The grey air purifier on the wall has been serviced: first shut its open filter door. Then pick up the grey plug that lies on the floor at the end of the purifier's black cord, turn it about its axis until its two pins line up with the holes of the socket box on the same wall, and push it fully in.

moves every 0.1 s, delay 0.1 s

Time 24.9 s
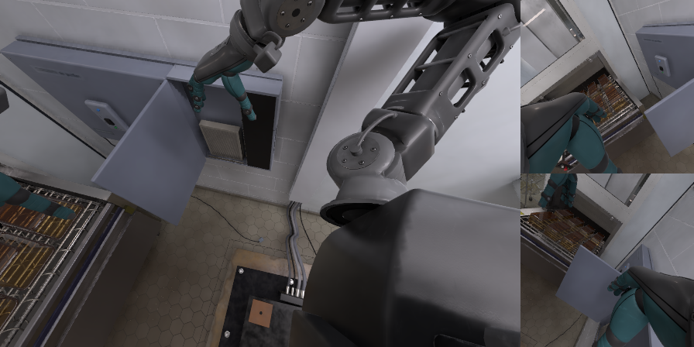C562 R477574320500600500403500523096t515488623i521606624m504606625r487607622e588536339 L411570267500600500597500477096t515512623i521394624m504394625r487393622e435548174 E424562

hold
L500500499
B500500499
L499500497500499500500 B500500497
L498500496 B500500496
L498500495500499500500 B500500494
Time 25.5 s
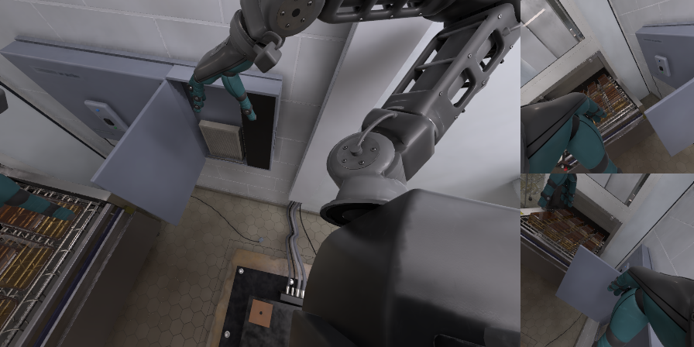C562 R477574320500600500403500523096t515488623i521606624m504606625r487607622e588536339 L411570266500600500598500478096t515512623i521394624m504394625r487393622e434548173 E424562

L498500494500499500500 B500500493
L498500493500498500500 B500500492
L497500491500498500500 B500500491
L497500491500498500500 B500500489
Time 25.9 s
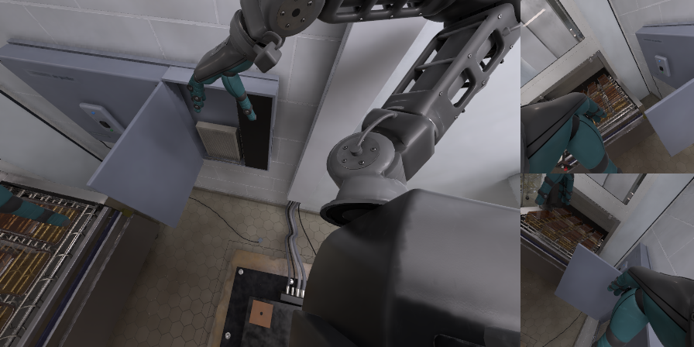C562 R477574320500600500403500523096t515488623i521606624m504606625r487607622e589536339 L410570264500600500598500480096t515512623i521394624m504394625r487393622e434548171 E424562

L496500490500497500500 B500500488
L496500488500497500500 B500500487
L496500487500497500500 B500500486
L496500486500497500500 B500500484
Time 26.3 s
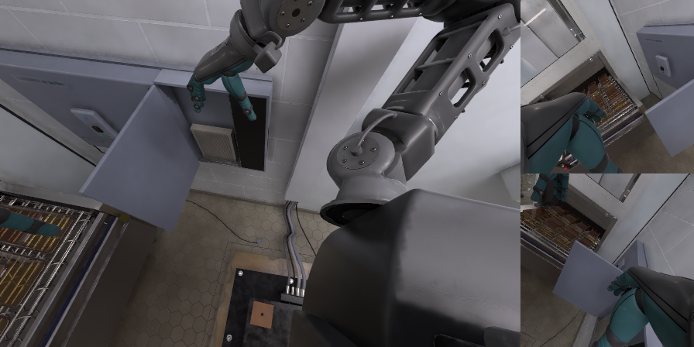C562 R477574320500600500403500523096t515488623i521606624m504606625r487607622e588536339 L409570258500600500599500484096t515512623i521394624m504394625r487393622e434548166 E424562

L495500485500497500500 B500500483
L496500484500497500500 B500500482
L496500483500496500500 B500500482
L496500482500496500500 B500500481
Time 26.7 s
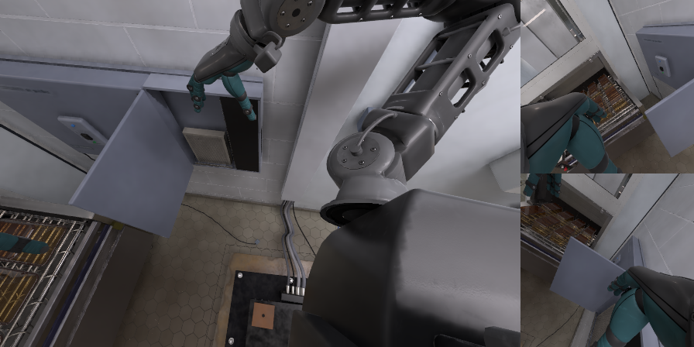C562 R477574320500600500403500523096t515488623i521606624m504606625r487607622e589536339 L407570252500600501599500488096t515512623i521394624m504394625r487393622e433549162 E424562

L495500482499496500500 B500500480
L495500481499496500500 B500500478
L496500480500495500500 B500500478
L497500479500495500500 B500500478
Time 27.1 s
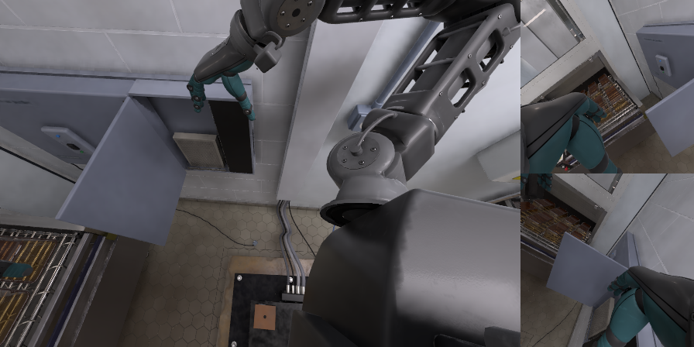C562 R477574320500600500403500523096t515488623i521606624m504606625r487607622e589536339 L405570244500600500600500494096t515512623i521394624m504394625r487393622e433549155 E424562

L497500479500495500500 B500500477
L497499478500495500500 B500500476
L497500477500495499500 B500500476
L497500477500495499500 B500500475
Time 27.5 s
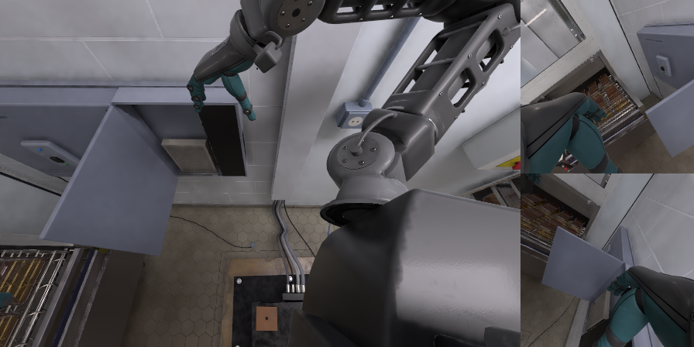C562 R477574320500600500403500523096t515488623i521606624m504606625r487607622e589536339 L404570235500600500600500502096t515512623i521394624m504394625r487393622e434550148 E424562

L498500477500495500500 B500500475
L499500477500495500500 B500500475
L499500477500495500500 B500500475
L499500477499495500500 B500500474
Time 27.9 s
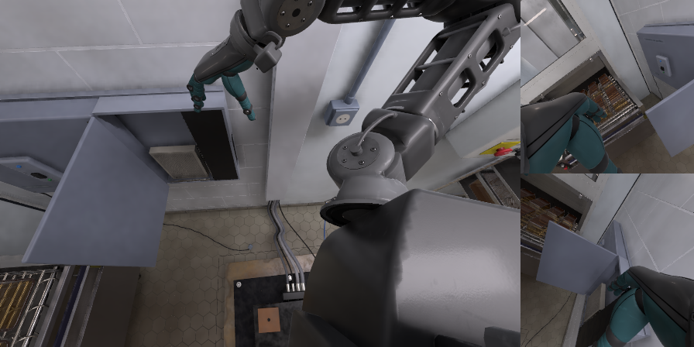C562 R477574320500600500403500523096t515488623i521606624m504606625r487607622e588536339 L403570224500600501599500510096t515512623i521394624m504394625r487393622e437551140 E424562

L500500476499495500500 B500500474
L500500476500495500500 B500500475
L501500476500495500500 B500500475
L501500477500495500500 B500500475
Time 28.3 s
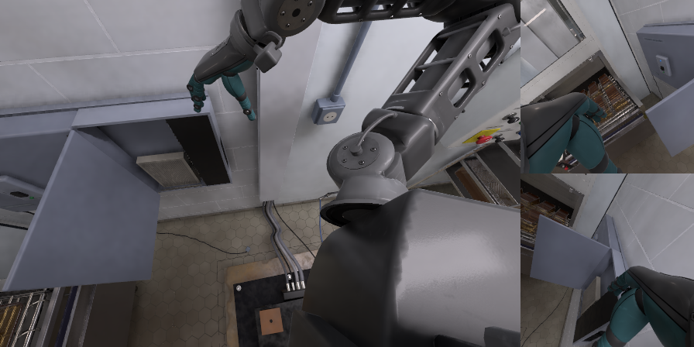C562 R477574320500600500403500523096t515488623i521606624m504606625r487607622e589536339 L403570215500600500599500517096t515512623i521394624m504394625r487393622e438552133 E424562

L501500477500495500500 B500500475
L502500478500495500500 B500500476
L503500478500495500500 B500500476
L503500478500495499500 B500500476
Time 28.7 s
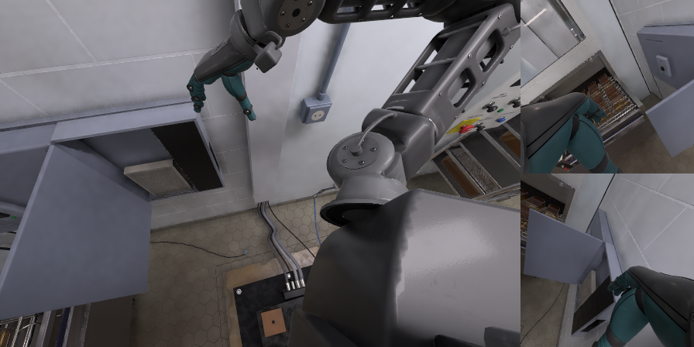C562 R477574320500600500403500523096t515488623i521606624m504606625r487607622e589536339 L404570206500600500597500524096t515512623i521394624m504394625r487393622e441553126 E424562

L503500479500496499500 B500500477
L503500480500496500500 B500500478
L503500480499495500500 B500500479
L503500481499495500500 B500500479
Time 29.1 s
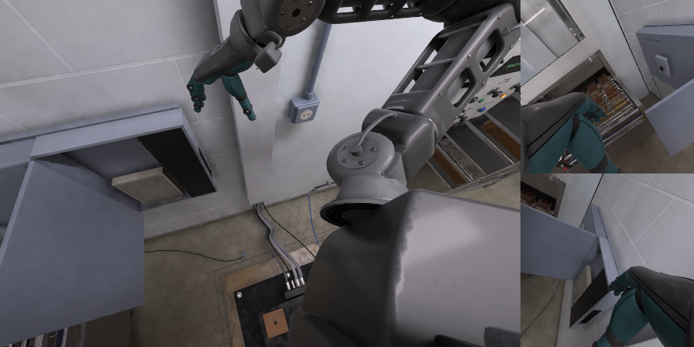C562 R477574320500600500403500523096t515488623i521606624m504606625r487607622e589536339 L406570197500600501595500530096t515512623i521394624m504394625r487393622e445554120 E424562

L503499482500496500500 B500500480
L504500483500497500500 B500500481
L504500484500497500500 B500500482
L504500485500496500500e510497488 B500500483
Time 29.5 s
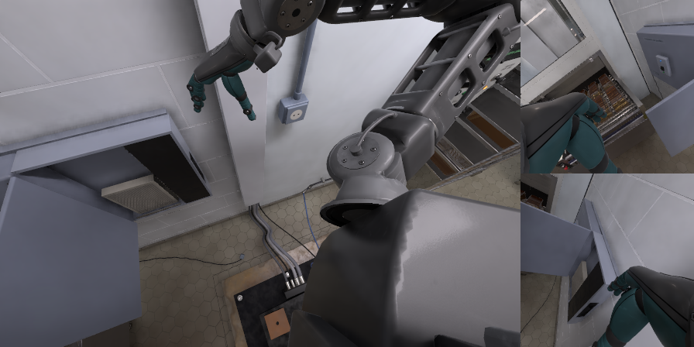C562 R477574320500600500403500523096t515488623i521606624m504606625r487607622e589536339 L407570189500600500593500536096t515512623i521394624m504394625r487393622e448555115 E424562

L504500485500496500500e510495490 B500500484
L504500486500497500500e509497491 B500500485
L503500488500498500500e508499491 B500500486
L503500489500498500500e508498492 B500500487
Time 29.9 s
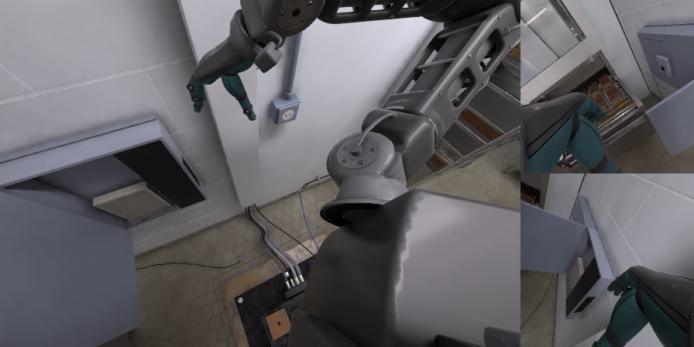C562 R477574320500600500403500523096t515488623i521606624m504606625r487607622e588536339 L409570182500600500591500541096t515512623i521394624m504394625r487393622e453554110 E424562

L503500490500497499500e507498493 B500500488
L503500491e506499494 B500500490
L502500492500498500500e505500495 B500500491
L502500493e505499496 B500500492
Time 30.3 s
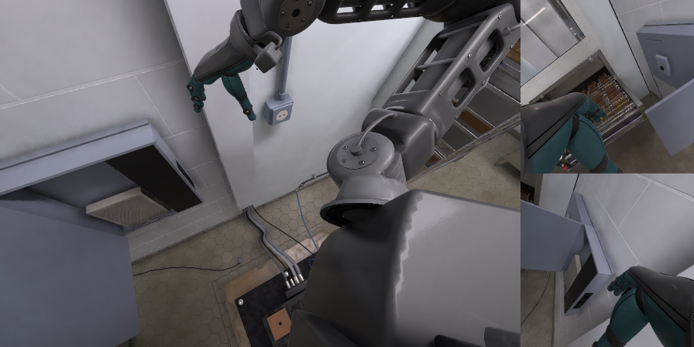C562 R477574320500600500403500523096t515488623i521606624m504606625r487607622e589536339 L410570179500600501590499543096t515512623i521394624m504394625r487393622e455554107 E424562

L502500495 B500500494
L502500496500499500500 B500500495
L501500497
B500500498
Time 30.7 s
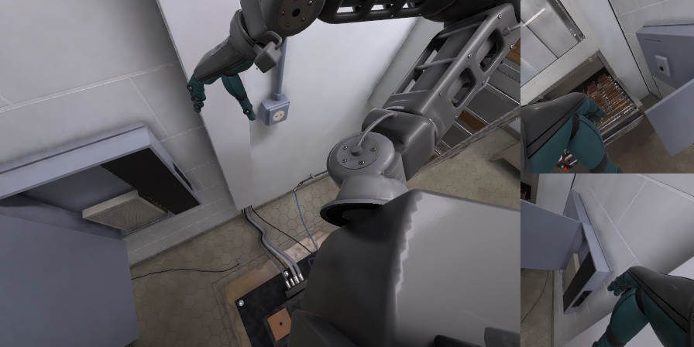C562 R477574320500600500403500523096t515488623i521606624m504606625r487607622e588536339 L411570177500600500589500545096t515512623i521394624m504394625r487393622e457554106 E424562

L500500499
hold
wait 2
E509499
E532497
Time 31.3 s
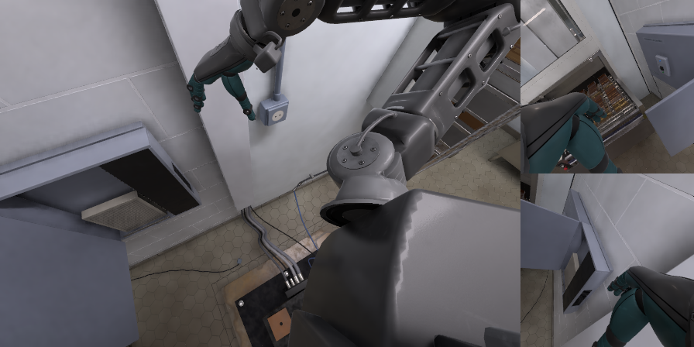C562 R477574320500600500403500523096t515488623i521606624m504606625r487607622e588536339 L411570176500600500589500545096t515512623i521394624m504394625r487393622e457554105 E424562

E565494
E599492
E626489
E640488
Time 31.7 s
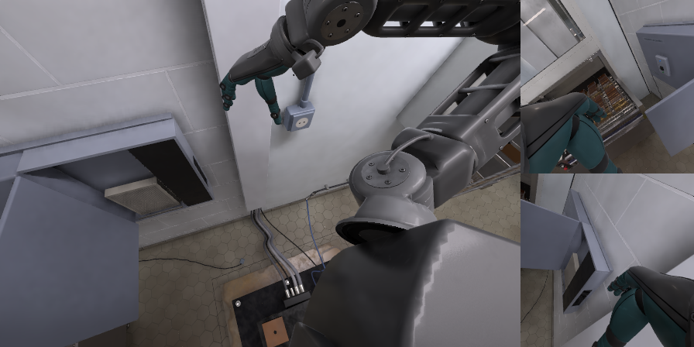C561 R503574322500600500413500549096t515488623i521606624m504606625r487607622e615537309 L399570202500600500598500518096t515512623i521394624m504394625r487393622e424554121 E440561

E641488
E627489
E600491
E564495
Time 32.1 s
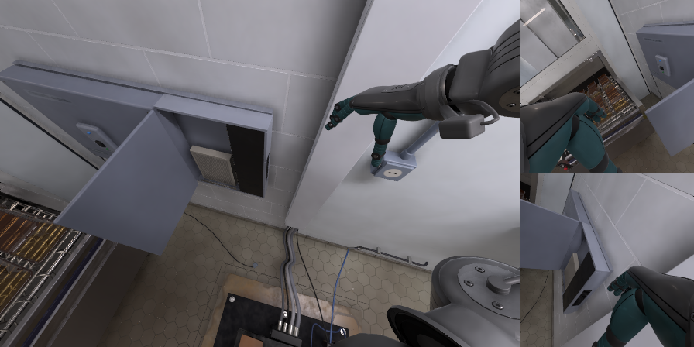C558 R552575303500600500454500589096t515488623i521606624m504606625r487607622e639538231 L400571260500600500592500461096t515512623i521394624m504394625r487393622e376555178 E473558

hold
hold
hold
hold
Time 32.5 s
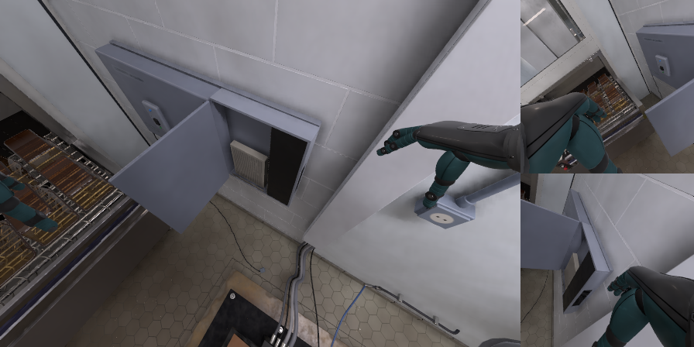C558 R563576293500600500469500595096t515488623i521606624m504606625r487607622e637538207 L406572275500600500585500447096t515512623i521394624m504394625r487393622e369556199 E483557

hold
hold
L496501502501501499500t500497501i500503501m500504500r500504500
L491503505502502498500t500489501i500512501m500512500r500512500e498501490
L485505509502503497500t500488501m500512500r500512500e497501486
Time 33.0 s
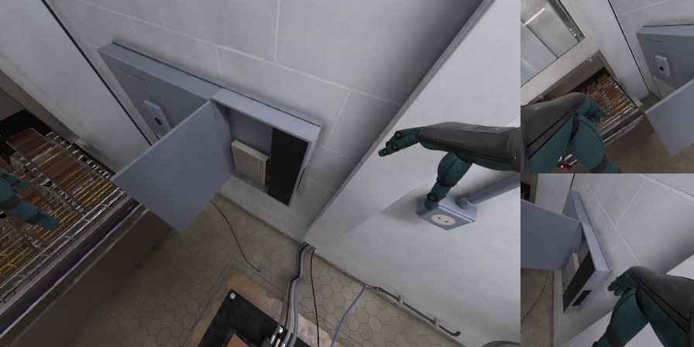C558 R563576293500600500470500595096t515488623i521606624m504606625r487607622e637538207 L405572276501600501584499446096t515510624i521397625m504396625r487396622e369556197 E483557

L481507512503504496500t500488500i500511500m500512500r500512500e496505484
L479509515504506495500t500489500i500511500m500512500r500512500
L477510517504506494500t500488500i500512500m500512500r500512500
L477511517505506494500t500488500i500511500m500512500r500512500
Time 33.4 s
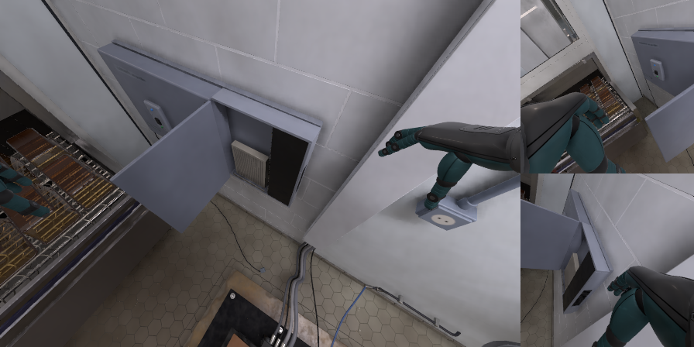C558 R563576293500600500470500595096t515488623i521606624m504606625r487607622e637538207 L397575281508600505580497440065t515494625i521414626m504414625r488413622e367559191 E483557

L479513517505506494500t500489500i500511500m500512500r500512500
L480513517505507494500t500490500i500512500m500512500r500512500
L481513519505507493500t500491500i500513500m500512500r500512500
L481514519506507493500t500490500i500513500m500512500r500512500
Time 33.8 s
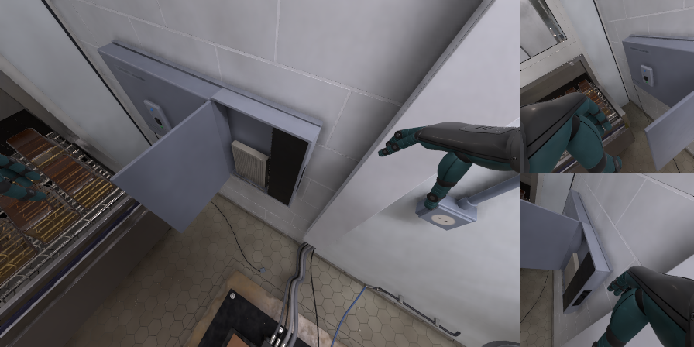C558 R563576293500600500470500595096t515488623i521606624m504606625r487607622e637538207 L389580289518598510573494432036t515480625i521429626m504429625r488429622e366564187 E483557

L482516518506507494500t500490500i500512500m500512500r500512500
L485517516506507494500t500489500i500507500m500506500r500506500
L488519516505507493500t500497499i500503499m500501499r500504500
L488520516505506493500t501490496i500508497m500504498
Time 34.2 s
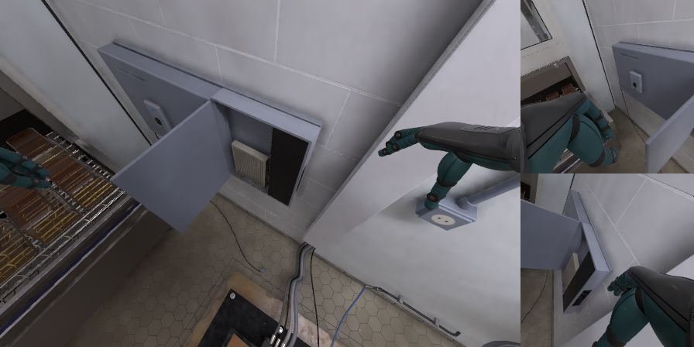C558 R563576293500600500470500595096t515488623i521606624m504606625r487607622e637538207 L382587297529595515565493424011t515468625i521442626m504441626r487441622e366567184 E483557

L488521518505506493500t500496500i500501500m500502500
L490521519505506494500t500491498i500505499m500502500
L493521520505506495500t502481493i499510496m500504498
L494522520504505495500t500502501i500498500m500500501
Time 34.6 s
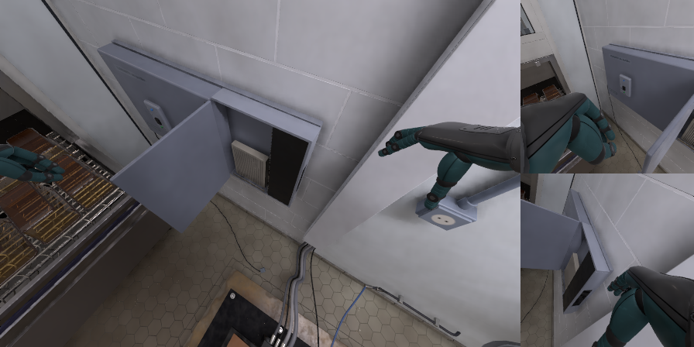C558 R563576293500600500470500595096t515488623i521606624m504606625r487607622e637538207 L378596305539590518557492418000t516460622i521447624m504443625r487442622e366570186 E483557

L495522520504505495500t500504502i500498501m500499501
L497521520504505495500m500499501
L498521519504505495500t500503501i500498501m500499500
L500522518504505495500
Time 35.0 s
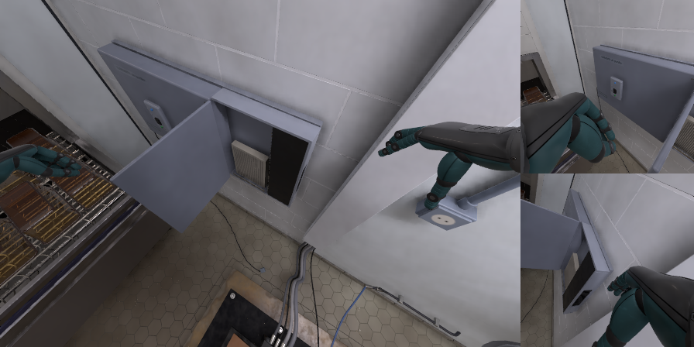C558 R563576293500600500470500595096t515488623i521606624m504606625r487607622e637538207 L376605313547586520549493413002t515461624i521445625m504444625r487442622e366573192 E483557

L502524518504505495500
L504525517504506494500
L506525515505506494500
L509524513505505495500
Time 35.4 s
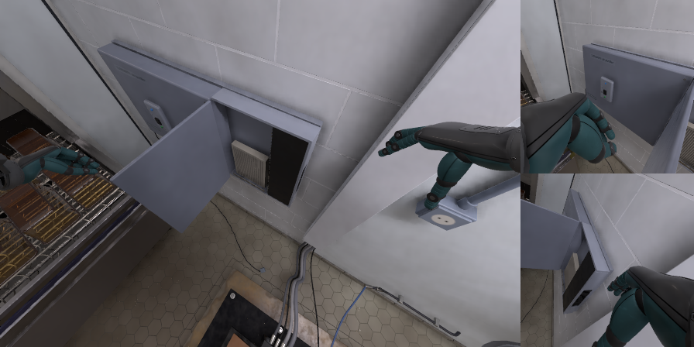C557 R563576293500600500470500595096t515488623i521606624m504606625r487607622e637538207 L378615321556580520541494409005t515463624i521443626m504443625r487442622e367578198 E483557

L512524514504505495500
L513523514504506495500
L514524512504506495500
L513522510504505495500
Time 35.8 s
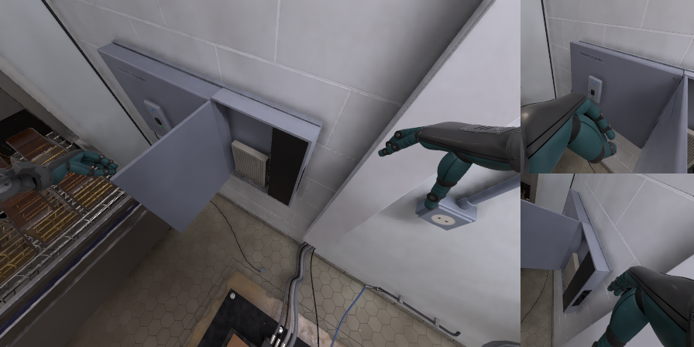C558 R563576293500600500470500595096t515488623i521606624m504606625r487607622e637538207 L383625326563575520533497406005t515463624i521443626m504443625r487442622e369585204 E483557

L513520509503504495500
L511515507502503497500
L509511505502502498500e505515505
L505505503e503511502
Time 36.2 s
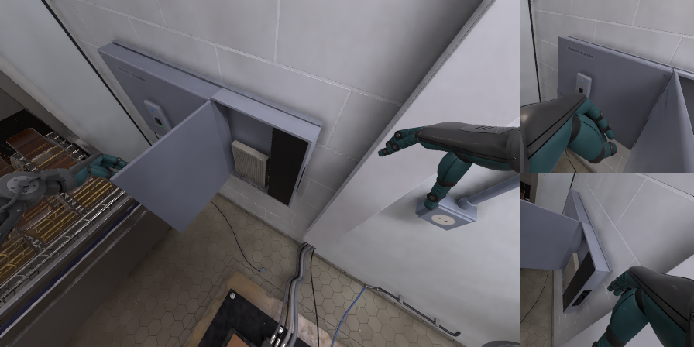C558 R563576293500600500470500595096t515488623i521606624m504606625r487607622e637538207 L388632330569570519527499404005t515463624i521443626m504443625r487442622e372591208 E483557

L502503500e501505500
hold
hold
L502499498
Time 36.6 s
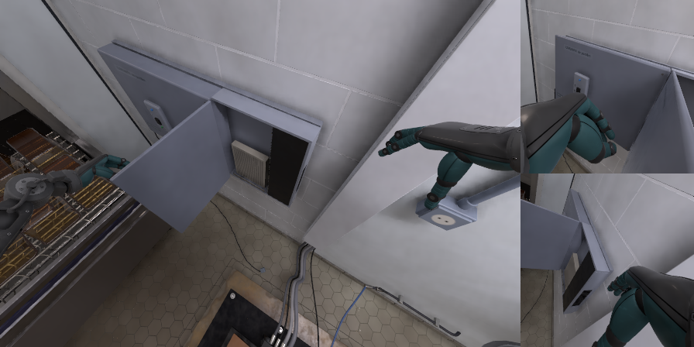C558 R563576293500600500470500595096t515488623i521606624m504606625r487607622e637538207 L389633330569570519527500404005t515463624i521443626m504443625r487442622e372592208 E483557

L503499496
L505500494
L508500492
L512500489
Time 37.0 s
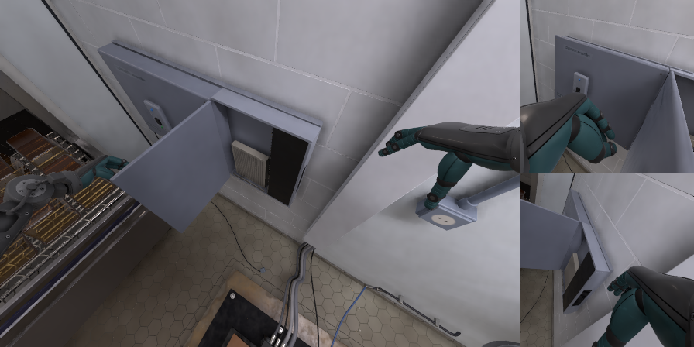C558 R563576293500600500470500595096t515488623i521606624m504606625r487607622e637538207 L391633328569570520527500404005t515463624i521443626m504443625r487442622e371591205 E483557

L514501487
L516501485500500499500
L518500485
L520500485
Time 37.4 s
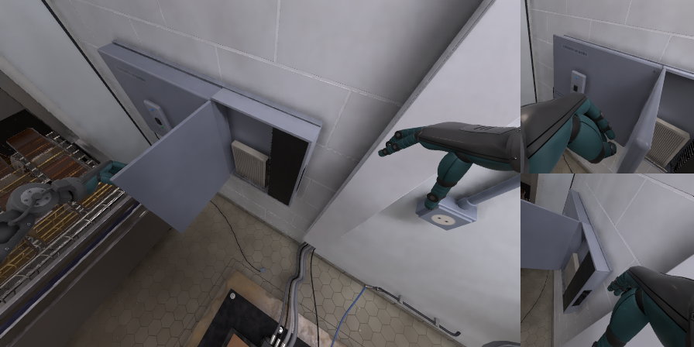C558 R563576293500600500470500595096t515488623i521606624m504606625r487607622e637538207 L398633322569569520527500404004t515462624i521443626m504443625r487442622e369590199 E483557

L521500485
L521500485
L521500487
L522500488500500499500
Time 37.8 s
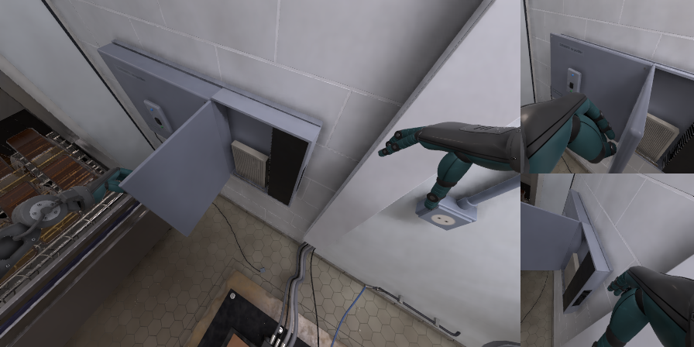C558 R563576293500600500470500595096t515488623i521606624m504606625r487607622e637538207 L406633317569569520527500404004t515463624i521443626m504443625r487442622e368588194 E483557

L523499489
L522499489
L523499489
L523499490500499499500
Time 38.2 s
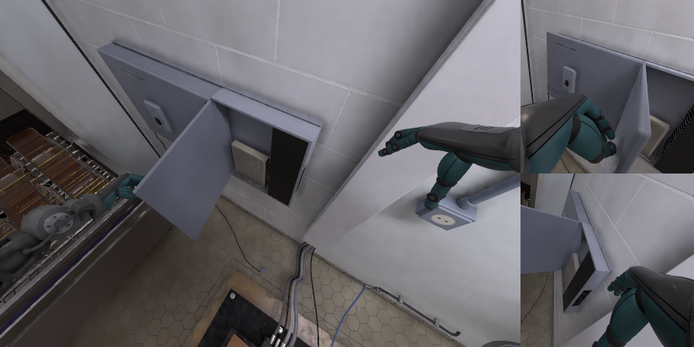C558 R563576293500600500470500595096t515488623i521606624m504606625r487607622e637538207 L417633311570569520528500404005t515463624i521443626m504443625r487442622e367587191 E483557

L523500490
L523501492
L524501493
L525501494500500499500
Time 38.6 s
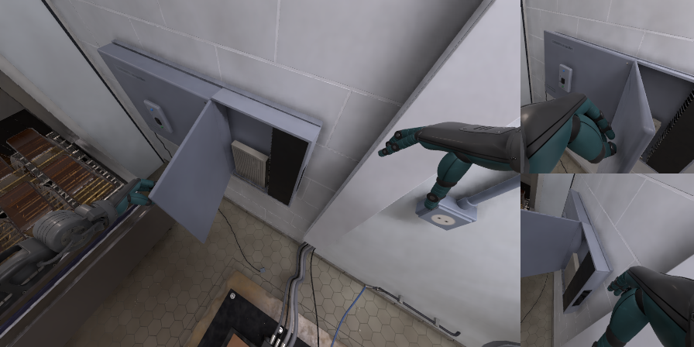C558 R563576293500600500470500595096t515488623i521606624m504606625r487607622e637538207 L426633308570568521529500404005t515463624i521443626m504443625r487442622e367586191 E483557

L524501494e500500503
L524500496e501501506
L525499498e502504509
L526499497500500499500
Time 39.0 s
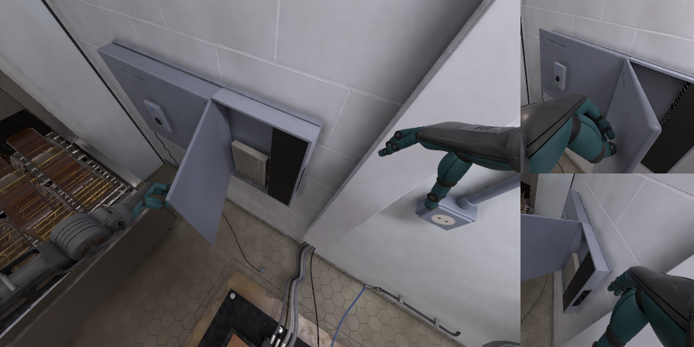C558 R563576293500600500470500595096t515488623i521606624m504606625r487607622e637538207 L437633306571567521529500404005t515463624i521443626m504443625r487442622e368588193 E483557

L526500496
L525500497501499499500
L526500498
L525502498
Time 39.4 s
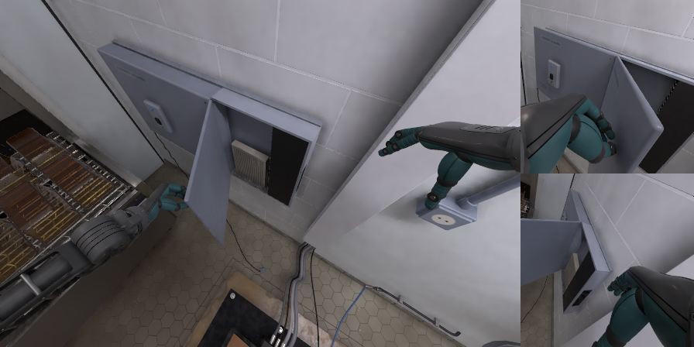C558 R563575293500600500470500595096t515488623i521606624m504606625r487607622e637538207 L447633305571566522530500404005t515463624i521443626m504443625r487442622e369592197 E483557

L525502499
L525502500
L526501502500499499500
L526500504
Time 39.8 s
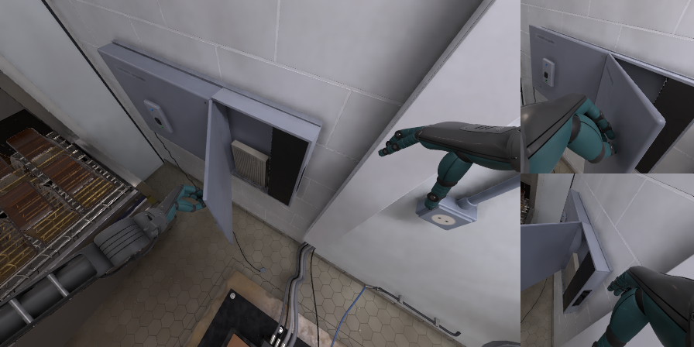C558 R563576293500600500470500595096t515488623i521606624m504606625r487607622e637538207 L458633305572566522530500405005t515463624i521443626m504443625r487442622e372597202 E483557

L525500505
L523498505
L523498505
L524499506500500499500e511508518
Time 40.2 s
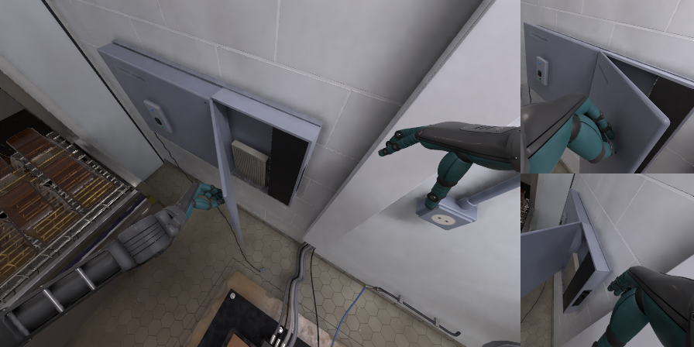C558 R563576293500600500470500595096t515488623i521606624m504606625r487607622e637538207 L468633307572566523530500405005t515463624i521443626m504443625r487442622e376602210 E483557

L524501507e512508519
L523501508
L523501509500499500500
L524499510501499499500
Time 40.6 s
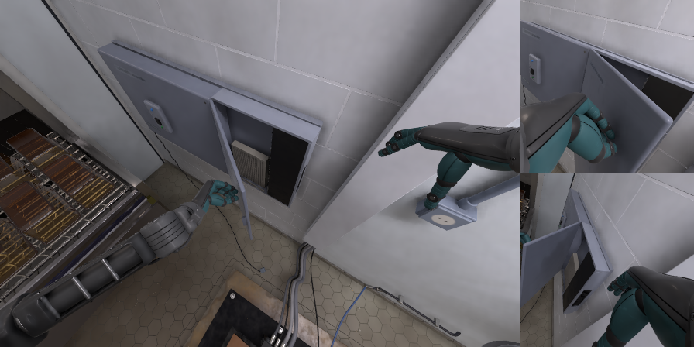C558 R563576293500600500470500595096t515488623i521606624m504606625r487607622e637538207 L478633310572565523531500405005t515463624i521443626m504443625r487442622e382606218 E483557

L524499511
L523499511
L522498511
L522500512500499499500
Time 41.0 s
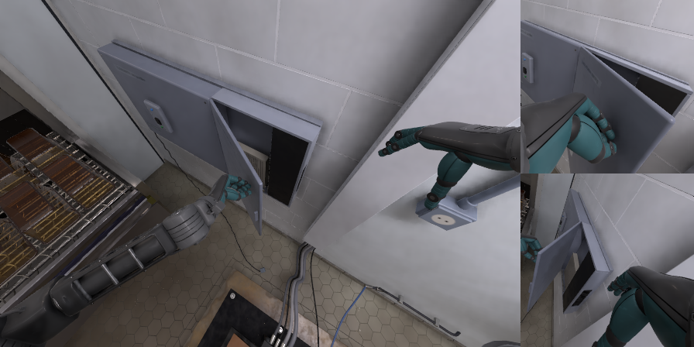C558 R563576293500600500470500595096t515488623i521606624m504606625r487607622e637538207 L488633315573564524531500405005t515463624i521443626m504443625r487442622e389609226 E483557

L522501513
L522501513
L521500514
L520500516
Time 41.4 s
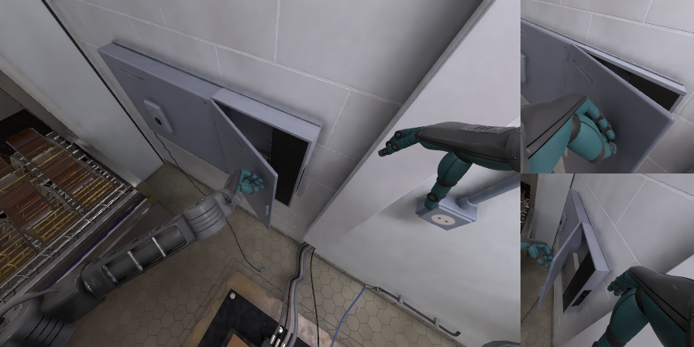C558 R563576293500600500470500595096t515488623i521606624m504606625r487607622e637538207 L497633321573564524532500405005t515463624i521443626m504443625r487442622e397612233 E483557

L519499516
L519499516501499499500
L519500516
L519500517
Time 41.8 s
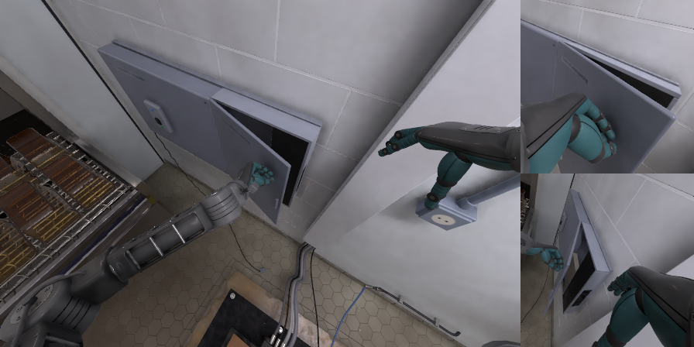C558 R563576293500600500470500595096t515488623i521606624m504606625r487607622e637538207 L506633328574563525532500405005t515463624i521444626m504443625r487442622e405613240 E483557

L518498518
L516498517500499499500
L514499514
L510501511
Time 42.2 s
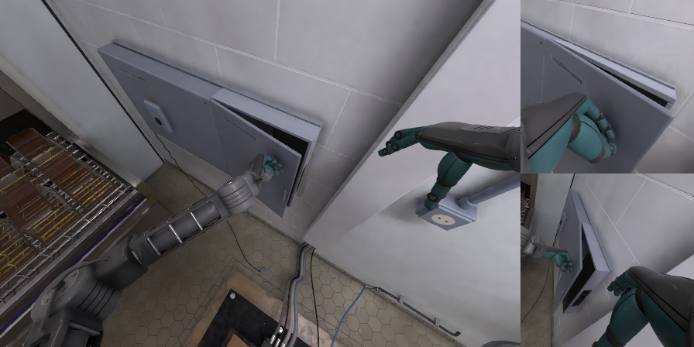C558 R563576293500600500470500595096t515488623i521606624m504606625r487607622e637538207 L513632335574562526533500406005t515463624i521443626m504443625r487442622e413612245 E483557

L507501509
L504501507
L503500506
hold
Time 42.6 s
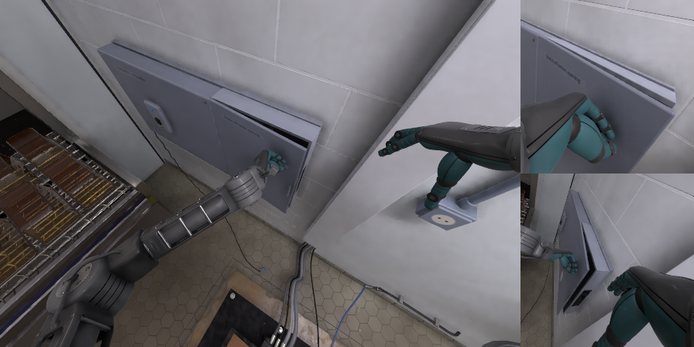C558 R563576293500600500470500595096t515488623i521606624m504606625r487607622e637538207 L516633339574562526533500406005t515463624i521443626m504443625r487442622e417612247 E483557

hold
hold
L501500501
hold
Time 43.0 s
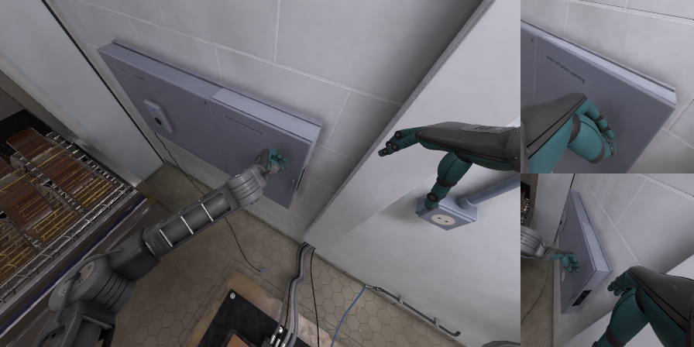C558 R563576293500600500470500595096t515488623i521606624m504606625r487607622e637538207 L516633339574562526533500406005t515463624i521443626m504443625r487442622e417611247 E483557

L502500502
L502500503
L503500504
L503500504
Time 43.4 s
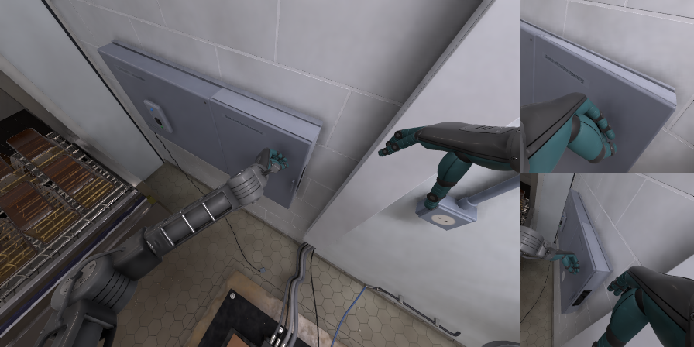C558 R563576293500600500470500595096t515488623i521606624m504606625r487607622e637538207 L517633340574562526533500406005t515463624i521443626m504443625r487442622e418611248 E483557

L503500504
L502500504
L502500504
L503501503
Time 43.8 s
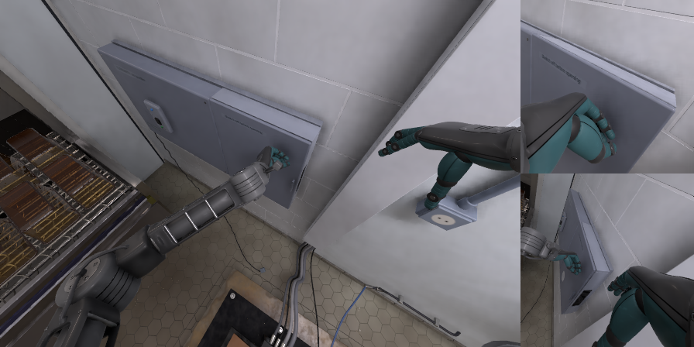C558 R563576293500600500470500595096t515488623i521606624m504606625r487607622e637538207 L518633342574562526533500406005t515463624i521443626m504443625r487442622e420611249 E483557

L503501503
hold
hold
hold
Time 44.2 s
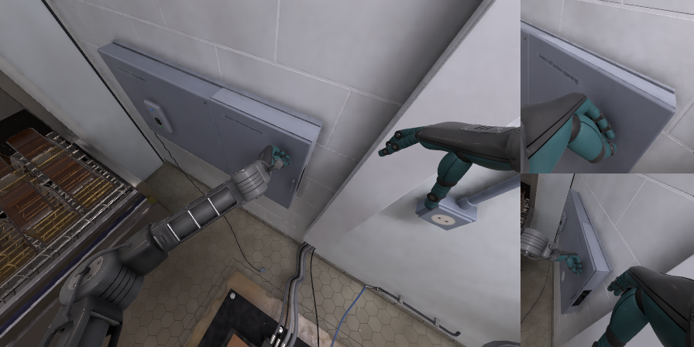C558 R563576293500600500470500595096t515488623i521606624m504606625r487607622e637538207 L519633343574562526533500406005t515463624i521443626m504443625r487442622e421610250 E483557

L500500501
L500500502
hold
L501500501
L501500502
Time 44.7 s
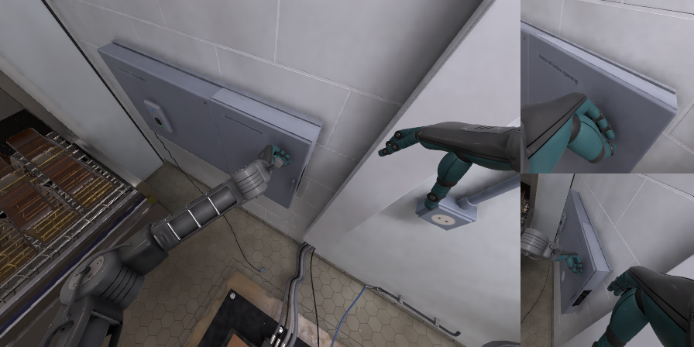C558 R563576293500600500470500595096t515488623i521606624m504606625r487607622e637538207 L519633344574562526533500406005t515463624i521443626m504443625r487442622e421610250 E483557

L501499502
L501499501
hold
hold
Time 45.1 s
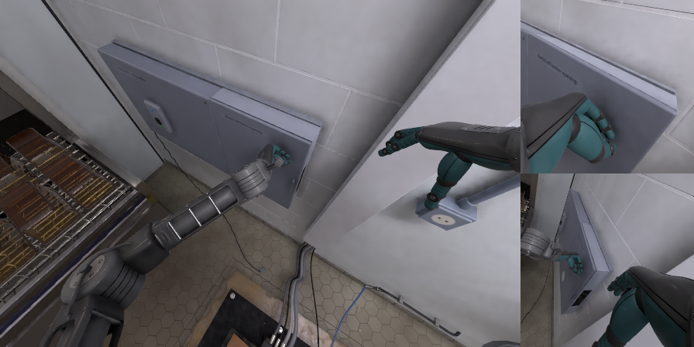C558 R563576293500600500470500595096t515488623i521606624m504606625r487607622e637538207 L519633344574562526533500406005t515463624i521444626m504443625r487442622e422610250 E483557

L496500494499498499500t500507500i500493500m500494500r500494500
L492501487497496498500t500519500i500481500m500482500r500485500
L487502479495493497500t500529500i500476500m500476500r500472500
L485502476494491496500t500535500i500466500m500466500r500465500
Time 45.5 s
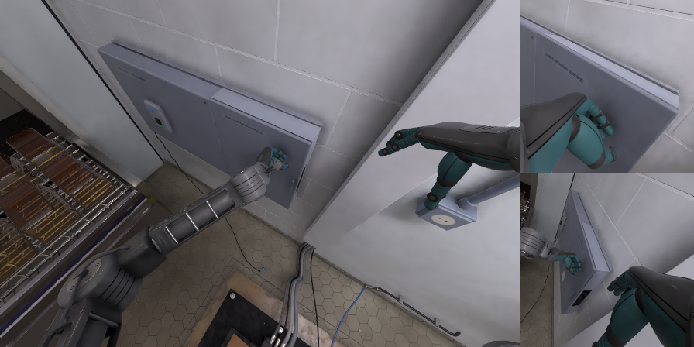C558 R563576293500600500470500595096t515488623i521606624m504606625r487607622e637538207 L515633338574561529540494409049t515486625i521422626m504422625r487420623e418613247 E483557

L485504476492489495500t500528499i500470499m500471501r500468500
L488506478491488495500t500520498m500478499r500480499
L490507481490487494500i500491498
L491509483490487494500
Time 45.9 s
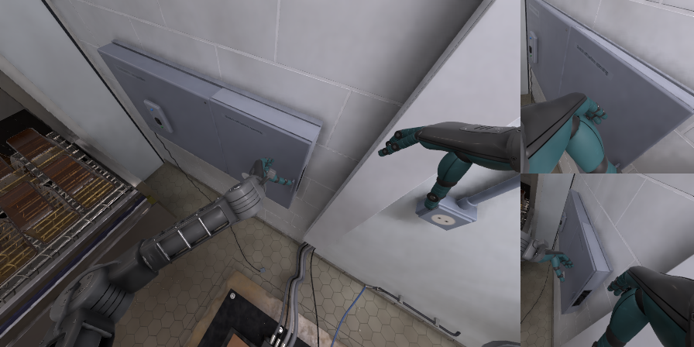C558 R563576293500600500470500595096t515488623i521606624m504606625r487607622e637538207 L510635330573559533553481418096t515511623i521396625m504395625r487394622e415618242 E483557

L491511484490487494500
L492512485490487494500
L493512486490486495500
L495512487490486495500e502503498
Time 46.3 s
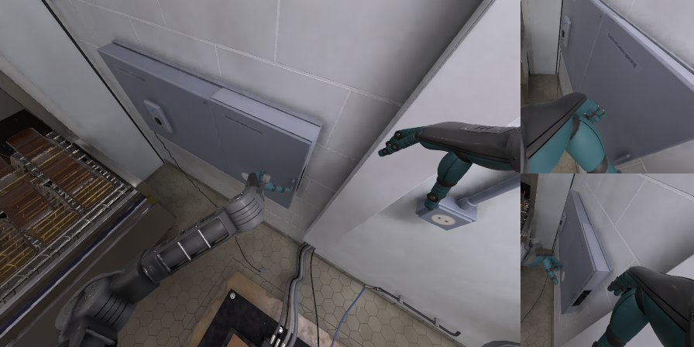C558 R563576293500600500470500595096t515488623i521606624m504606625r487607622e637538207 L507640324571558540566464434096t515512623i521394624m504394625r487394622e415623238 E483557

L496513486490487494500e498497501
L494513487491487494500e496495502
L494514486490487495500e496496502
L494514486490487495500e497495502
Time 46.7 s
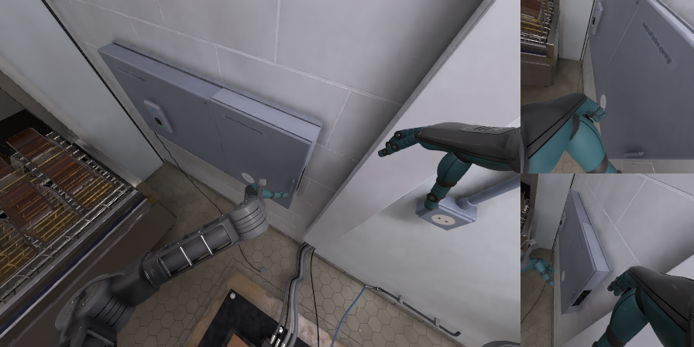C558 R563576293500600500470500595096t515488623i521606624m504606625r487607622e637538207 L504645318568558545573450454096t515512623i521394624m504394625r487394622e414622239 E483557

L494515486490487494500e497497501
L494516486490487494500e499502498
L494518486490487495500e503509494
L494519487490487495500
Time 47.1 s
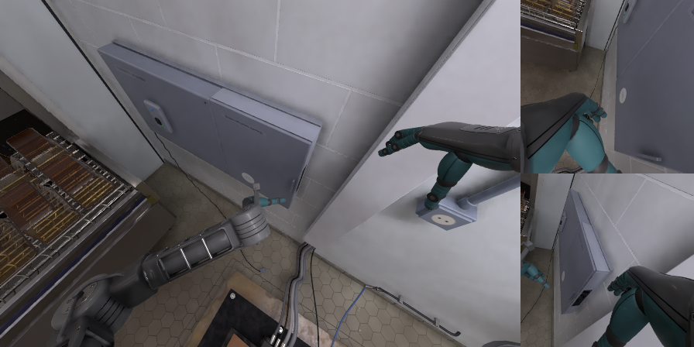C558 R563576293500600500470500595096t515488623i521606624m504606625r487607622e637538207 L501653311563559550575437479096t515512623i521394624m504394625r487394622e414623238 E483557

L494520487490486494500
L494520488490486494500
L494522486490487494500e500507493
L495523486491487494500e497503496
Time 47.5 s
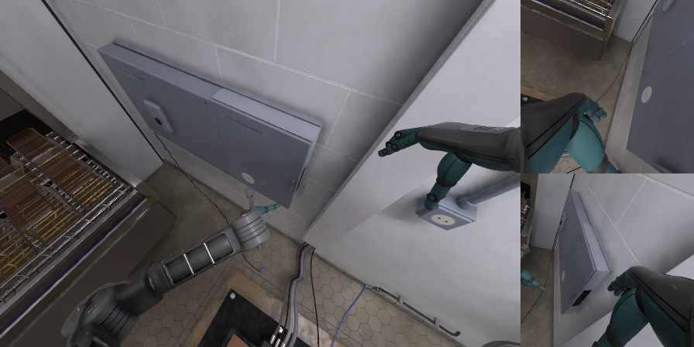C558 R563576293500600500470500595096t515488623i521606624m504606625r487607622e637538207 L499661307559561553571430501096t515512623i521394624m504394625r487394622e415628234 E483557

L495523487491487495500e499505494
L497524487490487495500
L497523487490487494500
L496524488490487494500
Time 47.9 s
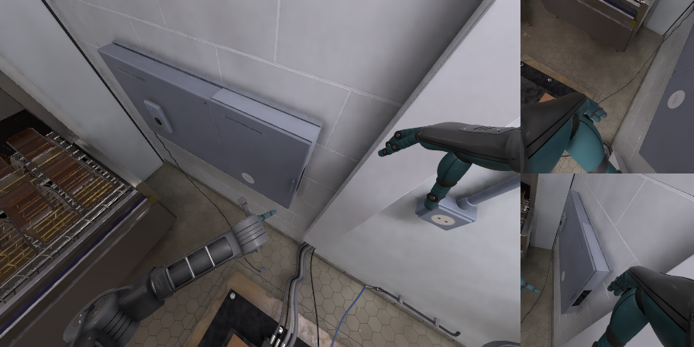C558 R563576293500600500470500595096t515488623i521606624m504606625r487607622e637538207 L497671301553564556563426524096t515512623i521394624m504394625r487394622e416631230 E483557

L496523489490486494500
L497523490490486494500
L497522490490487495500
L497522490491487495500
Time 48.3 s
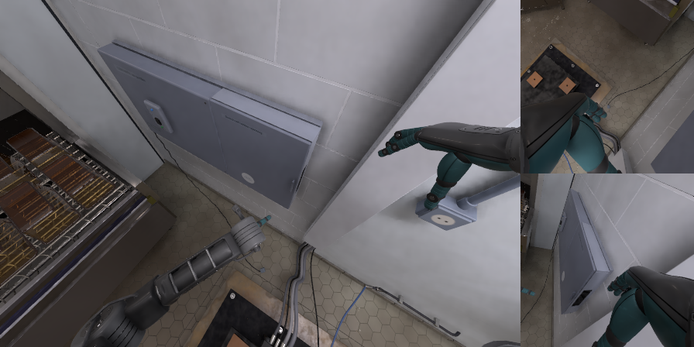C558 R563576293500600500470500595096t515488623i521606624m504606625r487607622e637538207 L495681297548567556549426546096t515512623i521394624m504394625r487394622e418636226 E483557

L498522490491487494500
L497523489490487494500
L497522490490487494500
L497523490490486494500
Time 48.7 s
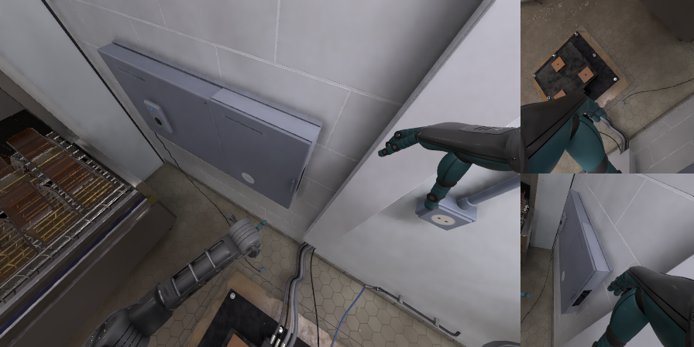C558 R563576293500600500470500595096t515488623i521606624m504606625r487607622e637538207 L494691292543571555532431565096t515512623i521394624m504394625r487394622e419640221 E483557

L497523490490486494500
L497523491491487494500
L497522492491487495500
L498521491490487495500
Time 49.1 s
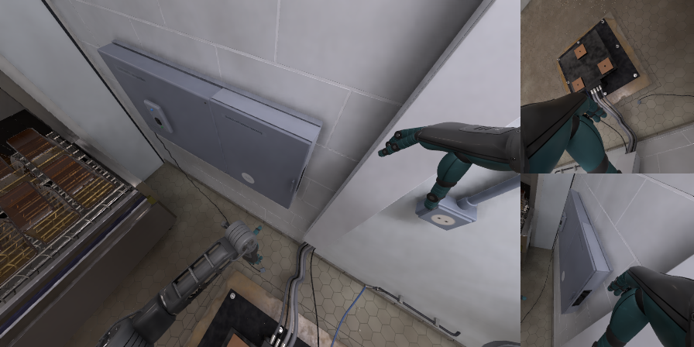C558 R563576293500600500470500595096t515488623i521606624m504606625r487607622e637538207 L493701288538576553512439578096t515512623i521394624m504394625r487394622e422643216 E483557

L499521492490487494500e509509489
L499522492490487494500
L499523491491487494500
L498523491491486494500
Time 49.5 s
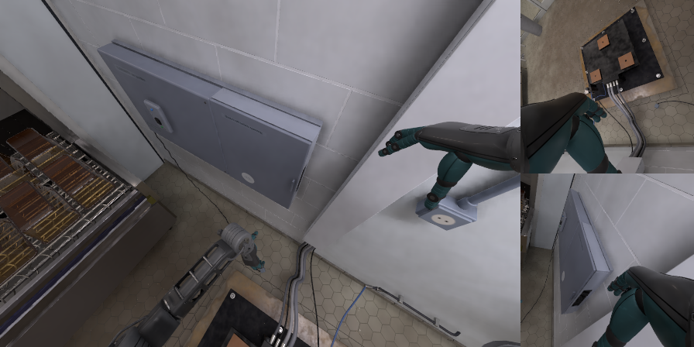C557 R563576293500600500470500595096t515488623i521606624m504606625r487607622e637538207 L492710284535580549491451586096t515512623i521394624m504394625r487394622e425646212 E483557

L498523490490486494500
L498522491491487494500
L498521493492488495500
L498520493492489496500
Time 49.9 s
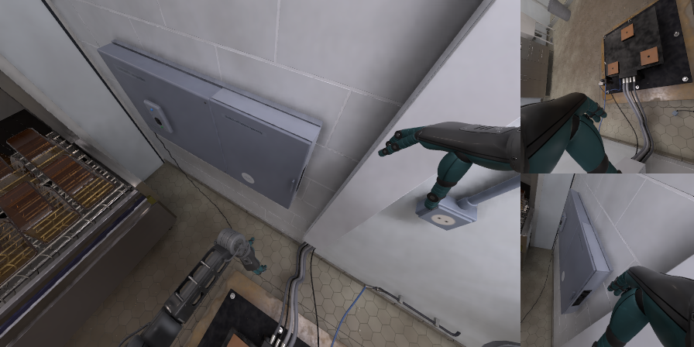C558 R563576293500600500470500595096t515488623i521606624m504606625r487607622e637538207 L491720280533583545470464588096t515512623i521394624m504394625r487394622e427648208 E483557

L499515496494492496500
L500510498496494497500
L500505499
L501502500499499500500
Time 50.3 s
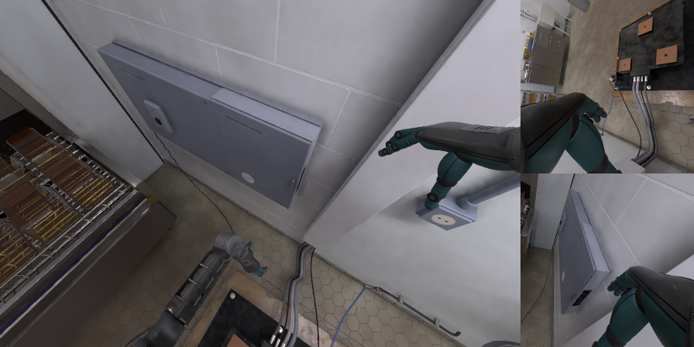C558 R563576293500600500470500595096t515488623i521606624m504606625r487607622e637538207 L491725279532585542460472587096t515512623i521394624m504394625r487394622e429649207 E483557

L500500500
hold
hold
hold
hold
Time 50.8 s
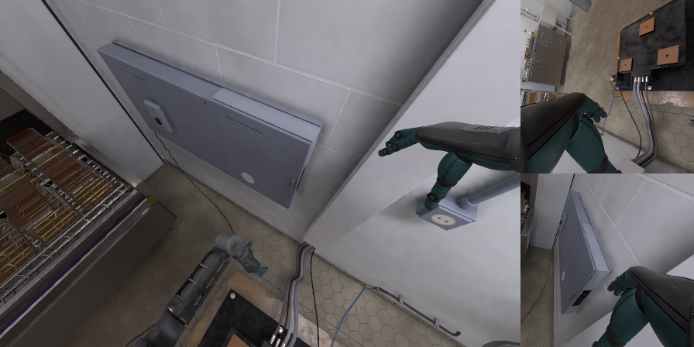C558 R563576293500600500470500595096t515488623i521606624m504606625r487607622e637538207 L491725279532585542460472587096t515512623i521394624m504394625r487394622e429649208 E483557

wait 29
L499500500 B500500499
B500500498
L498500500 B500500497
L498500500500499500500 B500500497
L497500499 B500500496
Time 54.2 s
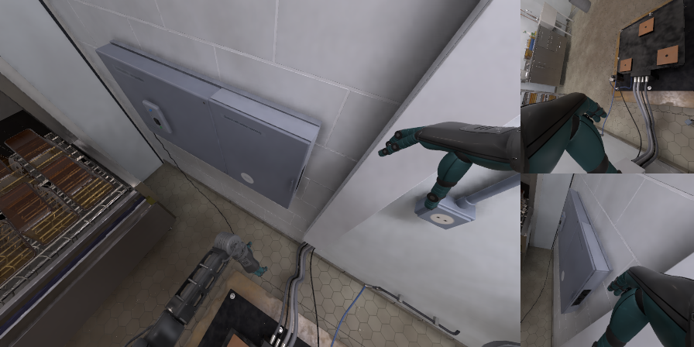C558 R563576293500600500470500595096t515488623i521606624m504606625r487607622e637538208 L490725279532585542459472587096t515512623i521394624m504394625r487394622e429649207 E483557

L497500499500499500500 B500500496
L497500499500499500500 B500500495
L496500499500498500500 B500500494
L496500499 B500500493
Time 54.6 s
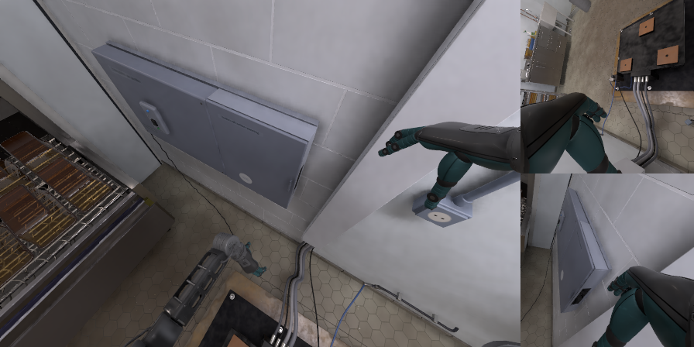C558 R563576293500600500470500595096t515488623i521606624m504606625r487607622e637538207 L489725279531585543458472586096t515512623i521394624m504394625r487394622e428649206 E483557

L495500499500498500500 B500500492
L495500499 B500500491
L494500499500498500500 B500500491
L494500499 B500500490
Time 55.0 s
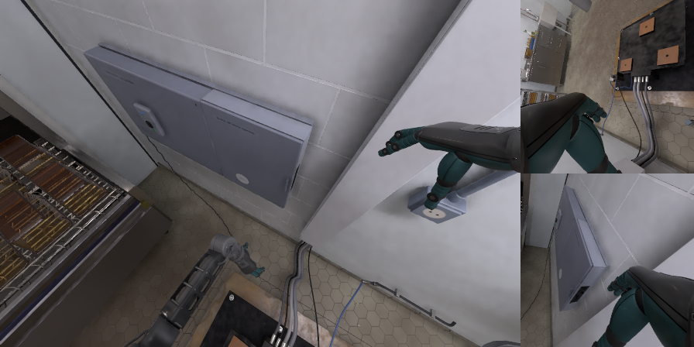C558 R563576293500600500470500595096t515488623i521606624m504606625r487607622e637538207 L487725278530585544456472585096t515512623i521394624m504394625r487394622e426649205 E483557

L493500498500498500500 B500500490
L493500498500498500500 B500500489
L493500497500497500500 B500500488
L493500498500497500500 B500500487
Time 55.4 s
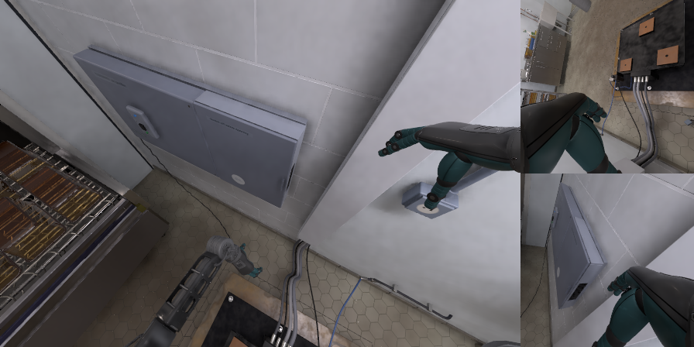C557 R563576293500600500470500595096t515488623i521606624m504606625r487607622e637538207 L484725277528585545453472584096t515512623i521394624m504394625r487394622e424649203 E483557

L492501497500497500500 B500500487
L491500498500497500500 B500500486
L492500497500497500500 B500500486
L492500497500497500500 B500500485
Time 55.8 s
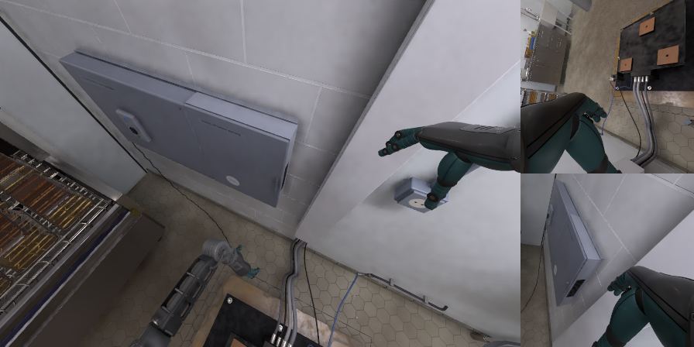C558 R563576293500600500470500595096t515488623i521606624m504606625r487607622e637538207 L480725276526585546449472581096t515512623i521394624m504394625r487394622e422649200 E483557

L491500496500497500500 B500500484
L490500496500497500500 B500500483
L490500496500497500500 B500500483
L490500496500497500500 B500500483
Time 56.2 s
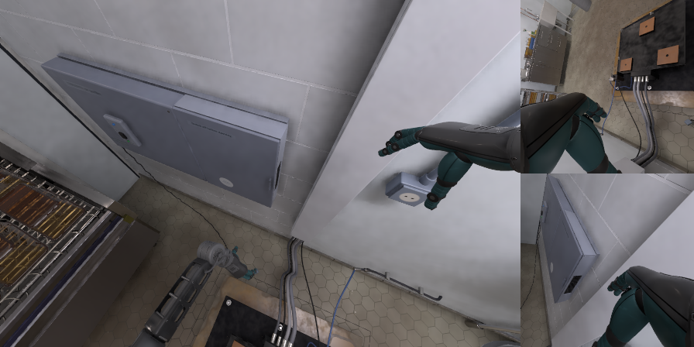C558 R563576293500600500470500595096t515488623i521606624m504606625r487607622e637538207 L476725275524585547446472579096t515512623i521394624m504394625r487394622e419649197 E483557

L489500496500496500500e497501490 B500500482
L490500496500496499500 B500500481
L489500495500496500500 B500500481
L488500495500496500500 B500500481
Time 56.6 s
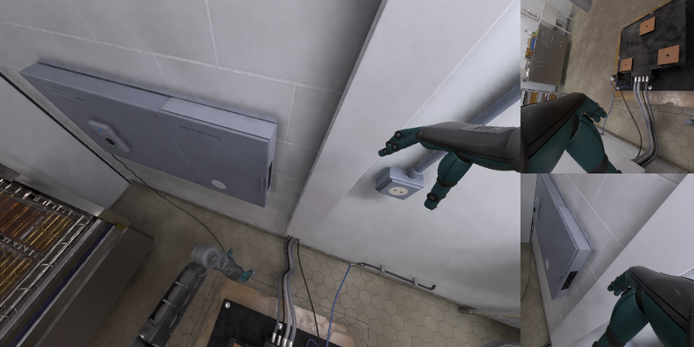C558 R563576293500600500470500595096t515488623i521606624m504606625r487607622e637538207 L471725273522585548441472576096t515512623i521394624m504394625r487394622e417649192 E483557

L489500494500496500500 B500500480
L489500494500496500500 B500500479
L488500493500496500500 B500500479
L488500494500495500500 B500500479
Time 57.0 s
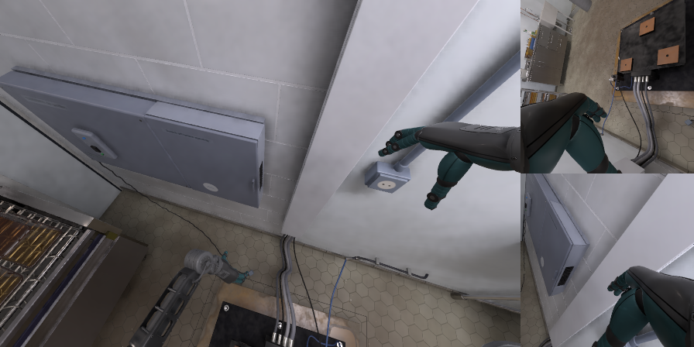C558 R563576293500600500470500595096t515488623i521606624m504606625r487607622e637538207 L467725270519585550437472572096t515512623i521394624m504394625r487394622e414648188 E483557

L488500493500495500500 B500500478
L489500493500496500500 B500500477
L487500493500496500500 B500500477
L488500492500495500500 B500500477
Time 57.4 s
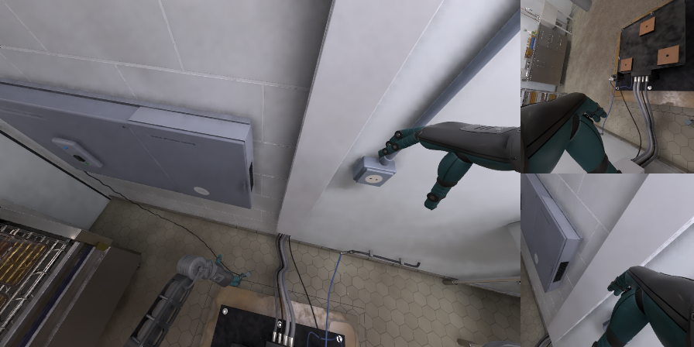C558 R563576293500600500470500595096t515488623i521606624m504606625r487607622e637538207 L461725267515585551432472568096t515512623i521394624m504394625r487394622e411647183 E483557

L488500491500495500500 B500500477
L488500491500495500500 B500500476
L488500492500495500500 B500500476
L488501491500495500500 B500500476
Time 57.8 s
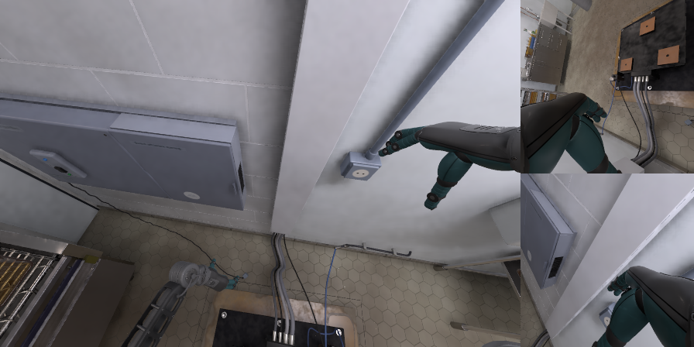C558 R563576293500600500470500595096t515488623i521606624m504606625r487607622e637538208 L455725263511585552426472562096t515512623i521394624m504394625r487394622e409645177 E483557

L488500491500495500500 B500500475
L487500490500495500500 B500500475
L488500490500495500500 B500500475
L488500489500495500500 B500500475
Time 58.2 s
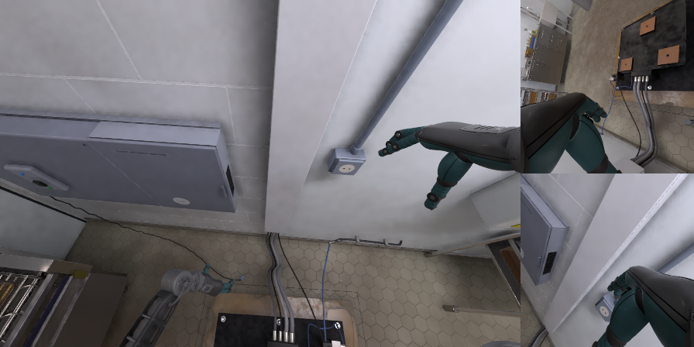C558 R563576293500600500470500595096t515488623i521606624m504606625r487607622e637538207 L451725259508585552423472557096t515512623i521394624m504394625r487394622e406643172 E483557

L489500489500495500500 B500500474
L488500489500495500500 B500500474
L488500490500495500500 B500500474
L489500488500495500500 B500500474
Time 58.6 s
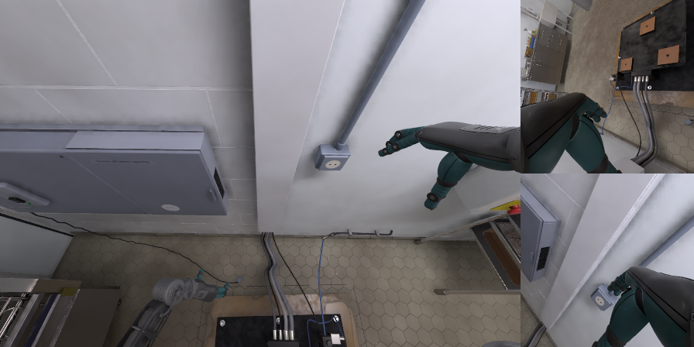C558 R563576293500600500470500595096t515488623i521606624m504606625r487607622e637538207 L446725255504585553418472551096t515512623i521394624m504394625r487394622e403641166 E483557

L490500488500495500500 B500500474
L489500488500495500500 B500500474
L489500488500495500500 B500500474
L489500487500495500500 B500500474
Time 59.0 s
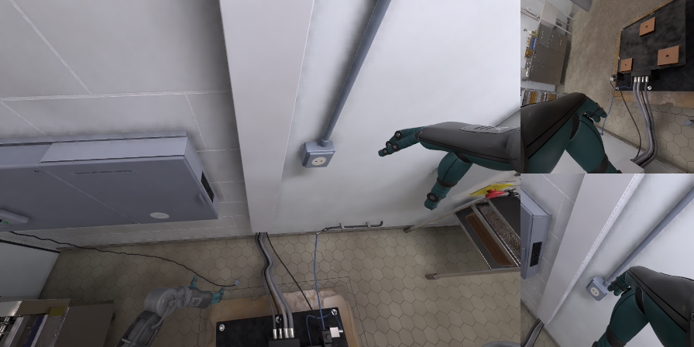C558 R563576293500600500470500595096t515488623i521606624m504606625r487607622e637538207 L441725249500585553415472544096t515512623i521394624m504394625r487394622e401638161 E483557

L490500487500494500500 B500500474
L490500487500494500500 B500500474
L490500487500495500500 B500500474
L491500487500495500500 B500500474
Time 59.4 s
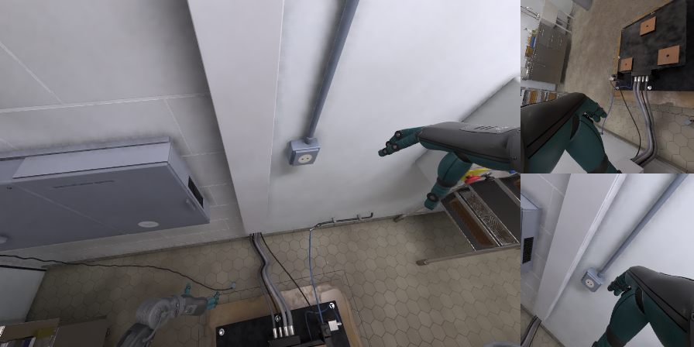C558 R563576293500600500470500595096t515488623i521606624m504606625r487607622e637538207 L437725244495585552412472537096t515512623i521394624m504394625r487394622e399634155 E483557

L491500487500495500500 B500500474
L491500486500495500500 B500500474
L491500487500495500500 B500500475
L492500486500495500500 B500500475
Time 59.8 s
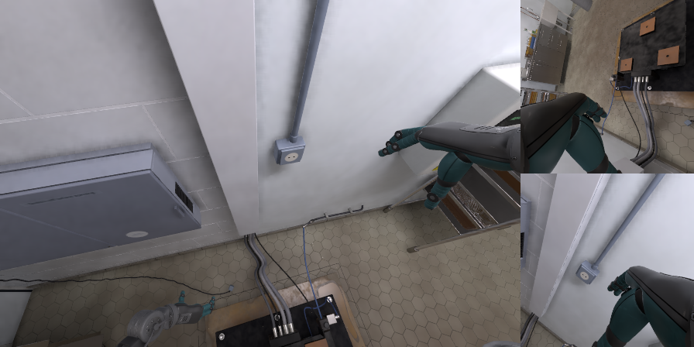C558 R563576293500600500470500595096t515488623i521606624m504606625r487607622e637538207 L433725238491585552409472530096t515512623i521394624m504394625r487394622e398630150 E483557

L493500486500495500500e501492486 B500500475
L493500486500495500500 B500500475
L493501486500495500500 B500500475
L492500486500495500500 B500500475
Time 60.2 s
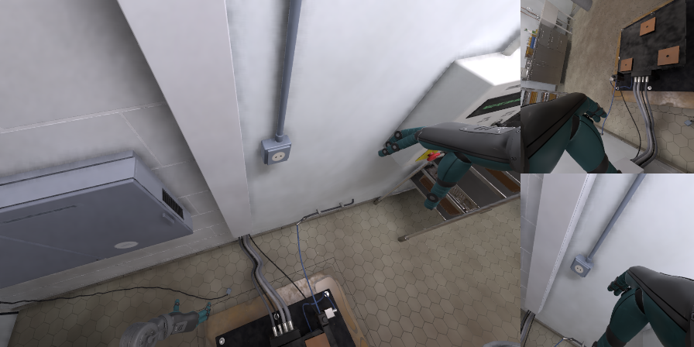C558 R563576293500600500470500595096t515488623i521606624m504606625r487607622e637538207 L429725232487585551407472524096t515512623i521394624m504394625r487394622e398626144 E483557

L493500486500495500500 B500500475
L494500487500495500500 B500500476
L495500487501495500500 B500500476
L494500487500495500500 B500500477
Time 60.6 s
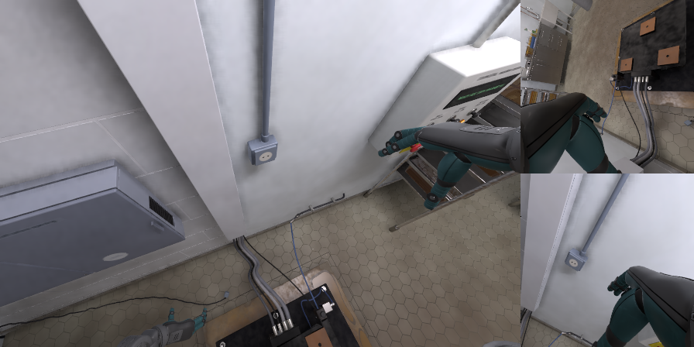C558 R563576293500600500470500595096t515488623i521606624m504606625r487607622e637538207 L427725226484585550405472516096t515512623i521394624m504394625r487394622e397622140 E483557

L495500486500495500500 B500500477
L495500487500496500500 B500500477
L496500486500496500500 B500500477
L495500488500496500500 B500500478
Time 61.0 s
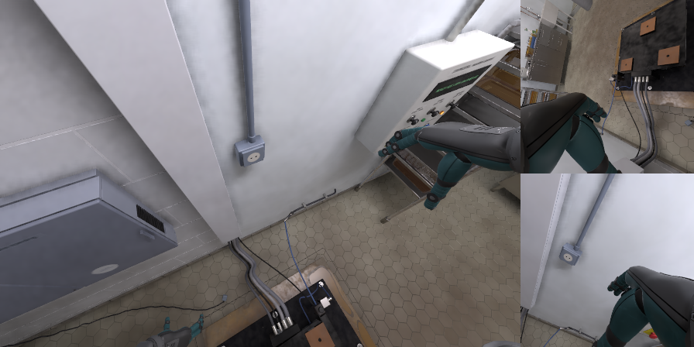C558 R563576293500600500470500595096t515488623i521606624m504606625r487607622e637538207 L424725221480585549404472510096t515512623i521394624m504394625r487394622e397619136 E483557

L496500487500496500500 B500500479
L496500487500496500500 B500500479
L497500487500495500500 B500500479
L497500488500496500500 B500500480
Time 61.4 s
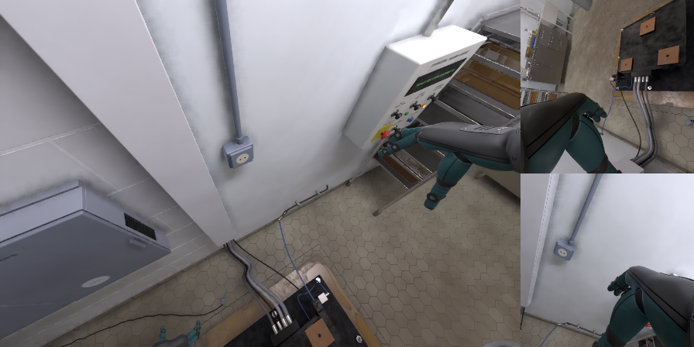C558 R563576293500600500470500595096t515488623i521606624m504606625r487607622e637538207 L423725215477585548404472504096t515512623i521394624m504394625r487394622e397615133 E483557

L497500488500496500500 B500500480
L497500489500496500500 B500500481
L498500489500496500500 B500500481
L498500489500496500500e499492495 B500500482
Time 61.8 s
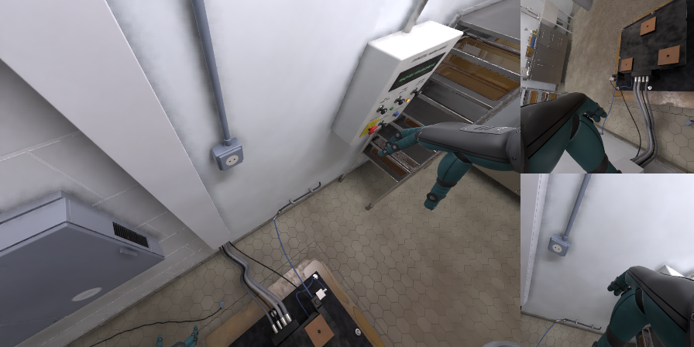C558 R563576293500600500470500595096t515488623i521606624m504606625r487607622e637538207 L422725210475585546404472498096t515512623i521394624m504394625r487394622e398612130 E483557

L497500489500497500500 B500500482
L498500489500497500500 B500500483
L499500489500497500500 B500500484
L499500490500497500500 B500500484
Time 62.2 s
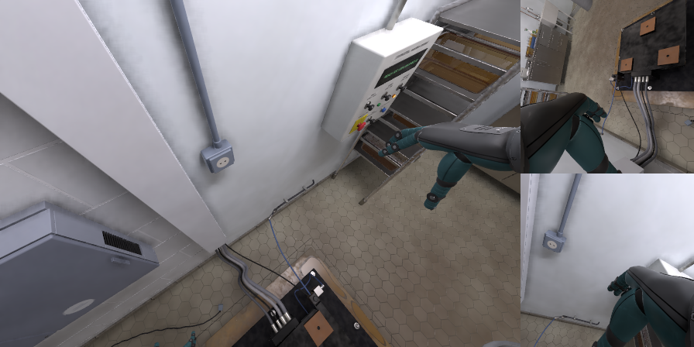C558 R563576293500600500470500595096t515488623i521606624m504606625r487607622e637538207 L421725205473585545404472494096t515512623i521394624m504394625r487394622e398609128 E483557

L498500491500497500500 B500500485
L499500492500497500500 B500500485
L499500491500497500500 B500500486
L499500492500497500500 B500500487
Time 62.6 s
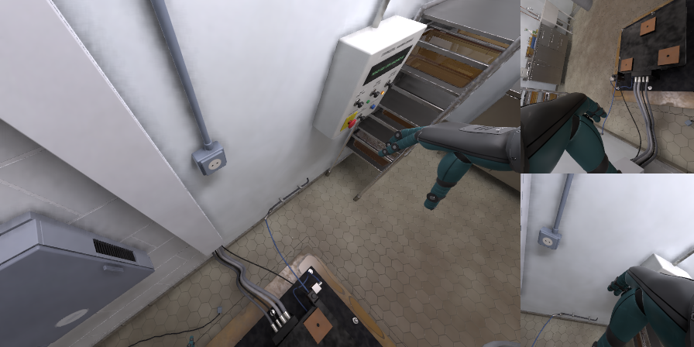C558 R563576293500600500470500595096t515488623i521606624m504606625r487607622e637538207 L420725202471585544404472489096t515512623i521394624m504394625r487394622e398607126 E483557

L499500492500497500500 B500500488
L500500493500497500500 B500500488
L500500493 B500500488
L499500493500498500500 B500500489
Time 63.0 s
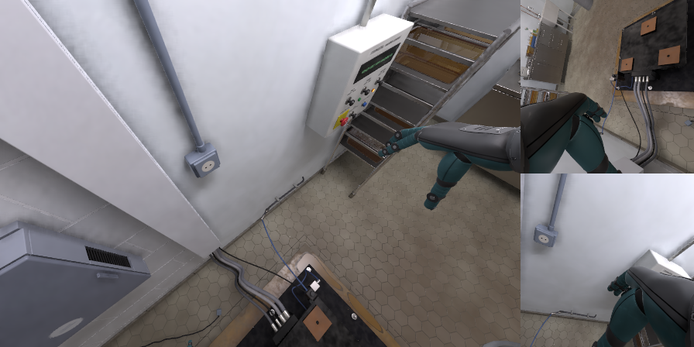C558 R563576293500600500470500595096t515488623i521606624m504606625r487607622e637538207 L420725198469585542405472486096t515512623i521394624m504394625r487394622e399605124 E483557

L499500494500498501500 B500500490
L500500494500498500500 B500500491
L500500495500498500500 B500500492
L499500495 B500500492
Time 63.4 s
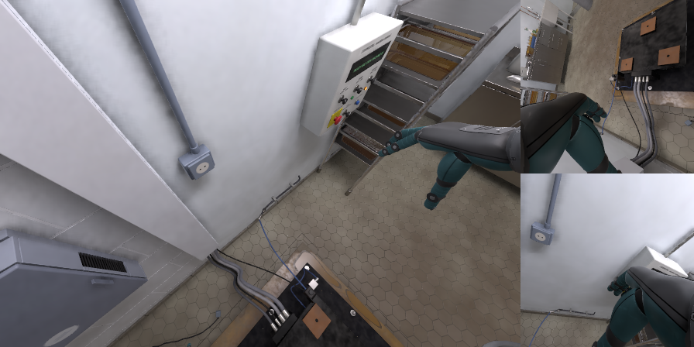C557 R563576293500600500470500595096t515488623i521606624m504606625r487607622e637538208 L419725196467585541406472483096t515512623i521394624m504394625r487394622e400604122 E483557

L501500495500499500500 B500500493
L500500496500499500500 B500500494
L499500497500499500500 B500500495
L500500497500499500500 B500500495
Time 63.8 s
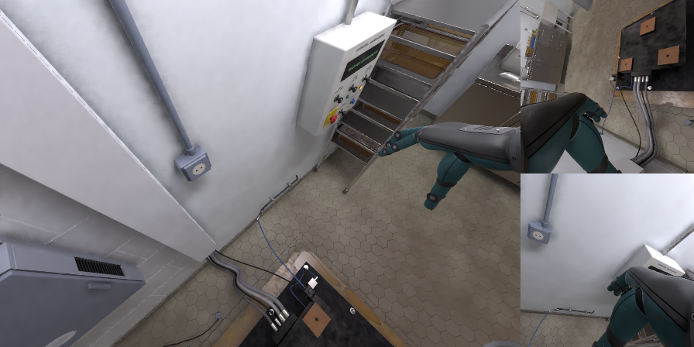C558 R563576293500600500470500595096t515488623i521606624m504606625r487607622e637538207 L420725194467585541406472481096t515512623i521394624m504394625r487394622e400603122 E483557

L500500498500499500500 B500500496
L500500498 B500500496
hold
B500500498
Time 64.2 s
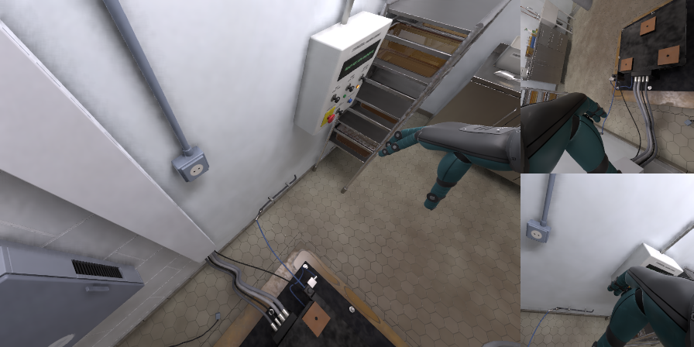C558 R563576293500600500470500595096t515488623i521606624m504606625r487607622e637538207 L420725193466585541406472481096t515512623i521394624m504394625r487394622e401603122 E483557

L500500499
hold
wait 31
R500501500 L500501500
R500503500e500503500 L500503500e500503500
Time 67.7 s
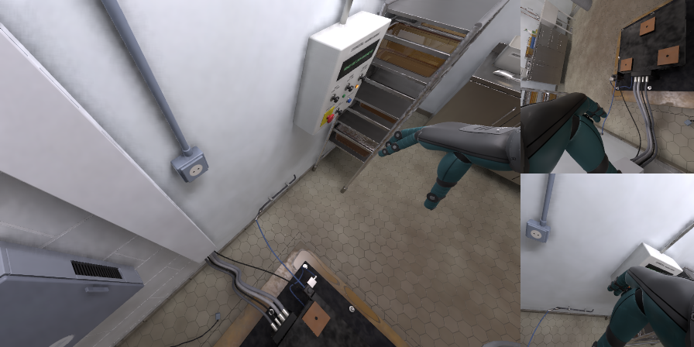C558 R563576293500600500470500595096t515488623i521606624m504606625r487607622e637538207 L420725193466585541406472481096t515512623i521394624m504394625r487394622e400603122 E483557

R500507500e500508500 L500507500e500507500
R500512500e500513500 L500512500e500512500
R500516500e500516500 L500516500e500516500
R500519500e500519500 L500519500e500519500
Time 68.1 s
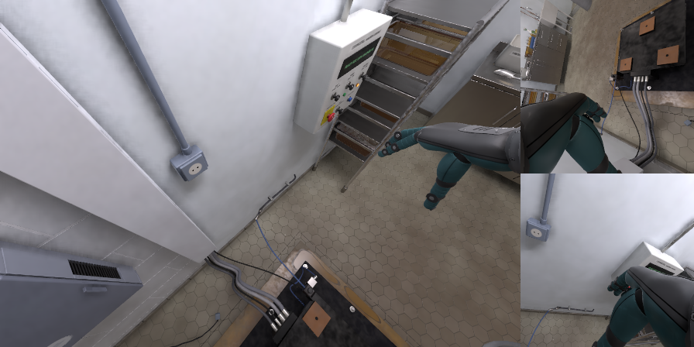C558 R563576293500600500470500595096t515488623i521606624m504606625r487607622e637539207 L420725193466585541406472481096t515512623i521394624m504394625r487394622e400604122 E483557

R500523500e500521500 L500523500e500522501
R500526500e500522499 L500526500e500525502
R500525500e500522499 L500525500e500524502
R500522500e500521500 L500522500e500522500
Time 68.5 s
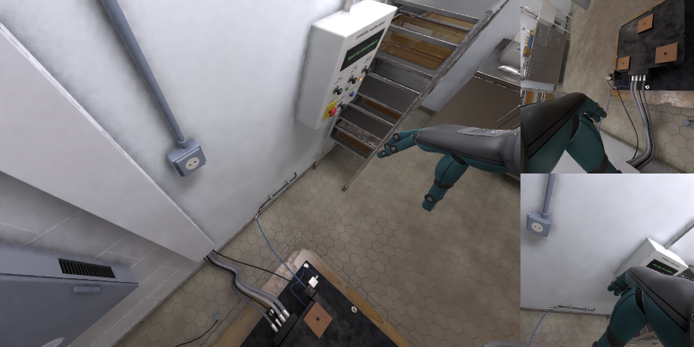C558 R563577293500600500470500595096t515488623i521606624m504606625r487607622e637538207 L420727193466585541406472480096t515512623i521394624m504394625r487394622e400604122 E483557

R500520500e500521500 L500520500e500520500
R500520500e500521500 L500520500e500520500
R500521500e500521500 L500521500e500521500
R500522500e500521500 L500522500e500522500
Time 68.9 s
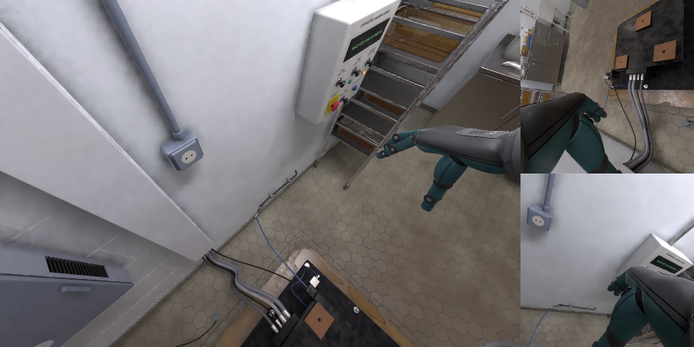C558 R563577293500600500470500595096t515488623i521606624m504606625r487607622e637539207 L420727193466585541406472481096t515512623i521394624m504394625r487394622e400605122 E483557

R500521500e500521500 L500521500e500521500
R500520500e500521500 L500519500e500520500
R500521500e500521500 L500521500e500520500
R500521500e500521500 L500521500e500521500
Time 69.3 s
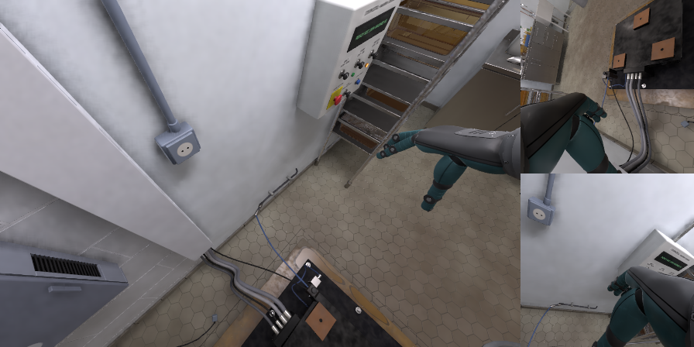C558 R563578293500600500470500595096t515488623i521606624m504606625r487607622e637538207 L419727193466585541406472481096t515512623i521394624m504394625r487394622e400604122 E483557

R500520500e500521500 L500520500e500520500
R500521500e500521500 L500521500e500521500
R500521500e500521500 L500521500e500521500
R500520500e500521500 L500520500e500520500
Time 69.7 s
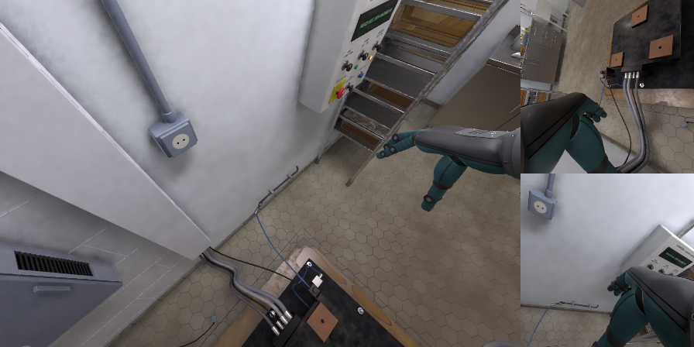C558 R563578293500600500470500595096t515488623i521606624m504606625r487607622e637539207 L420727193466585541406472481096t515512623i521394624m504394625r487394622e400605122 E483557

R500520500e500521500 L500521500e500520500
R500520500e500521500 L500520500e500521500
R500521500e500521500 L500521500e500521500
R500521500e500521500 L500521499e500521500
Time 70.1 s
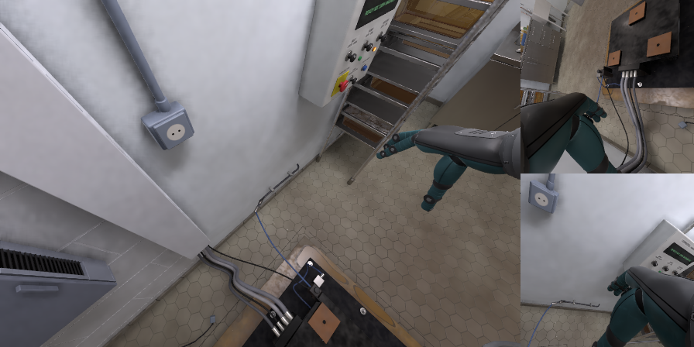C558 R563577293500600500470500595096t515488623i521606624m504606625r487607622e637538207 L420727193466585541406472481096t515512623i521394624m504394625r487394622e400604122 E483557

R500522500e500521500 L500521500e500521500
R500521500e500521500 L500520500e500521500
R500521500e500521500 L500521500e500521500
R500521500e500521500 L500521500e500521500
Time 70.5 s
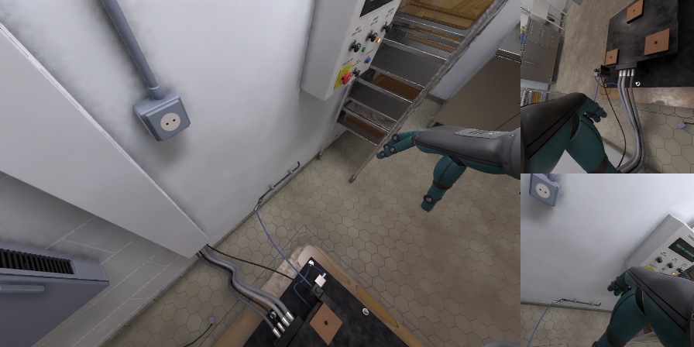C558 R563577293500600500470500595096t515488623i521606624m504606625r487607622e637538207 L420727193466585541406472481096t515512623i521394624m504394625r487394622e400604122 E483557

R500520500e500521500 L500521500e500521500
R500521500e500521500 L500521500e500521500
R500521500e500521500 L500521500e500521500
R500519500e500521500 L500519500e500520499
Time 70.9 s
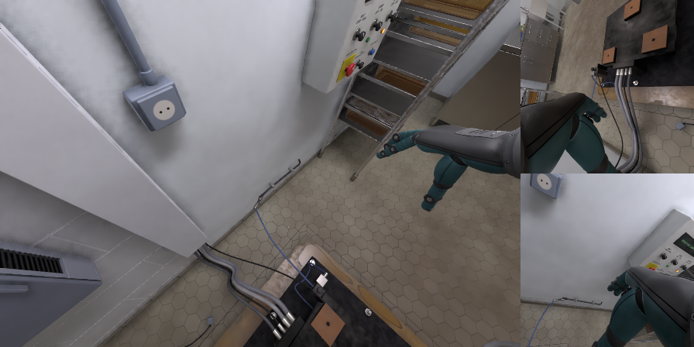C558 R563577293500600500470500595096t515488623i521606624m504606625r487607622e637539207 L420727193466585541406472481096t515512623i521394624m504394625r487394622e400605122 E483557

R500516500e500521500 L500516500e500518498
R500513500e500518501 L500513500e500514498
R500509500e500511501 L500509500e500510499
hold
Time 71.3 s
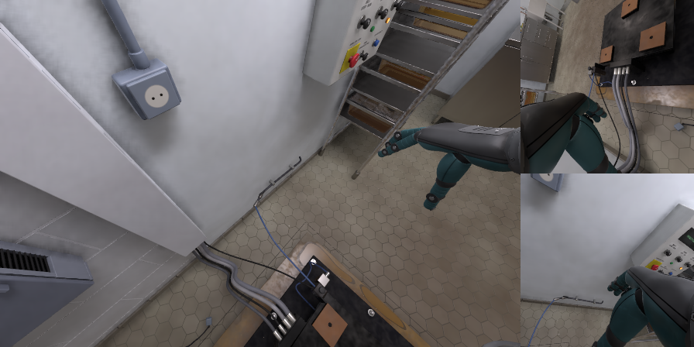C558 R563576293500600500469500595096t515488623i521606624m504606625r487607622e637538208 L420725193466585541406472481096t515512623i521394624m504394625r487394622e400603122 E483557

hold
L500501500
hold
hold
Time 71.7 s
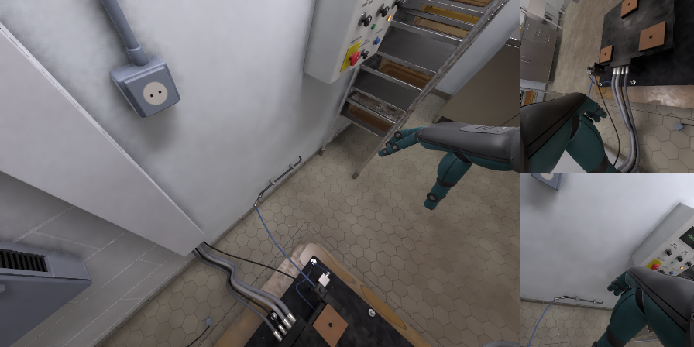C558 R563576293500600500470500595096t515488623i521606624m504606625r487607622e637538207 L420725193466585541406472481096t515512623i521394624m504394625r487394622e400603122 E483557

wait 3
R500502500 L500502500
R500505500e500505500 L500505500e500505500
R500508500e500509500 L500508500e500509499
R500511500e500513500 L500511500e500512499
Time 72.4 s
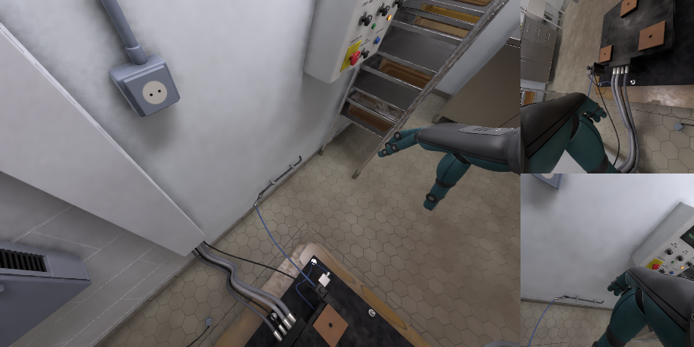C558 R563576293500600500470500595096t515488623i521606624m504606625r487607622e637538207 L420725193466585541406472481096t515512623i521394624m504394625r487394622e400603122 E483557

R500515500e500515500 L500515500e500515500
R500519500e500519500 L500519500e500519500
R500522500e500521500 L500522500e500522500
R500525500e500522500 L500524500e500524501
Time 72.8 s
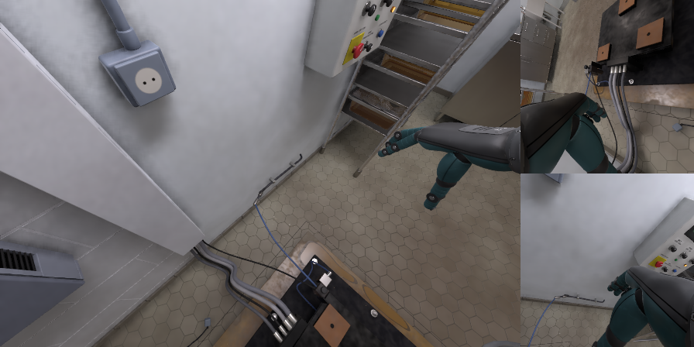C558 R563576293500600500470500595096t515488623i521606624m504606625r487607622e637538207 L420725193466585541406472481096t515512623i521394624m504394625r487394622e400603122 E483557

R500527500e500522499 L500527500e499526503
R500526500e500522499 L500526500e499525502
R500522500e500522500 L500522500e500522500
R500522500e500522500 L500522500e500522500
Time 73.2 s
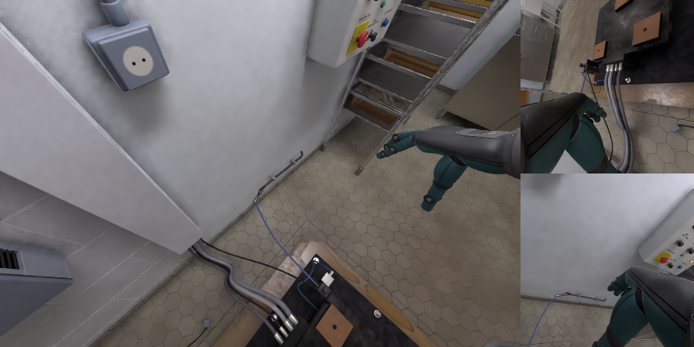C558 R563577293500600500470500595096t515488623i521606624m504606625r487607622e637538207 L419727193466585541406472480096t515512623i521394624m504394625r487394622e400604122 E483557

R500522500e500522500 L500522500e500522500
R500522500e500522500 L500522500e500522500
R500522500e500522500 L500522500e500522500
R500521500e500522500 L500521500e500521500
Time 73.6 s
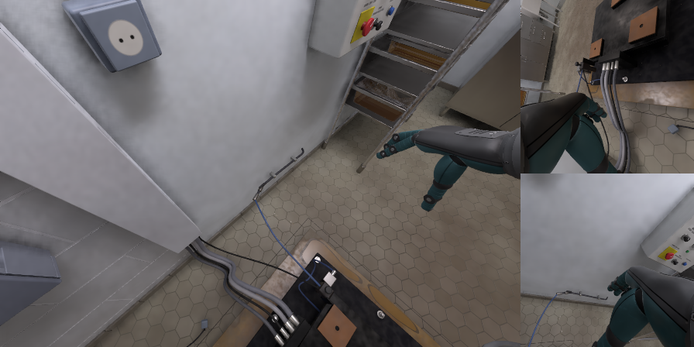C558 R563577293500600500470500595096t515488623i521606624m504606625r487607622e637538207 L420727193466585541406472481096t515512623i521394624m504394625r487394622e400604122 E483557

R500522500e500522500 L500521500e500521500
R500521500e500522500 L500521500e500521500
R500522500e500522500 L500522500e500522500
R500521500e500522500 L500521500e500522500
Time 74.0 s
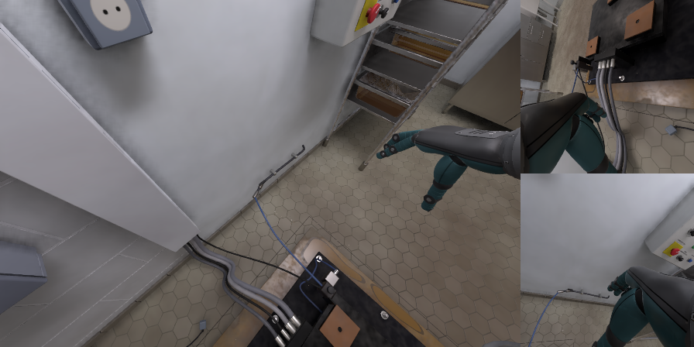C558 R563577293500600500470500595096t515488623i521606624m504606625r487607622e637537207 L419727193466585541406472481096t515512623i521394624m504394625r487394622e400603122 E483557

R500522500e500522500 L500522500e500522500
R500521500e500522500 L500522500e500522500
R500523500e500522500 L500523500e500523500
R500524500e500522500 L500523500e500523500
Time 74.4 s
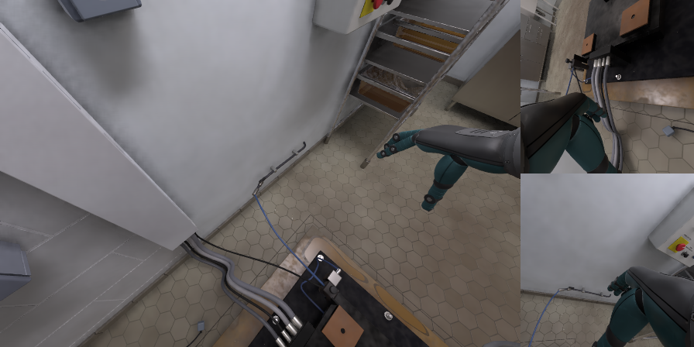C558 R563577293500600500470500595096t515488623i521606624m504606625r487607622e637538207 L419727193466585541406472481096t515512623i521394624m504394625r487394622e400604122 E483557

R500522500e500522500 L500522500e500522500
R500521500e500522500 L500522500e500522500
R500522500e500522500 L500523500e500522500
R500522500e500522500 L500521500e500521500
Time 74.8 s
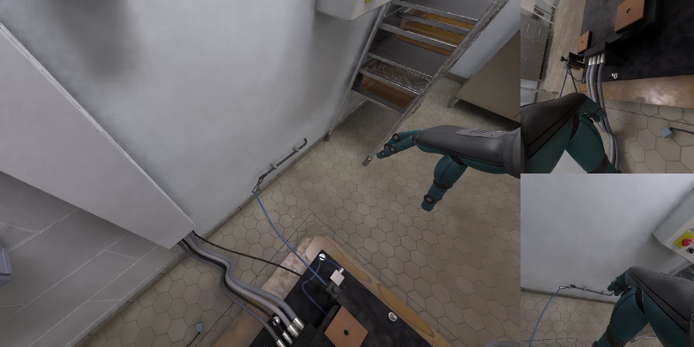C558 R563577293500600500470500595096t515488623i521606624m504606625r487607622e637538207 L419727193466585541406472481096t515512623i521394624m504394625r487394622e400604122 E483557

R500521500e500522500 L500521500e500521500
R500521500e500522500 L500521500e500521500
R500521500e500522500 L500522500e500522500
R500522500e500522500 L500522500e500522500
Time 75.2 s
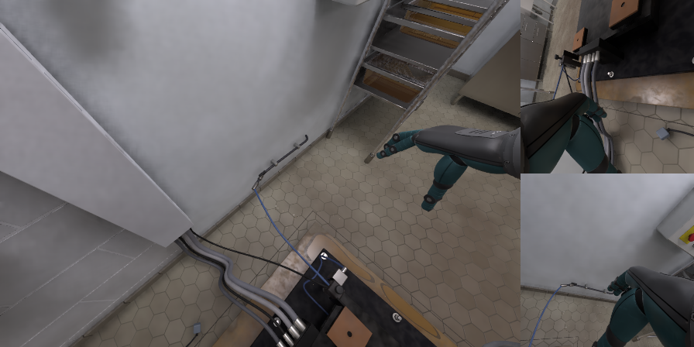C558 R563577293500600500470500595096t515488623i521606624m504606625r487607622e637538207 L419727193466585541406472481096t515512623i521394624m504394625r487394622e400604122 E483557

R500522500e500522500 L500521500e500521500
R500522500e500521500 L500521500e500521500
R500521500e500521500 L500521500e500521500
R500521500e500521500 L500521500e500521500
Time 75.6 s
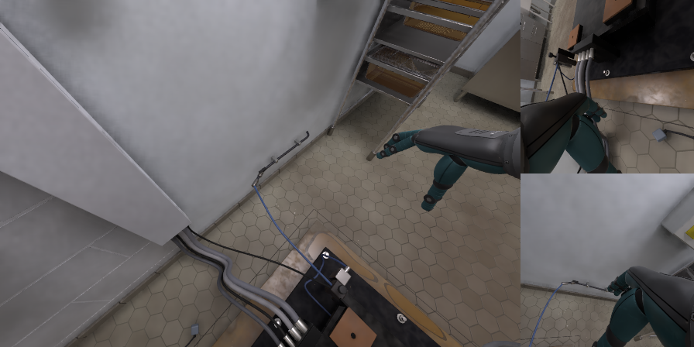C558 R563577293500600500470500595096t515488623i521606624m504606625r487607622e637538207 L419727193466585541406472481096t515512623i521394624m504394625r487394622e400604122 E483557

R500521500e500521500 L500522500e500521500
R500521500e500521500 L500521500e500521500
R500520500e500521500 L500520500e500520499
R500517500e500521501 L500517500e500518498
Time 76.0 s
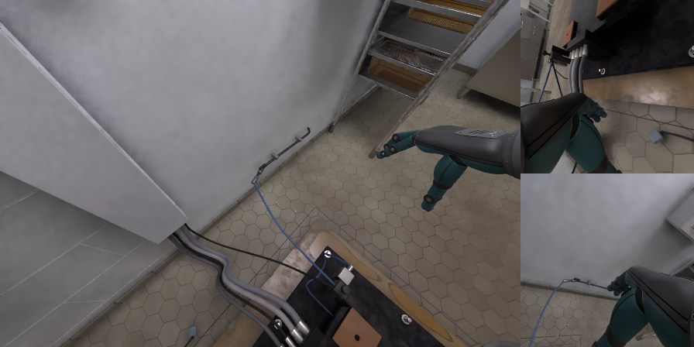C558 R563577293500600500470500595096t515488623i521606624m504606625r487607622e637538207 L419727193466585541406472481096t515512623i521394624m504394625r487394622e400604122 E483557

R500514500e500519501 L500514500e500516497
R500511500e500514501 L500510500e500511498
R500507500e500508500 L500507500e500507500
Le500503500
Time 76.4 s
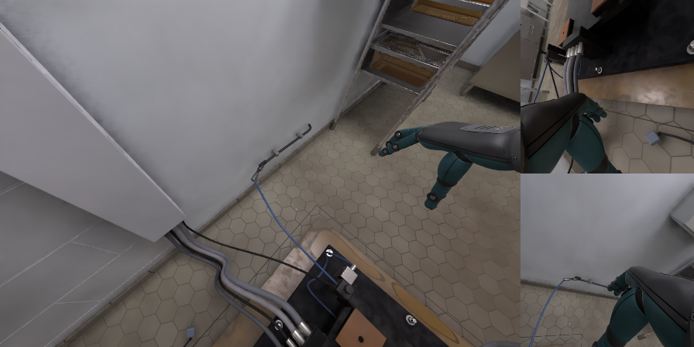C558 R563575293500600500469500595096t515488623i521606624m504606625r487607622e637538208 L420725193466585541406472481096t515512623i521394624m504394625r487394622e400602122 E483557

hold
hold
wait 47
Li501500500r500508501
Li502500500m501500500r500538496
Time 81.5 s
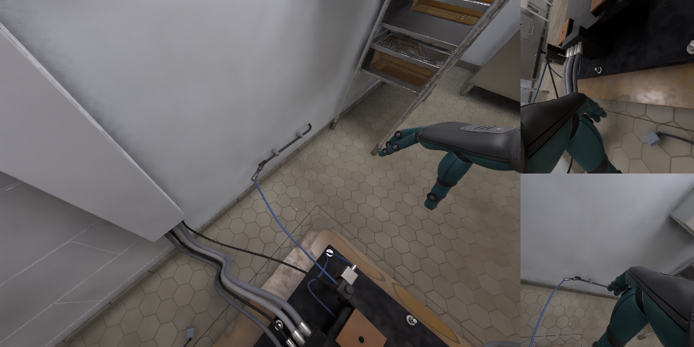C558 R563576293500600500470500595096t515488623i521606624m504606625r487607622e637538207 L420725193466585541406472481096t515512623i521394624m504394625r487394622e400603122 E483557

Li502500500m502500500r502562470
Lr503551450
Lr503524456
Lr501504477
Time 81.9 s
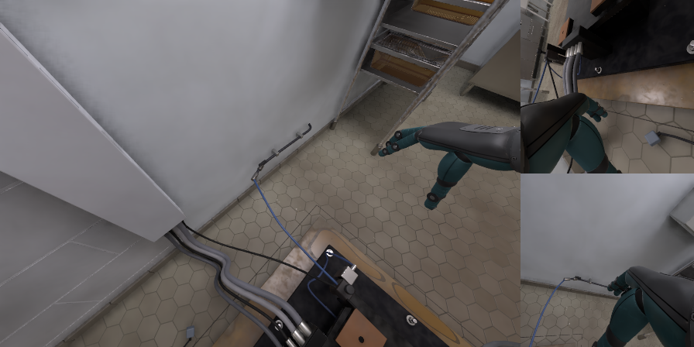C558 R563576293500600500470500595096t515488623i521606624m504606625r487607622e637538207 L420725193466585541406472481096t515512623i523394624m506394625r490459582e400603122 E483557

Lr500502492
Lr500500495
hold
Lr500499498
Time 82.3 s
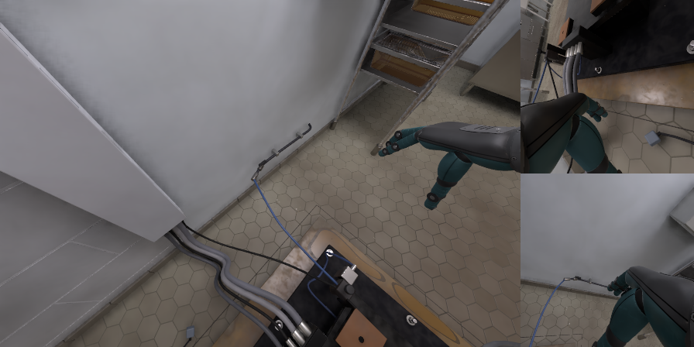C558 R563576293500600500470500595096t515488623i521606624m504606625r487607622e637538207 L420725193466585541406472481096t515512623i523394624m506394625r490461567e400603122 E483557

hold
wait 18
L501504500t500484501i500514501m500512500
L502509500t500483501i500516501m500513500
L502514500t500485500i501513500m500513500
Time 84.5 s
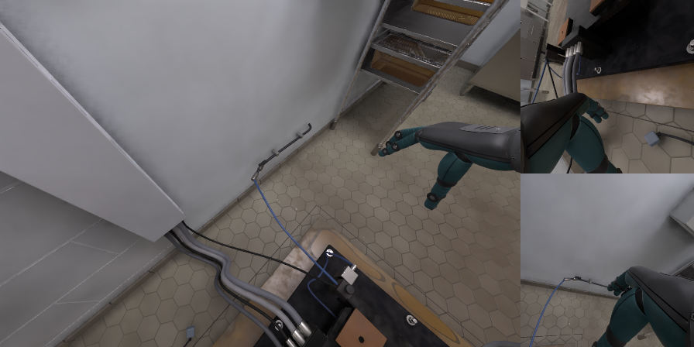C558 R563576293500600500470500595096t515488623i521606624m504606625r487607622e637538207 L420727193466585541406472481079t515499624i523407625m506404625r490460566e401604122 E483557

L503518501t500494500i501509500m501513500
L503523502t500494500m501505500
L503527503i500504500m500505500
L503529503t500494500i500501500m500501500
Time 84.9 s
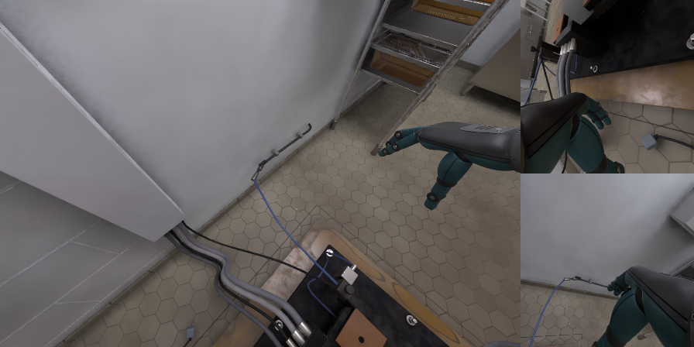C558 R563576293500600500470500595096t515488623i521606624m504606625r487607622e637538208 L421736194466585541406472480061t515491624i524416625m507414625r490460566e402612126 E483557

L502529502t500490500i499503500m500503500r500500498
L502528501t500501500i500501500r500499500
L502528501499501500500r500500501
L504528502i500499500r500500501
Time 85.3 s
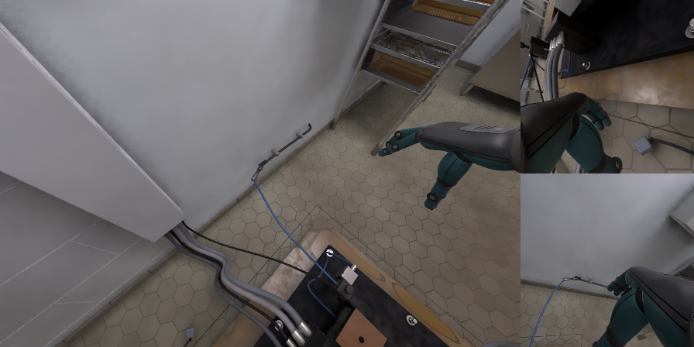C558 R563576293500600500470500595096t515488623i521606624m504606625r487607622e637538208 L422749194466585541406472481056t515488624i524417625m507416625r490459566e406621130 E483557

L504528503
L504529503
L502530503
L500529505500500500500
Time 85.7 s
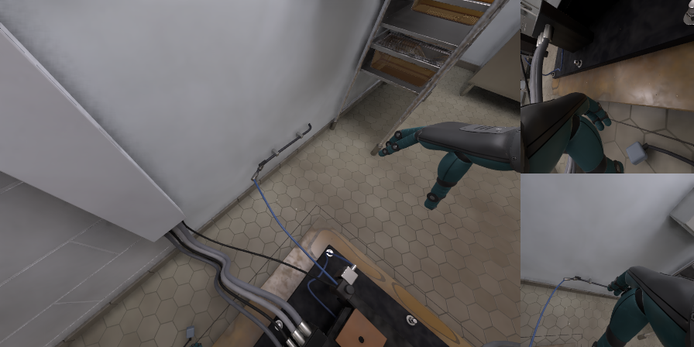C558 R563576293500600500470500595096t515488623i521606624m504606625r487607622e637538207 L423761196467585541406472482058t515490624i524417625m507416625r490460566e416632134 E483557

L498527508
L496523509
L495518509
L495513506
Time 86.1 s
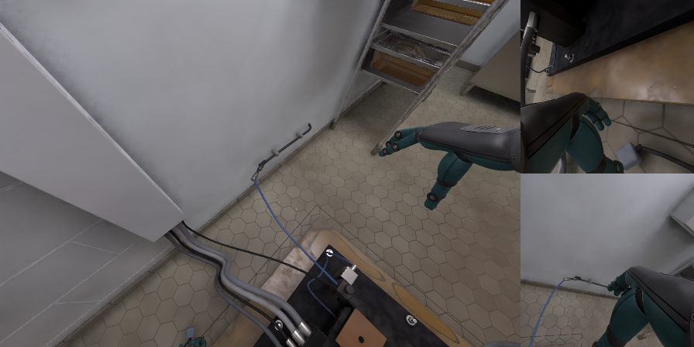C557 R563576293500600500470500595096t515488623i521606624m504606625r487607622e637538207 L422771199467585541406472482058t515490624i524417625m507416625r490460566e423641142 E483557

L496509504
L498505501
hold
hold
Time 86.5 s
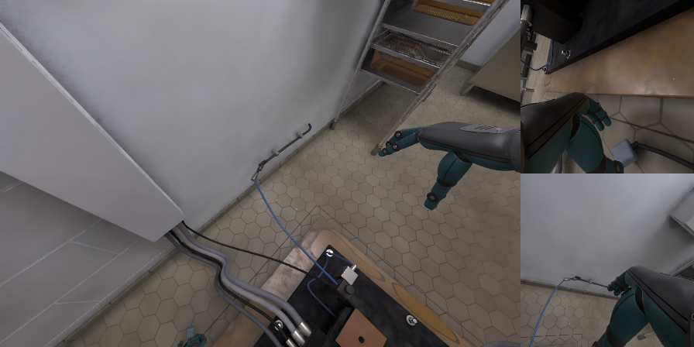C558 R563576293500600500470500595096t515488623i521606624m504606625r487607622e637538207 L421773200467585541406472482058t515490624i524417625m507416625r490460566e424643145 E483557

L500500500
hold
L500502501
L499503502
L499505503
L499507503
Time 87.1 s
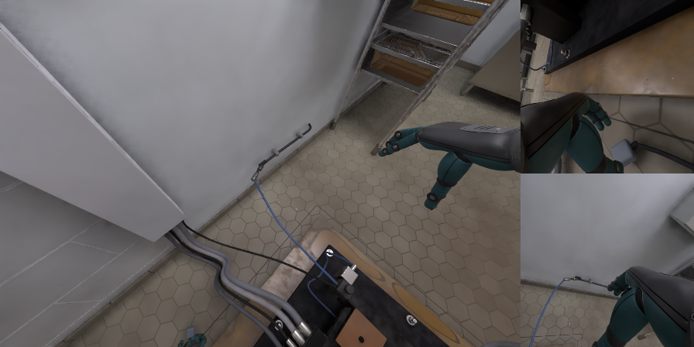C558 R563576293500600500470500595096t515488623i521606624m504606625r487607622e637538208 L421774201467585541406472482058t515490624i524417625m507416625r490460566e425644147 E483557

L498509503500500501500
L496510504501499501500
L496510505501499501500
L496510505
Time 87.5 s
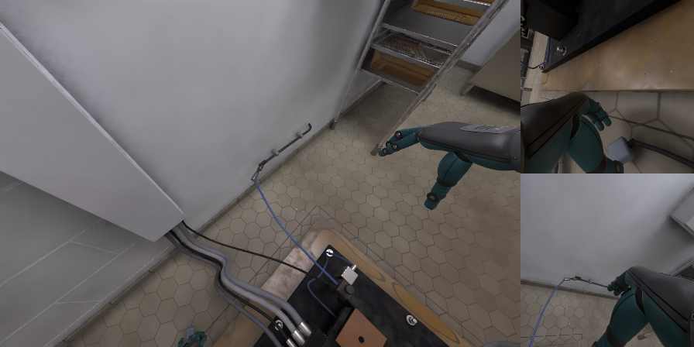C558 R563576293500600500470500595096t515488623i521606624m504606625r487607622e637538208 L420778202466584541406471481058t515490624i524417625m507416625r490460566e427647152 E483557

L496511505500500501500
L495510504
L497509503500499501500
L497508502
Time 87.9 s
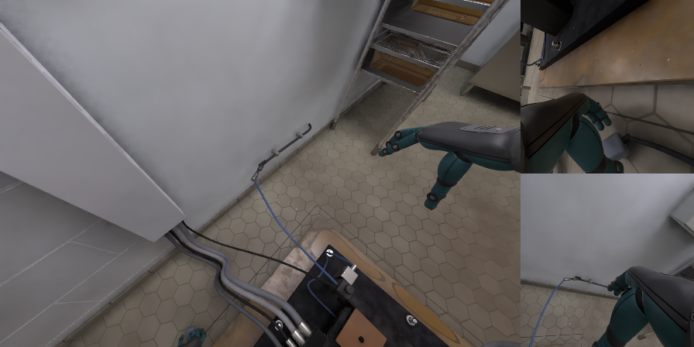C557 R563576293500600500470500595096t515488623i521606624m504606625r487607622e637538207 L418782204465584542407470480058t515490624i524417625m507416625r490460566e429650159 E483557

L498506502
L498504502
hold
L500501500
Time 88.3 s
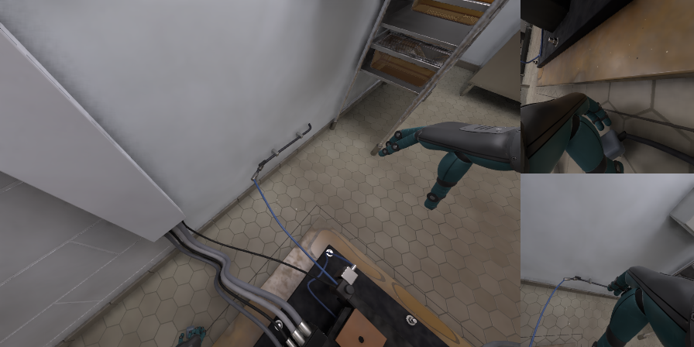C558 R563576293500600500470500595096t515488623i521606624m504606625r487607622e637538207 L417785205464584541407470480058t515490624i524417625m507416625r490460566e430651163 E483557

hold
hold
L500499502t500494500i500505500m500505500
L499499503
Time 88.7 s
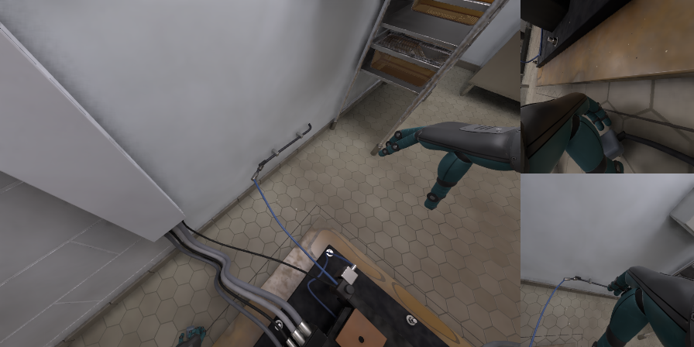C558 R563576293500600500470500595096t515488623i521606624m504606625r487607622e637538208 L417785205464584541407470480058t515490624i524417625m507417625r490460566e430651163 E483557

Li500505500m500505500
Lt500496500i500505500m500505500
Lt500496500i500505500m500505500
Li500505500m500504500
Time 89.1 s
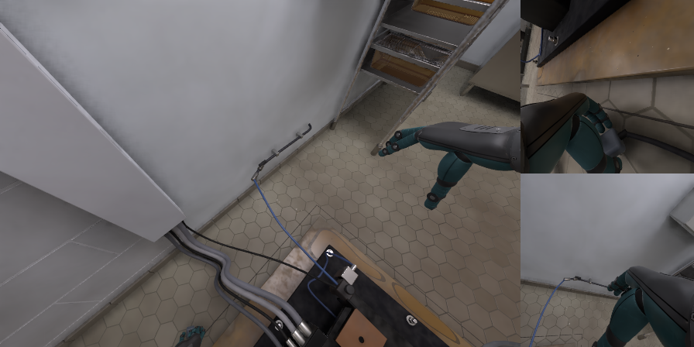C558 R563576293500600500470500595096t515488623i521606624m504606625r487607622e637538207 L417785206464584541407470480044t515483624i524424625m506424625r490460566e430651163 E483557

Lt500497500i500505500m500504500
Lt500496500i500505500m500504500
Li500505500m500504500
Lt500496500i500505500m500504500
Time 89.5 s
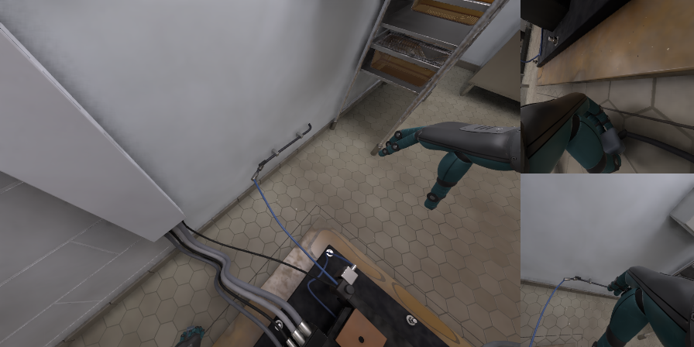C558 R563576293500600500470500595096t515488623i521606624m504606625r487607622e637538207 L417785206464584541407470480035t515480624i524430626m506429625r490460566e430651163 E483557

Lt500501500i500501500m500504500
Lt500493499i500504499m500502499
Lt501476494i499512497m499509497r500500498
Lt503461486i498519494m499516493r500500497
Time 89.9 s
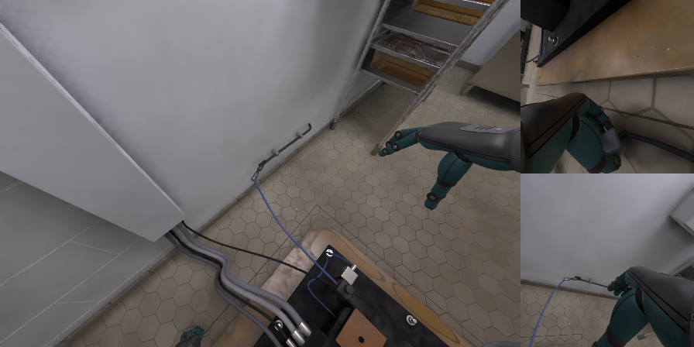C558 R563576293500600500470500595096t515488623i521606624m504606625r487607622e637538207 L417785206464584541407470480032t515479624i524432626m506431625r490460566e430651163 E483557

Lt505458483i497522492m499519492r500500497
Lt505458482i497523491m499521491r500500497
Li496524491r500500497
L500497500r500500497
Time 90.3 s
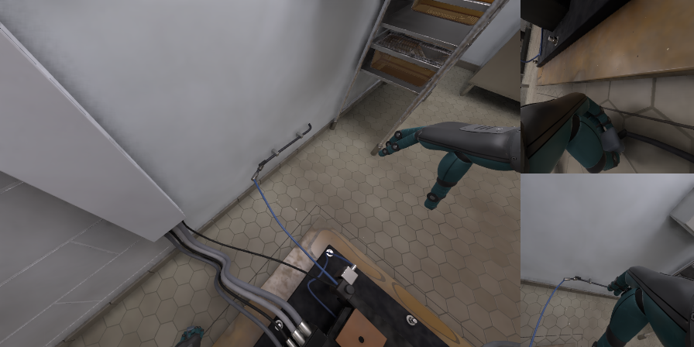C558 R563576293500600500470500595096t515488623i521606624m504606625r487607622e637538208 L417785206464584541407470480029t515477624i525433625m506432625r490460562e430651163 E483557

L500493500i497523492r500500497
L500489499
L502486497r500499497
L502483498
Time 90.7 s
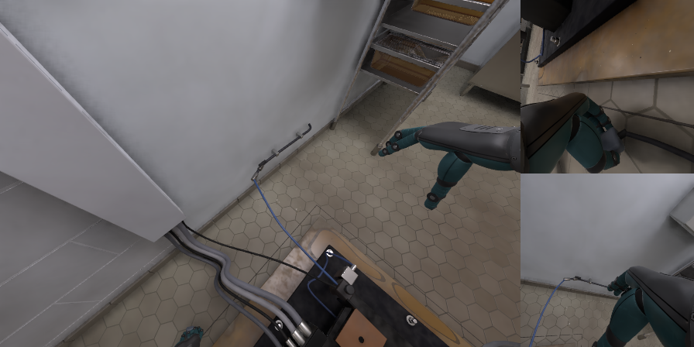C558 R563576293500600500470500595096t515488623i521606624m504606625r487607622e637538207 L417781206464584541407470480029t515477624i524433625m505432625r490460559e427648156 E483557

L502480499
L500476500r500499499
L499472500501500501500
L500467500504499501500e487479472
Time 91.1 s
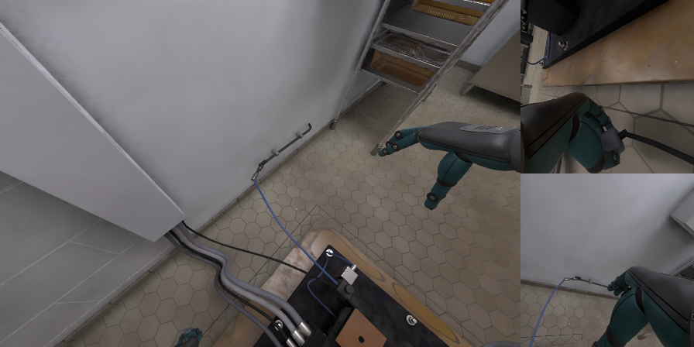C558 R563576293500600500470500595096t515488623i521606624m504606625r487607622e637538207 L417772205464584541407469480029t515477624i524433625m506432625r490458556e420641145 E483557

L501465501506498501500e493479471
L503464503507498501500e495479473
L505464507507498502500
L504465509507498502500
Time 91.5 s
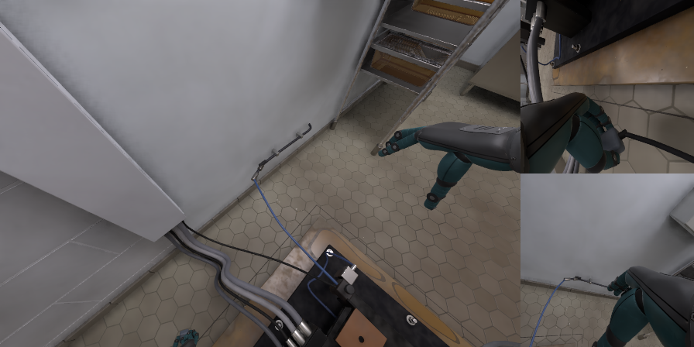C558 R563576293500600500470500595096t515488623i521606624m504606625r487607622e637538208 L418757206461579547408470475029t515477624i524433625m506432625r490458556e416632134 E483557

L504466509507498502500
L505466509508498502500
L506466509508498502500
L507467509507498501500
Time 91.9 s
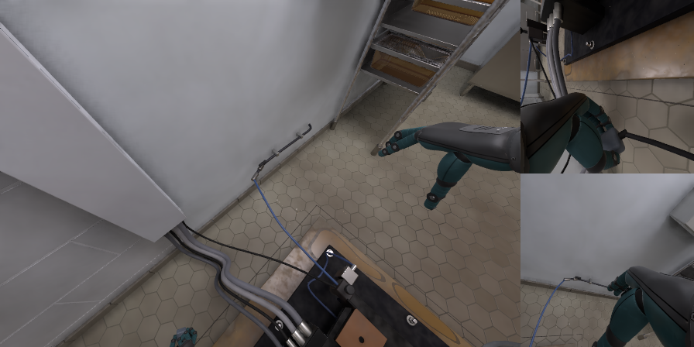C558 R563576293500600500470500595096t515488623i521606624m504606625r487607622e637538207 L420742210457573553410470469029t515477624i524433625m506432625r490458556e416624126 E483557

L506468510507498502500
L504467512507497502500
L505466513507497502500
L506467514507498502500
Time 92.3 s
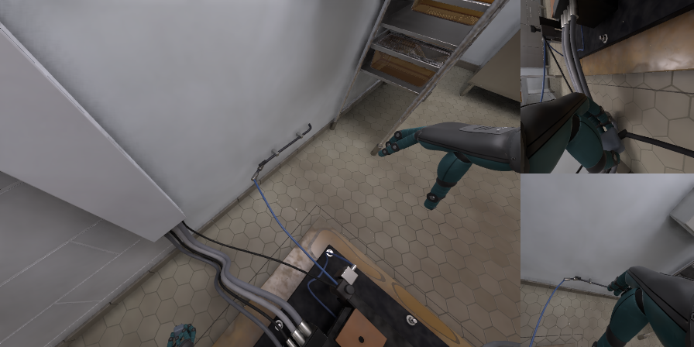C558 R563576293500600500470500595096t515488623i521606624m504606625r487607622e637538207 L422728215454567559412471463029t515477624i524433625m506432625r490458556e414618122 E483557

L507469515507498502500
L507469517507498502500
L507469518507498501500
L506470519507498502500
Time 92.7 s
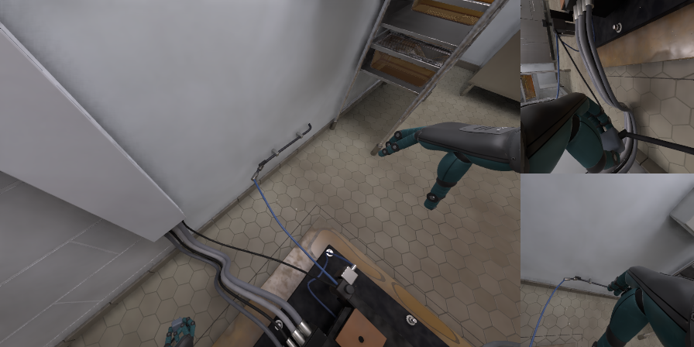C558 R563576293500600500470500595096t515488623i521606624m504606625r487607622e637538207 L425713222450558564414474457029t515477624i524433626m506432625r490458556e411613120 E483557

L506471519507498502500t505458482i496524491r500499500
L508471521507498502500
L508471522507498502500e490500507
L508472524507498502500e492503507
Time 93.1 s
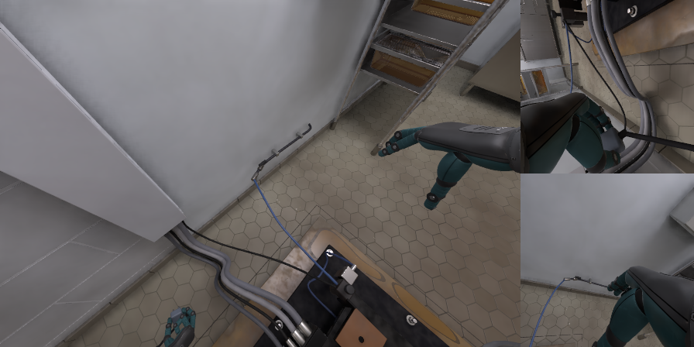C558 R563576293500600500470500595096t515488623i521606624m504606625r487607622e637538208 L427702230447551567416475452029t516477624i523433625m505433625r490457556e407612122 E483557

L508473525507498502500m500519492e498506506
L510475525508498501500e502510506
L511477525508498501500e504513507
L511479525507498502500e504515508
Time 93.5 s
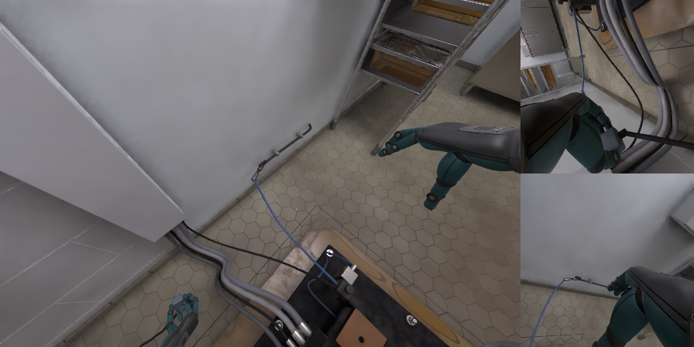C558 R563576293500600500470500595096t515488623i521606624m504606625r487607622e637538207 L431690241444543571418479447029t516477624i523433625m506433625r490457556e407616125 E483557

L510479526507498502500
L511479527506498502500
L512479528506498501500
L512480529506498501500
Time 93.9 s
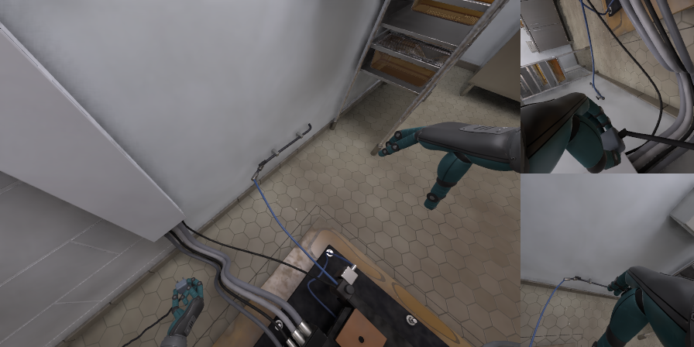C558 R563576293500600500470500595096t515488623i521606624m504606625r487607622e637538208 L435681252440534572420482443029t516477624i523433625m506433625r490457556e409624130 E483557

L512482528506499501500
L513483529506499502500
L514483530506498502500t503458481
L515483529506498501500
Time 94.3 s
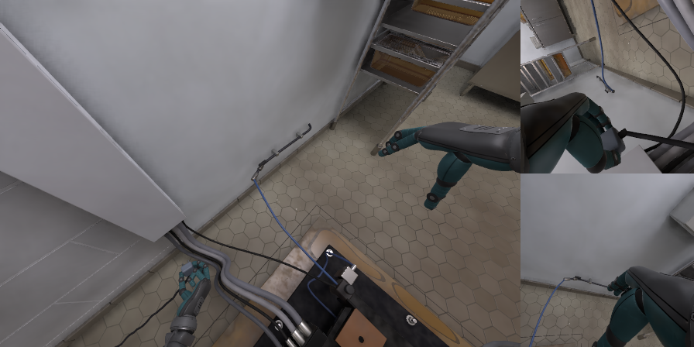C558 R563576293500600500470500595096t515488623i521606624m504606625r487607622e637538208 L440673264438526574422485439029t516477624i523433625m506433625r490457556e414633137 E483557

L516484528506499501500
L515485528506499501500
L514486529506498501500
L514487531505498501500
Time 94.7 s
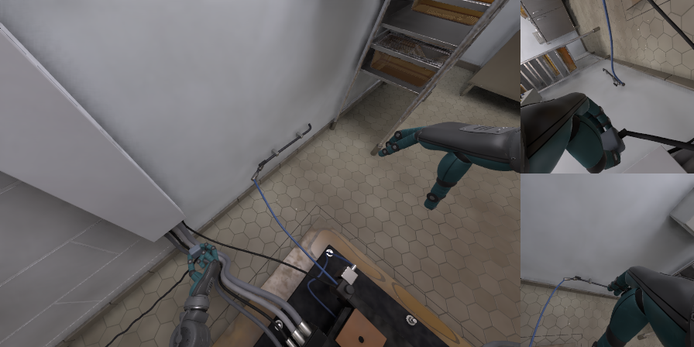C558 R563576293500600500470500595096t515488623i521606624m504606625r487607622e637538208 L446666277435519574424490436029t516477624i523433625m506433625r490457556e421642147 E483557

L516488532505499502500
L515488532506499502500
L515489531506499501500
L515490531505498501500
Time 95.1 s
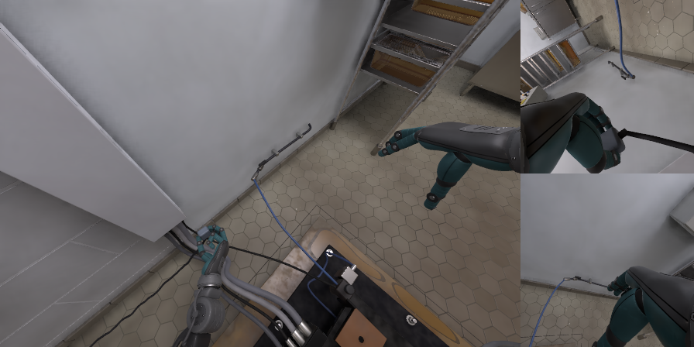C557 R563576293500600500470500595096t515488623i521606624m504606625r487607622e637538207 L452661290433511574426493433029t516477624i523433625m506433625r490457556e430650158 E483557

L515491531505498501500t502458482
L514493529505499501500
L512496526504499501500e512506526
L510497522503499501500e502504527
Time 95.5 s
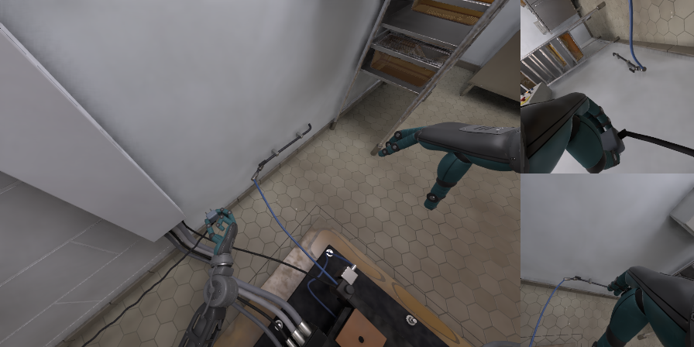C557 R563576293500600500470500595096t515488623i521606624m504606625r487607622e637538207 L458657303431505572427497431029t515477624i523433625m506432625r490457556e438654170 E483557

L508496520503500500500e495502526
L506496516503500500500e494501522
L506496513e496500518
L505498510501500500500e496500515
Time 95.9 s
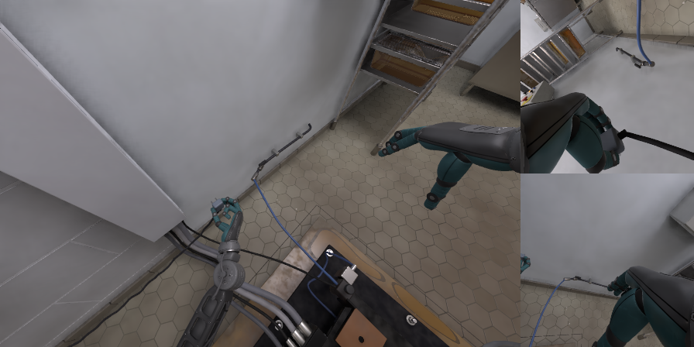C557 R563576293500600500470500595096t515488623i521606624m504606625r487607622e637538207 L461656311430501572428499430029t514477624i523433625m506432625r490457556e436654180 E483557

L504500507501500500500e496499512
Le497499507
L500500501
hold
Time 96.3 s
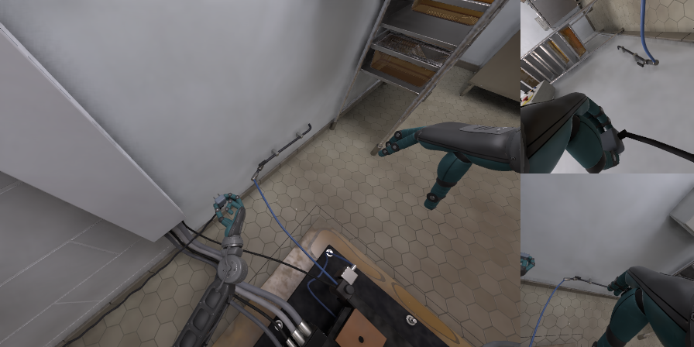C558 R563576293500600500470500595096t515488623i521606624m504606625r487607622e637538207 L462655313430500572428500430029t514477624i523433625m506432625r490457556e435654183 E483557

hold
hold
hold
Lt505458482
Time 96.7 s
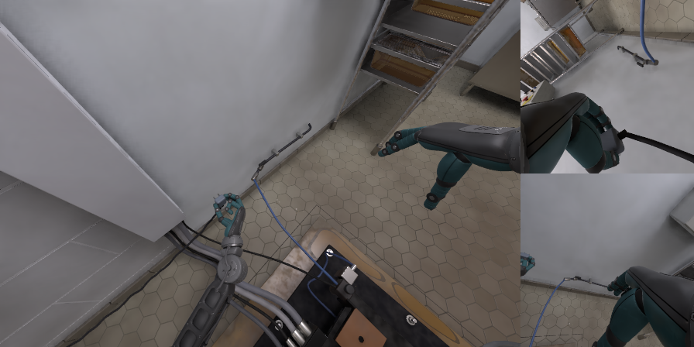C558 R563576293500600500470500595096t515488623i521606624m504606625r487607622e637538207 L462655313430501572428500430029t514477624i523433625m506432625r490457556e435654183 E483557

L500499500501499501500
hold
L501500500500500500500
hold
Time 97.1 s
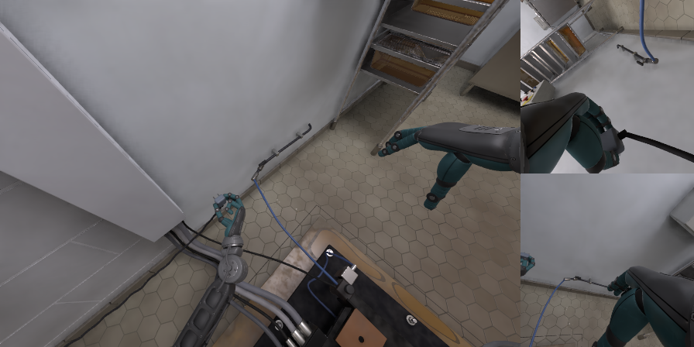C558 R563576293500600500470500595096t515488623i521606624m504606625r487607622e637538208 L462655313430499571429500430029t514477624i523433625m506432625r490457556e435654183 E483557

hold
hold
hold
hold
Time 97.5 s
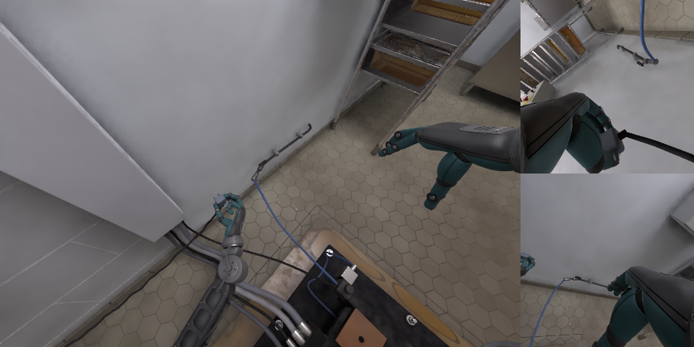C558 R563576293500600500470500595096t515488623i521606624m504606625r487607622e637538208 L462655313430500571429500430029t514477624i523433625m506432625r490457556e435654183 E483557

Lt506458482
hold
hold
hold
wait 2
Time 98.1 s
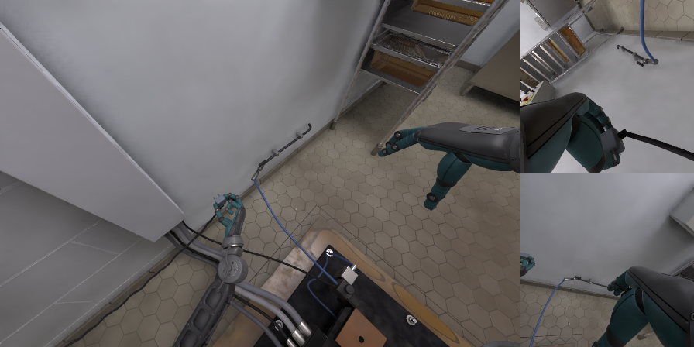C558 R563576293500600500470500595096t515488623i521606624m504606625r487607622e637538208 L462655313430500571429500430029t515477624i523433625m506432625r490457556e435654183 E483557

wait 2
R500499500 L500499501
R500497500 L500497501
R500494501e500494500 L500493501e500494501
R500490501e500489500 L500489500e500488500
R500487500e500485499 L500486500e500485500
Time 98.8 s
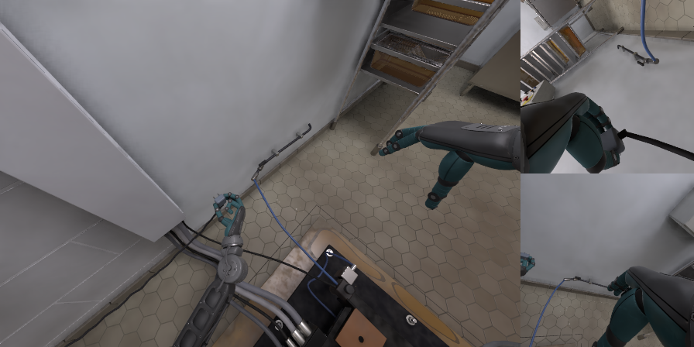C558 R563575293500600500470500595096t515488623i521606624m504606625r487607622e637537208 L462655313430500571429500430029t515477624i523433625m506432625r490457556e435653183 E483557

R500485500e500484499 L500485500e500483500
R500481500e500481500 L500481500e500481501
R500477500e500480500 L500478500e500479501
R500475500e500479501 L501475501e500479501
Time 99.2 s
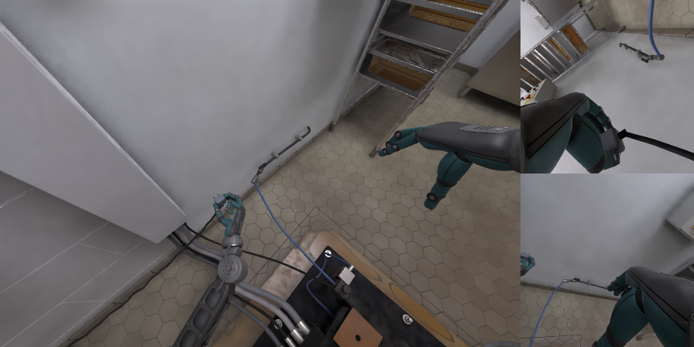C558 R563575293500600500470500595096t515488623i521606624m504606625r487607622e637537208 L462655313430500571429500430029t515477624i523433625m506432625r490457556e435653183 E483557

R501475500e500479501 L501475501e500479501
R500477501e500479500 L500476500e501479500
R500479501e500479500 L500479500e500479500
R500479500e500479500 L500479500e500479500
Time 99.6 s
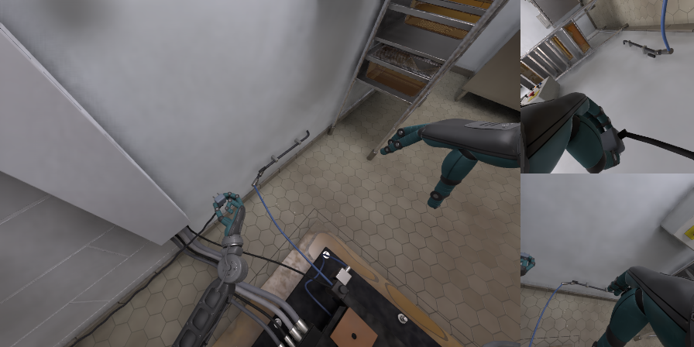C558 R563574293500600500470500595096t515488623i521606624m504606625r487607622e637538208 L462654313430500571429500430029t515477624i523433625m506432625r490457556e435654183 E483557

R500479500e500479500 L500478500e500479500
R500478500e500479500 L500478500e500479500
R500480500e500479500 L500480500e500479500
R500479500e500479500 L500479500e500479500
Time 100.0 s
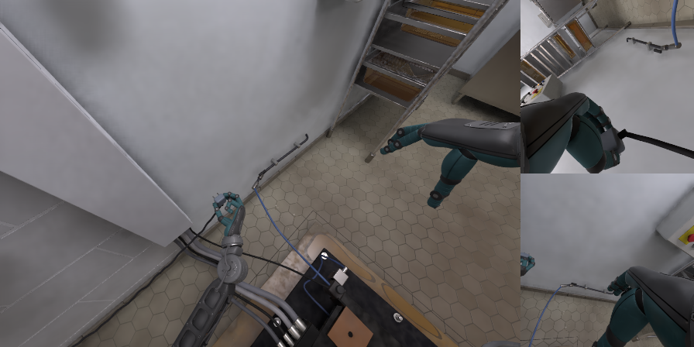C558 R563574293500600500470500595096t515488623i521606624m504606625r487607622e637537208 L462653313430500571429500430029t515477624i523433625m506432625r490457556e435653183 E483557

R500480500e500479500 L500479500e501479500
R500479500e500479500 L500478501e501479501
R500479500e500479500 L501479501e500479501
R500479501e500479500 L500480500e500479501
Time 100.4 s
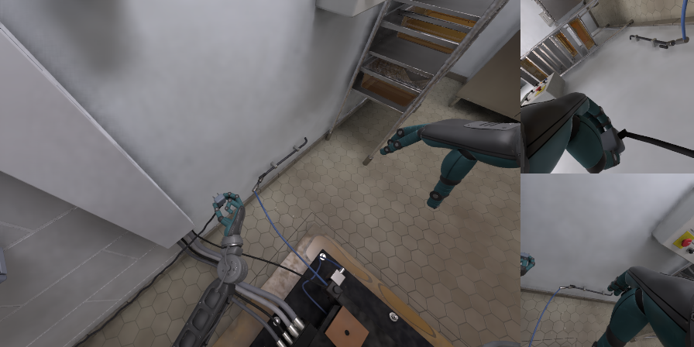C558 R563574292500600500470500595096t515488623i521606624m504606625r487607622e637537208 L462653313430500571429500430029t515477624i523433625m506432625r490457556e435653183 E483557

R500479501e500479500 L500479500e500479500
R500479500e500479500 L500478500e500479500
R500479500e500479500 L500478500e500479500
R500480500e500479500 L500479500e500479500
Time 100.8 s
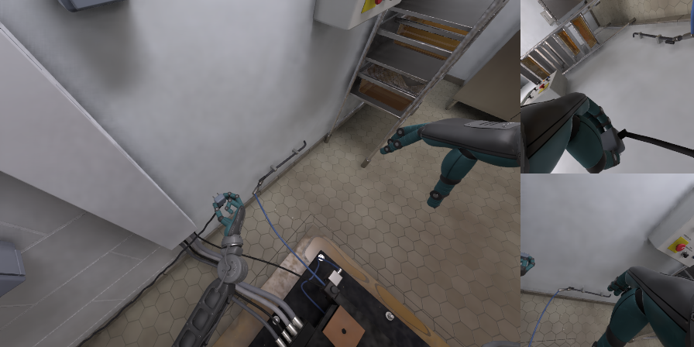C558 R563574293500600500470500595096t515488623i521606624m504606625r487607622e637538208 L462653313430500571429500430029t515477624i523433625m506432625r490457556e435654183 E483557

R500480500e500479500 L500480501e500479500
R500478500e500479500 L500478501e501479501
R500478500e500479500 L500478500e501479500
R500479500e500479500 L501479500e500479500
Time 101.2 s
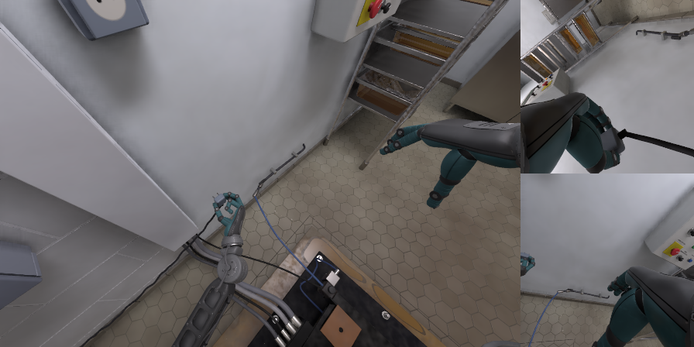C558 R563574293500600500470500595096t515488623i521606624m504606625r487607622e637537208 L462653313430500571429500430029t515477624i523433625m506432625r490457556e435653183 E483557

R500480500e500479500 L501480500e500479500
R500479500e500479500 L500478500e500479501
R500479500e500479500 L500479500e500479500
R500478500e500479500 L500479500e500479500
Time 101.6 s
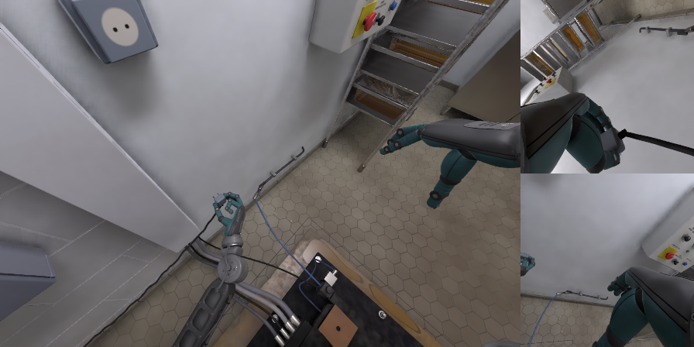C558 R563574292500600500470500595096t515488623i521606624m504606625r487607622e637537208 L462653313430500571429500430029t515477624i523433625m506432625r490457556e435653183 E483557

R500480500e500479500 L500480500e500479500
R500480501e500479500 L500479501e500479500
R500479501e500479500 L500478501e500479501
R500478500e500479500 L500478501e500479500
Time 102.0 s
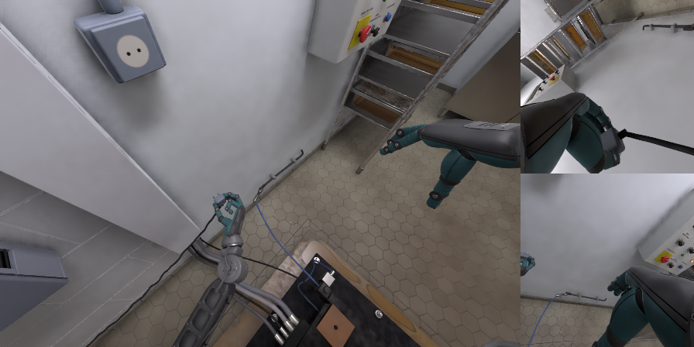C558 R563574293500600500470500595096t515488623i521606624m504606625r487607622e637537208 L462654313430500571429500430029t515477624i523433625m506432625r490457556e435653183 E483557

R500479500e500479499 L500479500e500479500
R500479500e500480500 L500479500e500479500
R500479500e500480500 L500479500e500479500
R500479500e500480500 L500479500e500479500
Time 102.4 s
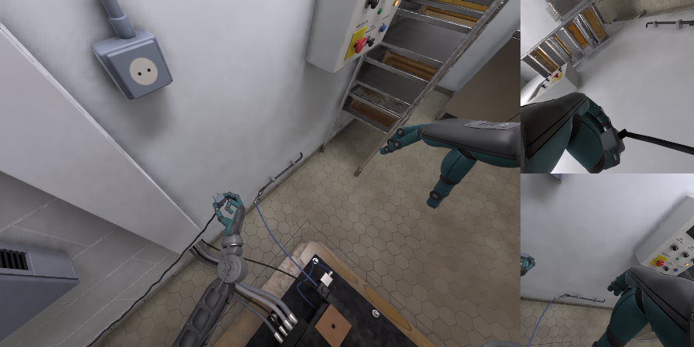C558 R563574293500600500470500595096t515488623i521606624m504606625r487607622e637537208 L462654313430500571429500430029t515477624i523433625m506432625r490457556e435653183 E483557

R500479500e500479500 L500479500e500479500
R500480500e500479500 L500479500e500479500
R500479500e500479500 L500479500e501479500
R500480500e500479500 L500480500e500479500
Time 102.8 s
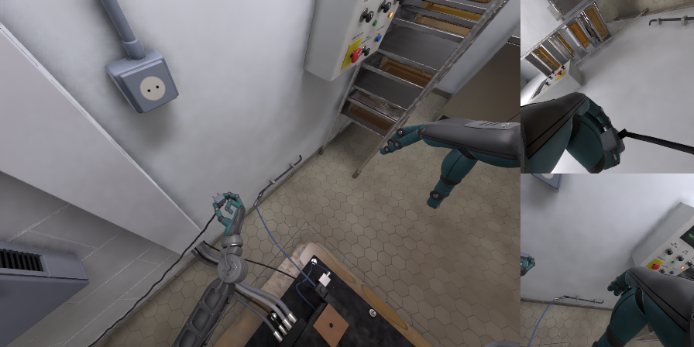C558 R563574293500600500470500595096t515488623i521606624m504606625r487607622e637537208 L462654313430500571429500430029t515477624i523433625m506432625r490457556e435653183 E483557

R500482500e500479499 L501482500e500479500
R500485500e500479499 L500485501e500479501
R501489500e500485499 L500488501e500484500
R501492500e500491499 L500492500e500491500
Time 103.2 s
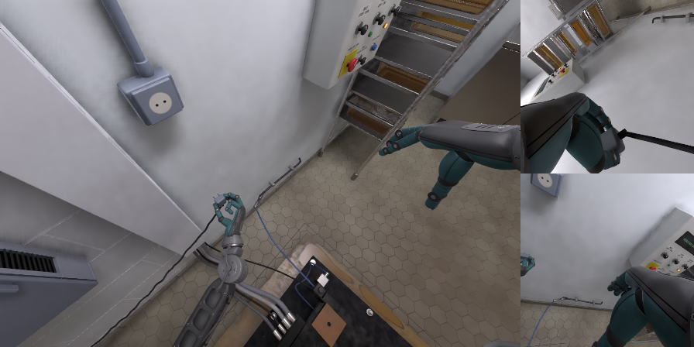C558 R563576292500600500469500595096t515488623i521606624m504606625r487607622e637537207 L462655313430500571429500430029t515477624i523433625m506432625r490457556e435653183 E483557

R500495500e500496500 L500495500e500497500
L500497500
hold
hold
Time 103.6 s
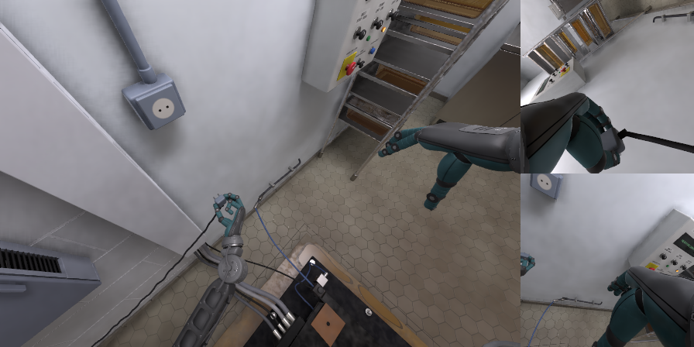C558 R563576292500600500470500595096t515488623i521606624m504606625r487607622e637538207 L462655313430500571429500430029t515477624i523433625m506432625r490457556e435654183 E483557

hold
R500498500 L500498500
R500495500e500495500 L500494500e500495500
R500490500e500489500 L500490500e500490500
R500487501e500485500 L500486500e500485500
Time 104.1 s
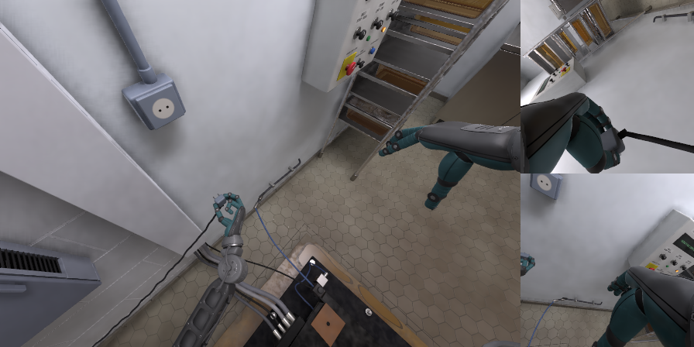C558 R563575292500600500469500595096t515488623i521606624m504606625r487607622e637537207 L462655313430500571429500430029t515477624i523433625m506432625r490457556e435653183 E483557

R500483501e500483500 L500484500e500482500
R500480500e500480500 L500480501e500480501
R500476500e500479500 L500476501e501479501
R500473500e500479501 L501472500e501479501
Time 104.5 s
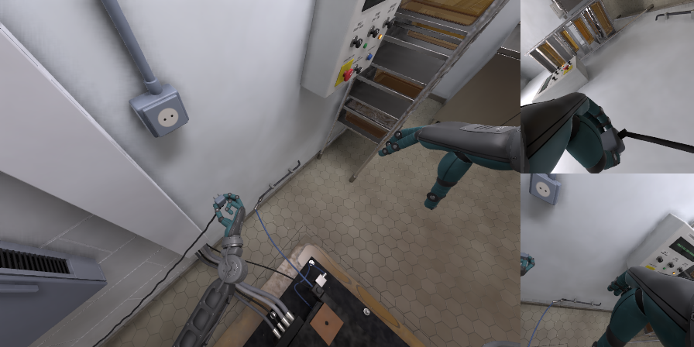C558 R563575293500600500470500595096t515488623i521606624m504606625r487607622e637537208 L462655313430500571429500430029t515477624i523433625m506432625r490457556e435653183 E483557

R500475500e500479501 L501475500e500479500
R500478500e500479500 L500477500e500479500
R500479500e500479500 L499479500e500479500
R500479500e500479500 L500479500e500479500
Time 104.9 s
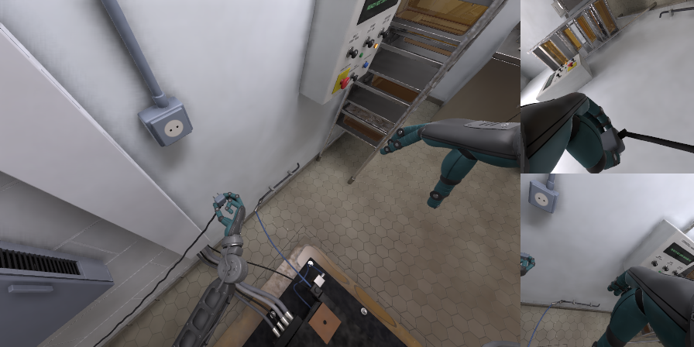C558 R563574293500600500470500595096t515488623i521606624m504606625r487607622e637537208 L462653313430500571429500430029t515477624i523433625m506432625r490457556e435653183 E483557

R500478500e500479500 L500478500e500479501
R500479500e500479500 L500479500e500479501
R500479500e500479500 L500479501e500479500
R500480500e500479500 L500479501e501479500
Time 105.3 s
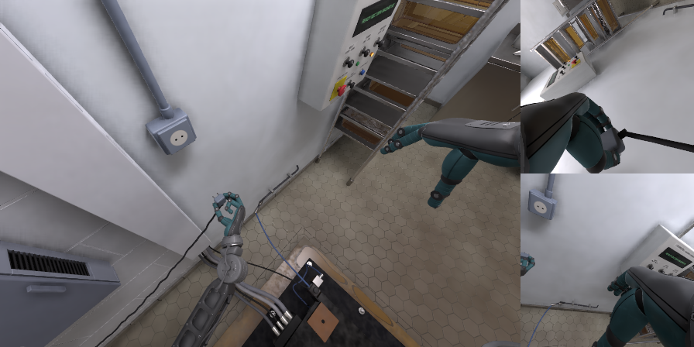C558 R563574292500600500470500595096t515488623i521606624m504606625r487607622e637537208 L462654313430500571429500430029t515477624i523433625m506432625r490457556e435653183 E483557

R500478500e500479500 L501477500e501479500
R500479500e500479500 L501479500e500479500
R500480501e500479500 L500480500e500479500
R500481501e500479500 L499480500e500479500
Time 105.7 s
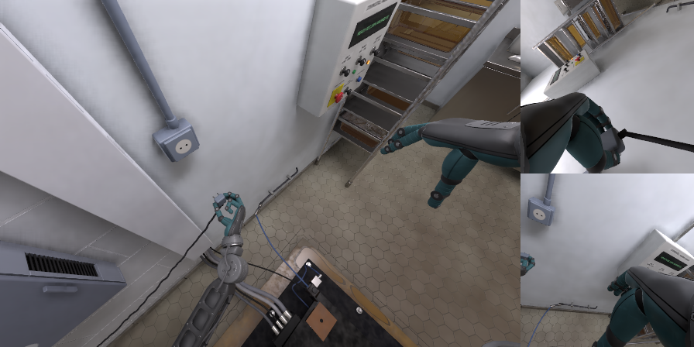C558 R563574292500600500470500595096t515488623i521606624m504606625r487607622e637537208 L462654313430500571429500430029t515477624i523433625m506432625r490457556e435653183 E483557

R500478500e500479500 L500478500e500479500
R500478500e500479500 L500478500e500479501
R500480500e500480500 L500479501e500479501
R500479500e500480500 L500479500e500479500
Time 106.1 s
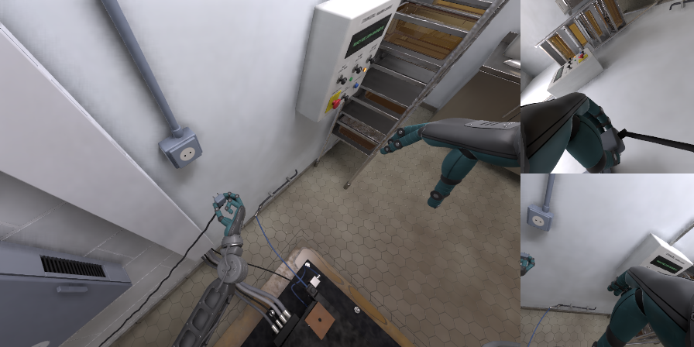C558 R563574293500600500470500595096t515488623i521606624m504606625r487607622e637537208 L462653313430500571429500430029t515477624i523433625m506432625r490457556e435653183 E483557

R500479500e500479500 L500479500e500479500
R500479500e500479500 L500479500e500479500
R500479500e500479500 L500479500e500479501
R500478500e500479500 L500478500e500479501
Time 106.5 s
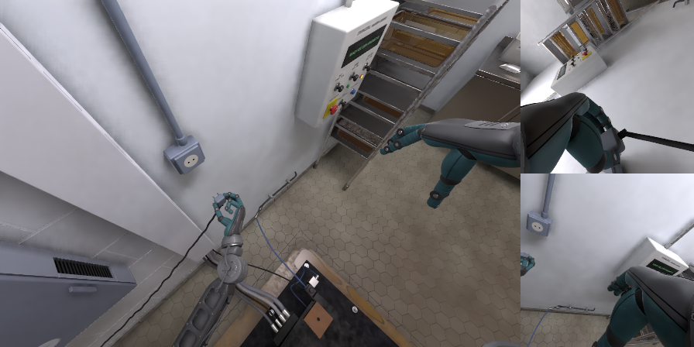C558 R563574292500600500470500595096t515488623i521606624m504606625r487607622e637537208 L462654313430500571429500430029t515477624i523433625m506432625r490457556e435653183 E483557

R500479500e500479500 L501478500e501479500
R500480500e500479500 L500479501e501479500
R500480500e500479500 L500480501e500479500
R500479500e500479500 L500479500e500479500
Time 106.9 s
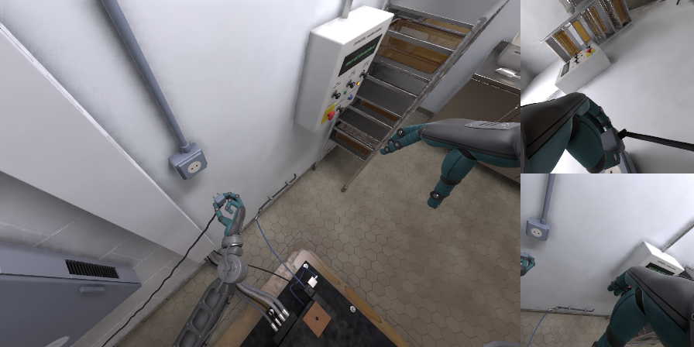C558 R563574292500600500470500595096t515488623i521606624m504606625r487607622e637537208 L462654313430500571429500430029t515477624i523433625m506432625r490457556e435653183 E483557

R500479500e500479500 L500479500e500479500
R500479500e500479500 L500479500e500479500
R500479500e500479500 L500478500e500479501
R500481500e500479500 L500480500e500479500
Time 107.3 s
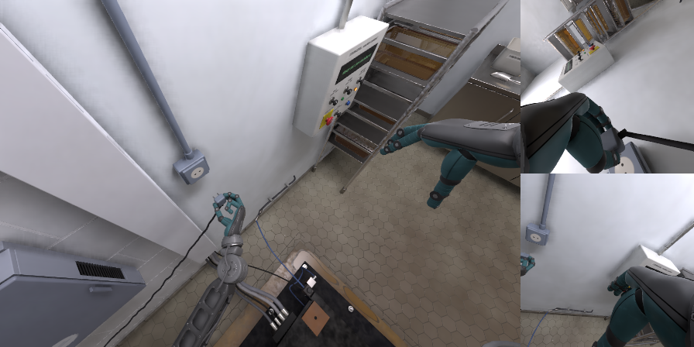C558 R563574292500600500470500595096t515488623i521606624m504606625r487607622e637538208 L462654313430500571429500430029t515477624i523433625m506432625r490457556e435654183 E483557

R500484500e500479499 L500484500e500479500
R500488500e500482499 L500488500e500483500
R500492500e500489499 L500492500e500489500
R500496500
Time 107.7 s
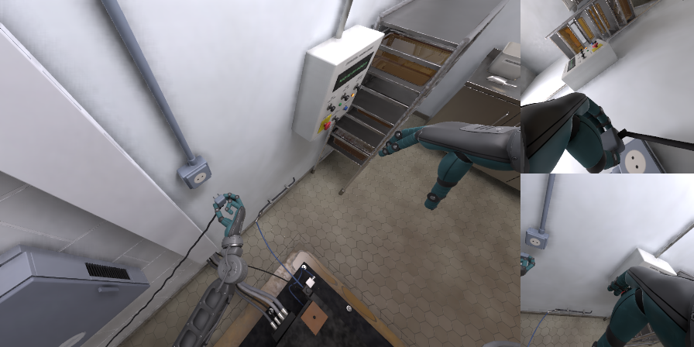C558 R563576292500600500469500595096t515488623i521606624m504606625r487607622e637538207 L462655313430500571429500430029t515477624i523433625m506432625r490457556e435654183 E483557

hold
hold
hold
hold
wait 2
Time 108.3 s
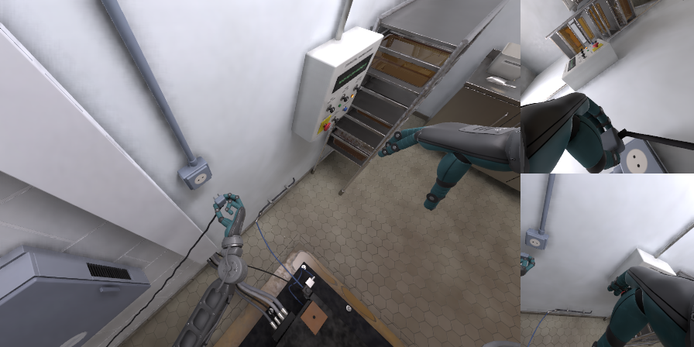C558 R563576292500600500470500595096t515488623i521606624m504606625r487607622e637538207 L462655313430500571429500430029t515477624i523433625m506432625r490457556e435654183 E483557

hold
L499499502
L498499503
L497499505
L496500506
L494500508
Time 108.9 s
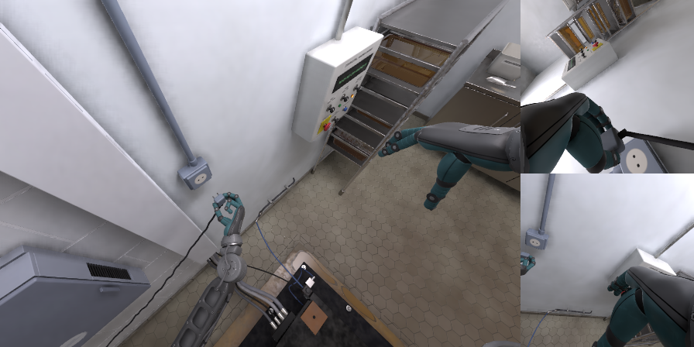C558 R563576292500600500470500595096t515488623i521606624m504606625r487607622e637538207 L461655315430500571429500430029t515477624i523433625m506432625r490457556e434654184 E483557

L492500509
L491499510
L491499511501500500500
L490499511
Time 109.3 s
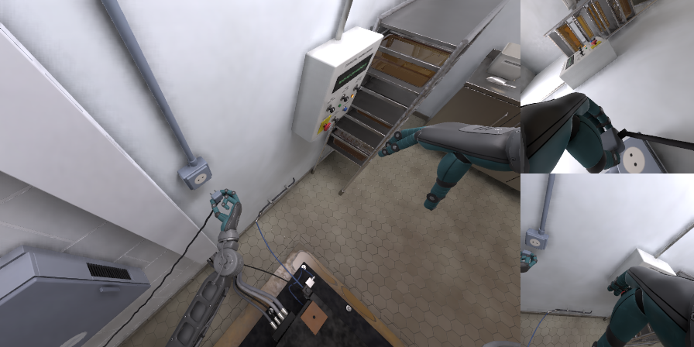C558 R563576292500600500470500595096t515488623i521606624m504606625r487607622e637538207 L457655319430499571429500430029t515477624i523433625m506432625r490457556e433654187 E483557

L489499511
L489499511
L490499512
L490499511500500499500
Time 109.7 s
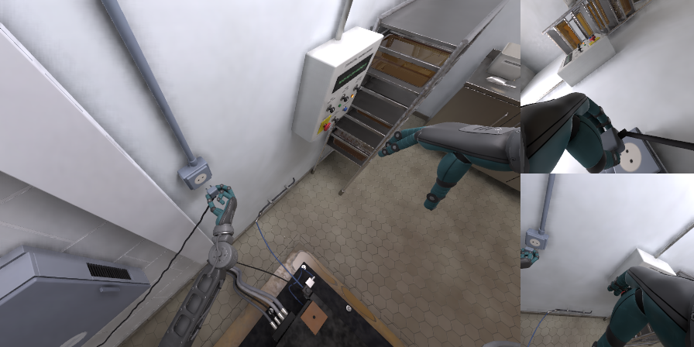C558 R563576292500600500470500595096t515488623i521606624m504606625r487607622e637538207 L453655323430499571429501430029t515477624i523433625m506432625r490457556e431653190 E483557

L490499510
L493499508
L495499507
L496500505
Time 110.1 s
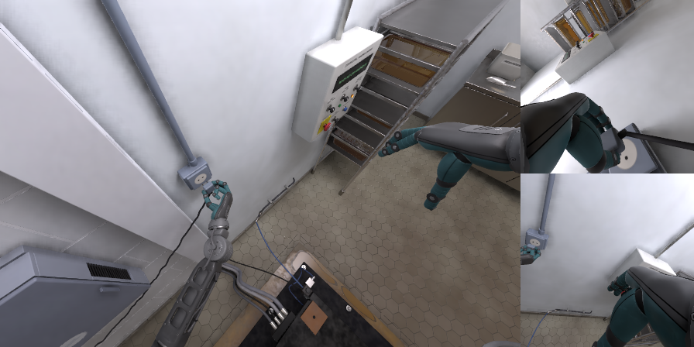C558 R563576292500600500470500595096t515488623i521606624m504606625r487607622e637538207 L450655327430500571429501430029t515477624i523433625m506432625r490457556e430653193 E483557

L496500503501500500500
hold
hold
hold
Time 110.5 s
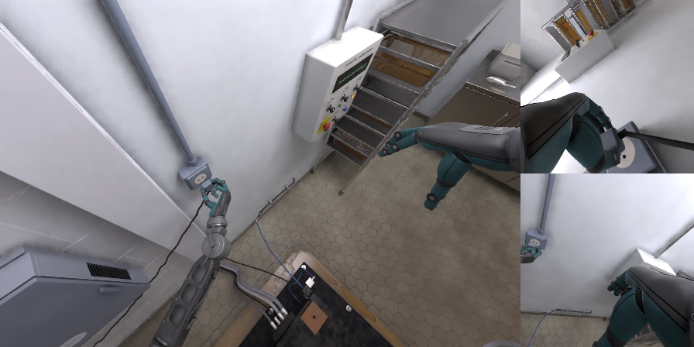C558 R563576292500600500470500595096t515488623i521606624m504606625r487607622e637538207 L448655328430499571429502430029t515477624i523433625m506432625r490457556e430652193 E483557

hold
hold
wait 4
Lt503458482m500520491
hold
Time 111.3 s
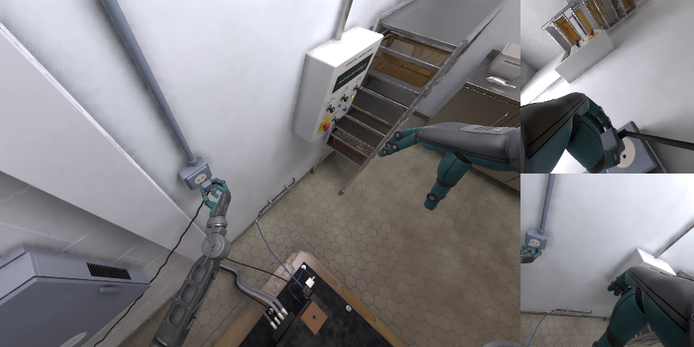C558 R563576292500600500470500595096t515488623i521606624m504606625r487607622e637538207 L448655328430499571429502430029t515477624i523433625m506432625r490457556e430652193 E483557

L499500502
L497500503
L496500504
L496500504
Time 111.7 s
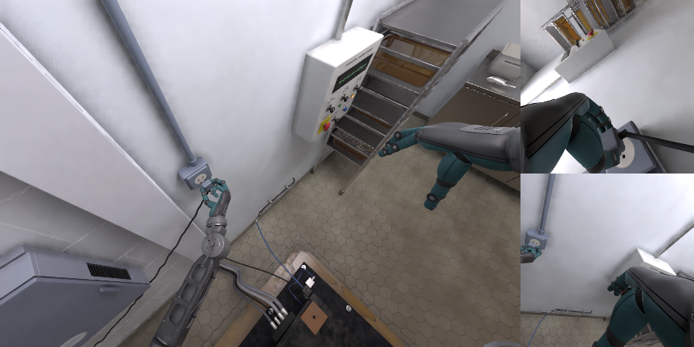C558 R563576292500600500470500595096t515488623i521606624m504606625r487607622e637538207 L447655329430499571429502430029t515477624i524433625m508432625r490457556e430652194 E483557

L497500504
L498500503
L498499502
L498499502
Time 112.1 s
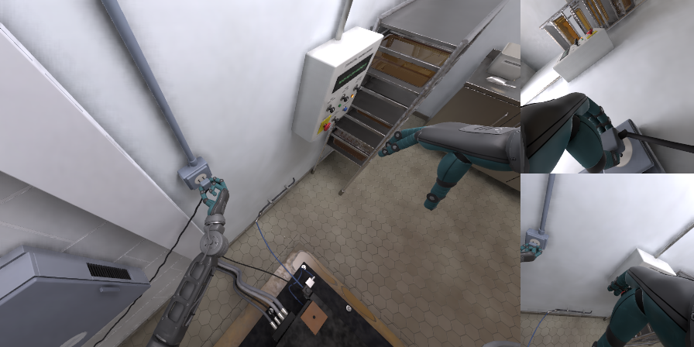C558 R563576292500600500470500595096t515488623i521606624m504606625r487607622e637538207 L446655330430499571429502430029t515477624i524433625m508432625r490457556e429652195 E483557

hold
Lt505458482i497523492m497520491
hold
hold
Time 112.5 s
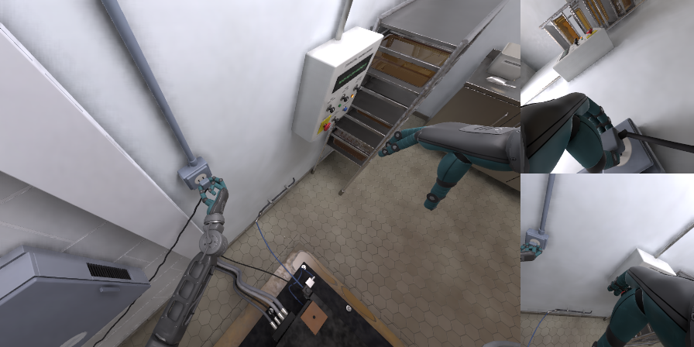C558 R563576292500600500470500595096t515488623i521606624m504606625r487607622e637538207 L446655330430499571429502430029t515477624i525433626m507432625r490457556e429652195 E483557

hold
hold
hold
hold
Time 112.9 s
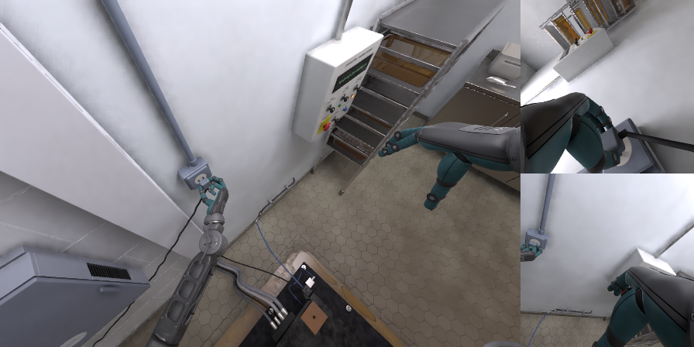C558 R563576292500600500470500595096t515488623i521606624m504606625r487607622e637538207 L446655330430499571429502430029t515477624i525433626m507432625r490457556e429652195 E483557

hold
hold
hold
hold
hold
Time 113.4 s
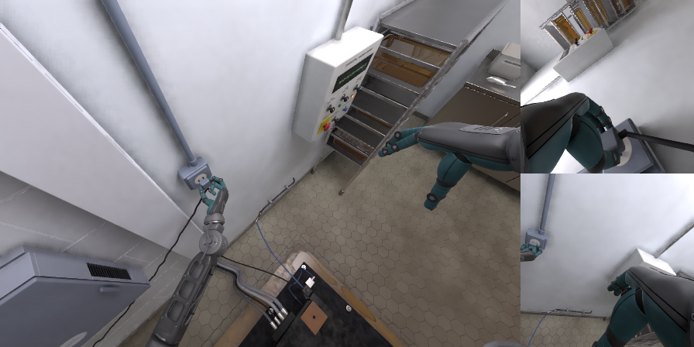C558 R563576292500600500470500595096t515488623i521606624m504606625r487607622e637538207 L446655330430499571429502430029t515477624i525433626m507432625r490457556e429652195 E483557

hold
hold
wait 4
Lt506458481i496524491
hold
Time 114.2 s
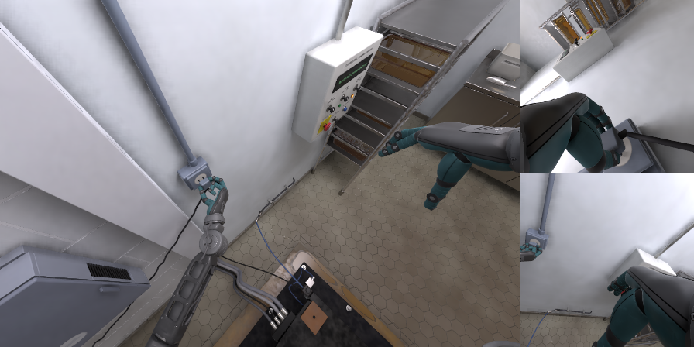C558 R563576292500600500470500595096t515488623i521606624m504606625r487607622e637538207 L446655330430499571429502430029t516477624i525433626m507432625r490457556e429652195 E483557

hold
hold
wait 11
L500500501
L499500502
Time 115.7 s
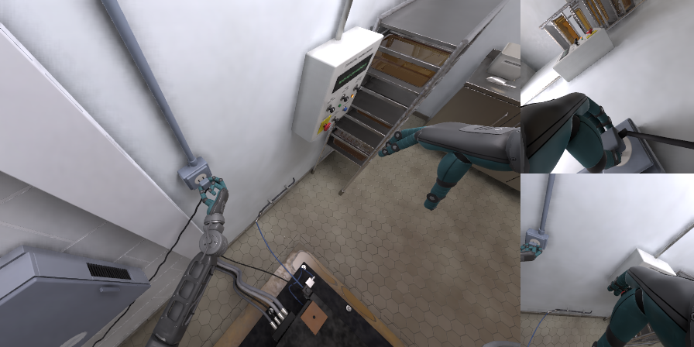C558 R563576292500600500470500595096t515488623i521606624m504606625r487607622e637538207 L446655331430499571429502430029t517477624i525433626m507433625r490457556e429652195 E483557

L498500503
L498500503
L498500503
L498501503
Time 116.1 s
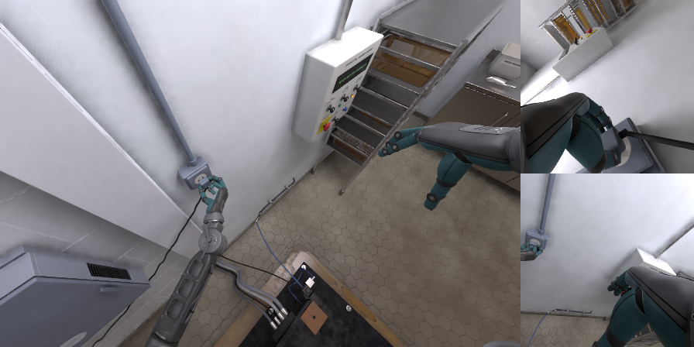C558 R563576292500600500470500595096t515488623i521606624m504606625r487607622e637538207 L445655331430499571429502430029t517477624i525433626m507433625r490457556e429652196 E483557

L497501503
L497500503
L496500504
L495500505
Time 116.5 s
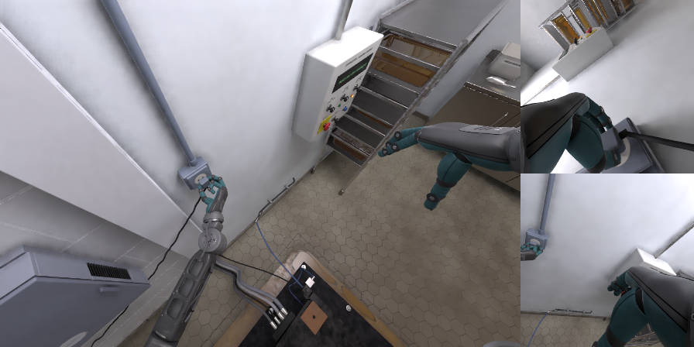C558 R563576292500600500470500595096t515488623i521606624m504606625r487607622e637538207 L445655332430499571429502430029t516478624i525433626m507433625r490457556e429652196 E483557

L495500505t504457481i496523491
L494499505
L493499506
L494500506
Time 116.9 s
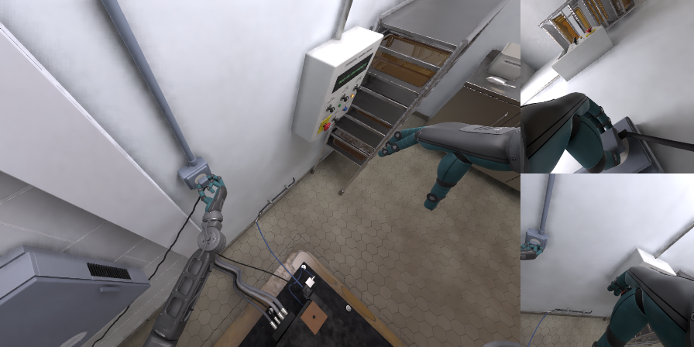C558 R563576292500600500470500595096t515488623i521606624m504606625r487607622e637538207 L444655333430499571429502430029t516478624i524434625m507433624r490457556e429651197 E483557

L495500505
L494499505
hold
hold
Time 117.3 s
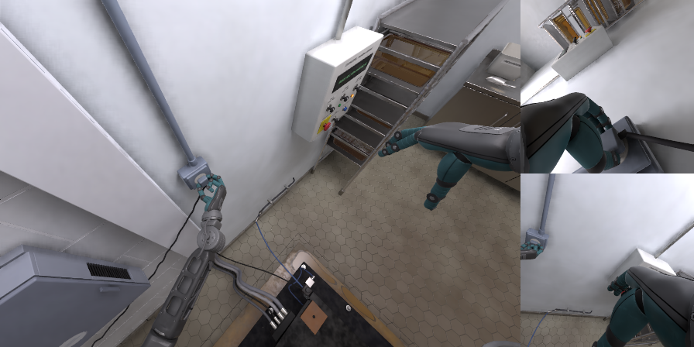C558 R563576292500600500470500595096t515488623i521606624m504606625r487607622e637538208 L443655333430499571429502430029t515478624i524434625m507433624r490457556e428651197 E483557

hold
L494499505
L493499506
hold
L492499506
hold
L492499507
L491499507
L491499508
hold
L490499508
hold
L490499508
hold
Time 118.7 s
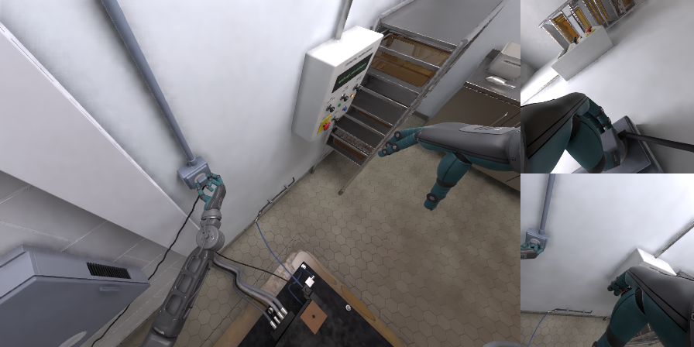C558 R563576292500600500470500595096t515488623i521606624m504606625r487607622e637538208 L443655334430499572428502430029t515479624i524435625m506434624r490457556e428651198 E483557

hold
L491499508
L491500509
Lt505456482i497521493
L492500509
L491500509
hold
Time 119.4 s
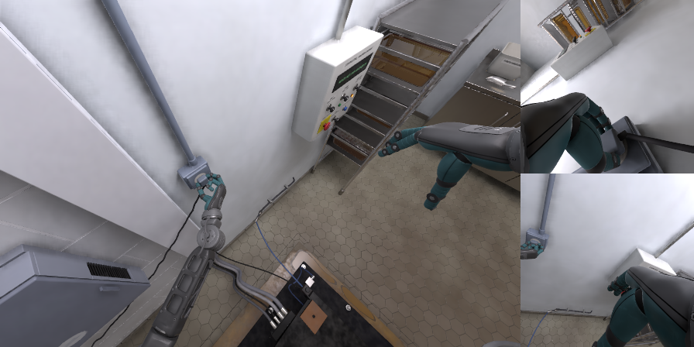C558 R563576292500600500470500595096t515488623i521606624m504606625r487607622e637538208 L443655334430499571429502430029t514480624i523436625m506435624r490457556e429651198 E483557

L490500510
L489500511
hold
hold
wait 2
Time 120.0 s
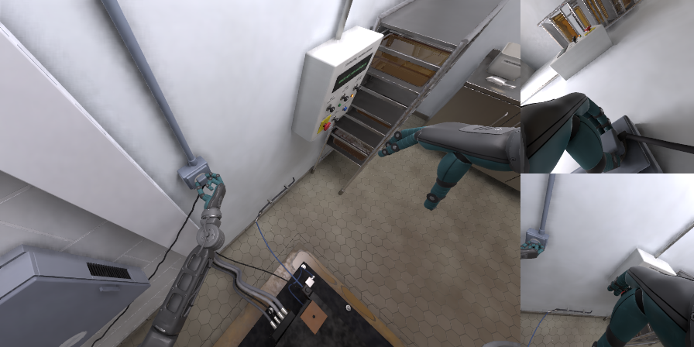C558 R563576292500600500470500595096t515488623i521606624m504606625r487607622e637538208 L443655335430499571429502430029t514480624i523436625m506435623r490457556e429651199 E483557

L492500507
L493500507
L494499505
L494499504
L495499503
L497499501
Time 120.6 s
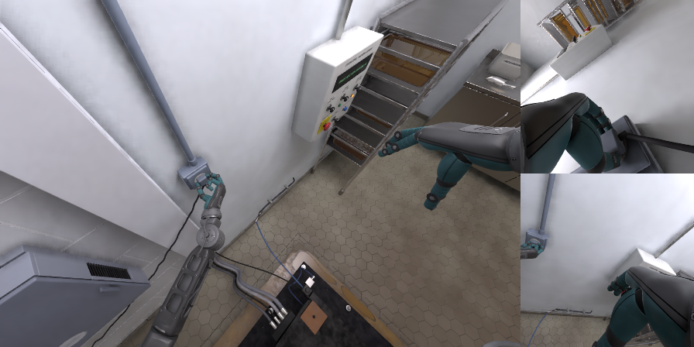C558 R563576292500600500470500595096t515488623i521606624m504606625r487607622e637538207 L443655335430499571429502430029t515480624i523436625m506435624r490457556e429651198 E483557

L498499500
L499499499
L500499499
L501499499t504457482i497522491
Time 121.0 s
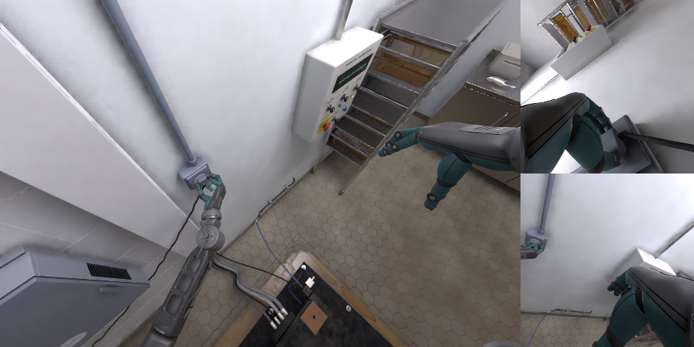C558 R563576292500600500470500595096t515488623i521606624m504606625r487607622e637538207 L443655334430499571429502430029t515479624i523434626m507434625r490457556e429651198 E483557

hold
hold
L502499498
hold
hold
L503499498
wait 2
L502500498t502467489i499517494m499515493
L501500499t500488498i500506498m500505498
Lt500501500i500499500m500499500
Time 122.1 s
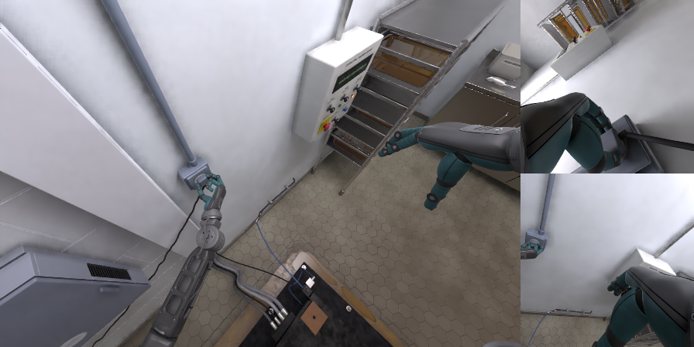C557 R563576292500600500470500595096t515488623i521606624m504606625r487607622e637538207 L443655334430499571429502430031t515479624i523434625m506433625r490457556e429651198 E483557

Lt500503500i499497500m500497500
Lt500504499i499495500m500495500
Lt500513499i499483500m500483500r500502504
Lt500522500i500474500m500474501r500501505
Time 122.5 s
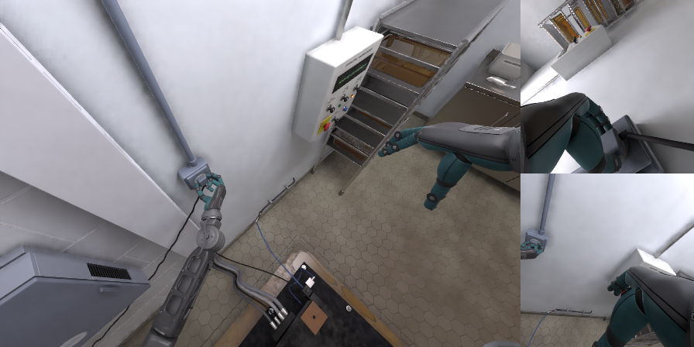C558 R563576292500600500470500595096t515488623i521606624m504606625r487607622e637538207 L443655334430499571429502430045t515486624i522426626m507425625r490458557e429651198 E483557

Lt500527499i501469499m500469500r500501505
Lr500501505
Lr500501505
hold
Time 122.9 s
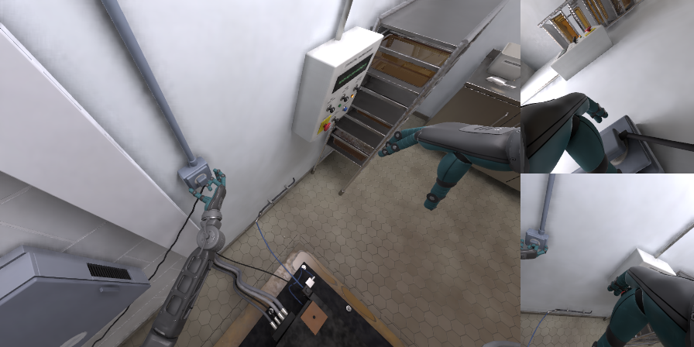C558 R563576292500600500470500595096t515488623i521606624m504606625r487607622e637538207 L443655334430499571429502430096t515512623i523396625m507395625r490459564e429651198 E483557

Lm500499500
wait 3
L503500497
L506499493
L509499489
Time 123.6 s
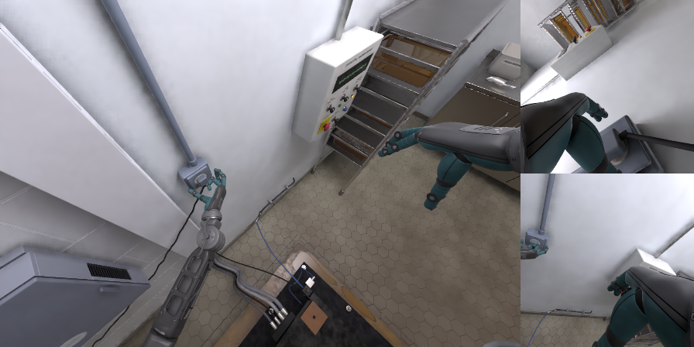C557 R563576292500600500470500595096t515488623i521606624m504606625r487607622e637538207 L444655333430499571429502430096t515513623i523396625m507394625r490459566e429652197 E483557

L511499487
L515500484e501502490
L518500482e502502488
L518499481e505503486
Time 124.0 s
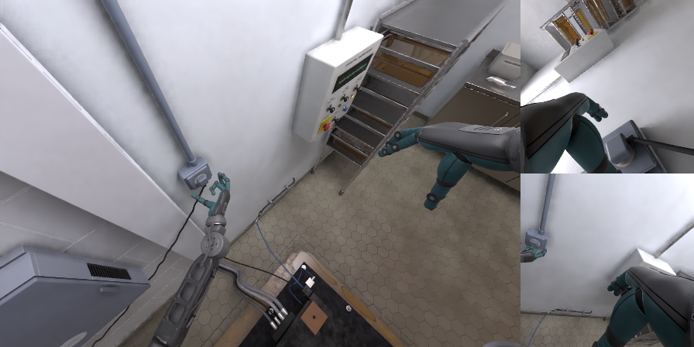C557 R563576292500600500470500595096t515488623i521606624m504606625r487607622e637538207 L450655326430499571429502430096t515513623i523396625m507394625r490459566e430653192 E483557

L519499480
L518498480500500500500
L519498481
L519499481
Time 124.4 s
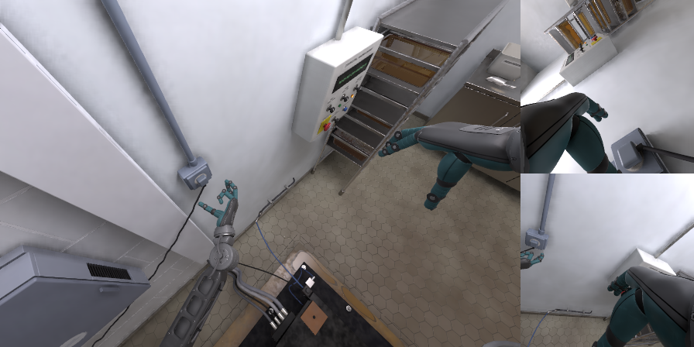C558 R563576292500600500470500595096t515488623i521606624m504606625r487607622e637538207 L457654319430499572428502430096t515513623i523396625m507394625r490459566e433654186 E483557

L519499482e501500492
L517499483e494499498
L513499487e495499498
L510499490
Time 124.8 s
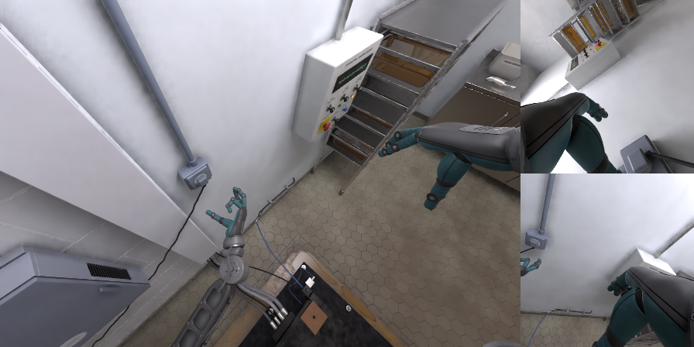C557 R563576292500600500470500595096t515488623i521606624m504606625r487607622e637538207 L465654311430499572428502430096t515513623i523396625m507394625r490459566e433654184 E483557

L508499493
L504500496
hold
hold
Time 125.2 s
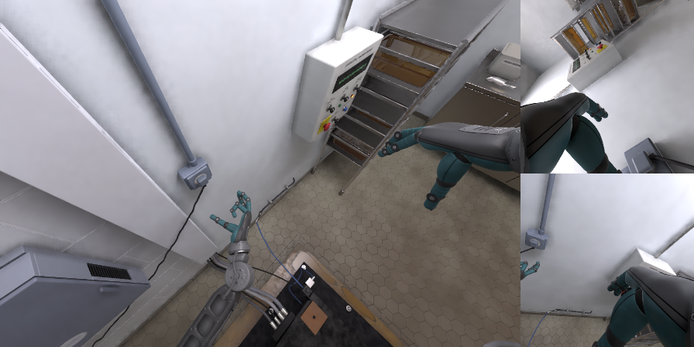C558 R563576292500600500470500595096t515488623i521606624m504606625r487607622e637538207 L468654309430499572428502430096t515513623i523396625m507394625r490459566e433654183 E483557

hold
hold
hold
hold
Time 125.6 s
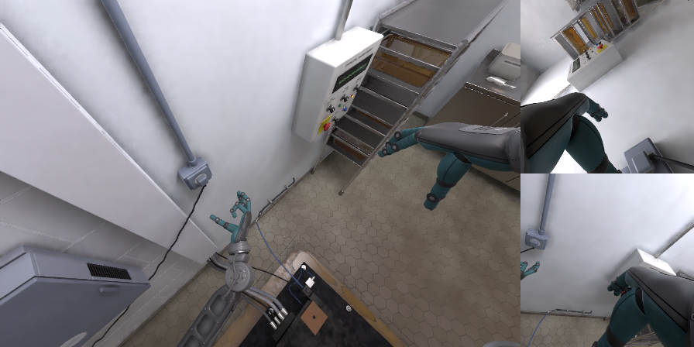C558 R563576292500600500470500595096t515488623i521606624m504606625r487607622e637538207 L468654309430499571428502430096t515513623i523396625m507394625r490459566e433654183 E483557

hold
hold
hold
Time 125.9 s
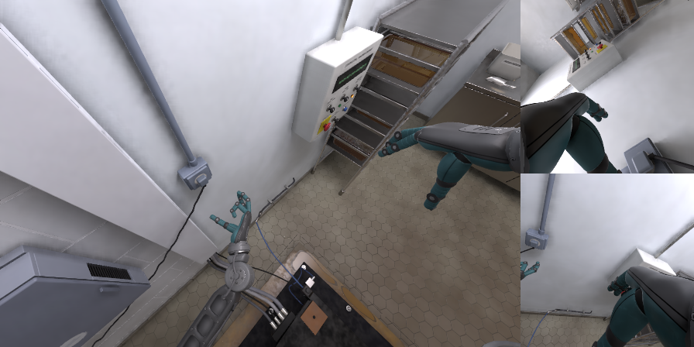C558 R563576292500600500470500595096t515488623i521606624m504606625r487607622e637538207 L468654309430499571429502430096t515513623i523396625m507394625r490459566e433654183 E483557

hold
hold
hold
hold
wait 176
done
